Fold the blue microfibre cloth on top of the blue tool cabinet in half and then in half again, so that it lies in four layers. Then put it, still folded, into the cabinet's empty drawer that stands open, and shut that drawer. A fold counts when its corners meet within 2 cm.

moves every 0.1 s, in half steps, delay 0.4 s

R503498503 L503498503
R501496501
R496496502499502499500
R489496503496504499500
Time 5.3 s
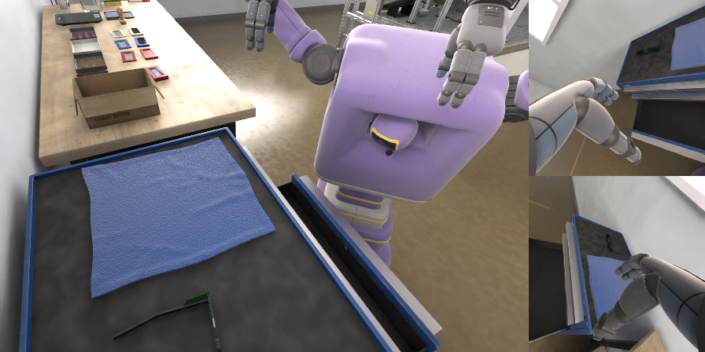C544 R502548402500600500471500404083t517489604i526592607m507592607e493539489 L579550362500600500530500595083t517511604i526408607m507408607e661522369

R478496504494506497500
R466496504493510496500
R456496506490512496500e492518509
R448496507488514495500e492522512
R441500508488516492500e486530509 L504498501
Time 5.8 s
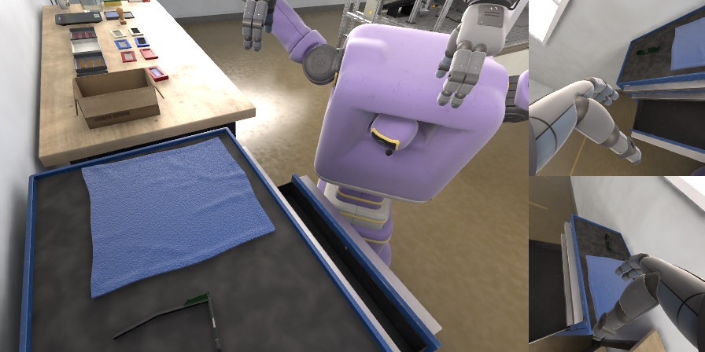C544 R501548402501600499470499405083t517489604i526592607m507592607e492540489 L579550363500600500530500595083t517511604i526408607m507408607e660522370

R432506509487518491500e482536505
R425510508487520491500
R420516508487522491500
R417524505488522489500
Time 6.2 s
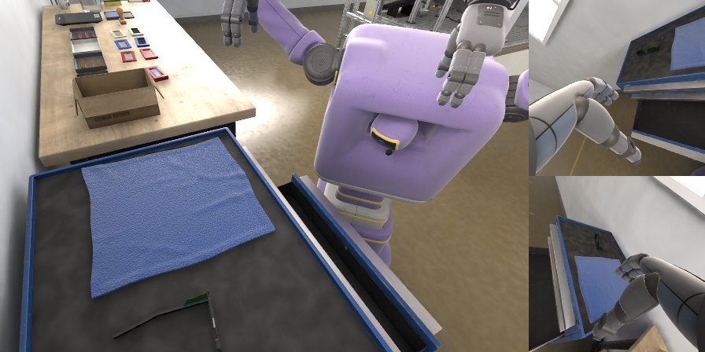C544 R491547403505600492461494408083t517489604i526592607m507592607e490545492 L579550363500600500530500595083t517511604i526408607m507408607e660522370

R417530503490522491500
R415538498490522491500e475550488
R419546494492520490500e471556479
R423552487495520490500e470552470
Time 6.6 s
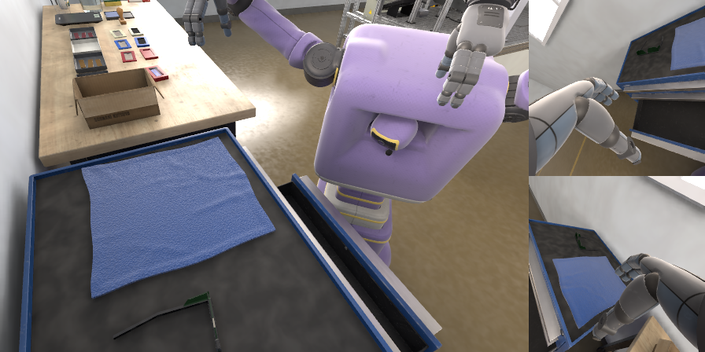C544 R474551403511598481448489416083t517489604i526592607m507592607e486554493 L579550362500600500530500595083t517511604i526408607m507408607e661522369

R428554481497518492500e473546467
R434556475500516494500e476542464
R439558469503516497500e477540460
R446558462504514498500e478536456
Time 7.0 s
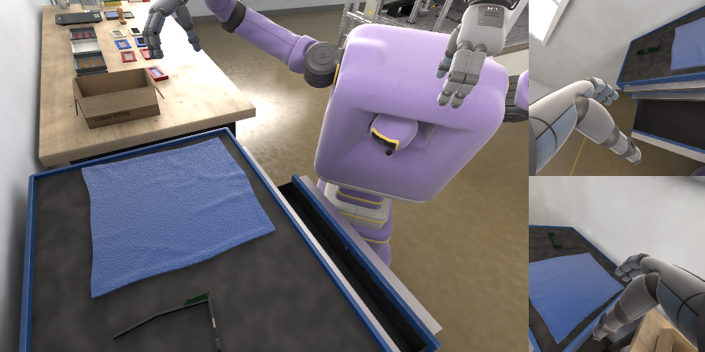C544 R456559402515595472434489426083t517489604i526592607m507592607e481565491 L579550362500600500530500595083t517511604i526408607m507408607e661522369

R454552458504512501500e478528453
R461548457507512504500e481522450
R467540453507510507500
R471534452509510508500
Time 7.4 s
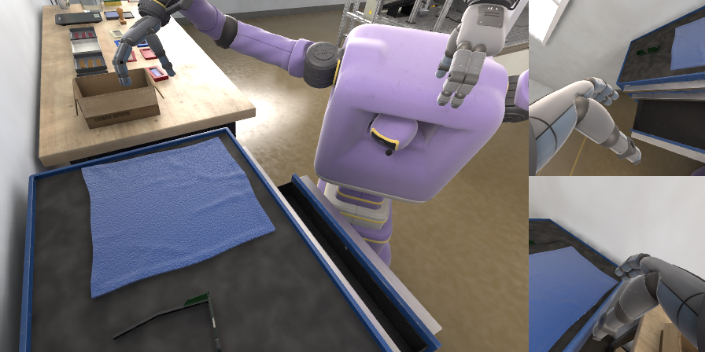C544 R440573396516594470425492435083t517489604i526592607m507592607e476574483 L579550362500600500530500595083t517511604i526408607m507408607e661522369

R474528455509508511500e490504448 Le499502499
R478518459509506514500e494498454
R478508459509508517500e491490451
R483506460511506515500e494488454
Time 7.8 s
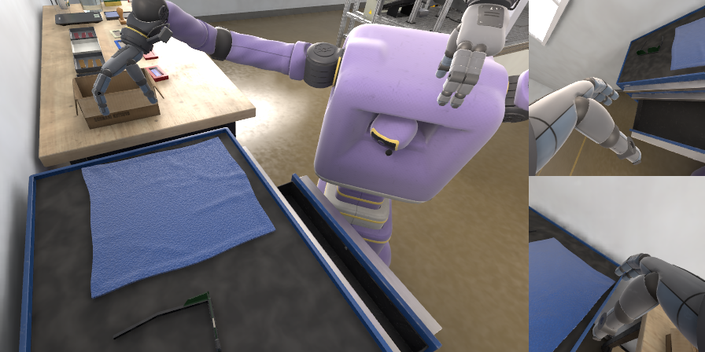C544 R431584386512596473420494441083t517489604i526592607m507592607e472579473 L579550362500600500530500595083t517511604i526408607m507408607e661522369

R486500468508506515500e497490462
R487494475508506515500e497486468
R489490479506504514500
R492486482505504513500
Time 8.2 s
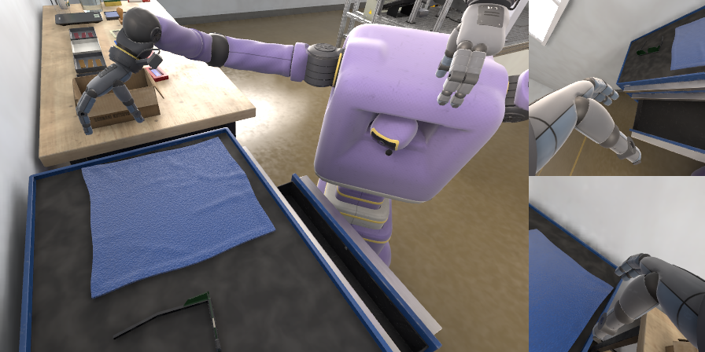C544 R425589376502598480417490445083t517489604i526592607m507592607e470579463 L579550363500600500530500595083t517511604i526408607m507408607e661522370

R494490486506504511500
R494490489505502510500
R497490494502502507500e499490489
R500492497e501490493
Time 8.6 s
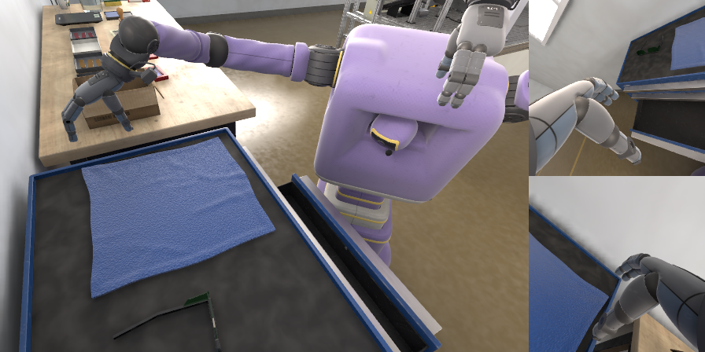C544 R421588370490598486417484447083t517489604i526592607m507592607e470576456 L579550362500600500530500595083t517511604i526408607m507408607e661522370

R501492501500500503500
hold
hold
hold
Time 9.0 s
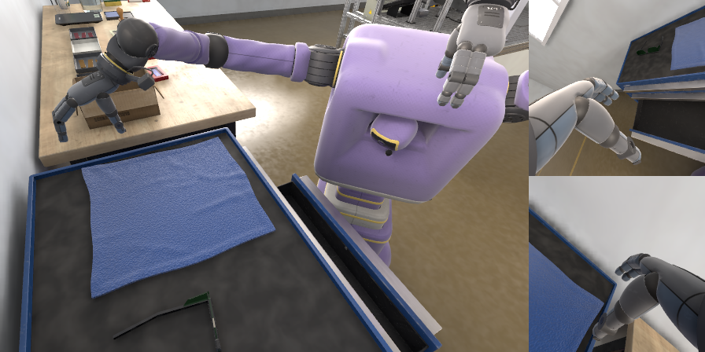C544 R419587367483598489417480449083t517489604i526592607m507592607e470575452 L579550362500600500530500595083t517511604i526408607m507408607e661522370

hold
R504496501
R506494503
R506492503
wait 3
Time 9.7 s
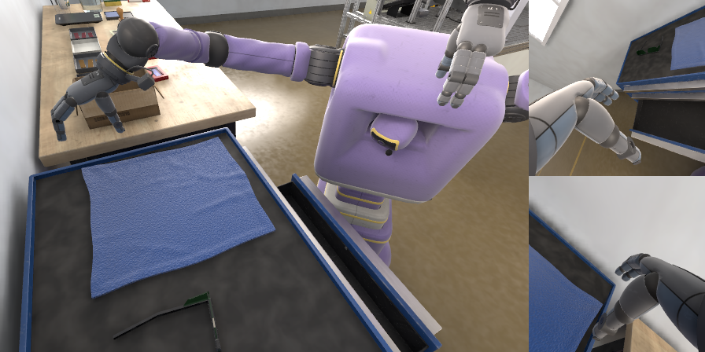C544 R419586367482598489417479449083t517489604i526592607m507592607e470574452 L579550362500600500530500595083t517511604i526408607m507408607e661522370

R497508500501500496500t500510501i500489500m500489500
R493522496503500494500t500511501i500488500m500488500
R490528493504500493500t500513501i500489500m500489500
R488526495504502493500t500512500i500489500m500489500
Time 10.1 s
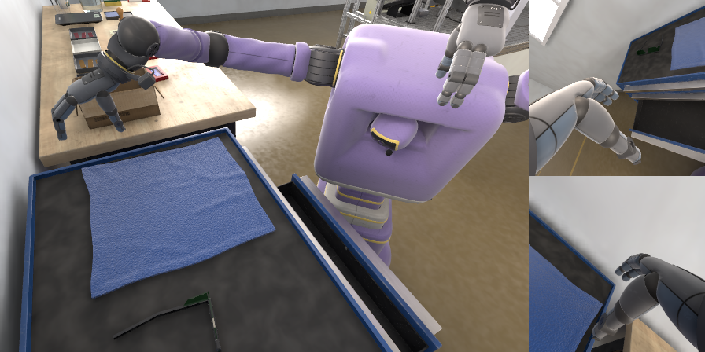C544 R419586367482598489417479449083t517489604i526592607m507592607e470574452 L579550362500600500530500595083t517511604i526408607m507408607e661522370

R491524495503502494500t500513500i500488500m500488500
R491526495503500494500t500503500i500498500m500499500
R488526495505500494500t501515498i500490498m500495499
R488526495505502494500t500503500i500497500m500498500
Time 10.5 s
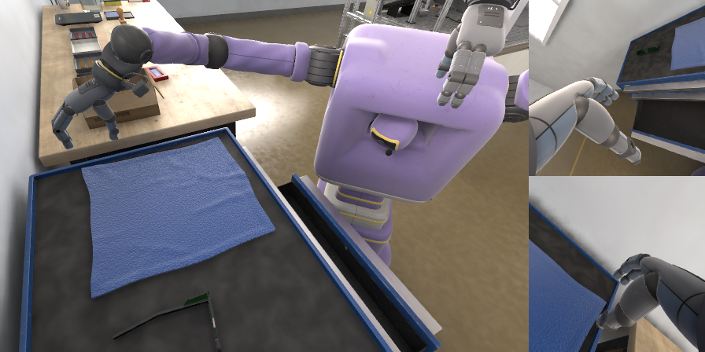C544 R417591366487599492416484448062t517502606i526580607m507580607e470575450 L579550362500600500530500595083t517511604i526408607m507408607e661522370

R491526495504502493500t501516498i500486498m500492499
R493524496503500494500t500498500i500499500m500500501
R494524497501500496500t499495500m500501500
R499522499501502496500t499492501m500502501
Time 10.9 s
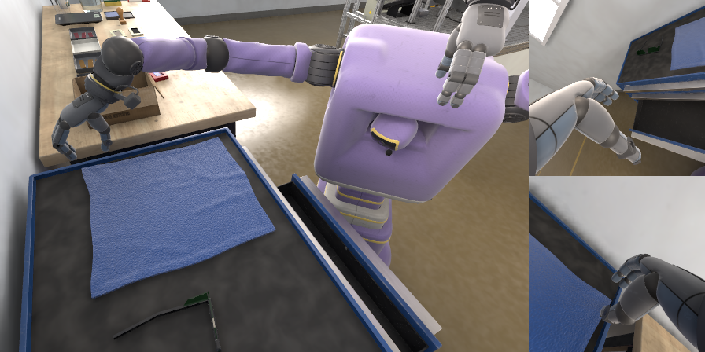C544 R415597365491599494415489449046t517511606i526572607m507572607e471575446 L579550363500600500530500595083t517511604i526408607m507408607e661522370

R500522500503502497500i500501500
R500522500
R500522500501502499500
R500520500
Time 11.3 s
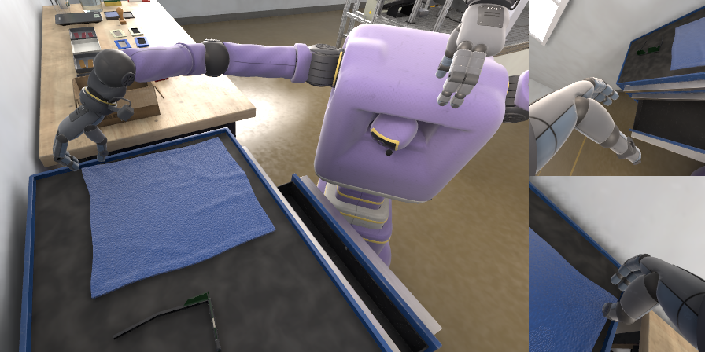C544 R412604364496600497414495449037t517515605i526568606m507568606e471577443 L579550362500600500530500595083t517511604i526408607m507408607e661522370

R503510500500500497500
hold
R503498503
hold
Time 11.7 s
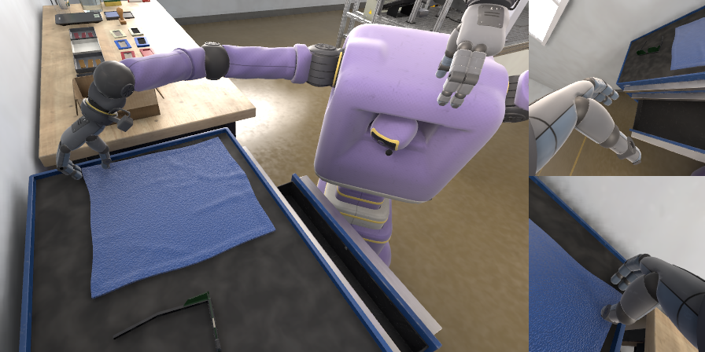C544 R412610363498600499413498450040t516512606i526568607m507568607e471578441 L579550362500600500530500595083t517511604i526408607m507408607e661522370

Rt501500500
R503500503
R501504501
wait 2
Rt501501500
hold
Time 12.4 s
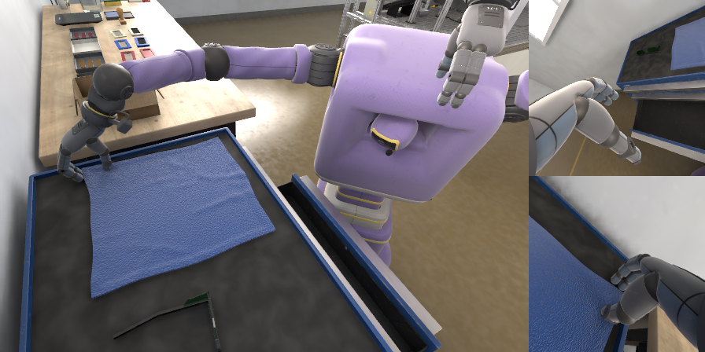C544 R412611363499600499413499450040t517513606i526568607m507568607e471579441 L580550362500600500530500595083t517511604i526408607m507408607e661522370

Rt500505500i500495500m500495500
hold
Ri500495500m500495500
Rt500505500i500495500m500495500
Ri500495500m500495500
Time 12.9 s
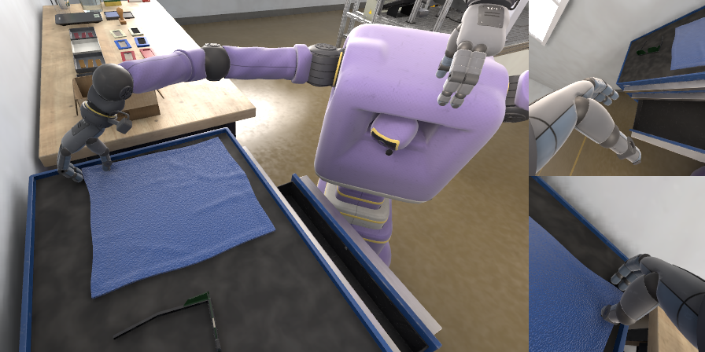C544 R412611363500600499413499450040t517512606i526568607m507568607e471579440 L580550363500600500530500595083t517511604i526408607m507408607e661522370

Rt500505500i500495500m500495500
Rt501500500i500495500m500495500
Ri500495500m500495500
Ri500495500m500495500
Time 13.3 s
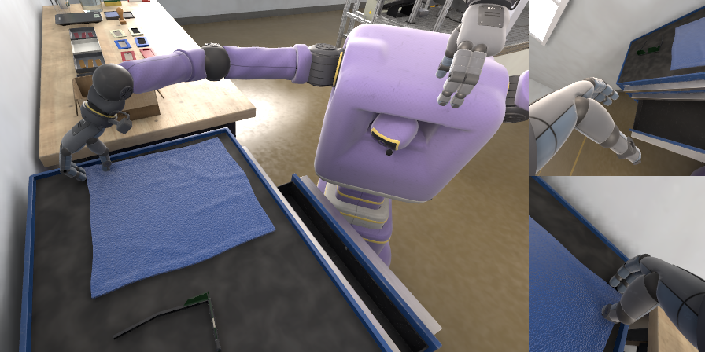C544 R412611363500600499413499450031t516514606i526561607m507561607e471579440 L580550363500600500530500595083t517511604i526408607m507408607e661522370

Ri500495500m500495500
Ri500495500m500495500
Ri500495500m500495500
Ri500495500m500495500
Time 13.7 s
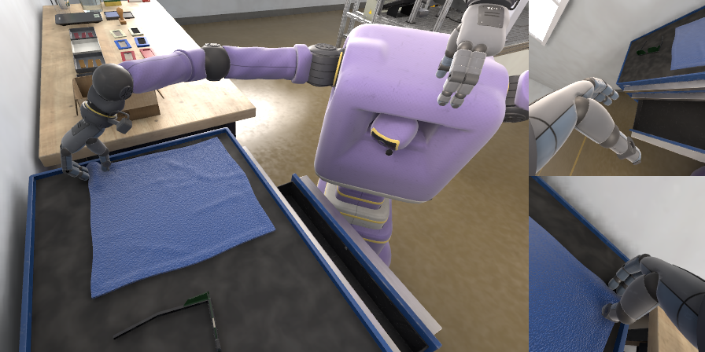C544 R412611363500600499413499450025t516514606i526555607m507555607e471579440 L580550362500600500530500595083t517511604i526408607m507408607e661522370

Ri500495500m500495500
Ri500495500m500495500
Ri500495500m500495500
Rt500508500i500498499m500499500
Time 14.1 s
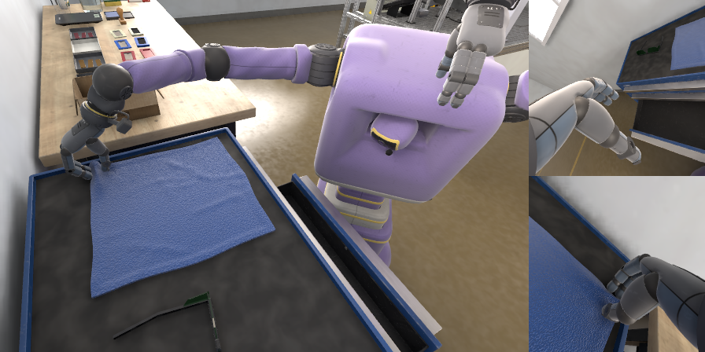C544 R412611363499600499413499450019t516514606i526548607m507548607e471579440 L580550363500600500530500595083t517511604i526408607m507408607e661522370

Rt501516498i500493496m500497498
Rt502524495i500489494m500494497
Rt502523494i500487493m500493497
hold
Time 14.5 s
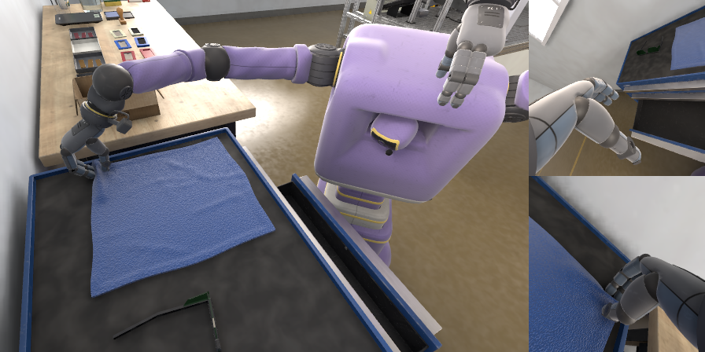C544 R412611363499600499413499450013t516514606i526543607m507543607e471579440 L580550363500600500530500595083t517511604i526408607m507408607e661522370

Rt502520494i500488493m500493497
Rt502521494i500487493
hold
hold
Rt502522493
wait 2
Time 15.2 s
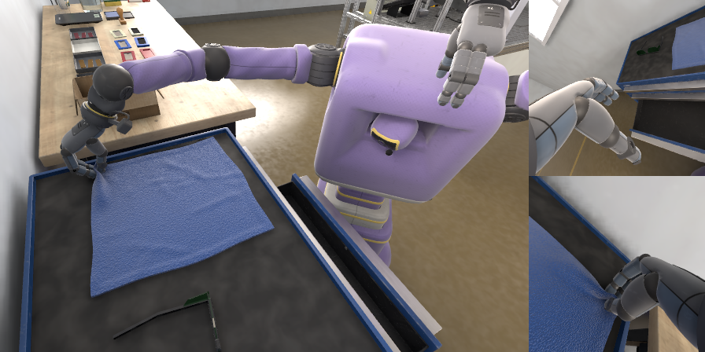C544 R412611363499600499413499450001t516523606i526540606m507540606e471579440 L580550362500600500530500595083t517511604i526408607m507408607e661522370

hold
R520484496499506507500
R539464490495510512500
R556448483492512515500e498482517
R566442478492512515500e500482506
R574456470495512512500e502490486
R583472459498508509500e506492476
R590486455499506507500
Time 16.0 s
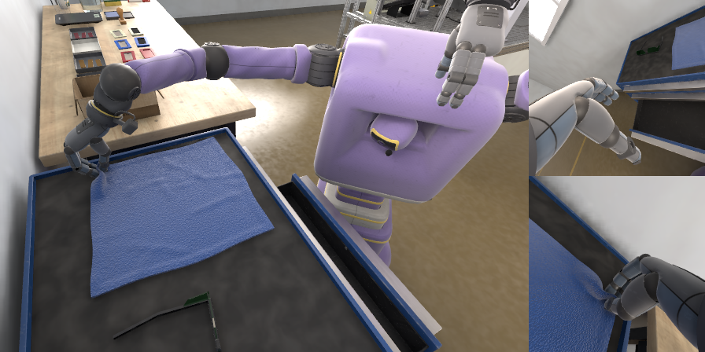C544 R415608362495600497412494453001t516523606i526540606m507540606e471578443 L579550362500600500530500595083t517511604i526408607m507408607e661522370

R593492457497506506500
R596496471497508506500
R599496490499508504500
R596498517500506503500
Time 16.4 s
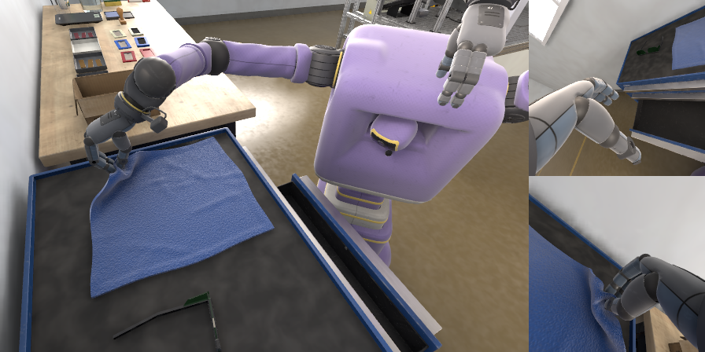C544 R428600356486599494409485461001t516523606i526540606m507540606e471575442 L580550363500600500530500595083t517511604i526408607m507408607e661522370

R592504538501506499500e498494511
R591514545503504494500
R593520541503502494500
R592522538504502493500
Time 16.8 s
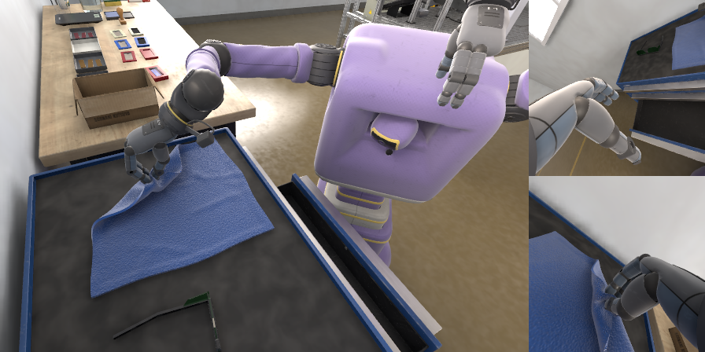C544 R451598349481598493408479467001t516523605i526540606m507540606e473575436 L579550362500600500530500595083t517511604i526408607m507408607e661522370

R590522538502500491500
R584522541504498490500
R572520546505496488500
R538512551506486487500
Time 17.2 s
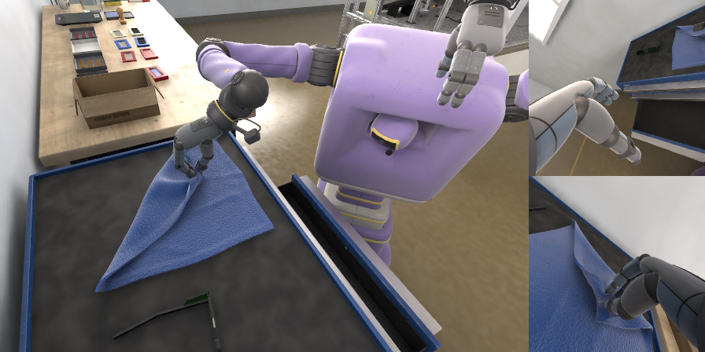C544 R471602357482598494407481469001t516523605i526540606m507540606e472575438 L580550363500600500530500595083t517511604i526408607m507408607e661522370

R502504551508476485500
R484498553509470484500
R478496553509468484500
R476496554509470484500
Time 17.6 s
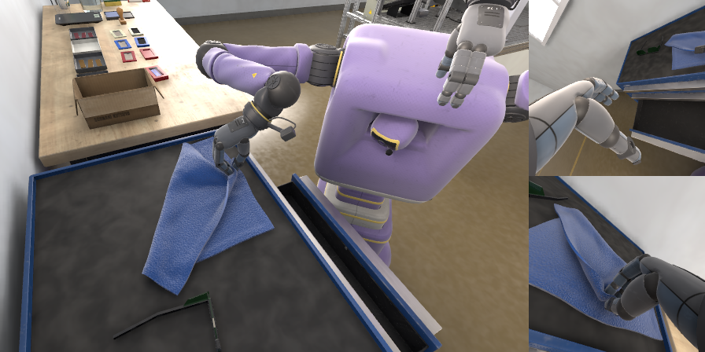C544 R488607367489599496406488468001t516523606i526540606m507540606e472576439 L580550362500600500530500595083t517511604i526408607m507408607e661522370

R474498549509470484500
R472498540508470488500
R467496530505470491500
R463496520504470496500
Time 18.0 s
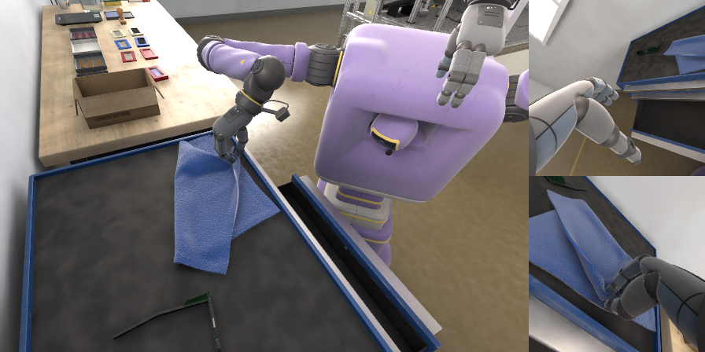C544 R487608377499600500413499451001t517523606i526540606m507540606e470578456 L579550363500600500530500595083t517511604i526408607m507408607e661522370

R460498515504468498500
R458498513504466498500
R457496512503466497500
R460496512501468499500
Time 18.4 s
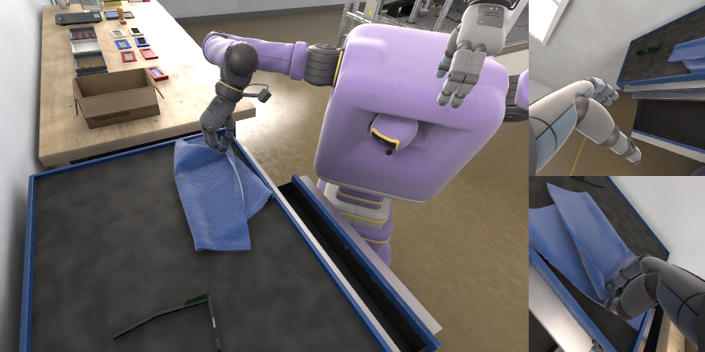C544 R481608386508599508427511433001t517523606i526540606m507540606e471580471 L579550363500600500530500595083t517511604i526408607m507408607e661522370

R467498510503472500500
R483498506503484500500
R497496503500494500500
hold
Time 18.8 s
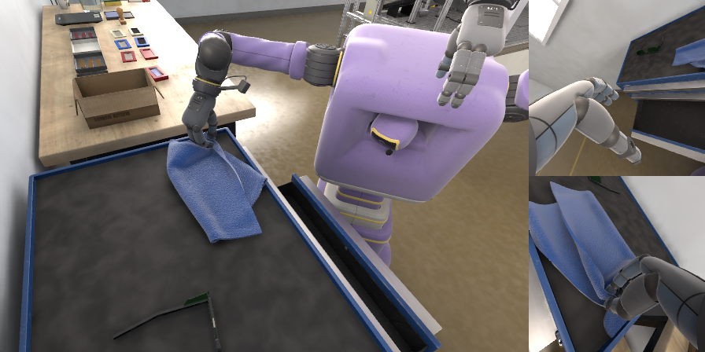C544 R470608389509599513448516416001t518523606i526540606m507540606e473581477 L579550362500600500530500595083t517511604i526408607m507408607e661522370

hold
hold
hold
Lt501500500
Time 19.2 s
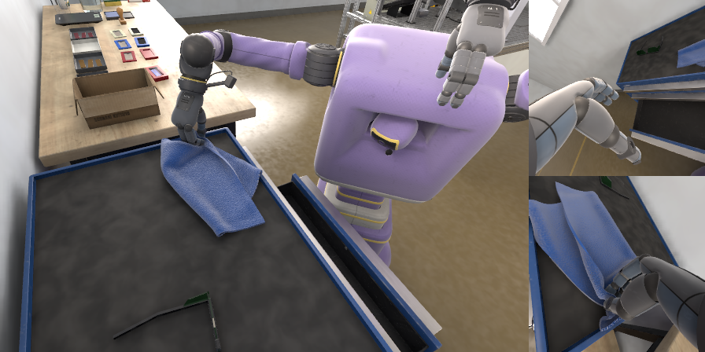C544 R465608391507598516460517410001t518523606i526540606m507540606e473581478 L579550362500600500530500595083t517511604i526408607m507408607e661522369

Lt517490502i500494499m500494499
Lt542465496i500486495m500486495
Lt549439481i500475490m500475490
Lt529424465i500470482m500470482
Lt497433461i500478484m500478484
Lt482458476
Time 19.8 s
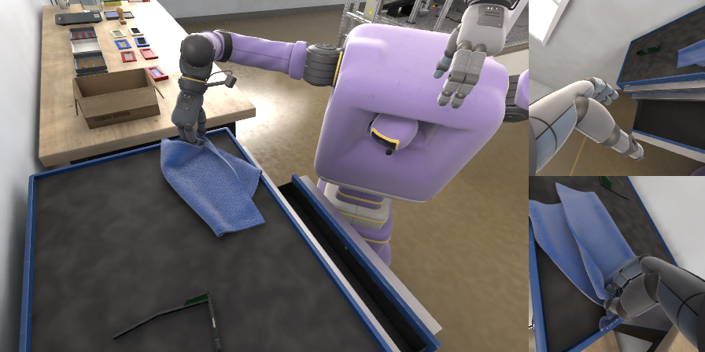C544 R465608391507599515460517410001t518523606i526540606m507540606e473581478 L579550362500600500530500595083t527506606i526405606m507405606e661522370

Lt486483490i500495494m500495494
Lt494495498i500503502m500503502
Lt499500501i500519513m500519513
Lt502503503i500538516m500538516
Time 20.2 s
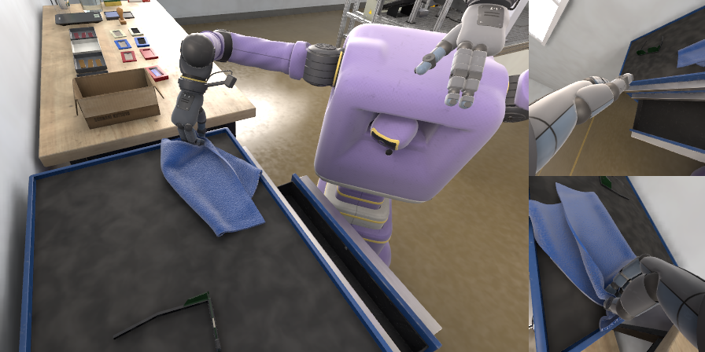C544 R465608391507599515460517410001t518523606i526540606m507540606e473581478 L579550362500600500530500595035t565424570i526373589m507373589e661522370

Lt501503503i500542510m500542510
Li500530503m500530503
Lt502502501
Li500506499m500506499
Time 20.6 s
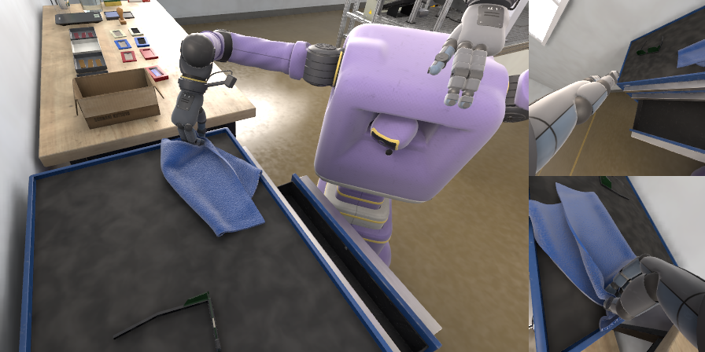C544 R465608391507599515460517410001t518523606i526540606m507540606e473581478 L579550362500600500530500595016t556415565i526383596m507383596e661522370

hold
L501498501
L489508503497508503500
L472520504495516506500
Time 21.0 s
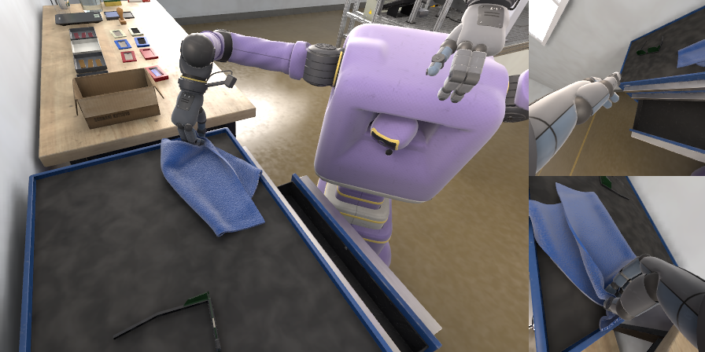C544 R465608391507599515460517410001t518523606i526540606m507540606e473581478 L579550362500600500530500595000t557418568i526419602m507419602e661522370

R501498501 L456532506490524508500
L447538508489528509500
L442542507488530510500
L442542507488532510500
L442542507488532510500
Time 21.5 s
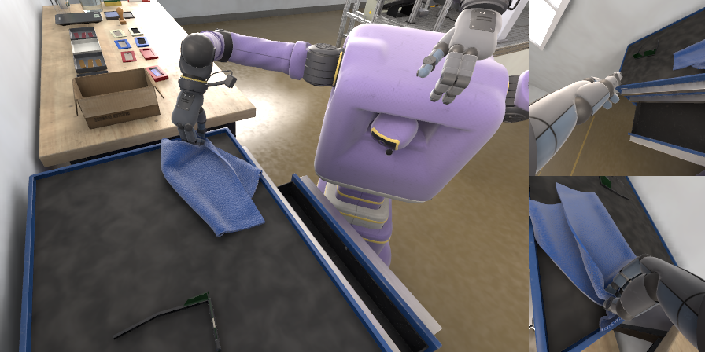C544 R465608391507599515460517410001t518523606i526540606m507540606e473581478 L576552363498600498536502593000t559419568i526421602m507421602e659523368

L442542507488532510500e472528483
L442542507488532510500e470528486
L442542507488530510500e468532485
L441544508491530510500e468538482
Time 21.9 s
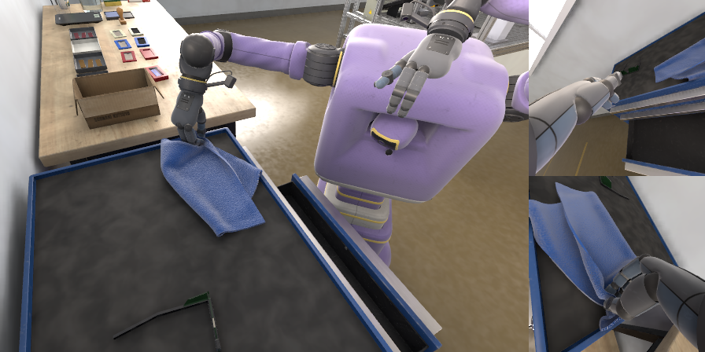C544 R465608391507599515460517410001t518523606i526540606m507540606e473581478 L563562364490599491555513582000t559419568i526421601m507421601e654528364

L441544506489532509500e467540483
L441544506488532510500
L439546507491530510500
L437546510493528510500
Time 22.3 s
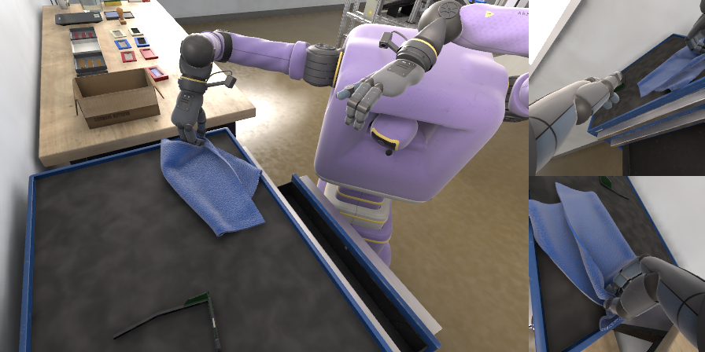C544 R465608391507599515460517410001t518523606i526540606m507540606e473581478 L549571365480597485572524565000t559419568i526421601m507421601e648534361

R503496503500502500500 L435548509496526510500e453574484
R506488503494510503500 L435550509498526509500e453578487
R508480500490518508500 L435550509498526509500e453576495
R510474501486522509500 L435546512498526509500e452578502
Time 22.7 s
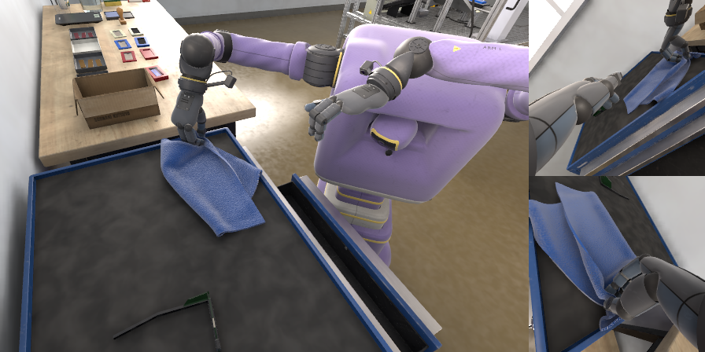C544 R465608391507599515460517410001t518523606i526540606m507540606e473582478 L535582366470594484583534544000t559419568i526421601m507421601e640544357

R510476504486522509500 L437548510498524509500
R509478502488522508500 L445542507498520509500
R510478501489522506500 L459530506499516507500
R509484502493514505500 L479516505499510504500e481530509
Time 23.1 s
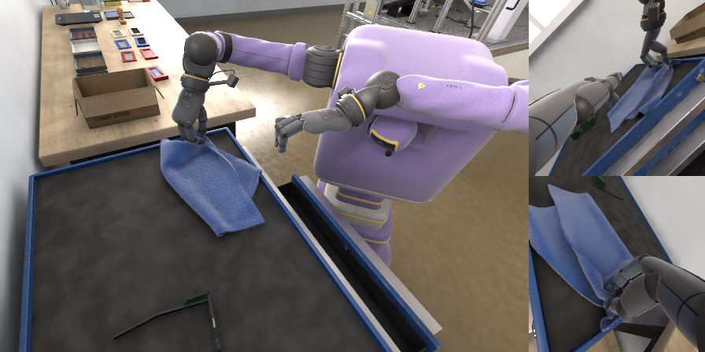C544 R466606390506599511453513413001t518523606i526540606m507540606e473582479 L520593368462592488588540526000t559419568i526421601m507421601e630559355

R506492503
R503496500499500501500
hold
R503498503
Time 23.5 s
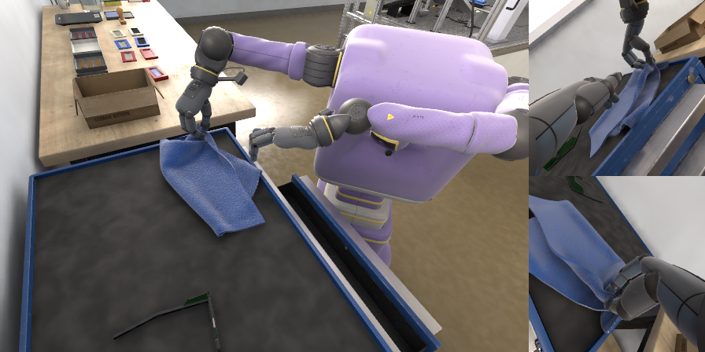C544 R467602390501600501438501421001t517523606i526540606m507540606e474582481 L507602369455589494588545512000t559419568i526421601m507421601e621570358

hold
hold
L506496503
hold
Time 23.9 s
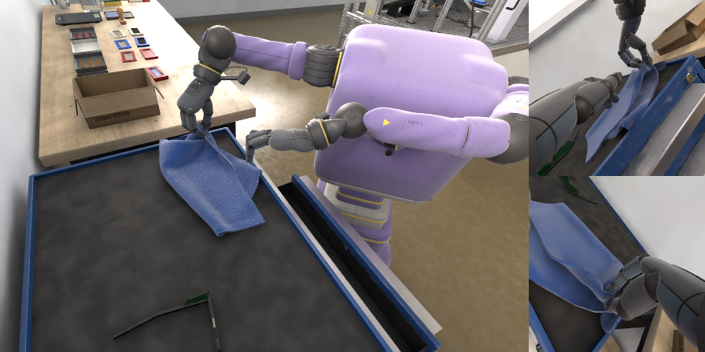C544 R467601390500600499437499423001t517523606i526540606m507540606e474582481 L506603369455589494588546510000t559419568i526421601m507421601e621572358

L504494504
L504496504
hold
hold
L500516500
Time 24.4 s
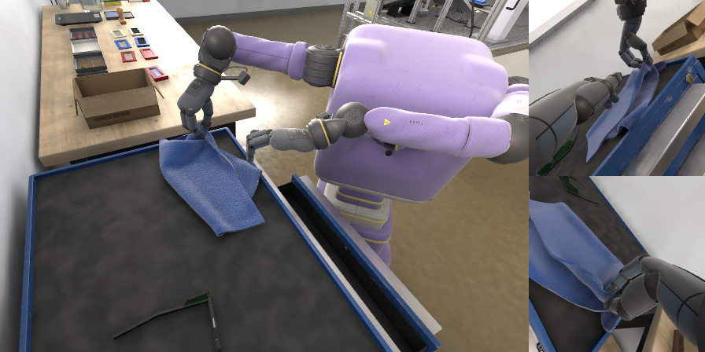C544 R467601391500600500437500423001t517523606i526540606m507540606e474582481 L507603369455589494588546510000t559419568i526421601m507421601e621572358

L499534499e494536500
L499542499e494550500
Re498506493 L499540499500500500500e493544502
L500534500
L501528501
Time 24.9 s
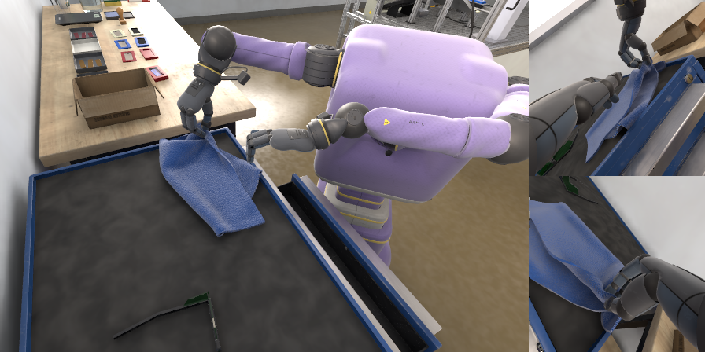C544 R467601391500600500437500423001t517523606i526540606m507540606e474582481 L507604370455589494588546510000t559419568i526421601m507421601e621573358

L503522503
L503518503
L504510501
hold
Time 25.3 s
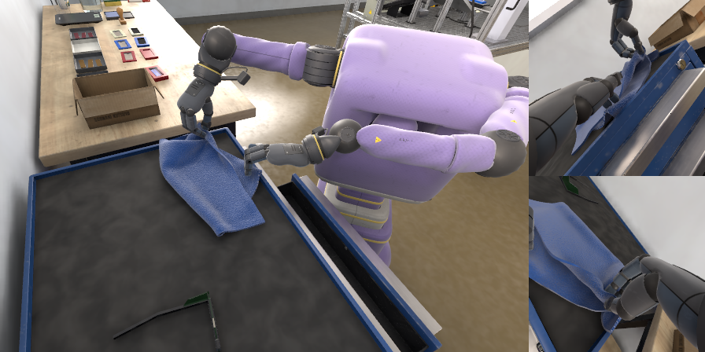C544 R467601391500600500437500423001t517523606i526540606m507540606e474583481 L506612369455589494588546510000t559419568i526421601m507421601e620582358

hold
L502506486500504497500i500502501m500502501e501506501
L503506467500508497500e503510500
L504506457500508500500i500503501m500503501e503502497
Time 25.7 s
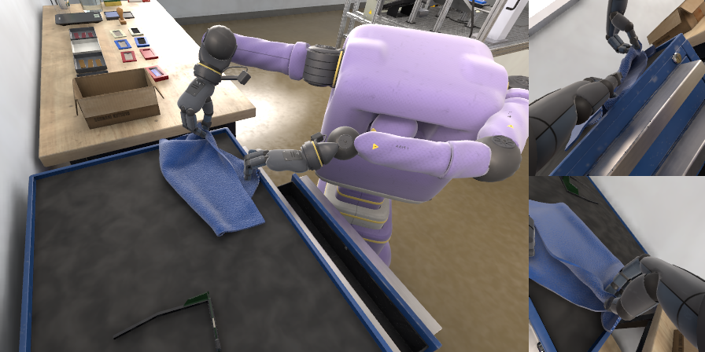C544 R467601391500600500437500422001t517523606i526540606m507540606e474583481 L506616369454589494588546510000t559419568i526420601m507420601e620585358

L505506456500508500500e503494497
L508504456499508499500
L509504457500506500500i500504501m500504501
L511504458501506499500
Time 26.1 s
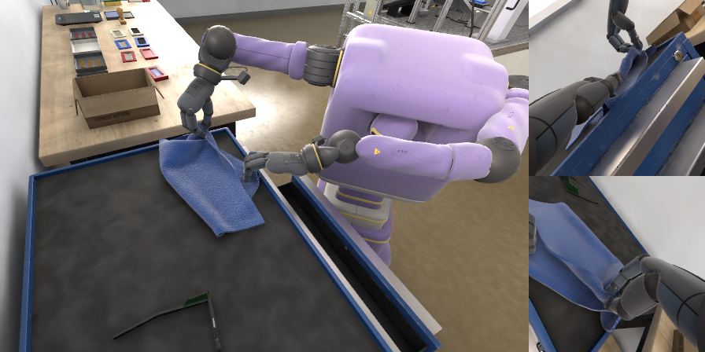C544 R467601391500600500437500423001t517523606i526540606m507540606e474582481 L505616366454588496588547507000t559419568i526420602m507420602e621586357

L515506460500506497500
L518506460499506499500i500504500m500504500e506518497
L519506458499506499500e504520498
L518506460501506499500e501524501
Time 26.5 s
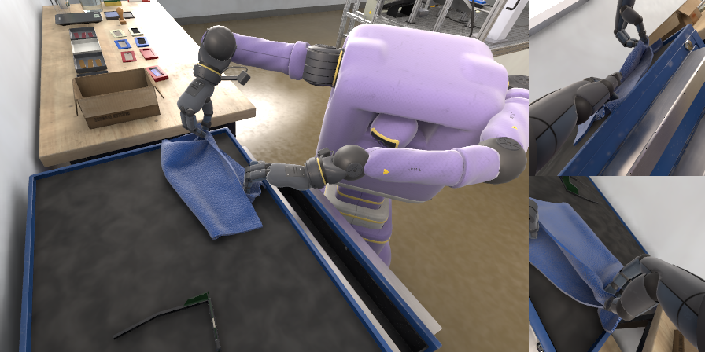C544 R467601391500600500437500423001t517523606i526540606m507540606e474582481 L506616357452587499587549502000t559419568i526420602m507420602e622585356

L518506460501506499500
R501496501 L517506461500506497500
L517506467500506497500e493506505
L512506481e494500503
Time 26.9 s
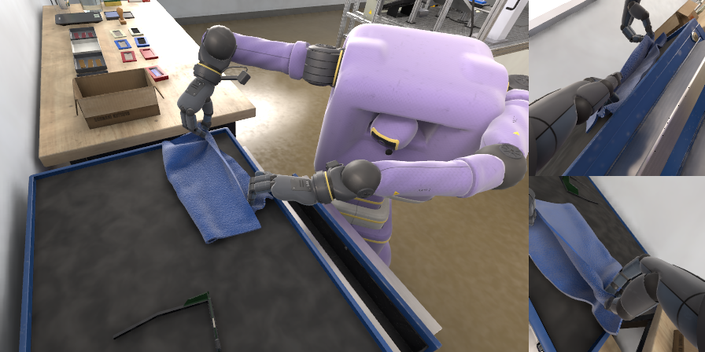C544 R467601391500600500437500422001t517523606i526540606m507540606e474582481 L508616349451587501587549497000t559419568i526421602m507421602e624589355

Li500504500m500504500e496500504
hold
hold
hold
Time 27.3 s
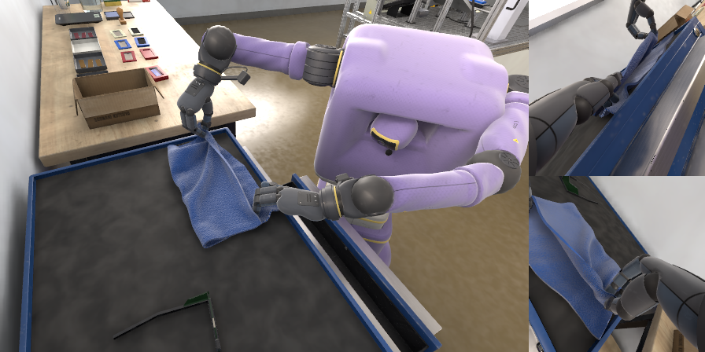C544 R467601391500600500437500423001t517523606i526540606m507540606e474582481 L511616342451587504587549494000t559419568i526421602m507421602e623592356

L508482500498500496500
L511458499498500493500
L516440503500498494500i500501500m500501500
L523434505501494493500i500498500m500498500
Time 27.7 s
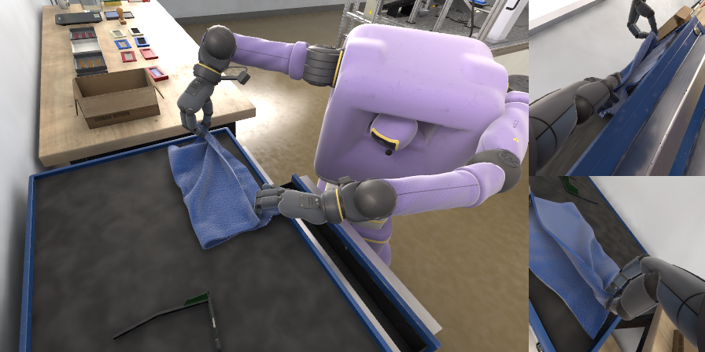C544 R467601391500600500437500423001t517523606i526540606m507540606e474582481 L511616340451587504587550493000t559419568i526422602m507422602e623591356

L537434501501486487500i500497500m500497500
L548436501502480480500e536414484
L557438497503474479500e538416488
L559438497503472479500e535430494
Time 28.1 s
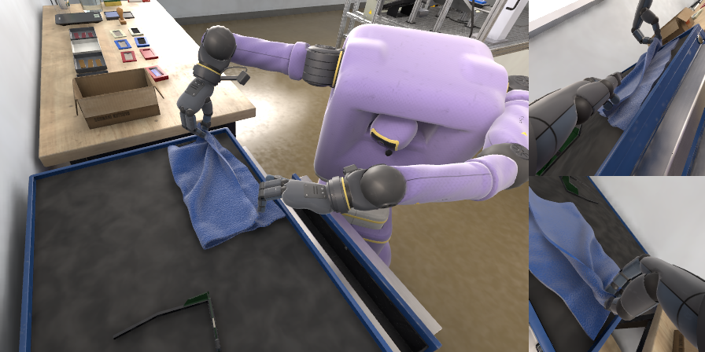C544 R467601390500600500437500423001t517523606i526540606m507540606e474582481 L513610340454588503588547493000t559419568i526425602m507425602e625586354

L559438497503472479500e530430503
L559438497505472477500
L561438499506474478500
L559442497505474480500
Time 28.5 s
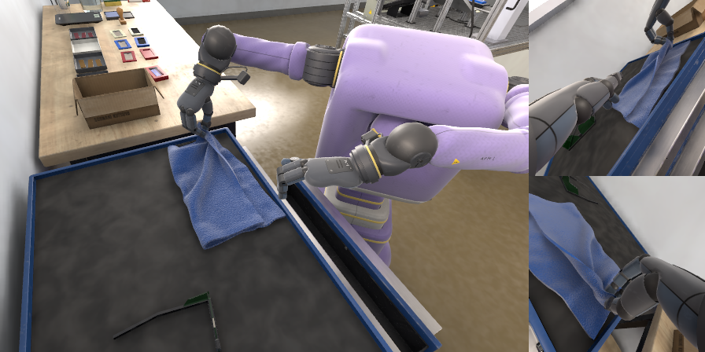C544 R467601391500600500437500423001t517523606i526540606m507540606e474583481 L524595339467594498594533509000t559419568i526422602m507422602e633569350

L548452498502480483500
L534466498501486487500
L518482501501492493500
L507492501
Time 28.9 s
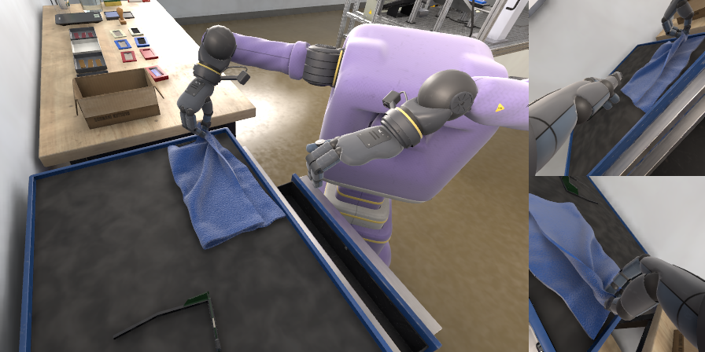C544 R467601391500600500437500423001t517523606i526540606m507540606e474582481 L537582338483599497594517530000t559419568i526422602m507422602e640554352

hold
hold
R491482492499506501500
R478468480496512504500
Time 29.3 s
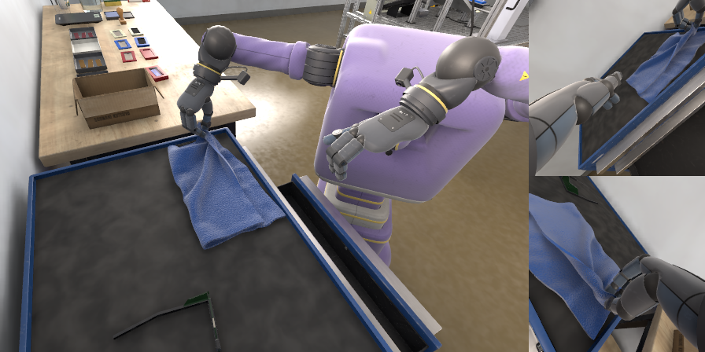C544 R467601391500600500437500423001t517523606i526540606m507540606e474582481 L543577338492600496592509538000t559419568i526422602m507422602e643547354

R470460470495518506500
R466456469493520507500
R470458473493516507500
R478468480495512506500
R490482491
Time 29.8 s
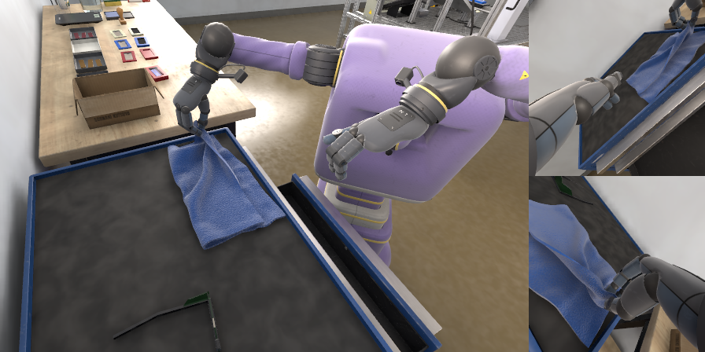C544 R465599389499600499435499424001t517523606i526540606m507540606e473581478 L543577338492600496592509539000t559419568i526422602m507422602e642547354

hold
hold
hold
hold
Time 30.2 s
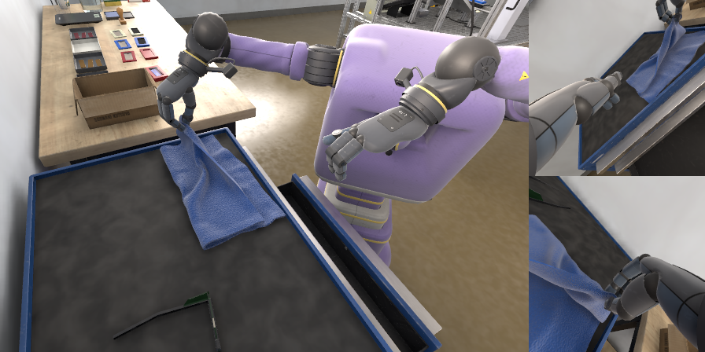C544 R458590382494600495425492434001t517523606i526540606m507540606e471579470 L543577338492600496592509538000t559419568i526422602m507422602e642547354

hold
R519506520495498506500
R537514539489496512500
R546522550485496516500
R549530550484496518500
R545538543485496516500e529524567
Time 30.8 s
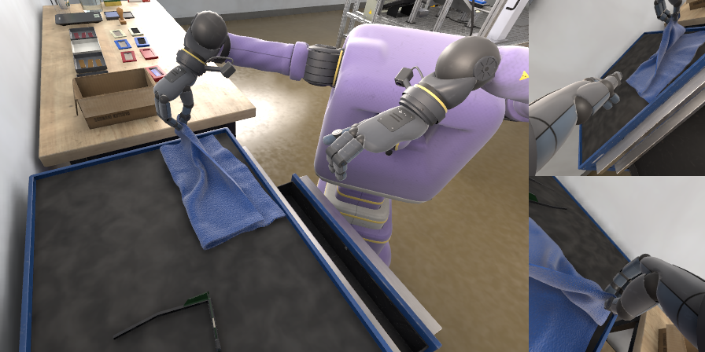C544 R457590381493600494425491435001t517523606i526540606m507540606e471579469 L543577338492600496592509539000t559419568i526422602m507422602e642547354

R537542531488496513500e525526555
R526538519492498509500e519514536
R516532512495498506500
R507520507m500493496
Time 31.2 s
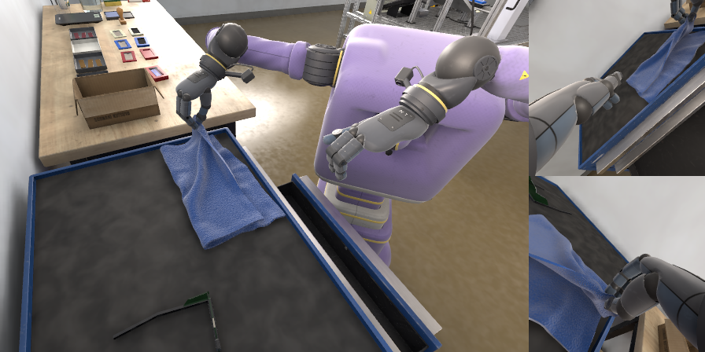C544 R464594389484598485428478434001t517523606i526540606m507540606e476583485 L543577338492600496592509538000t559419568i526422602m507422602e642547354

R504504504
hold
hold
hold
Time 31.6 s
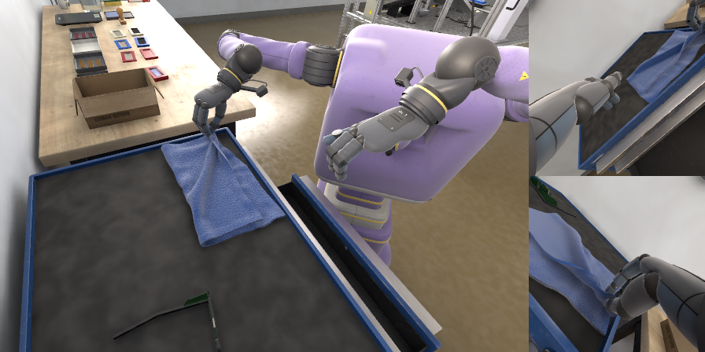C544 R471604395476594476432466435001t517524606i526540606m507540606e480586495 L543577338492600496592509539000t559419568i526422602m507422602e642547354

hold
R500496500
hold
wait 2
Rt501519494i500490494m500496497
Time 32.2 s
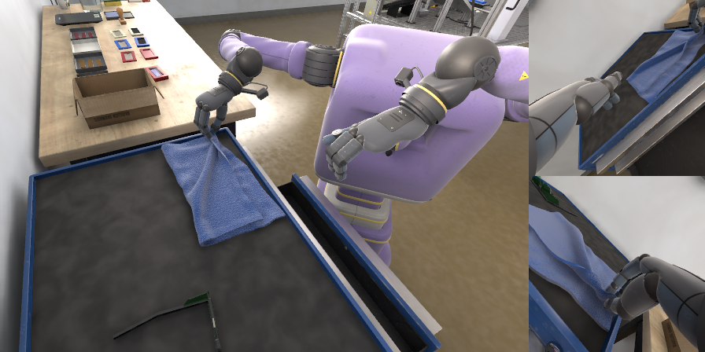C544 R471605395476594476432466435001t517524606i526540606m507540606e481586495 L543577338492600496592509538000t559419568i526422602m507422602e642547354

Rt500509498i500503499m500507500
Rt500498499i500518500m500515500
Rt499493500i500521500m500518500
Rt499490501i500519500m500516500
Rt500494501i500510500m500510500
Ri500504500m500504500
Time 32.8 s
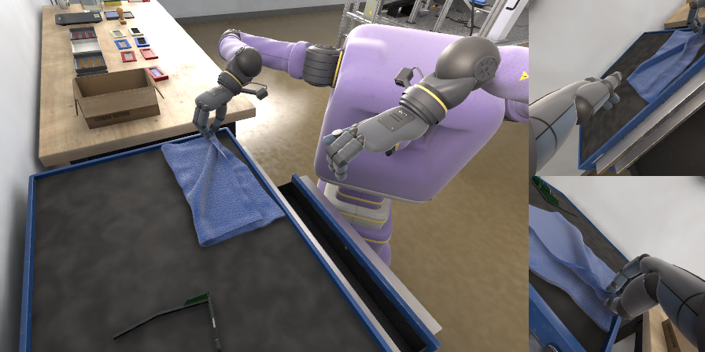C544 R471605395476594476432466435003t517525605i526544606m507544606e481586495 L543577338492600496592509539000t559419568i526422602m507422602e642547354

hold
hold
hold
hold
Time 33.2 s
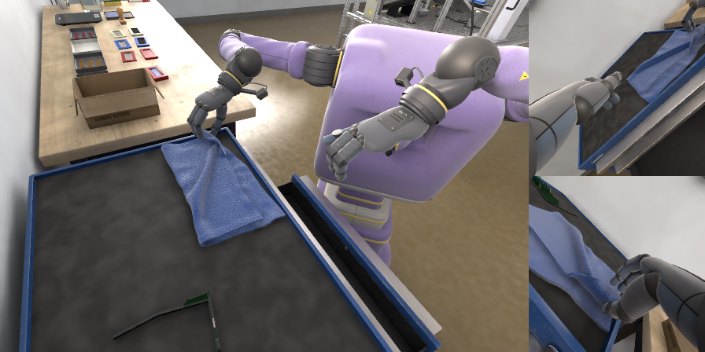C544 R471605395476594476432466435031t517517606i526563607m507563607e481586495 L543577338492600496592509539000t559419568i526422602m507422602e642547354

hold
hold
hold
hold
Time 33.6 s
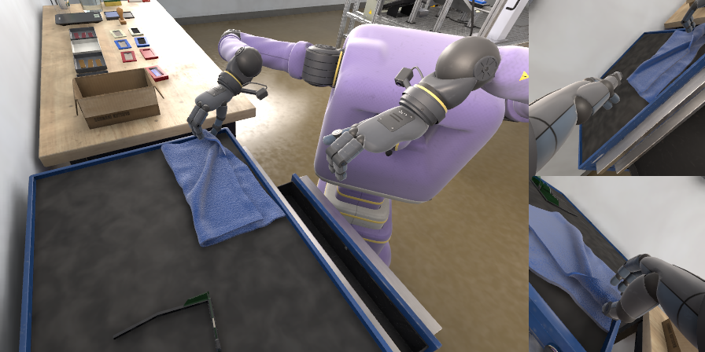C544 R471605395476594476432466435031t517517606i526564607m507564607e481586495 L543577338492600496592509539000t559419568i526422602m507422602e642547354

hold
R510494504501502499500
R522490512505502494500
R533480514509498490500
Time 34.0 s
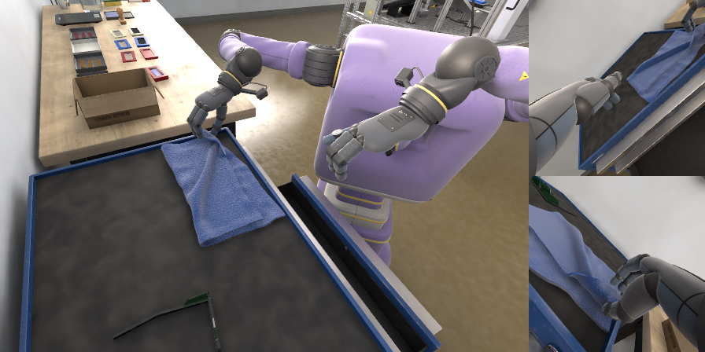C544 R471605395476594476432466435031t517517606i526564607m507564607e481586495 L543577338492600496592509539000t559419568i526422602m507422602e642547354

R540468512511494488500
R543458504514490488500
R545450492516486485500
R544442475518480484500
R542438460519476485500
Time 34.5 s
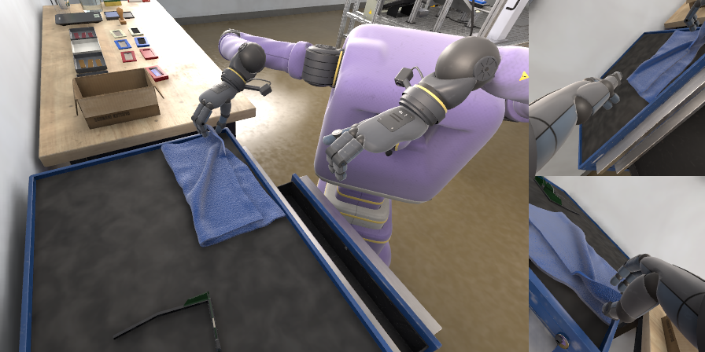C544 R474603397480596480431471434031t517517606i526564607m507564607e480586494 L543577338492600496592509539000t559419568i526422602m507422602e642547354

R538444456516476488500
R531454463512480490500
R520468478508486494500
R511486491
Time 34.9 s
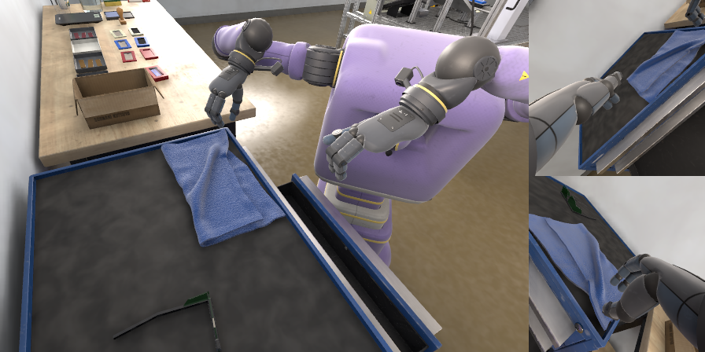C544 R484593396492599490436487424031t517517606i526564607m507564607e475582483 L543577338492600496592509539000t559419568i526422602m507422602e642547354

R506496500
hold
hold
R503500484500490500500
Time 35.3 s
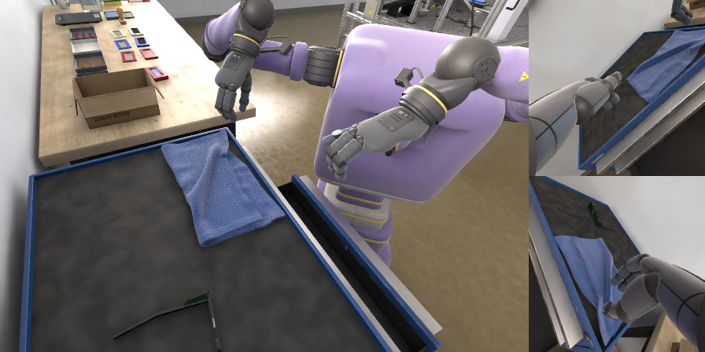C544 R490584388500600500448500415031t517517606i526564607m507564607e471577467 L543577338492600496592509538000t559419568i526422602m507422602e642547354

R507502466500480500500
R510504450499472501500
R513506441497466500500
R514508437497464500500e495494461
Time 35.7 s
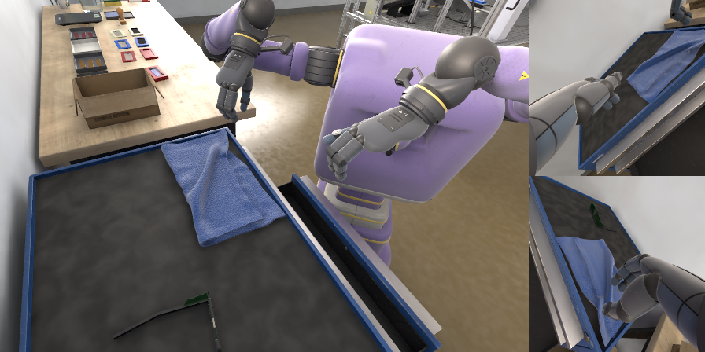C544 R491584388500600500448500414031t517517606i526564607m507564607e471576467 L543577338492600496592509539000t559419568i526422602m507422602e642547354

R514506437499464501500e497492456
R514506437499464501500e498492455
R514508437497464500500
R514512440497464500500
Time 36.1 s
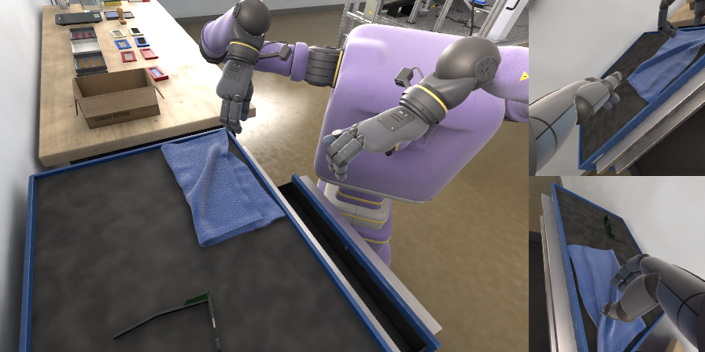C544 R492585377500600499467499406031t517517606i526564607m507564607e470576461 L543577338492600496592509539000t559419568i526422602m507422602e642547354

R516518441497464500500
R517524443499464501500
R520530442500464500500
R520536442500464500500
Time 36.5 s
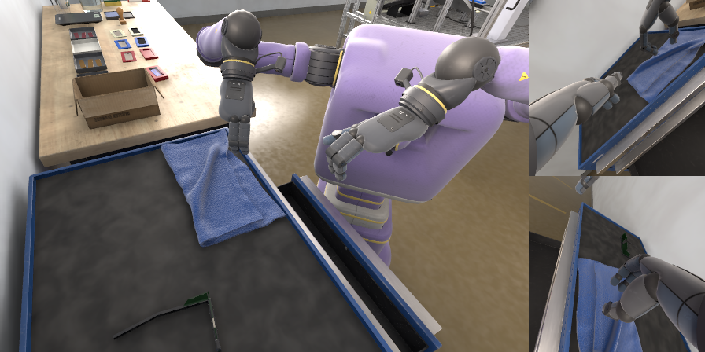C544 R495588363500600499494499400031t517517606i526564607m507564607e470574451 L543577338492600496592509538000t559419568i526422602m507422602e642547354

R521540444499466501500
R520538448497466500500
R519534455499470499500
R511532473500482500500
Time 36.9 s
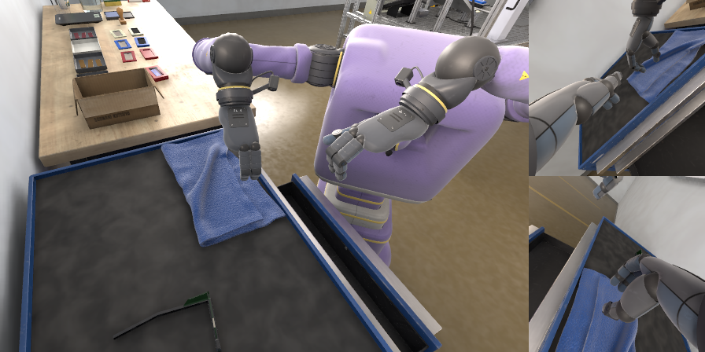C544 R498593350501600499521498402031t517517606i526564607m507564607e472576440 L543577338492600496592509539000t559419568i526422602m507422602e642547354

R507528490499492501500
R504526498
R503524500e500504500
R501514501
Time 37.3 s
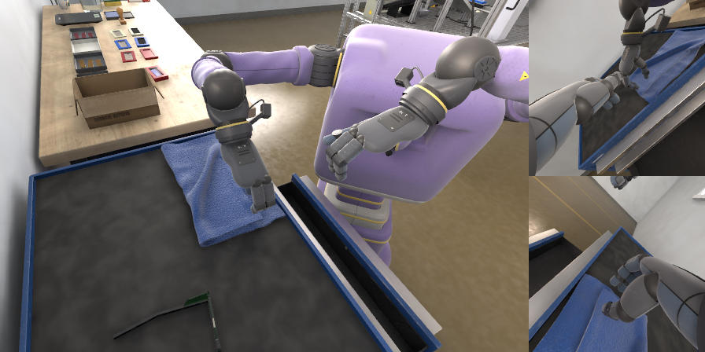C544 R502603338501600498545498411031t517517606i526564607m507564607e475579428 L543577338492600496592509539000t559419568i526422602m507422602e642547354

R503502503
hold
hold
hold
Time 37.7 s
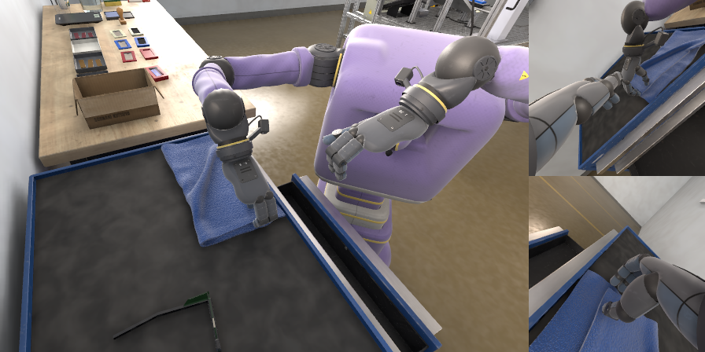C544 R503609336501600498548498412031t517517606i526564607m507564607e475581428 L543577338492600496592509539000t559419568i526422602m507422602e642547354

hold
Rt500500499
hold
R503498503
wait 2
Rt500504501i500495500m500495500
hold
Ri500495500m500495500
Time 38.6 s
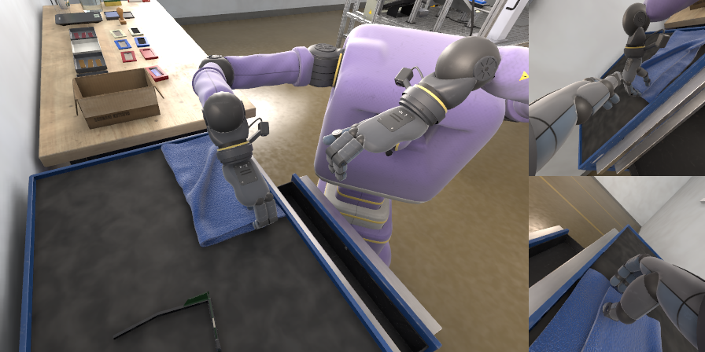C544 R503610337501600498548498412031t517517605i526564607m507564607e475581428 L543577338492600496592509539000t559419568i526422602m507422602e642547354

Rt500505500i500495500m500495500
Rt500506500i500495500m500495500
Ri500495500m500495500
Rt500506500i500495500m500495500
Rt500506500i500495500m500495500
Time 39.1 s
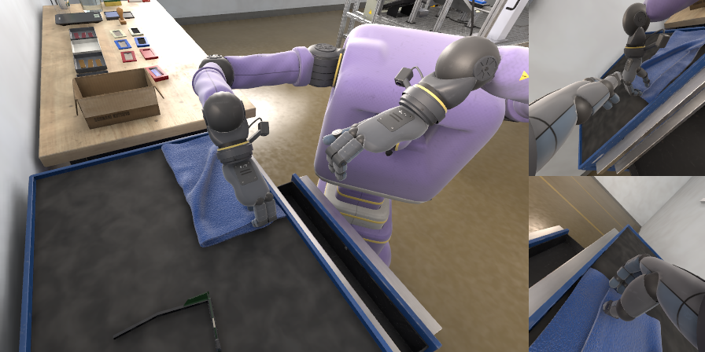C544 R503610337501600498548498412023t517520606i526558607m507558607e475581428 L543577338492600496592509538000t559419568i526422602m507422602e642547354

Rt500506500i500495500m500495500
R504498501t500507500i500495500m500495500
Rt500507499i500495500m500495500
Rt500508499i500494500m500494500
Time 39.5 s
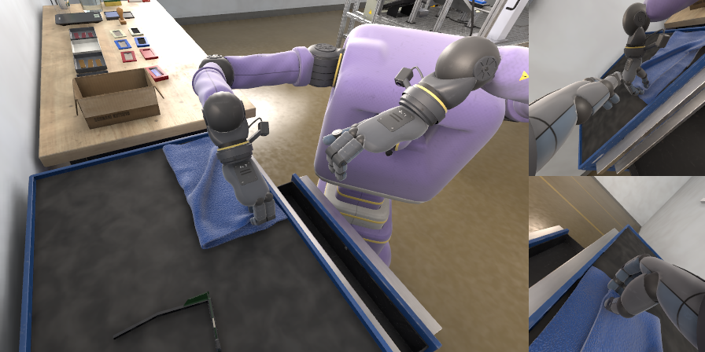C544 R503610337501600498548498412011t517526606i526552607m507552607e475581428 L543577338492600496592509538000t559419568i526422602m507422602e642547354

Rt500507499i500494499m500494499
Rt501505499m500497499
Rt501513496i500493496m500495497
Rt502521492i500488493m500492496
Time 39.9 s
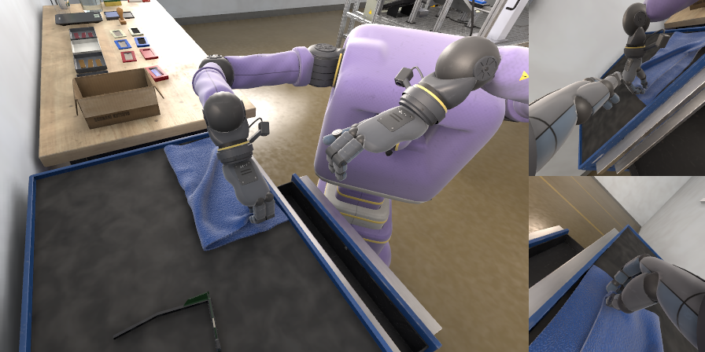C544 R503610337501600498548498412002t516530607i526548607m507548607e475581428 L543577338492600496592509539000t559419568i526422602m507422602e642547354

Rt503526489i500484491m500490495
Rt503525490i500485492
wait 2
R507480504
R513464506
R525462512
R535472518
R539490519
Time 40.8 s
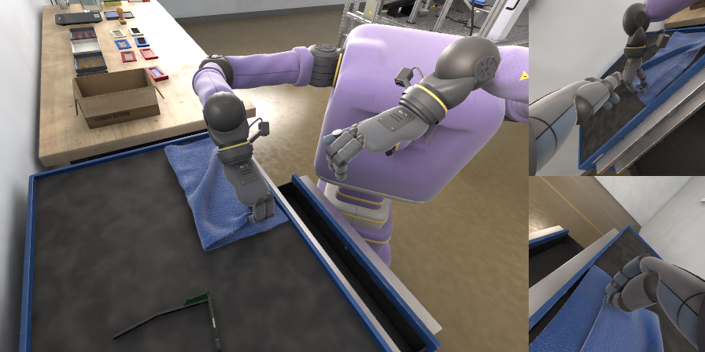C544 R503610337501600498548498412000t516531607i526545607m507545607e475581428 L543577338492600496592509539000t559419568i526422602m507422602e642547354

R538506518
R529518513
R519522509
R510514507
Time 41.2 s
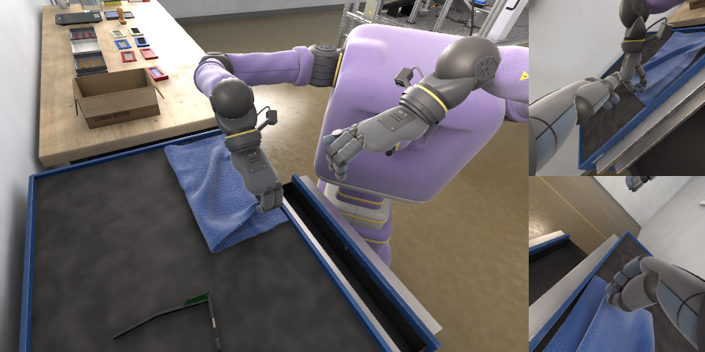C544 R507604338501600498548498412000t516532607i526545607m507545607e475579428 L543577338492600496592509538000t559419568i526422602m507422602e642547354

hold
hold
hold
Rt503521491i500488493m500493496
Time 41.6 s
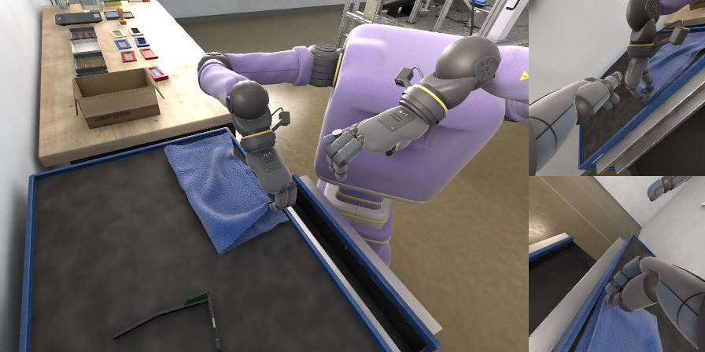C544 R513607342501600498548498412000t516532607i526545607m507545607e474580430 L543577338492600496592509539000t559419568i526422602m507422602e642547354

Rt501507496i500500497m500503498
Rt501491499i500513499m500513499
Rt500485500i500517500m500514500
Rt500484500i500517500m500516500
Rt500491500i500508500m500509500
Rm500503500
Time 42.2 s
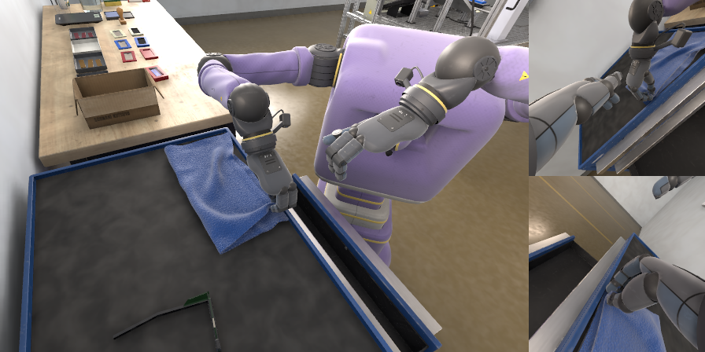C544 R514608342501600498548498412000t516532606i526547606m507547606e474580430 L543577338492600496592509538000t559419568i526422602m507422602e642547354

hold
hold
hold
Rt500501500
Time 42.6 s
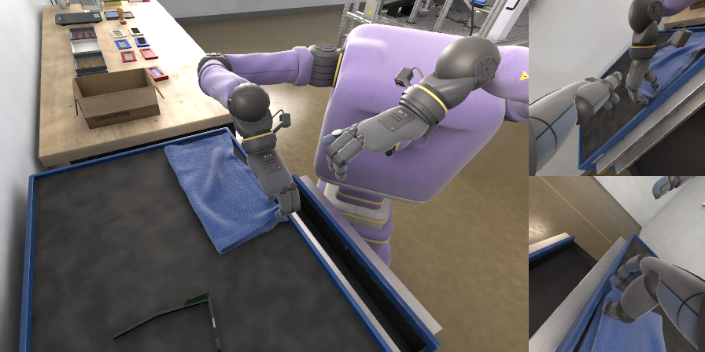C544 R514608342501600498548498412032t517517606i526564606m507564606e474580430 L543577338492600496592509539000t559419568i526422602m507422602e642547354

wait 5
R503486500
R501466499
R493452502
R477448514500502500500
R459450530500506500500
R441456544500508500500
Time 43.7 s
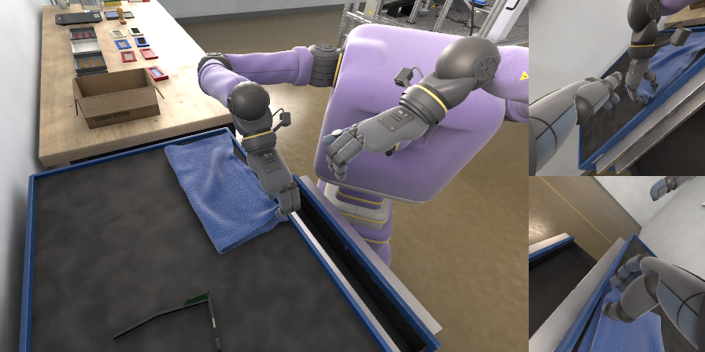C544 R514606342501600498548498412031t517517606i526564606m507564606e474580430 L543577338492600496592509539000t559419568i526422602m507422602e642547354

R433462553501508501500e488488552
R429466557501508501500
R429472560500506500500
R431480561
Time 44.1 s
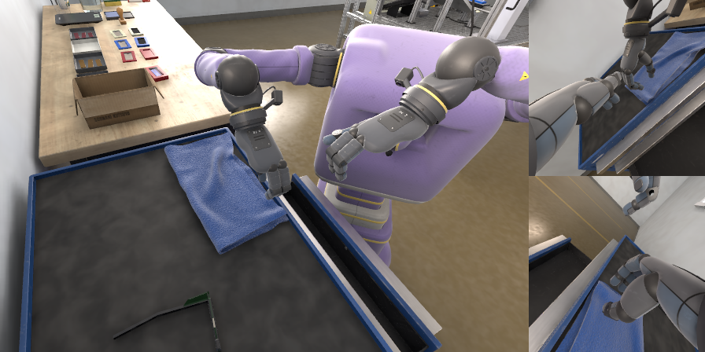C544 R507596346501600498546497411031t517517606i526564606m507564606e474577432 L543577338492600496592509539000t559419568i526422602m507422602e642547354

R431488564500498500500
R432494568
R434498570501496501500
R438500568501494501500
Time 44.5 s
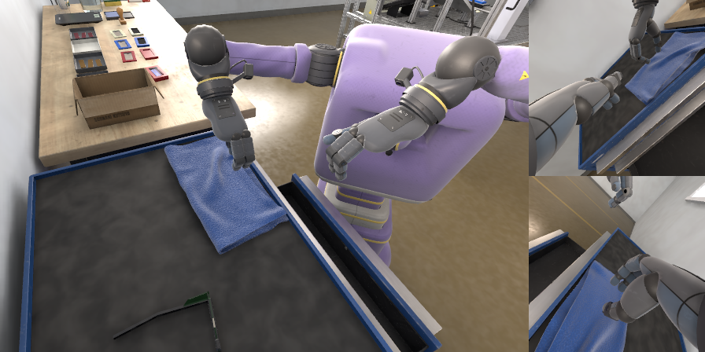C544 R490590358501600498541498409031t517517606i526564606m507564606e471576444 L543577338492600496592509539000t559419568i526422602m507422602e642547354

R446500559
R460500544499498501500
R477498528
R492498512
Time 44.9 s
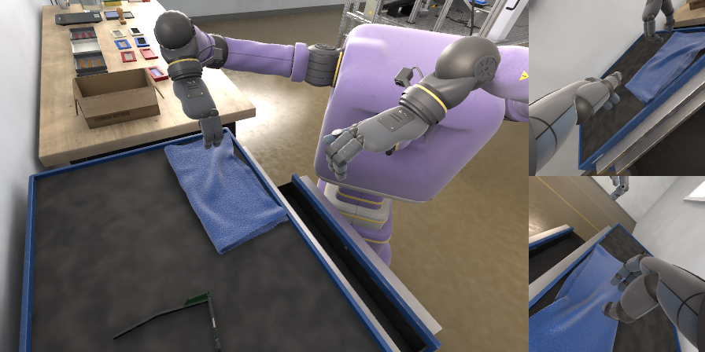C544 R474589372501600498543498410031t517517606i526564606m507564606e470578457 L543577338492600496592509538000t559419568i526422602m507422602e642547354

hold
hold
hold
hold
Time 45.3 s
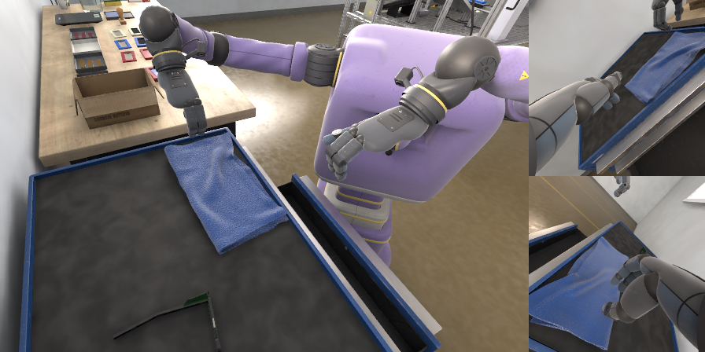C544 R466590380501600498545498411031t517517606i526564606m507564606e470579464 L543577338492600496592509538000t559419568i526422602m507422602e642547354

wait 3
R489512509500496500500
R473530518500492500500
R462544524500490500500
R462550524500490500500
R473542518500492500500
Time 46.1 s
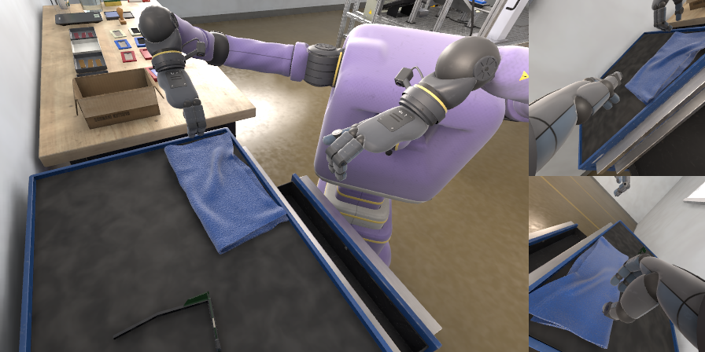C544 R466590380501600498545498411031t517517606i526564606m507564606e470579464 L543577338492600496592509538000t559419568i526422602m507422602e642547354

R485532511
R496528504
R500526503
R503524503
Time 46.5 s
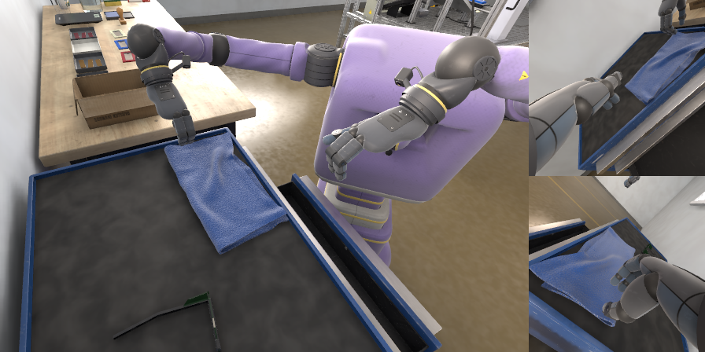C544 R458601385501600498552498414031t517517606i526564606m507564606e471580467 L543577338492600496592509539000t559419568i526422602m507422602e642547354

R503520503
R504512501
hold
hold
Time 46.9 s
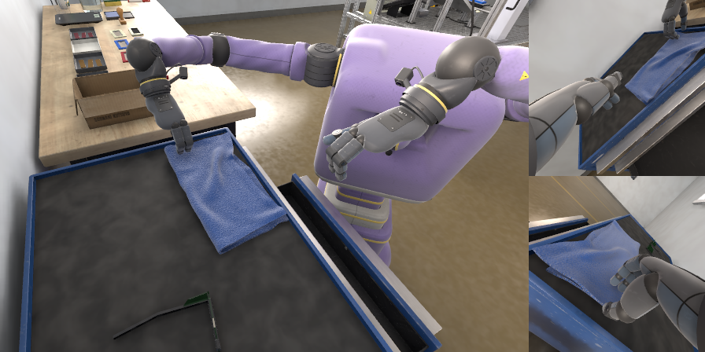C544 R456607385501600498552498415031t517517606i526564606m507564606e471581469 L543577338492600496592509539000t559419568i526422602m507422602e642547354

R501496501
Rt500505500i500495500m500495500
hold
Rt500505500i500495500m500495500
Rt500504500i500495500m500495500
Rt500504500i500495500m500495500
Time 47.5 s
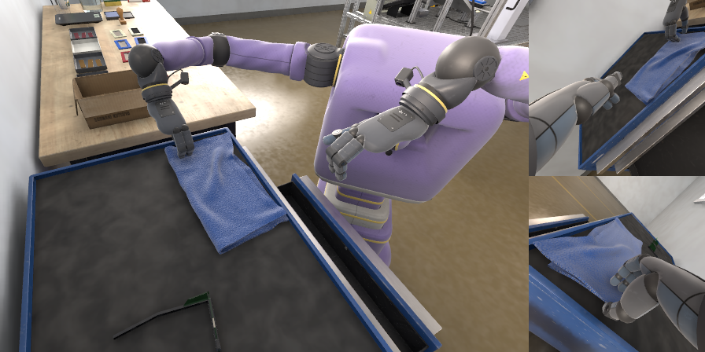C544 R456610386501600498552498415031t517517606i526564606m507564606e471581470 L543577338492600496592509539000t559419568i526422602m507422602e642547354

Rt500504500i500495500m500495500
Rt500504500i500495500m500495500
Rt500504500i500495500m500495500
Rt500504500i500495500m500495500
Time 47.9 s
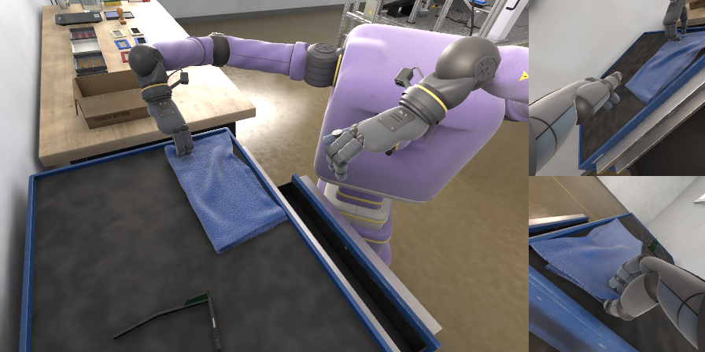C544 R456610385501600498552498415020t517523606i526558606m507558606e471581470 L543577338492600496592509539000t559419568i526422602m507422602e642547354

Rt499505500i500495500m500495500
Rt499505500i500494500m500494500
Rt499506500i500494500m500494500
Rt500504499i500493499m500493499
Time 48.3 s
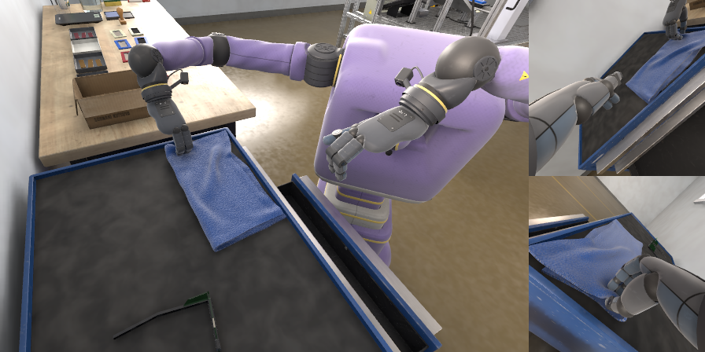C544 R456610385501600498552498415010t517527606i526552607m507552607e471581470 L543577338492600496592509539000t559419568i526422602m507422602e642547354

Rt500503499i500492499m500492499
Rt500510497i500494497m500495497
Rt501519494i500490494m500493496
Rt502526491i500486492m500491495
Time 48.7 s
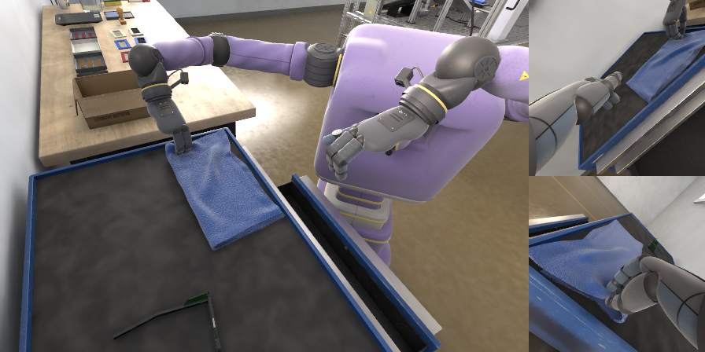C544 R456610385501600498552498415004t517529607i526548608m507548608e471581470 L543577338492600496592509539000t559419568i526422602m507422602e642547354

Rt502526490i500484491m500490495
hold
hold
R499478499
R493462496
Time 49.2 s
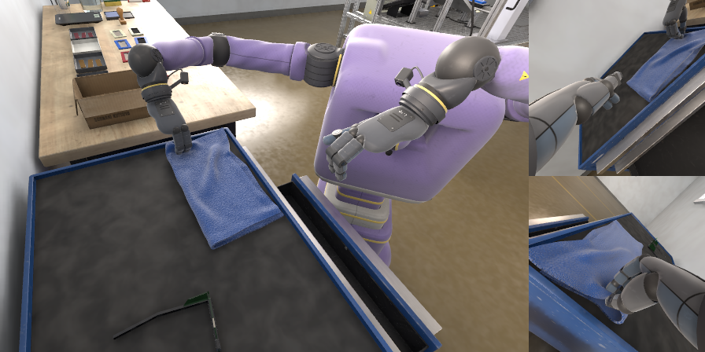C544 R456610385501600498552498415002t518529607i526547608m507547608e471581470 L543577338492600496592509539000t559419568i526422602m507422602e642547354

R480468487
R469486480
R474504481
R484516491
R494514497
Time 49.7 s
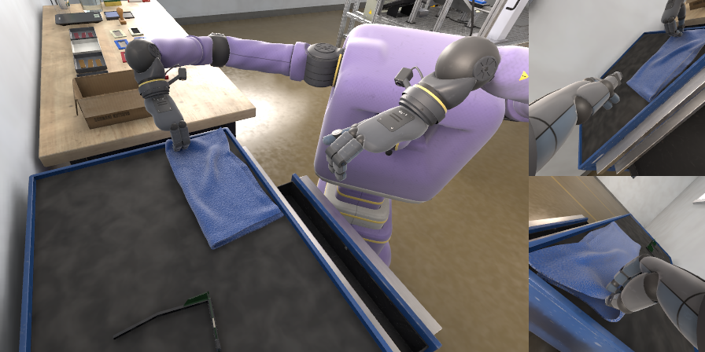C544 R455606385501600498552498415001t518530607i526547608m507547608e471581468 L543577338492600496592509538000t559419568i526422602m507422602e642547354

hold
hold
hold
Rt501522492i500487493m500492496
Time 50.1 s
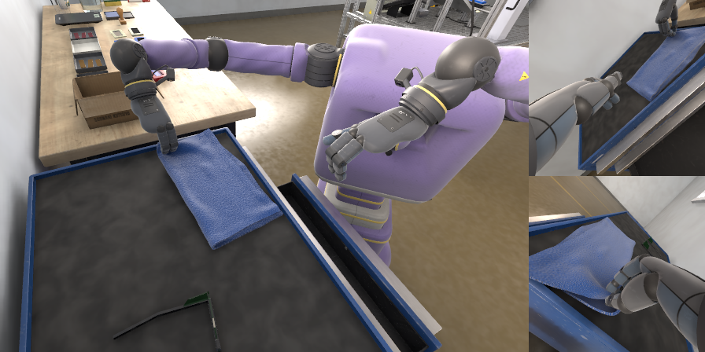C544 R449607381501600498552498415001t518530607i526547608m507547608e470581461 L543577338492600496592509538000t559419568i526422602m507422602e642547354

Rt500509496i500499496m500502498
Rt499493499i500512499m500513499
Rt499487499i500515499m500513499
Rt499485500i500515500m500515500
Rt500491500i500508500m500507500
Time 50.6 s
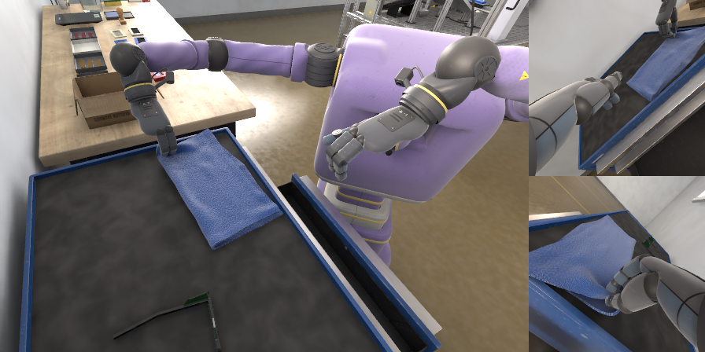C544 R449608381501600498552498415002t518530607i526547608m507547608e470582461 L543577338492600496592509539000t559419568i526422602m507422602e642547354

Rt500497500i500502500
hold
hold
hold
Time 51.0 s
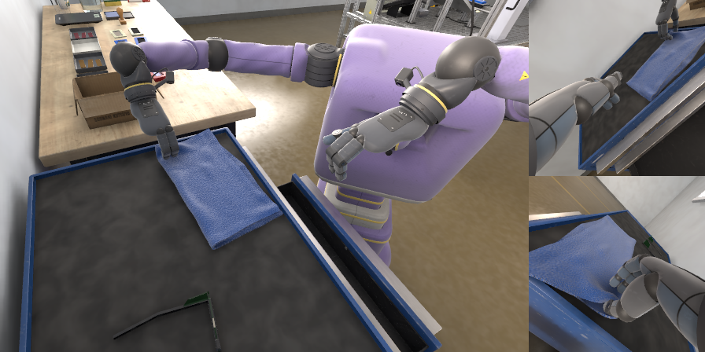C544 R449608381501600498552498415029t517518606i526563607m507563607e470582461 L543577338492600496592509539000t559419568i526422602m507422602e642547354

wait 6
R504484501
R506464503
R514450499
R528444493500498500500e498484487
R547444486
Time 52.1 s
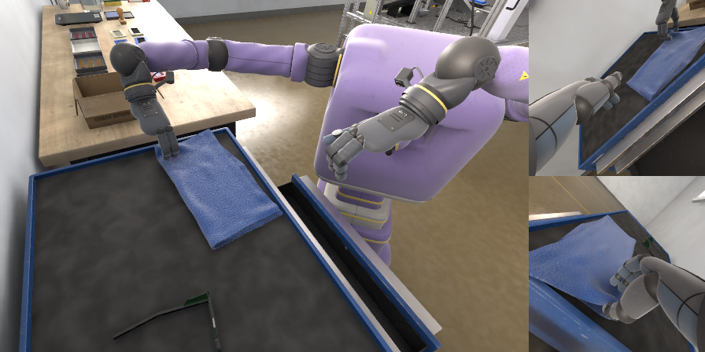C544 R449608381501600498552498415031t517517606i526564607m507564607e470582461 L543577338492600496592509539000t559419568i526422602m507422602e642547354

R566446481500498500500
R567456480
R553464483500498500500
R533476490
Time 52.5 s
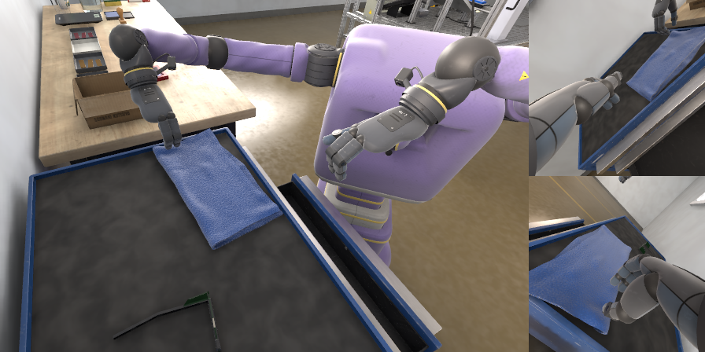C544 R453597380501600498553498415031t517517606i526564607m507564607e470579460 L543577338492600496592509539000t559419568i526422602m507422602e642547354

hold
hold
hold
hold
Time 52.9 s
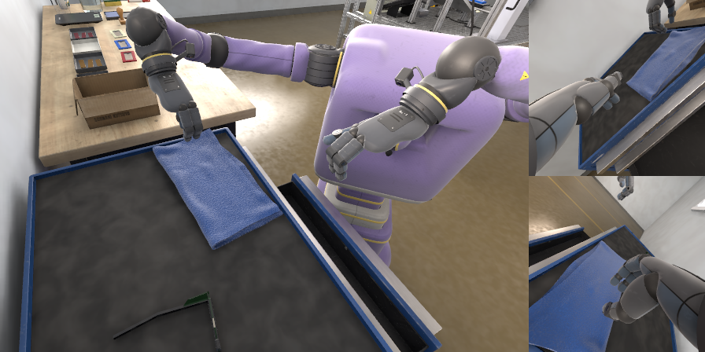C544 R465589376501600498554498416031t517517606i526564607m507564607e470577458 L543577338492600496592509539000t559419568i526422602m507422602e642547354

R520500481
R539504454500498500500
R555508434
R563510422500498500500
R567512418
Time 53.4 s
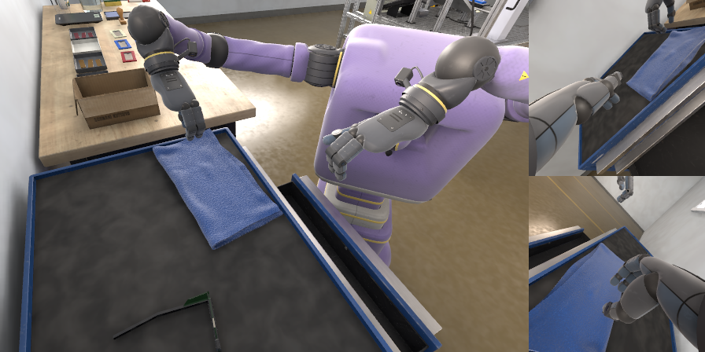C544 R466588376501600498554498416031t517517606i526564607m507564607e470577457 L543577338492600496592509538000t559419568i526422602m507422602e642547354

R567512418500498500500e512494427
R568512419e515492430
R566514422499498501500 Le496500502
R556526429
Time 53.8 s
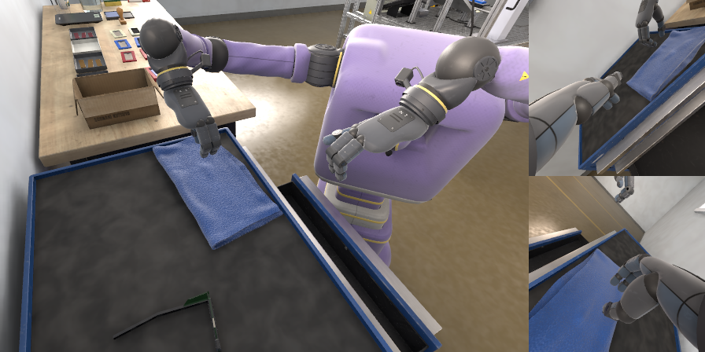C544 R476591362501600499555498417031t517517606i526564607m507564607e470577447 L543577338492600496592509539000t559419568i526422602m507422602e642547354

R545534441
R535544456
R525542466
R515536481
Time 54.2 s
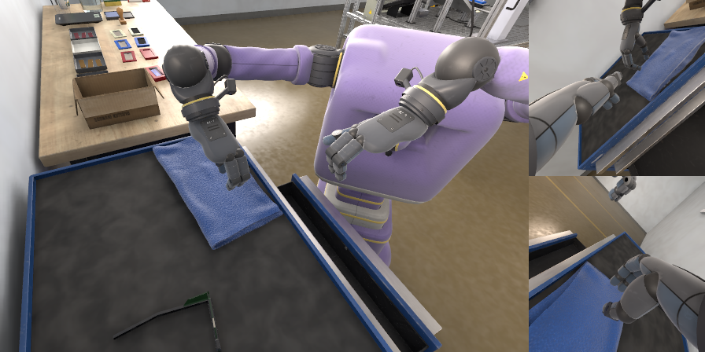C544 R489594347501600499556498417031t517517606i526564607m507564607e474575432 L543577338492600496592509538000t559419568i526422602m507422602e642547354

R508530494
R504526501
R501522501
R501512501
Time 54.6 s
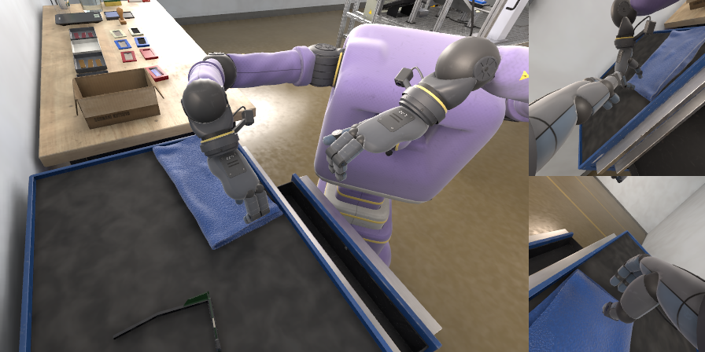C544 R498604333501600499557499418031t517517606i526564607m507564607e477578423 L543577338492600496592509539000t559419568i526422602m507422602e642546355

hold
R503502503
hold
Rt500506500i500495500m500495500
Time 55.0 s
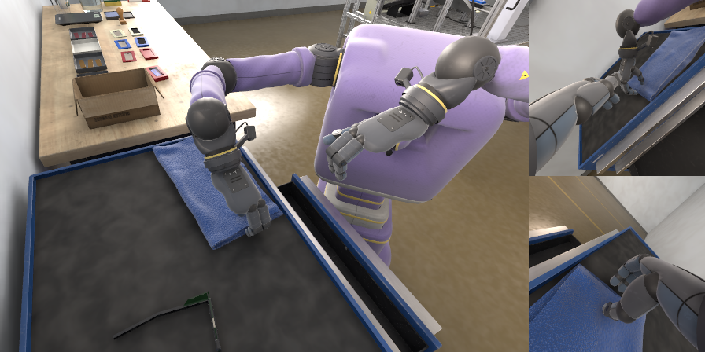C544 R499610332501600498557498418031t517517606i526564607m507564607e477581423 L543577338492600496592509539000t559419568i526422602m507422602e642546355

R503502500509500505500
R504502498515500508500i500495500m500495500
R506502500510500507500t500505500i500495500m500495500
Rt500505500i500495500m500495500
Rt500505500i500495500m500495500
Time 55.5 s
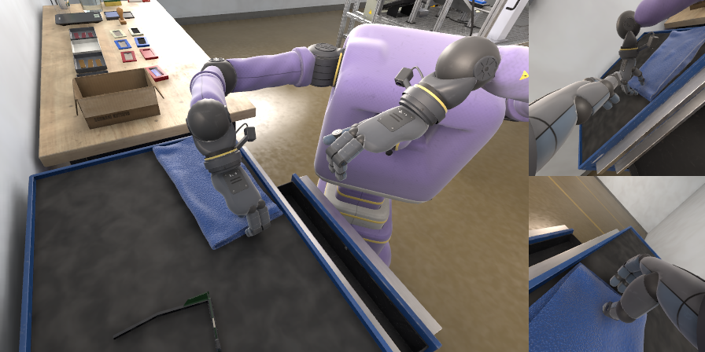C544 R499610333500600499557499418027t517518606i526561607m507561607e477581423 L543577338492600496592509539000t559419568i526422602m507422602e642546355

Rt500505500i500494500m500494500
Rt500506500i500494500m500494500
Rt501507500i500494500m500494500
Rt501508499i500494499m500494499
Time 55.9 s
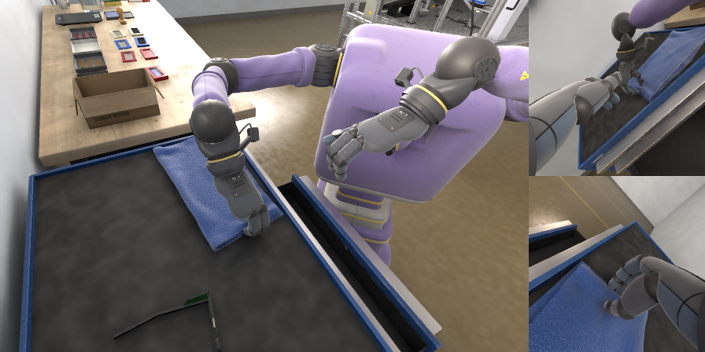C544 R499611332496600505556506418017t516522606i526555607m507555607e478579420 L543577338492600496592509539000t559419568i526422602m507422602e642546355

Rt501503499i500494499m500494499
Ri500494499m500494499
Ri500494499m500494499
Ri500493499m500493499
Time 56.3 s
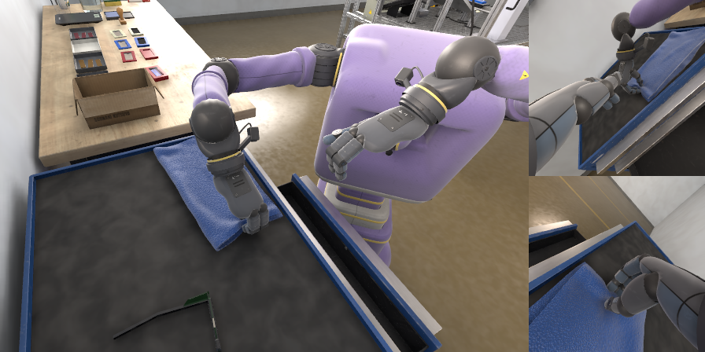C544 R499611332496600505556506418009t516525607i526549607m507549607e478579420 L543577338492600496592509538000t559419568i526422602m507422602e642546355

Rt501512497i500494497m500496498
Rt502520494i500490494m500494496
Rt503526491i500487491m500493495
Ri500487492
Rt502522492
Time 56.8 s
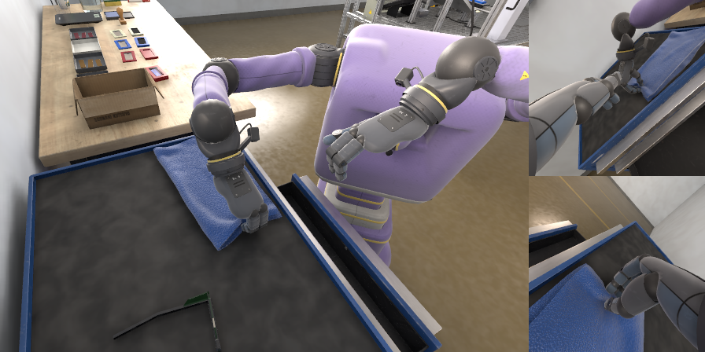C544 R499611332496600505556506418005t516524606i526545607m507545607e478579420 L543577338492600496592509539000t559419568i526422602m507422602e642546355

Rm500492496
hold
R501498501
R496478510491498495500
R491456519481498488500
R486438528475500483500
R485430535474500481500
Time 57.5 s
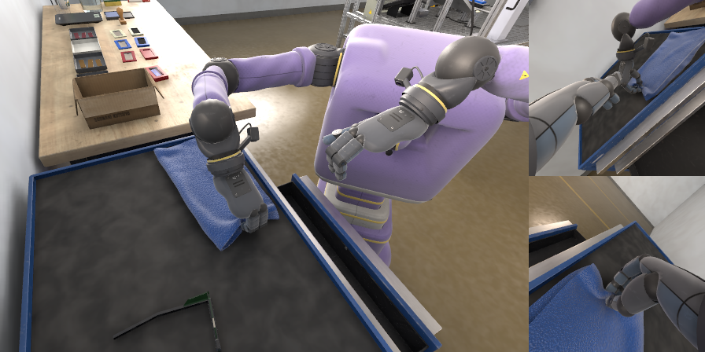C544 R499611332496600505556506418000t517528606i526544607m507544607e478579420 L543577338492600496592509538000t559419568i526422602m507422602e642546355

R477428546478500485500
R467432557484500491500
R461440567487500491500
R455452576487500491500
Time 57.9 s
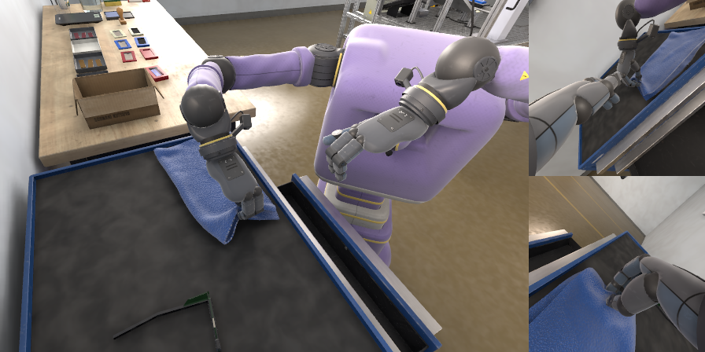C544 R498605334502600496557496418000t517529605i526544607m507544607e475580427 L543577337492600496592509539000t559419568i526422602m507422602e642546355

R450468582488500492500i500486492
R450484584488500492500
R452500583488500492500
R451512580488500492500
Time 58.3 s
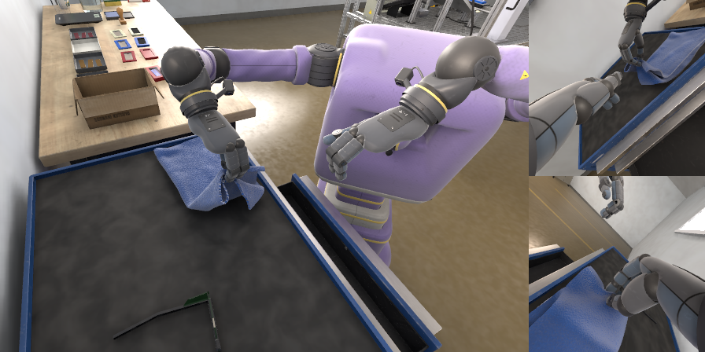C544 R490589346514597480555476420000t517530605i526545607m507545607e471580440 L543577338492600496592509539000t559419568i526422602m507422602e642546355

R455524573491498495500
R459532568496498496500
R463540564496500496500
R465542560
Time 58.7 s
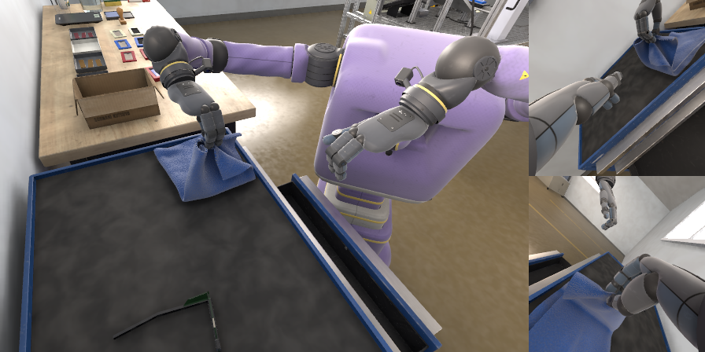C544 R480585361519594472553466422000t517530605i526545607m507545607e470581459 L543577338492600496592509539000t559419568i526422602m507422602e642546355

R473542548499500499500
R479542535e505504521
R484540526e502510513
R490532520
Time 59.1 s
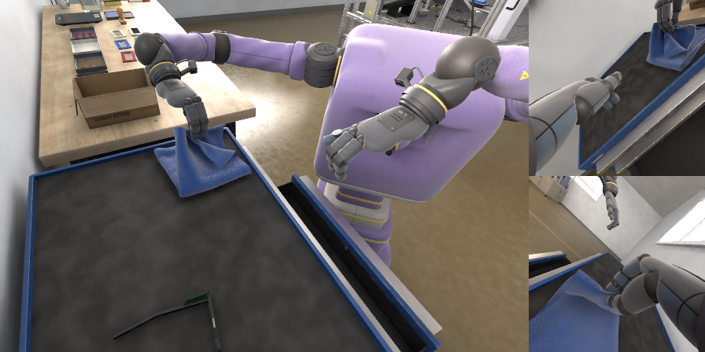C544 R469591377523591467552459425000t517530605i526545607m507545607e472580474 L543577338492600496592509539000t559419568i526422602m507422602e642546355

R496518513
hold
hold
hold
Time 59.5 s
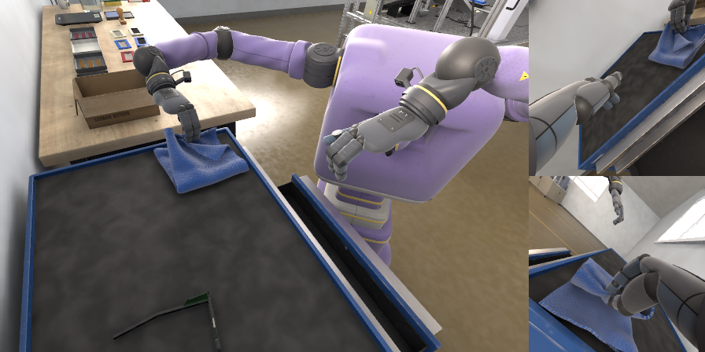C544 R463602386524591465551458425000t517530605i526545607m507545607e474581481 L543577338492600496592509539000t559419568i526422602m507422602e642547354

hold
hold
hold
Rt502518493i500487493m500493496
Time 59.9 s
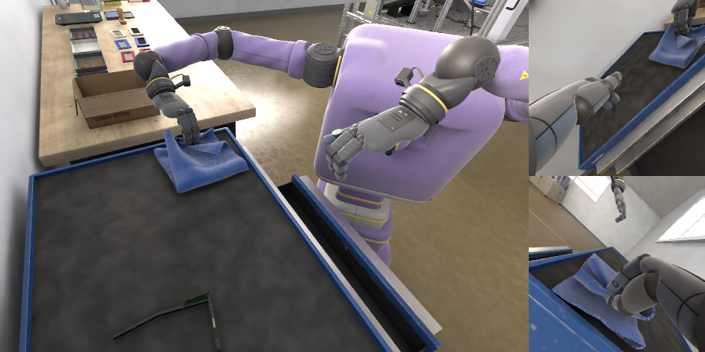C544 R462605388524591465552458425000t517530605i526545607m507545607e474581482 L543577338492600496592509538000t559419568i526422602m507422602e642546354

Rt501508497i500498497m500501499
Rt500494500i500512499m500513500
Rt500487501i500518500m500517500
Rt500484501i500517500m500517500
Rt500490501i500509500m500509500
Rt500496500i500503500m500503500
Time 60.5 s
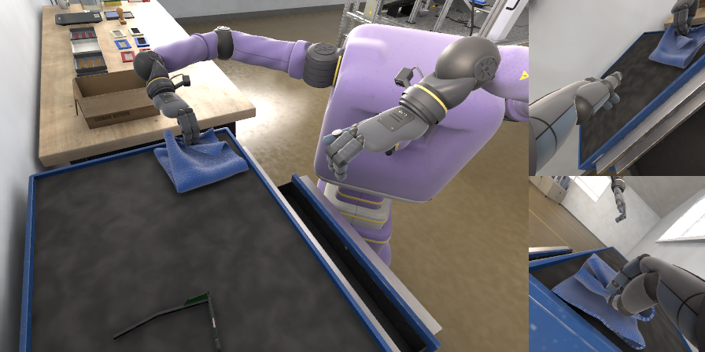C544 R462605388524591466552458425000t517531605i526546607m507546607e474581481 L543577338492600496592509539000t559419568i526422602m507422602e642546354

hold
Ri500499500m500499500
hold
hold
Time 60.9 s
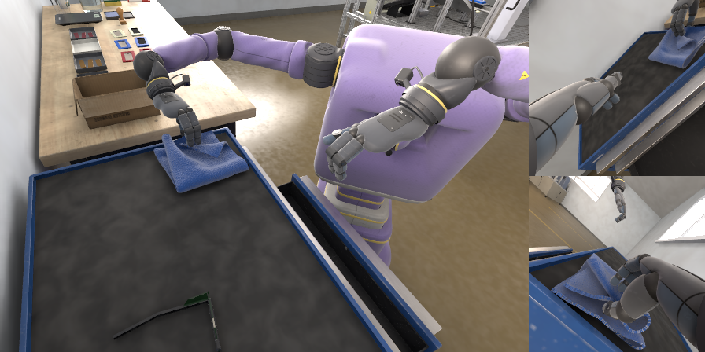C544 R462605388524591466552458425032t517517606i526564607m507564607e474581481 L543577338492600496592509539000t559419568i526422602m507422602e642546354

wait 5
R503488503501500501500
R502468504507500507500
R503452506516500512500
R506446503522500515500
R508446500525500517500
R510450498526500519500
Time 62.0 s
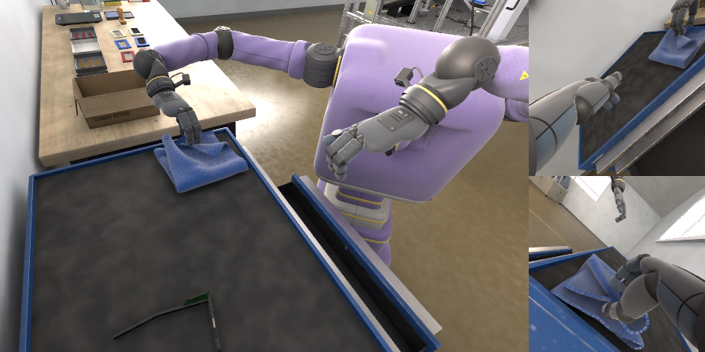C544 R462605388524591466552458425031t517517606i526563607m507563607e474581481 L543577338492600496592509539000t559419568i526422602m507422602e642546354

R510454495526500519500
R510462495522500515500
R508474497515500511500
R507486501509500505500
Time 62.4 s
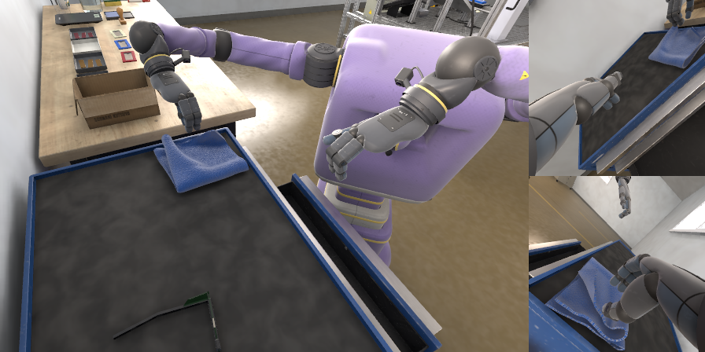C544 R462593389512598482556479420031t517517606i526563607m507563607e473580476 L543577338492600496592509539000t559419568i526422602m507422602e642546354

hold
hold
R507524504500504500500
R512552505501508501500
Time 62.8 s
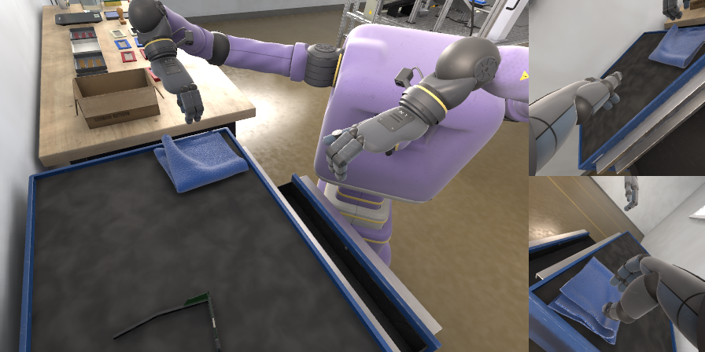C544 R463587388503600496557495418031t517517606i526563607m507563607e471579467 L543577337492600496592509539000t559419568i526422602m507422602e642546354

R512562508501510501500
R510558507501508501500
R509546505
R506534503
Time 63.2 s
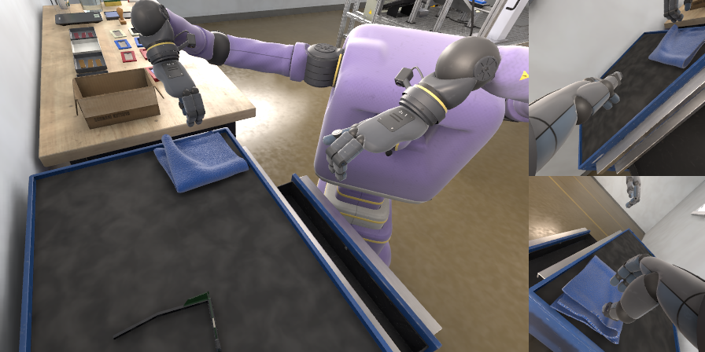C544 R464591389502600498555497417031t517517606i526563607m507563607e471580468 L543577338492600496592509538000t559419568i526422602m507422602e642546355

R504528501
R503526500
R501512501
R503502503
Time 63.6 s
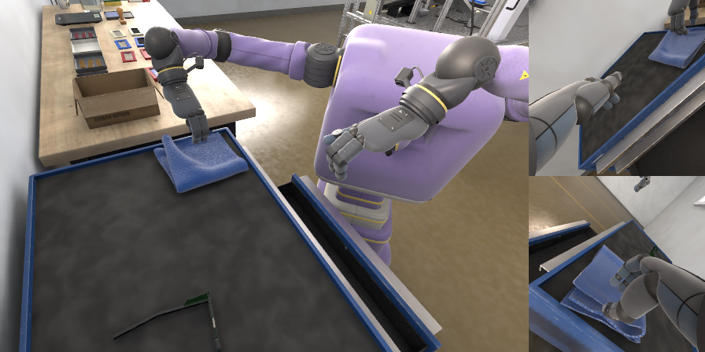C544 R465603390501600499551498414031t517517606i526563607m507563607e472580475 L543577338492600496592509539000t559419568i526422602m507422602e642546354

hold
hold
R504496498504502504500t500505500i500494500m500494500
R505494494509502505500
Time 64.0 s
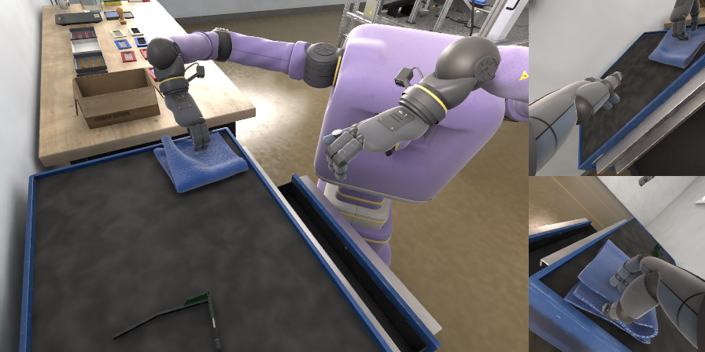C544 R465607390501600499552498414031t517517606i526563607m507563607e473580477 L543577338492600496592509539000t559419568i526422602m507422602e642546354

R507494493t500505500i500494500m500494500
R505496494501500501500t500505500i500494500m500494500
R506498497t500504500i500494500m500494500
R506498497t500504500i500494500m500494500
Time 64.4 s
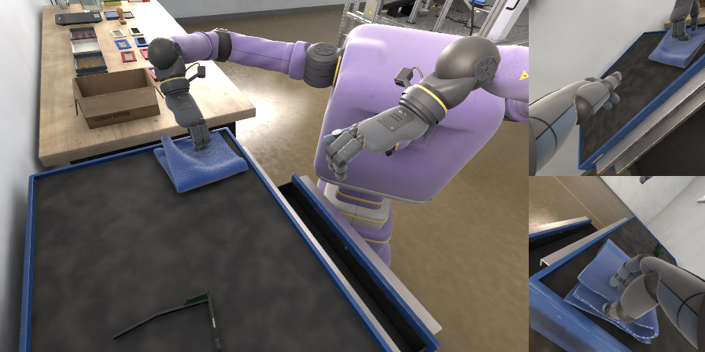C544 R465607389499600501551501414026t517519606i526560607m507560607e473580476 L543577338492600496592509539000t559419568i526422602m507422602e642546354

R507496495t500505500i500494500m500494500
R505496494t500505500i500494500m500494500
R507498495t500505500i500494500m500494500
R507498495t500507499i500493499m500493499
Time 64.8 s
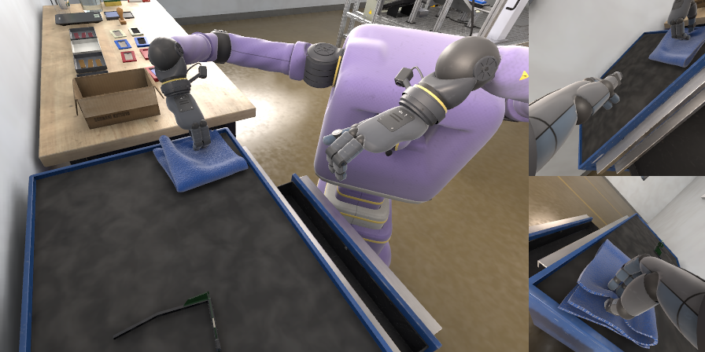C544 R466607388499600503551503414014t517524606i526553607m507553607e472581474 L543577338492600496592509539000t559419568i526422602m507422602e642546354

R507496495t500503499i500493499m500498499
R504496496t500508498i500496498m500497498
Rt500515496i500492496m500495498
Rt501521493i500488494m500493497
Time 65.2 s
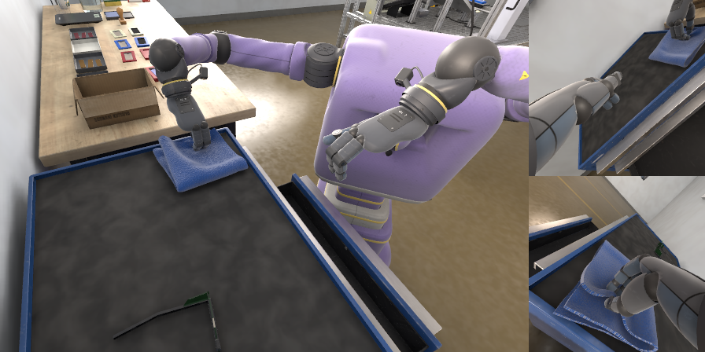C544 R467607387499600503551503414007t517525607i526548608m507548608e472581473 L543577338492600496592509539000t559419568i526422602m507422602e642546354

Rt502523491i500486492m500492496
hold
hold
R496482507496500499500
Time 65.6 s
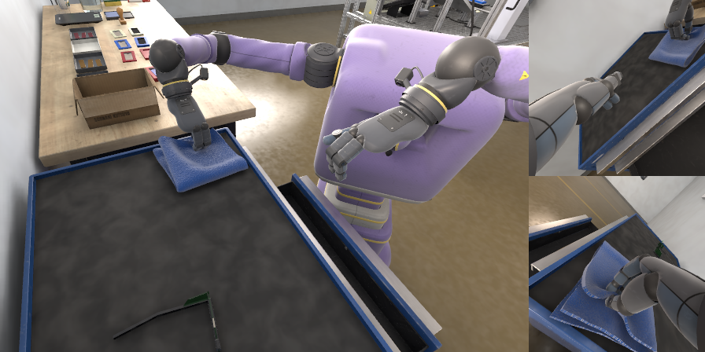C544 R467607386499600503551503414001t517528606i526545607m507545607e472581472 L543577338492600496592509539000t559419568i526422602m507422602e642546354

R486470512491500495500
R480482517490500493500
R480504517490500496500
R488508510
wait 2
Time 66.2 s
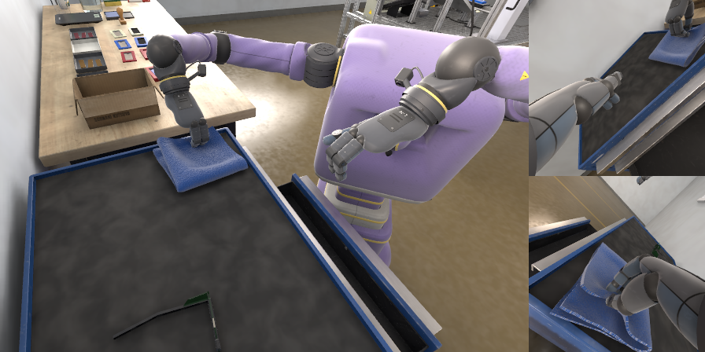C544 R466604387500600499551499414000t517529606i526544607m507544607e472581473 L543577338492600496592509539000t559419568i526422602m507422602e642546354

hold
Rt502521492i500487493
Rt501513495i500495496m500500498
Rt500496499i500511500m500513500
Rt500485500i500522500m500518500
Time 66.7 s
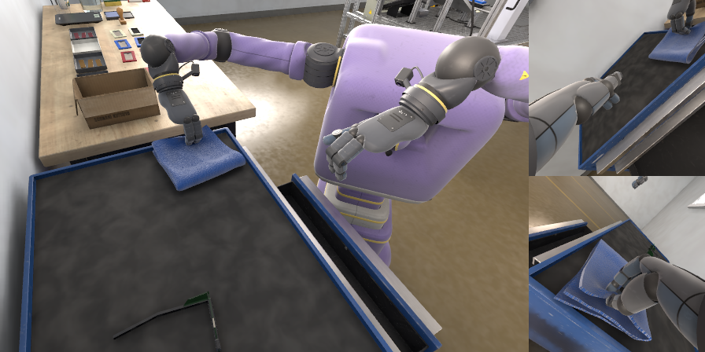C544 R462606389502600495551495414000t517529606i526544607m507544607e473580476 L543577338492600496592509539000t559419568i526422602m507422602e642546354

Rt500481500i500522500m500517500
Rt500486500i500514500m500514500
Rt500494500i500506500m500506500
hold
hold
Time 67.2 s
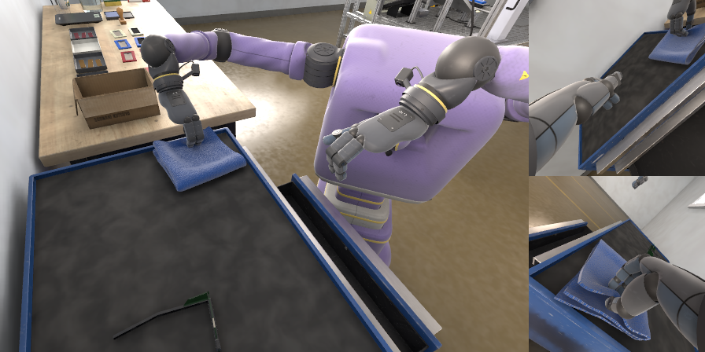C544 R462605389502600495551495414021t517522606i526559607m507559607e473580476 L543577338492600496592509539000t559419568i526422602m507422602e642546354

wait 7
R501494501
R503476500500498500500
R506454497503496500500
R512440487507496504500
R520436475510494507500
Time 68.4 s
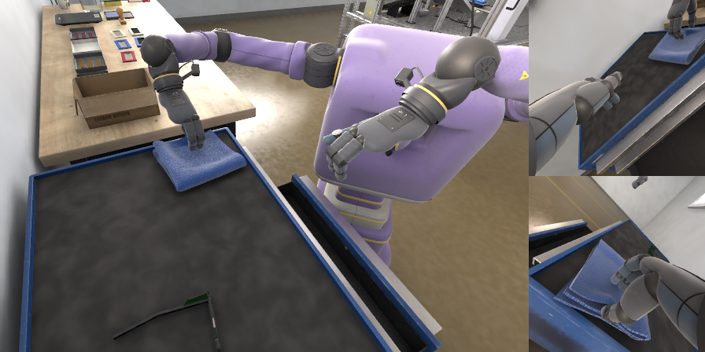C544 R462605389502600495551495414040t517512606i526568607m507568607e473580476 L543577338492600496592509539000t559419568i526422602m507422602e642546354

R521444471510494507500
R521456473510496507500
R513474485
hold
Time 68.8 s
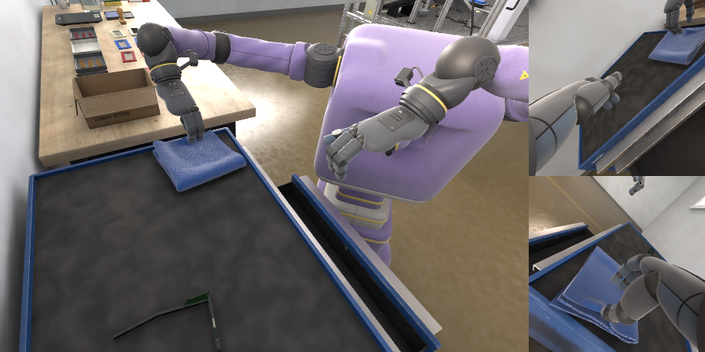C544 R463598387502600498553497415040t517512606i526568607m507568607e471580470 L543577338492600496592509539000t559419568i526422602m507422602e642546354

hold
hold
hold
hold
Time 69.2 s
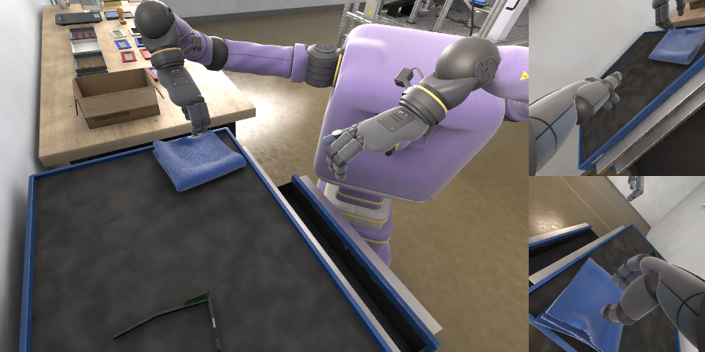C544 R467589382497600504555505417040t517512606i526568607m507568607e470580459 L543577337492600496592509539000t559419568i526422602m507422602e642546355

R519508479506500505500e499496477
R533520457513498509500e499494450
R548528438519496512500
R552536434522498515500
R541546448516500512500
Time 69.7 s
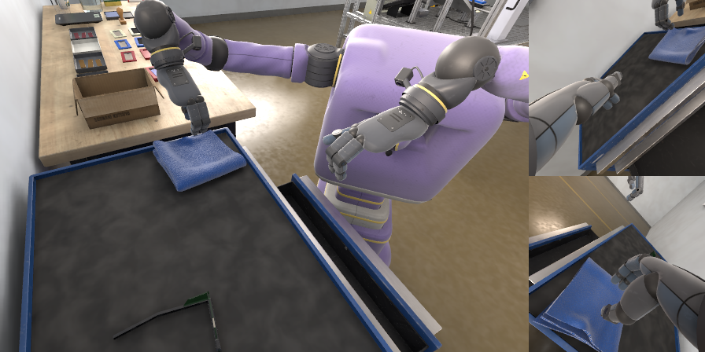C544 R467589382497600504555505417040t517512606i526568607m507568607e470580459 L543577338492600496592509538000t559419568i526422602m507422602e642546355

R525552469509500505500
R512546487503500503500
R507536495
R503528500
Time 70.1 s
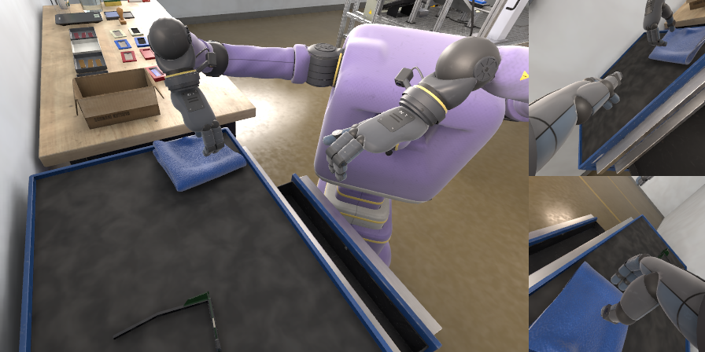C544 R475595370488598517556521419040t517512606i526568607m507568607e471579445 L543577337492600496592509539000t559419568i526422602m507422602e642546354

R501524501
R503512503
hold
hold
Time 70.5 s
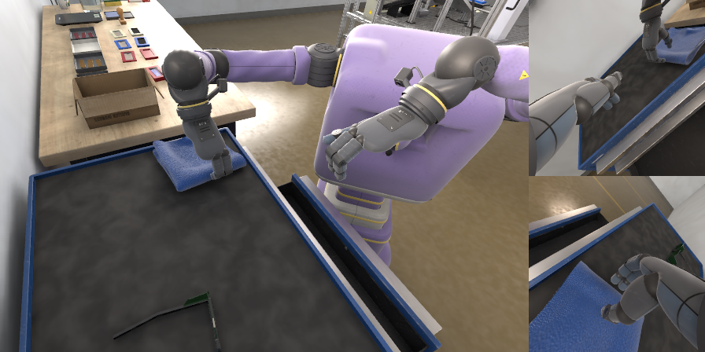C544 R478606366485597521555526420040t517512606i526568607m507568607e471582442 L543577338492600496592509538000t559419568i526422602m507422602e642546355

R503496500
Rt500506500i500495500m500495500
hold
Ri500495500m500495500
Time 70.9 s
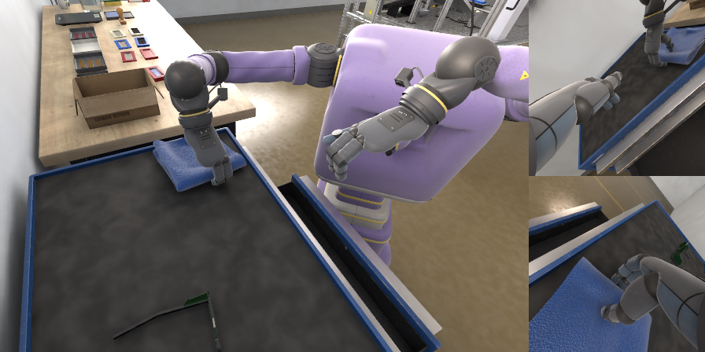C544 R478609366485597521555526420040t517512606i526568607m507568607e471583443 L543577338492600496592509539000t559419568i526422602m507422602e642546355

Rt500505500i500495500m500495500
Ri500495500m500495500
Rt500504500i500495500m500495500
Rt500505500i500495500m500495500
R503498503t500505500i500495500m500495500
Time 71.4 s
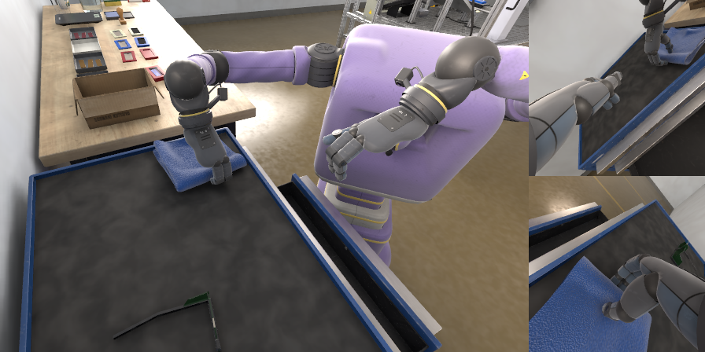C544 R478609365485597521555526420030t517517606i526563607m507563607e471583443 L543577338492600496592509539000t559419568i526422602m507422602e642546355

Rt500506500i500495500m500495500
Rt500506500i500495500m500495500
Rt500507500i500494500m500494500
Rt500508499i500494500m500494500
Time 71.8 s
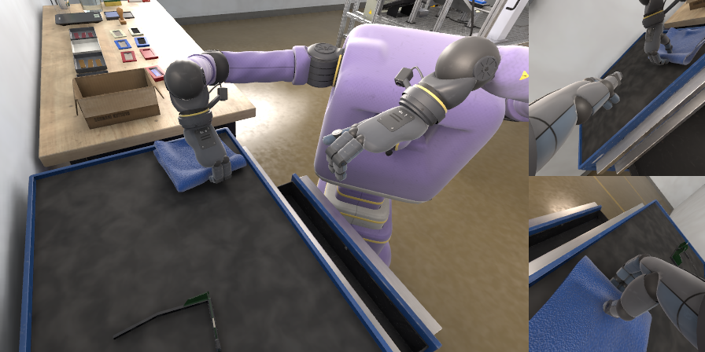C544 R478609365485597521555526420021t517520606i526557607m507557607e471583443 L543577338492600496592509538000t559419568i526422602m507422602e642546355

Rt500509499i500494500m500494500
Rt500504499i500494499m500494499
Ri500493499m500493499
Ri500493499m500493499
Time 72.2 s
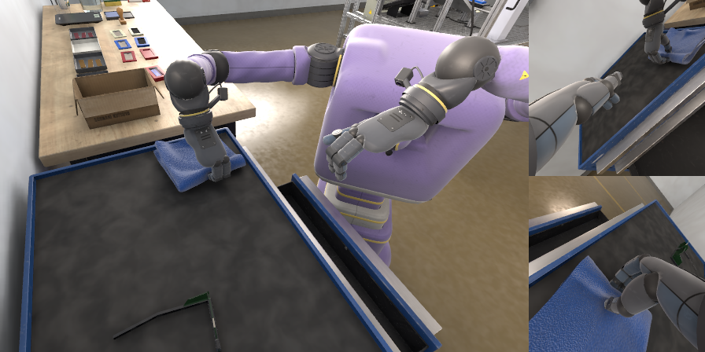C544 R478609366485597521555526420010t517525607i526550607m507550607e471583443 L543577338492600496592509538000t559419568i526422602m507422602e642546355

Rt500507499i500496499m500496499
Rt501516496i500493496m500496497
Rt502524493i500488493m500493496
Rt502528490i500485491m500491495
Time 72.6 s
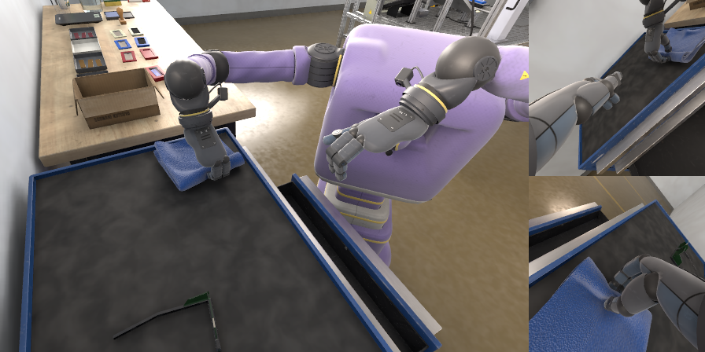C544 R479609366485597521555526420007t517523607i526546608m507546608e471583443 L543577338492600496592509539000t559419568i526422602m507422602e642546355

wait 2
R501494501 L503494503
R503484503e503494494 L504484504e494514495
R503472503e505488491 L504472504e491514492
R503460503e508480491 L504462504e490504499
R504452504e509474490 L504454504e487494505
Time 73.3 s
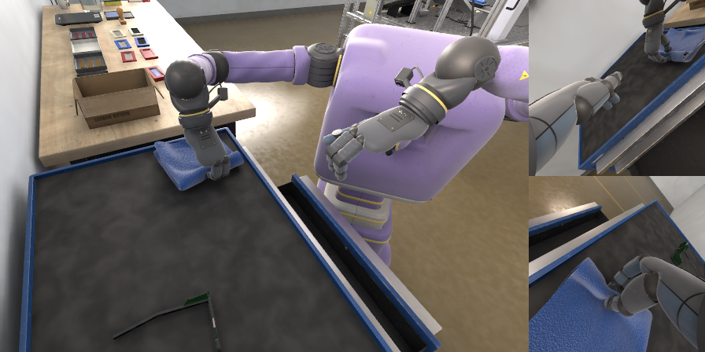C544 R478609366485597521555526420004t517526607i526545607m507546607e471583443 L543577338492600496592509538000t559419568i526422602m507422602e642546355

R503444503e509470487 L503448503e483490509
R503450500499498501500e509472487 L503450503e485486511
R503456500e509472490 L503458503e488482510
R503458503500500500500e511468491 L504458501e489478512
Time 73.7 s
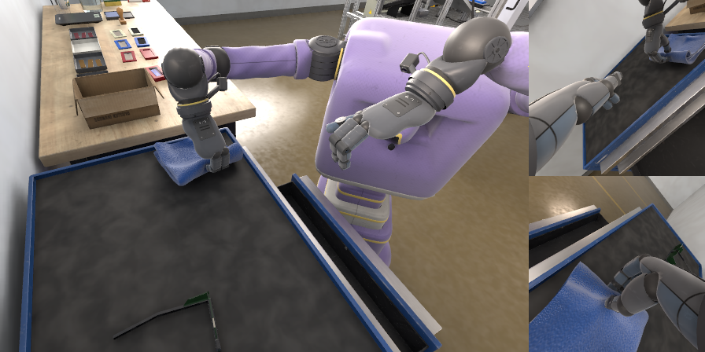C544 R478603366485597521555525420004t517526607i526546607m507546607e472581443 L543570338492600496592509539000t559419568i526422602m507422602e641547354

R503456503e510466492 L504458501e491476513
R504458501e510466492 L503460503e489476512
R503458500e511466491 L503460503e488476513
R501452501e511464491 L503454500e488472516
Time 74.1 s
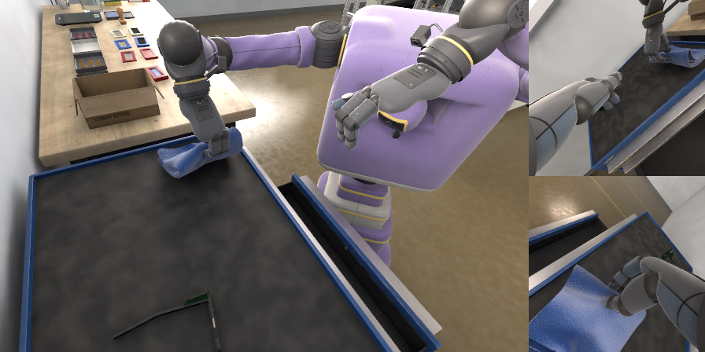C544 R478592366485597520555525421004t517526607i526546607m507546607e473574441 L543560338492600496592509539000t559419568i526422602m507422602e639543356

R503452503e511464491 L504454501e488470516
R503456503e510462492 L504456501e489470515
R503456500e511462491 L504456501e488470516
R503454500e511462488 L503456500e488468516
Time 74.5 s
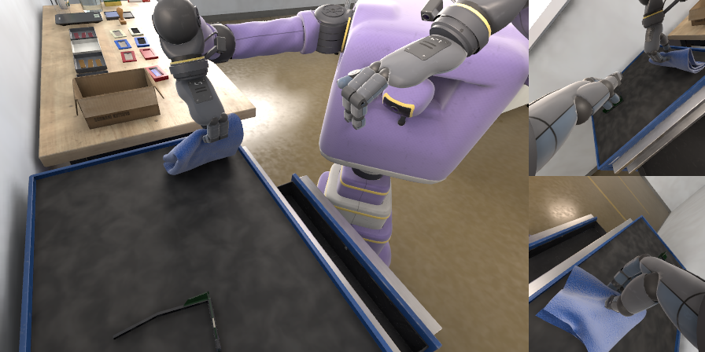C544 R478583366485597520555525420004t517526607i526546607m507546607e475566440 L543551338492600496592509539000t559419568i526422602m507422602e638537359

R503454500e511464488 L501456501e487468515
R504458501e509464490 L503458503e487470515
R503458503e509466490 L504460501e487474515
R503462500e511470488 L504464501e485476513
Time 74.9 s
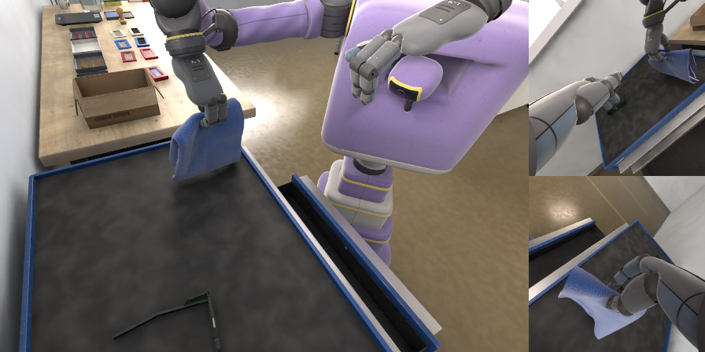C544 R478574366485597521555525420004t517526607i526546607m507546607e477558440 L543541338492600496592509539000t559419568i526422602m507422602e636530362

R503472500e511474491 L504474501e488482510
Re508488491 L503486500500500500500e489494509
Le489504506
hold
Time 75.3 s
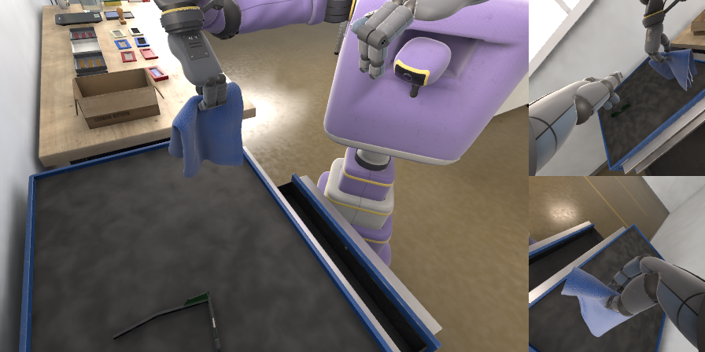C544 R478565366485597521555525421004t517526607i526546607m507546607e479550438 L543533338492600496592509539000t559419568i526422602m507422602e634524365

R501492501
hold
hold
L506496503
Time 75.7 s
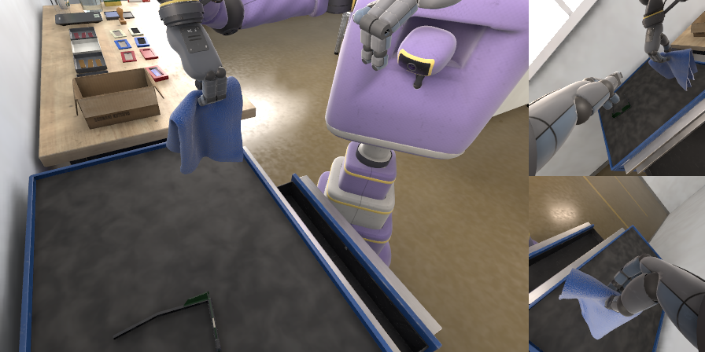C544 R478564366485597521555525421004t517526607i526546607m507546607e481547438 L542531338492600497592509539000t559419568i526422602m507422602e632522366

hold
hold
hold
hold
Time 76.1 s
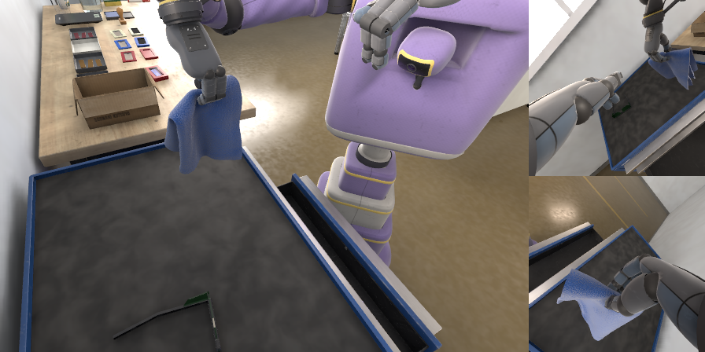C544 R478563366485597520555525420004t517526607i526546607m507546607e481547438 L542531338492600496592509539000t559419568i526422602m507422602e632522366

hold
hold
hold
hold
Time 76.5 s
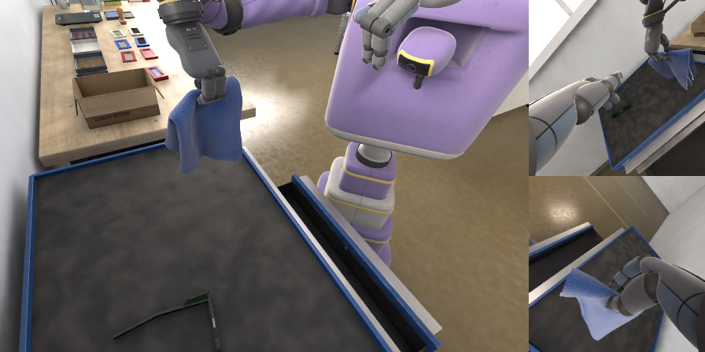C544 R478563365485597520555525420004t517526607i526546607m507546607e481547438 L543531338492600496592509539000t559419568i526422602m507422602e632522366

hold
hold
R530498514500502500500
R558498528500506500500
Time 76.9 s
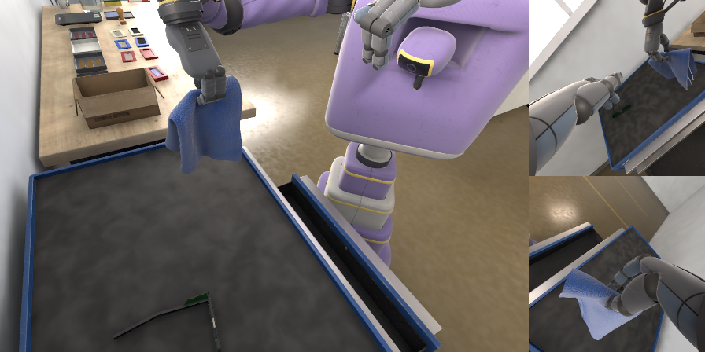C544 R478563365485597520555525420004t517526607i526546607m507546607e480547438 L543531338492600496592509539000t559419568i526422602m507422602e632522366

R580498540499508499500
R593500547497510497500
R600502550497510497500
R600502550497510497500
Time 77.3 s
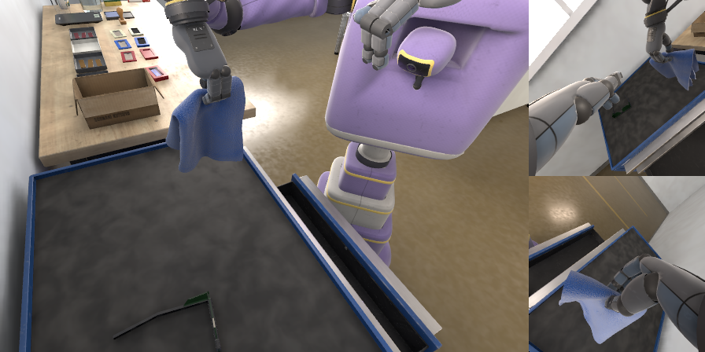C544 R482563367486597521554525420004t517526607i526546607m507546607e480548439 L543531337492600496592509539000t559419568i526422602m507422602e632522366

R601502549497510497500
R601502549496510496500
R599510549496510496500
R593522547497510497500
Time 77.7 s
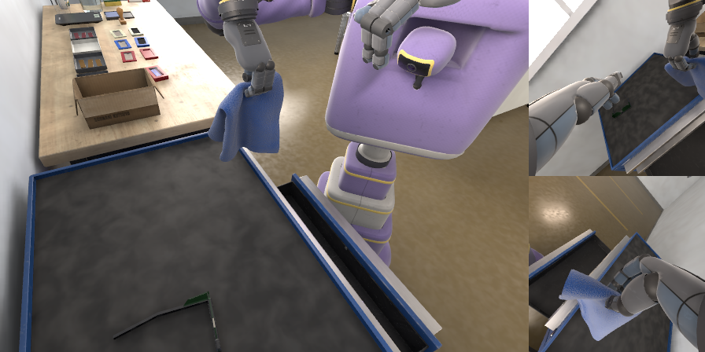C544 R502564378488597519548523416004t516526607i526546607m507546607e478551448 L543530338492600496592509539000t559419568i526422602m507422602e632522366

R580548537497508497500
R565572527497506497500
R539590517497502497500
R517600505
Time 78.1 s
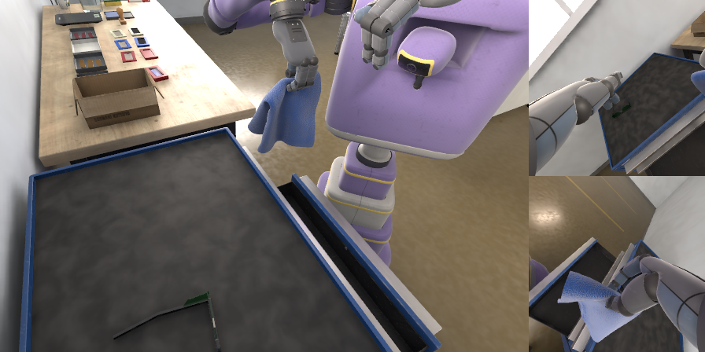C544 R523566388491598517542519411004t516526607i526546607m507546607e477553454 L543530338492600496592509539000t559419568i526422602m507422602e632522366

R507606498499500499500
R506606497
R504604498496500499500
R504604498
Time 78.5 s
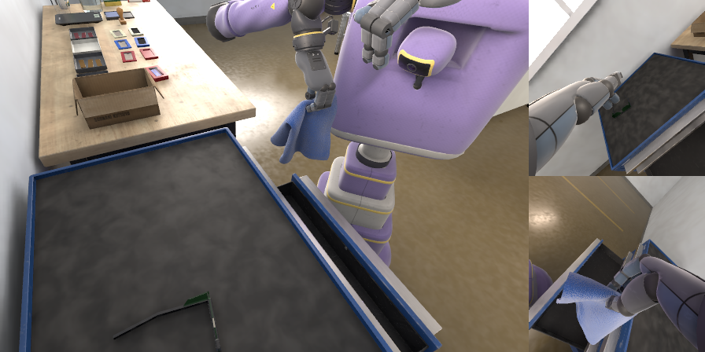C544 R534581393493599515539517410004t516526606i526546607m507546607e478558458 L543531338492600496592509538000t559419568i526422602m507422602e632522366

R503606497497500500500
R504606496497500500500
R506604497496500499500
R504604498
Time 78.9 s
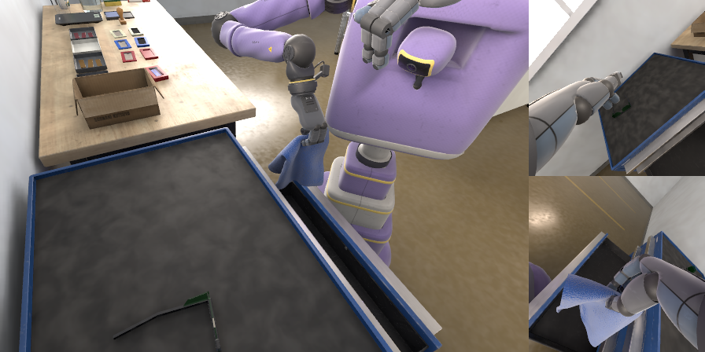C544 R534605393495599514540515409004t516526606i526546607m507546607e480566464 L543530338492600496592509539000t559419568i526422602m507422602e632522366

R503606497497500500500
R507602493497502500500
R512590484
R517576472497500500500
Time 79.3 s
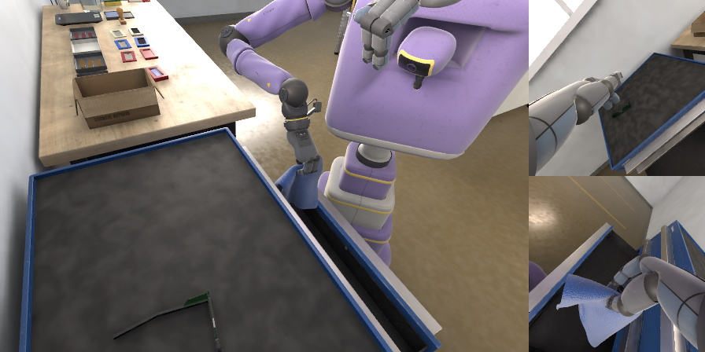C544 R535632392495599512540513409004t516526606i526546607m507546607e484575468 L543530338492600496592509539000t559419568i526422602m507422602e632522366

R521566462
R523560454
R525556452
R525556455
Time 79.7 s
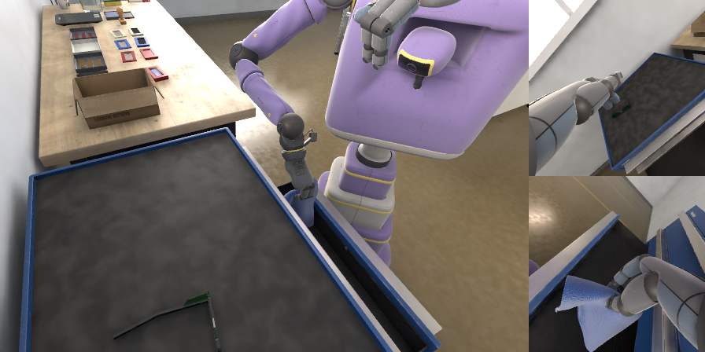C544 R537653389496599511540512409004t516526606i526546607m507546607e491585467 L543530338492600496592509539000t559419568i526422602m507422602e632522366

R525558455
R526556453
R526550453
R525544455
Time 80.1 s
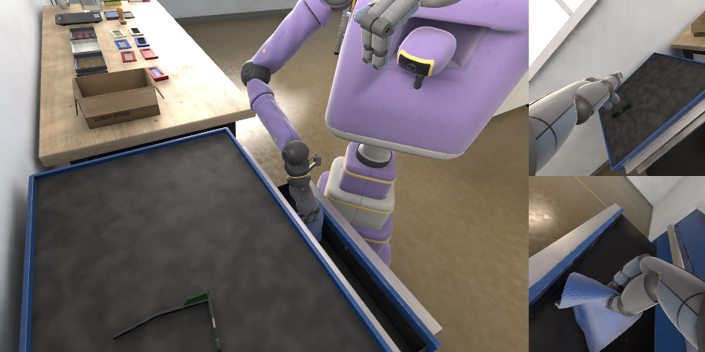C544 R541666380496599510540511409004t516526606i526546607m507546607e500594459 L543530338492600496592509539000t559419568i526422602m507422602e632522366

R523536456
R524530459500502500500
R524528459
R522528458
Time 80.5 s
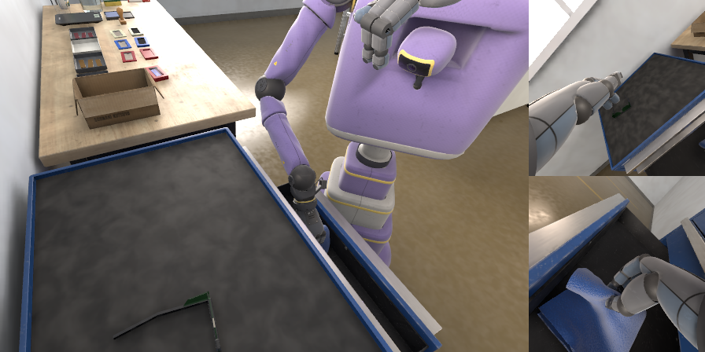C544 R547680369496599510540511409004t516526606i526546607m507546607e511600448 L543530338492600496592509539000t559419568i526422602m507422602e632522366

R522526461
R520520467
R512510481
R504500496
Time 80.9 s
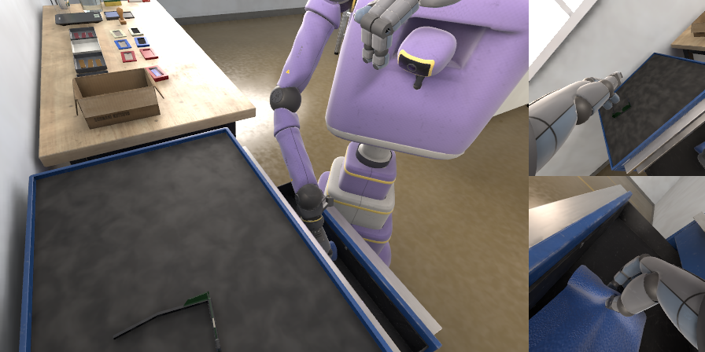C544 R552688359496599510540511409004t516526606i526546607m507546607e522602436 L543530338492600496592509539000t559419568i526422602m507422602e632522366

hold
hold
hold
hold
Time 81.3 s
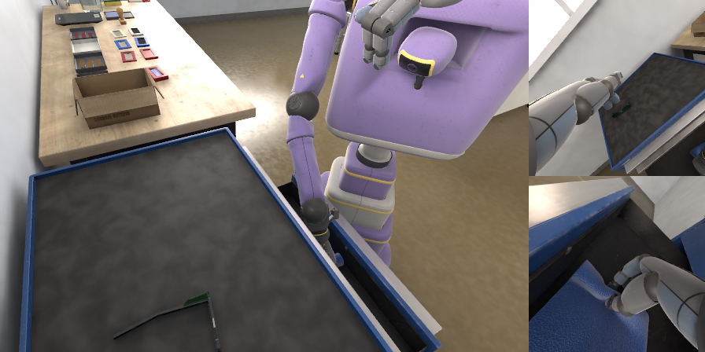C544 R555692353496599510540511409004t516526606i526546607m507546607e534600426 L543530337492600496592509539000t559419568i526422602m507422602e632522366

R500496503
R499496504
hold
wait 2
Rt503524491i500486492m500492496
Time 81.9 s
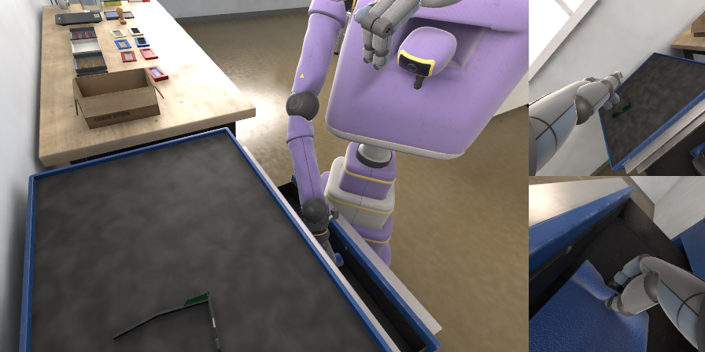C544 R555692353496599510540511409004t516526606i526546607m507546607e533600426 L543530338492600496592509539000t559419568i526422602m507422602e632522366

Rt502513495i500496496m500501498
Rt501496499i500512499m500513499
Rt501486499i500520499m500520499
Rt501484500i500520500m500519500
Rt500488500i500512500
Rt500495500i500504500m500504500
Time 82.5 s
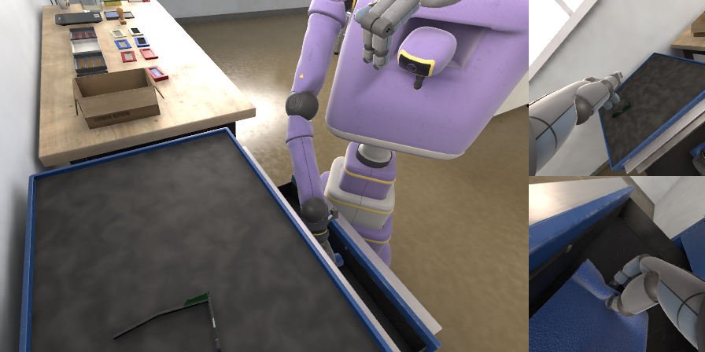C544 R555692353496599510539511409006t516527606i526548607m507548607e533600426 L543530338492600496592509539000t559419568i526422602m507422602e632522366

Rt500499500
Ri500499500m500499500
Rt500501500
hold
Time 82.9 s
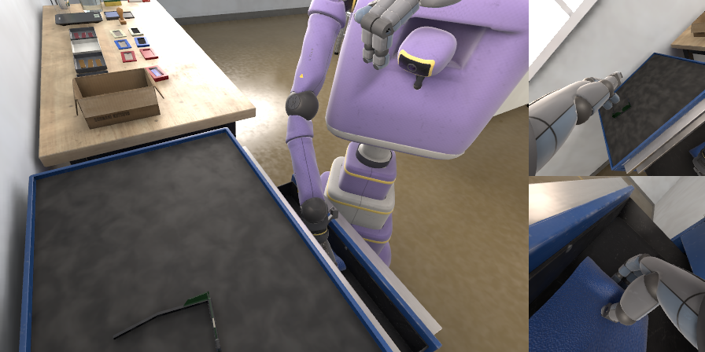C544 R555692353496599510539511409041t517512606i526568607m507568607e533600426 L543530338492600496592509539000t559419568i526422602m507422602e632522366

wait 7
R502488504499498499500
R502468507494496497500
R497448519493496496500e437500543
R485438538493496496500
R474438555494496497500
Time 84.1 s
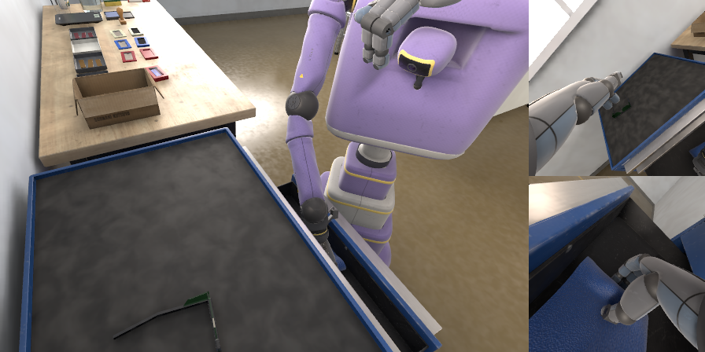C544 R555692353496599510540511409040t517513606i526568607m507568607e533600426 L543530338492600496592509539000t559419568i526422602m507422602e632522366

R470438562494498497500
R471438565494498497500
R476448556494496497500
R482462540
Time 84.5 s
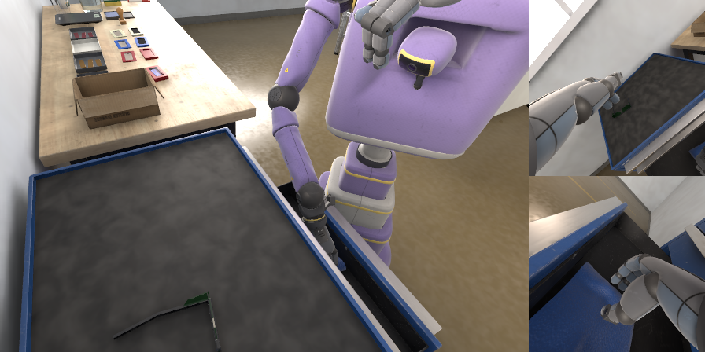C544 R552681359498600505543505410040t517513606i526568607m507568607e521600435 L543530338492600496592509539000t559419568i526422602m507422602e632522366

R491478522
hold
hold
hold
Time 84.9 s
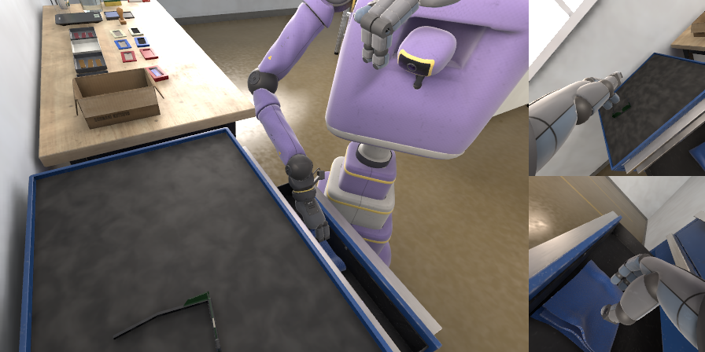C544 R546670371500600500545501410040t517513606i526568607m507568607e506597452 L543530338492600496592509539000t559419568i526422602m507422602e632522366

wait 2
R503498500
hold
R503498500
hold
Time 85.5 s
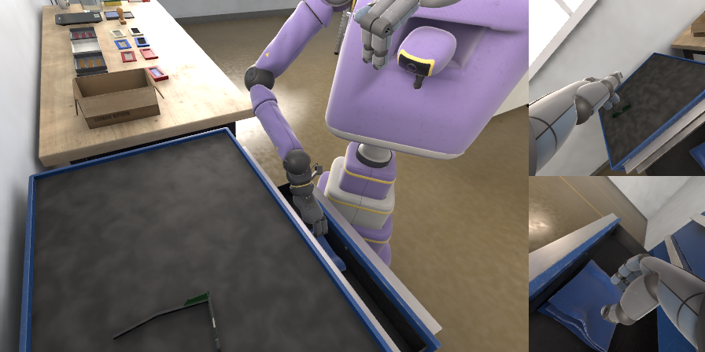C544 R545668373500600501545501410040t517513606i526568607m507568607e503596454 L543531338492600496592509539000t559419568i526422602m507422602e632522366

hold
R506520514t500504500i500496500m500496500
R513546528t500505500m500498500
R517560537500502500500t500504500m500496500
R517560535t500506499i500495499m500497499
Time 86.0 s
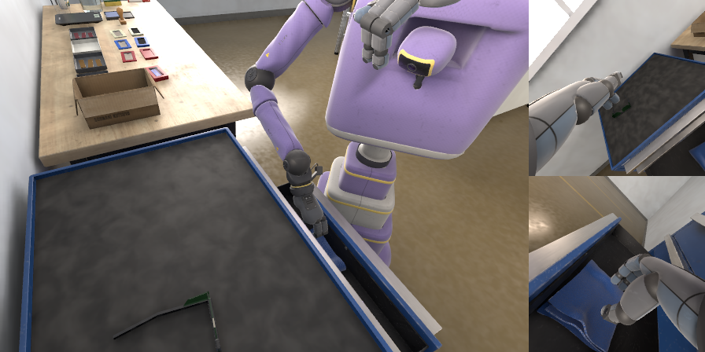C544 R545668372500600501545501410040t517513606i526568607m507568607e503596454 L543530338492600496592509539000t559419568i526422602m507422602e632522366

R513550525500502500500t500499500i500499500m500499500
R508538512t500499500
R504530504
R503528503501500501500
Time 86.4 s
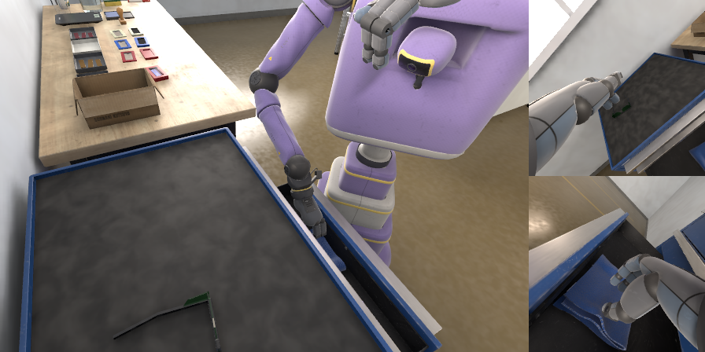C544 R548679378500600501544501410032t517517606i526564607m507564607e507599456 L543530338492600496592509539000t559419568i526422602m507422602e632522366

R503526503
R501524501
R501514501
R501502501501500501500
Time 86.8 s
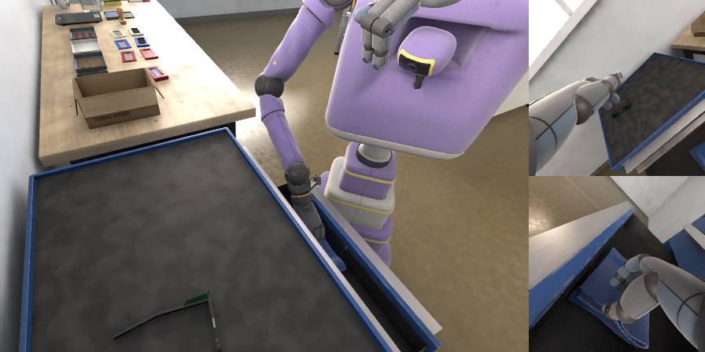C544 R549688380500600501543501410031t517517605i526563607m507563607e511602457 L543530338492600496592509539000t559419568i526422602m507422602e632522366

hold
hold
R503498500497500500500t500505500i500495500m500495500
R504500496496500499500
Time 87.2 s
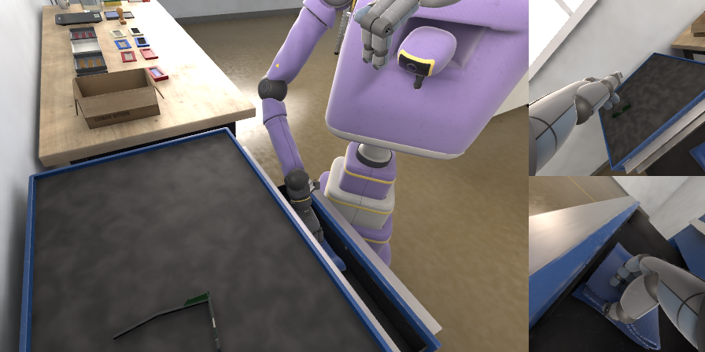C544 R549692381500600502543502410031t517517605i526563607m507563607e514603454 L543530338492600496592509539000t559419568i526422602m507422602e632522366

R504500496i500495500m500495500
R504498496t500504500i500495500m500495500
R504498496i500495500m500495500
R504498496t500504500i500495500m500495500
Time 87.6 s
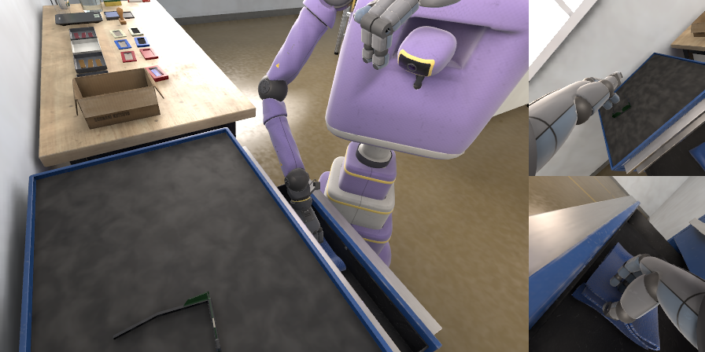C544 R549692380500600501543501410027t517519605i526561607m507561607e514603454 L543530338492600496592509539000t559419568i526422602m507422602e632522366

R504496496i500494500m500494500
R504496496t500504500i500494500m500494500
R504498496t500504500i500494500m500494500
R506498497t500504500i500494500m500494500
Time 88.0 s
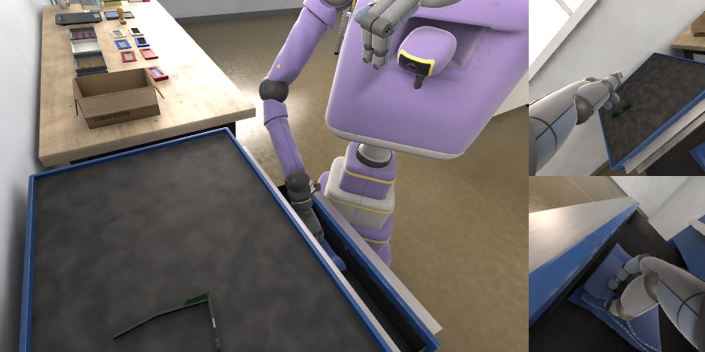C544 R549692379500600501543500410017t517523605i526555607m507555607e515603453 L543530338492600496592509539000t559419568i526422602m507422602e632522366

R506498497t500504500i500494500m500494500
R504498496t500505500i500494500m500494500
Rt500506500i500494499m500494499
Rt500503499i500497499m500497499
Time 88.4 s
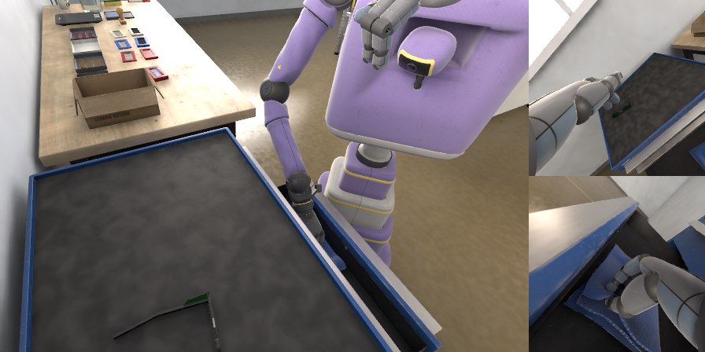C544 R550692378500600500543500410006t517527606i526549607m507549607e515603452 L543530338492600496592509539000t559419568i526422602m507422602e632522366

Rt501512496i500492496m500494497
Rt502520493i500486493m500491496
Rt502524491i500484491m500489495
Ri500484491m500490495
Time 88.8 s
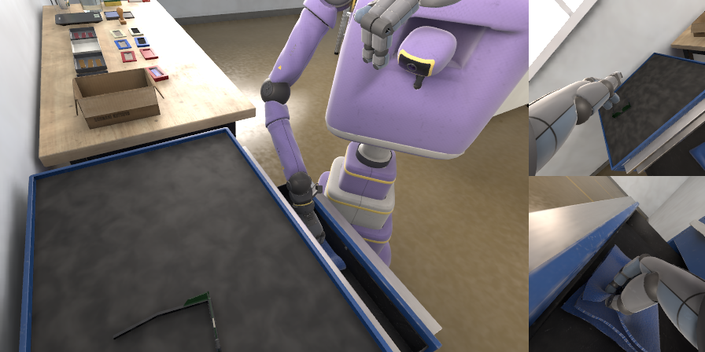C544 R550692377500600501543500410000t517529606i526544607m507544607e516603451 L543530338492600496592509539000t559419568i526422602m507422602e632522366

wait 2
R500482506497500500500
R498472511496500499500
R495486520494500497500
R495502520493500496500
R498504514
R499500504
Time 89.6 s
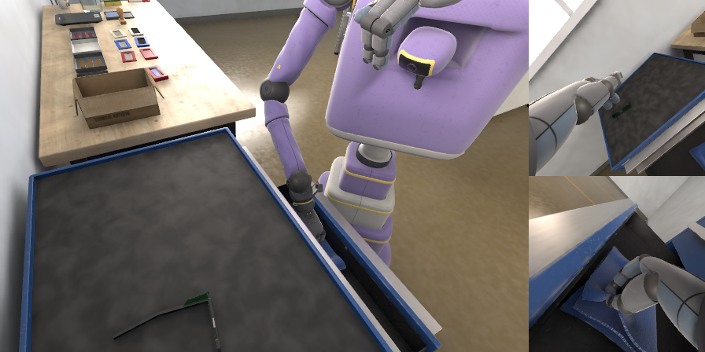C544 R550690377500600499543499410000t517529606i526543607m507543607e515603452 L543531337492600496592509539000t559419568i526422602m507422602e632522366

R501498501
hold
hold
Rt502518494i500490494m500495497
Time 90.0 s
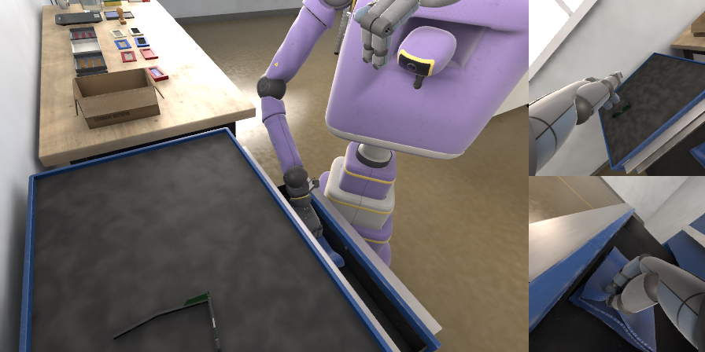C544 R549690380502600496543495410000t517529606i526543607m507543607e513603457 L543530338492600496592509539000t559419568i526422602m507422602e632522366

Rt501502498i500506498m500509499
Rt500487499i500521499m500520500
Rt500482500i500522499m500522499
Rt500483500i500518499m500517499
Rt500491500i500508499
Rt500497500i500502500m500502500
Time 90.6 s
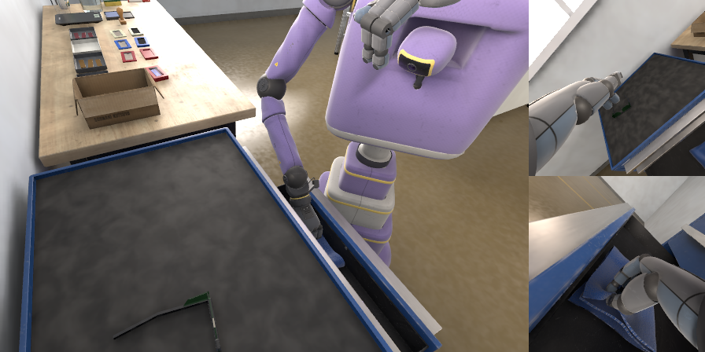C544 R549690380502600496543495410002t517530605i526548607m507548607e513603457 L543530338492600496592509539000t559419568i526422602m507422602e632522366

hold
hold
hold
hold
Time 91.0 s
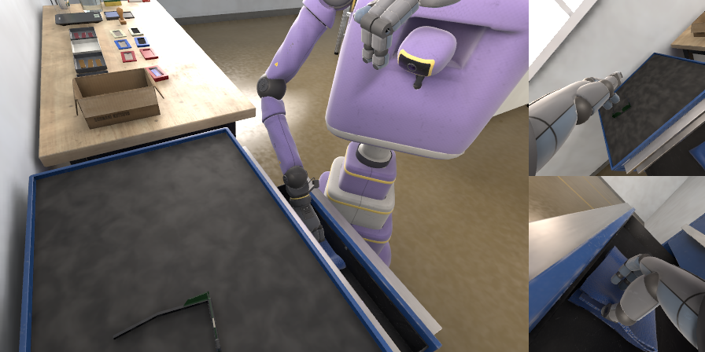C544 R549690380502600496543495410039t517513605i526568606m507568606e513603457 L543530338492600496592509539000t559419568i526422602m507422602e632522366

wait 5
R503484500
R501464499501500501500
R500448497501502501500
R501442496501504501500
R502432491501506501500
R501422487501510501500
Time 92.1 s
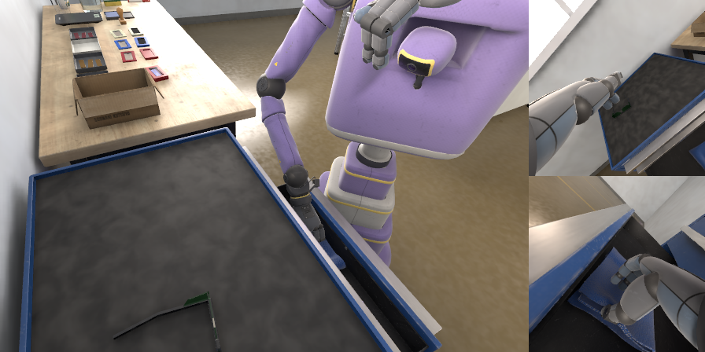C544 R549689380502600496543495410040t517512606i526568607m507568607e512603457 L543531338492600496592509539000t559419568i526422602m507422602e632522366

R501430487500510500500
R501448493500508500500
R503470497
R503486500500502500500
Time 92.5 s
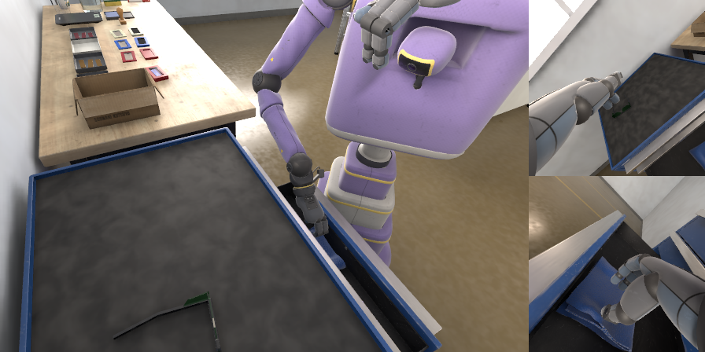C544 R549675378501600497540497408040t517512606i526568607m507568607e509601461 L543530338492600496592509539000t559419568i526422602m507422602e632522366

hold
hold
Re495496493
R503498500e485488484
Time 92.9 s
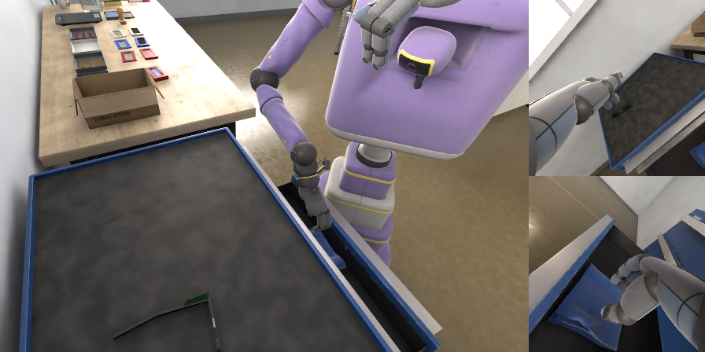C544 R549666377501600497535497407040t517512606i526568607m507568607e507600463 L543530338492600496592509539000t559419568i526422602m507422602e632522366

Re475480477
Re469474472
Re470472470
Re474472469
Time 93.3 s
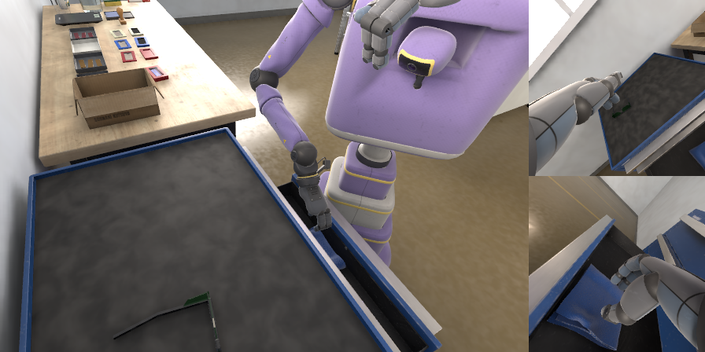C544 R549666377501600497535497406040t517512606i526568607m507568607e507600463 L543530338492600496592509539000t559419568i526422602m507422602e632522366

Re477472469
Re480472468
Re481472467
Re484472467
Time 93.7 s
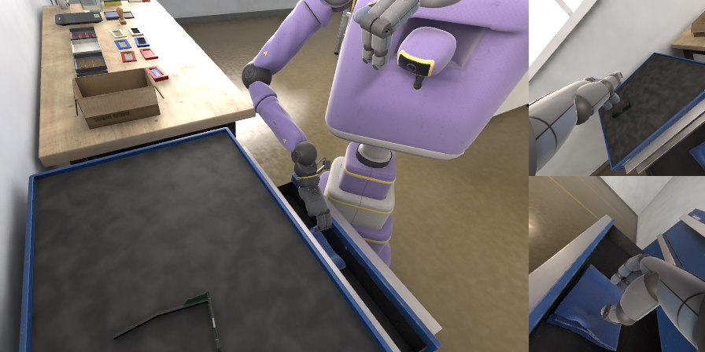C544 R549666377501600497535497406040t517512606i526568607m507568607e501595457 L543531338492600496592509539000t559419568i526422602m507422602e632522366

R504498501e486474468
Re489474468
Re490474467
R507494504500504500500e495484479
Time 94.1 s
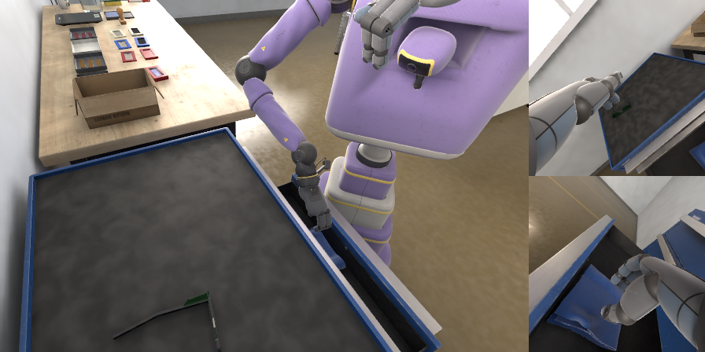C544 R549666377501600497535497406040t517512606i526568607m507568607e497589451 L543530338492600496592509539000t559419568i526422602m507422602e632522366

R517492510497512500500e504506501
R531490517494520500500
R541488521494528500500
R545486522493534499500
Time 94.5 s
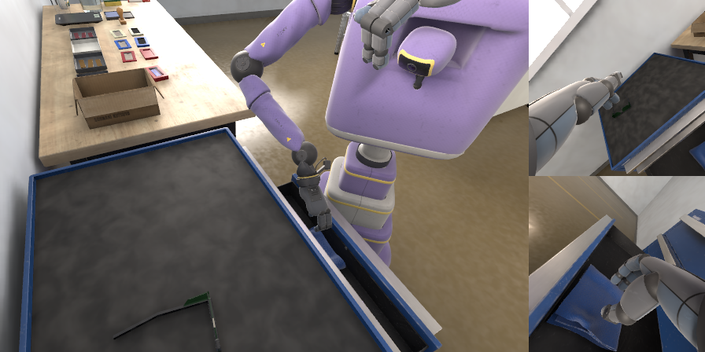C544 R549666377501600497535497406040t517512606i526568607m507568607e494583445 L543530338492600496592509539000t559419568i526422602m507422602e632522366

R546486523492534500500
R546488523492534500500
R548488522492534500500
R549492523492534500500
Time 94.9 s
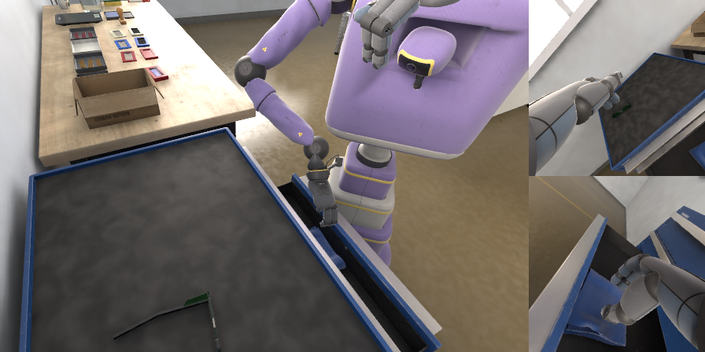C544 R556664380501600493518493402040t517512606i526568607m507568607e496588448 L543530338492600496592509539000t559419568i526422602m507422602e632522366

R549498523493534502500e560542508
R551502522494534503500e567540504
R552506523494534503500e575540506
R552508523493536505500e580538508
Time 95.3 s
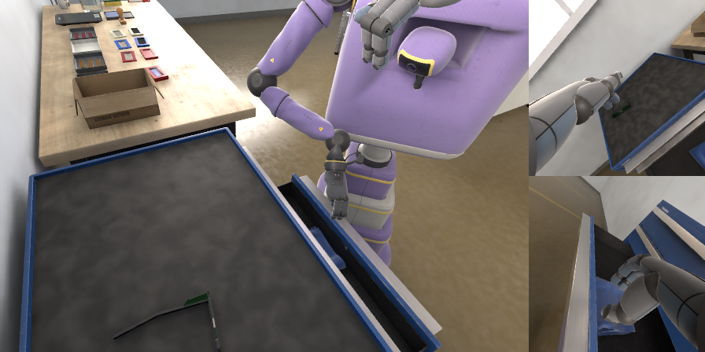C544 R565661385499599487492487401040t517512606i526568607m507568607e505597454 L543530338492600496592509539000t559419568i526422602m507422602e632522366

R552510523493534505500
R552510523494534503500
R551508522494534503500
R549512520494534503500
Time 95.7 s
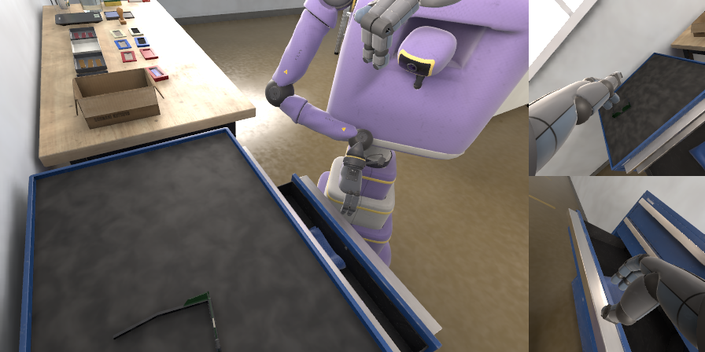C544 R576662390493598484467482407040t517512606i526568607m507568607e520606457 L543530338492600496592509539000t559419568i526422602m507422602e632522366

R546522518496534504500
R539538514496528504500
R526560507497518503500
R508570500500510500500
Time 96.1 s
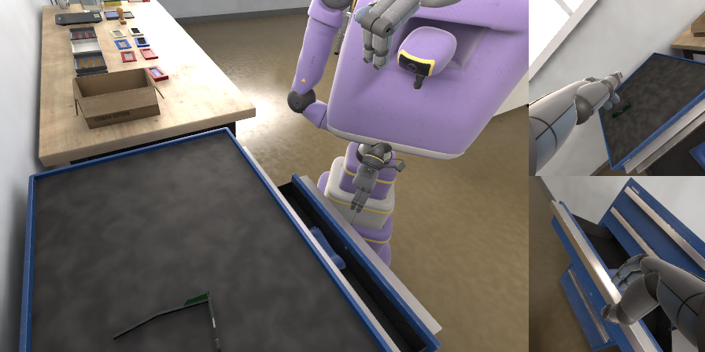C544 R587665394487597482444477420040t517512606i526568607m507568607e538613459 L543530338492600496592509539000t559419568i526422602m507422602e632522366

R490558493500506500500e519494476
R475536486e494494468
R465514479499502499500e475496471
R459502479499502499500e469500483
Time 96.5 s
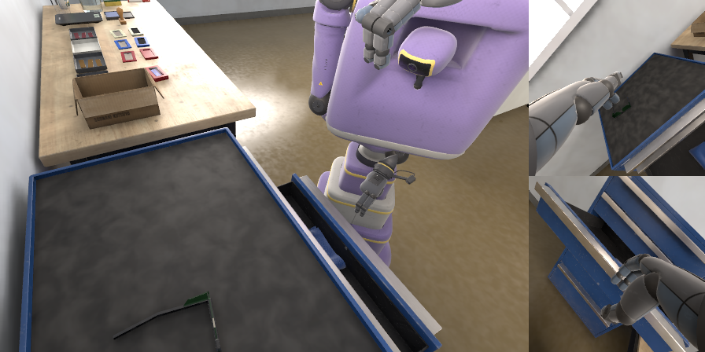C544 R594675396481597482431474432040t517512606i526568607m507568607e555614459 L543530338492600496592509539000t559419568i526422602m507422602e632522366

R458498481499502501500e468500490
R457498479
R448498474500502503500
R441498470499502501500m500503500
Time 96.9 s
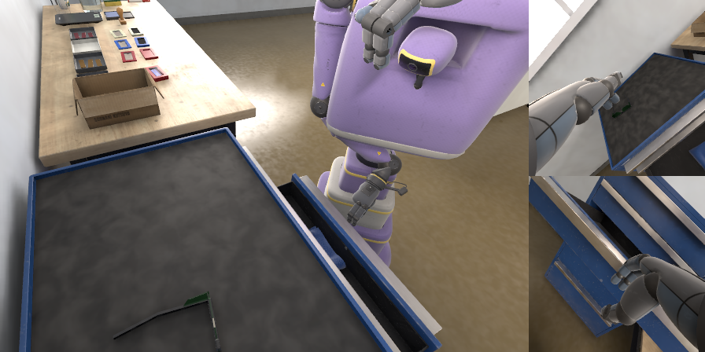C544 R588682392481596482430474434040t517512606i526568607m507568607e556613453 L543531337492600496592509539000t559419568i526422602m507422602e632522366

R430498467497504503500m500504500
R423498463496504504500
R420498460496504504500m500505500
R420496460496504504500
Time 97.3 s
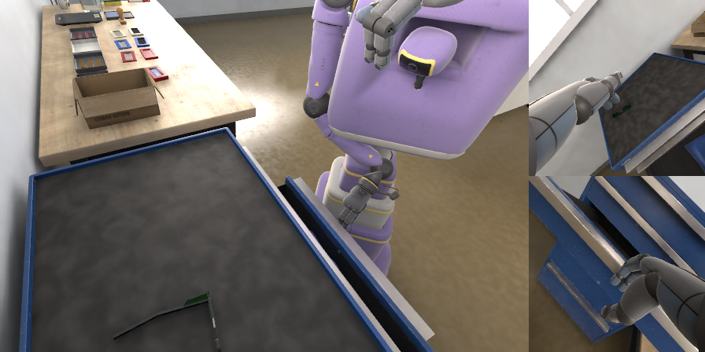C544 R579682388479596482429473435037t517512606i526565606m507565606e550613452 L543530337492600496592509539000t559419568i526422602m507422602e632522366

R420496460496504504500m500505500
R420496460497504503500e465486476
R419496461497506503500m500506500e466486475
R425494464496504504500m500506501e473488479
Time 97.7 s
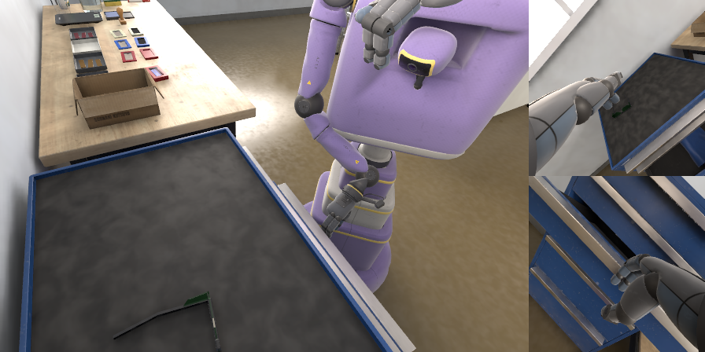C544 R564683379477595480428469437038t517512606i526566606m507566606e543612449 L543530338492600496592509538000t559419568i526422602m507422602e632522366

R436496469497504503500e482490484
R449496476497502503500e490494491
R458496481
R465496485
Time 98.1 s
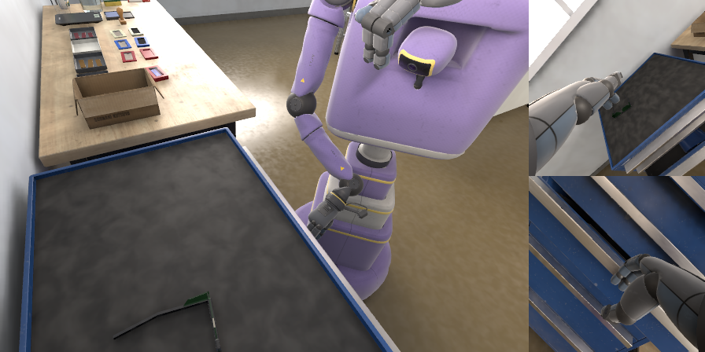C544 R550683372474594479427466440039t517512606i526566606m507566606e536609445 L543530338492600496592509539000t559419568i526422602m507422602e632522366

R467496486500500503500
R473496489
R484496494499502501500
R493496499
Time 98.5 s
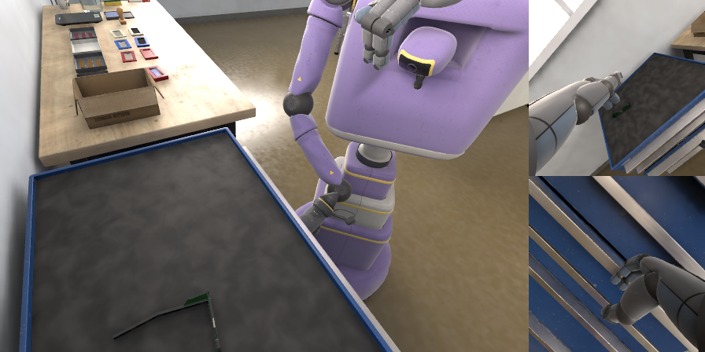C544 R538683365472593477427464442040t517512606i526568607m507568607e533608443 L543530338492600496592509539000t559419568i526422602m507422602e632522366

Rm500501500
Rm500499500
hold
Rm500499500
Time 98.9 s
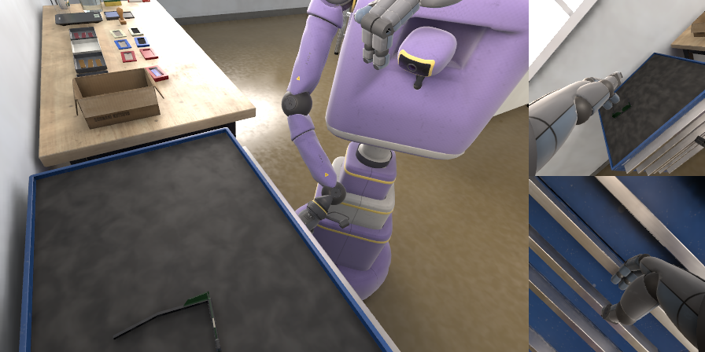C544 R533683363471593477427463442041t517512606i526569607m507569607e532607441 L543530337492600496592509539000t559419568i526422602m507422602e632522366

R509494508500498500500
R524488519
R537484528501498499500
R547480535
R553478540501496499500
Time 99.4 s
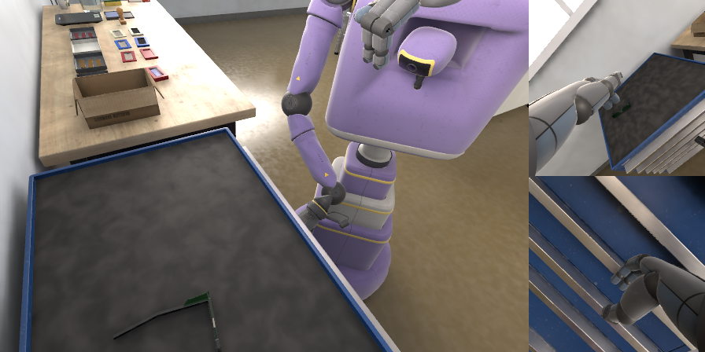C544 R533683363471593477427463442040t517512606i526568607m507568607e532607441 L543530338492600496592509539000t559419568i526422602m507422602e632522366

R553478540501496499500
R547480535501498499500
R537484528501498499500e502502510
R525490517
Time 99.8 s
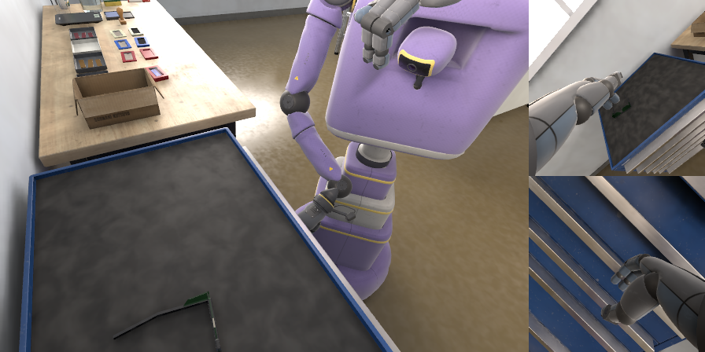C544 R540680369472593478428464441040t517512606i526568607m507568607e531608446 L543530338492600496592509539000t559419568i526422602m507422602e632522366

hold
hold
hold
hold
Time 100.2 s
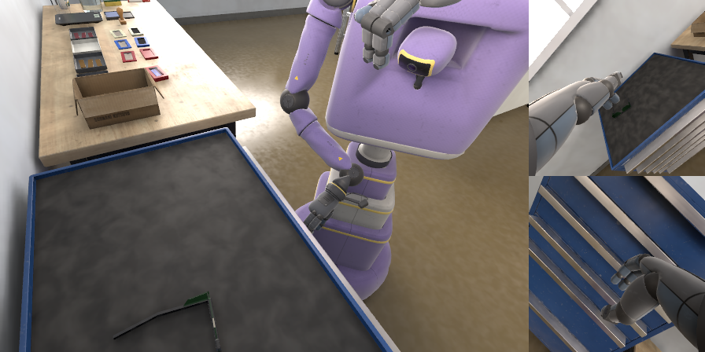C544 R550676376474594478429466439040t517512606i526568607m507568607e531610451 L543530338492600496592509539000t559419568i526422602m507422602e632522366

hold
hold
hold
hold
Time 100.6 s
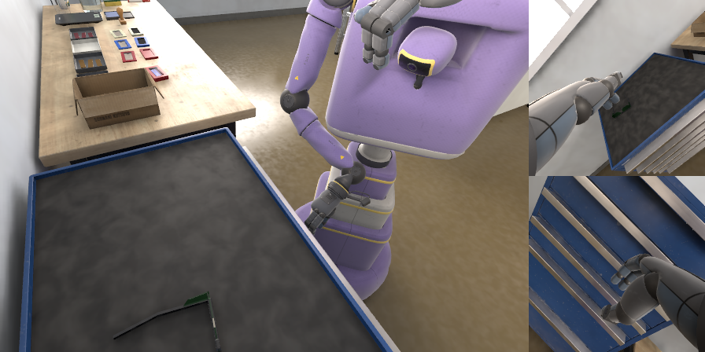C544 R551676377474594478429466439040t517512606i526568607m507568607e531610451 L543531338492600496592509539000t559419568i526422602m507422602e632522366

hold
hold
hold
hold
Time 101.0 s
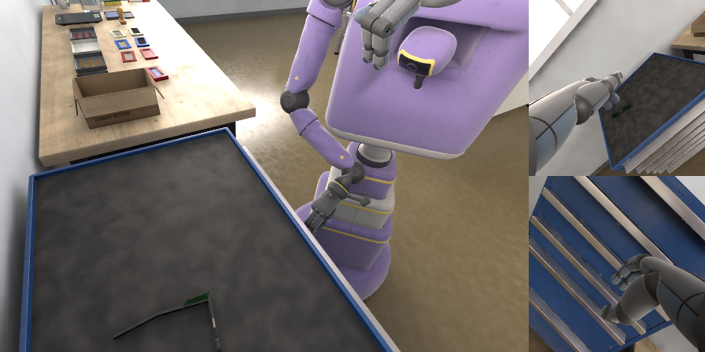C544 R551676377474594478429466439040t517512606i526568607m507568607e531610451 L543530338492600496592509539000t559419568i526422602m507422602e632522366

hold
hold
hold
hold
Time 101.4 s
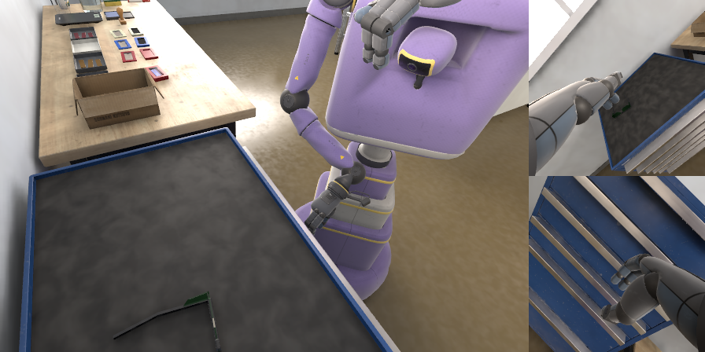C544 R551676377474594478429466439040t517512606i526568607m507568607e531610451 L543530338492600496592509539000t559419568i526422602m507422602e632522366

done
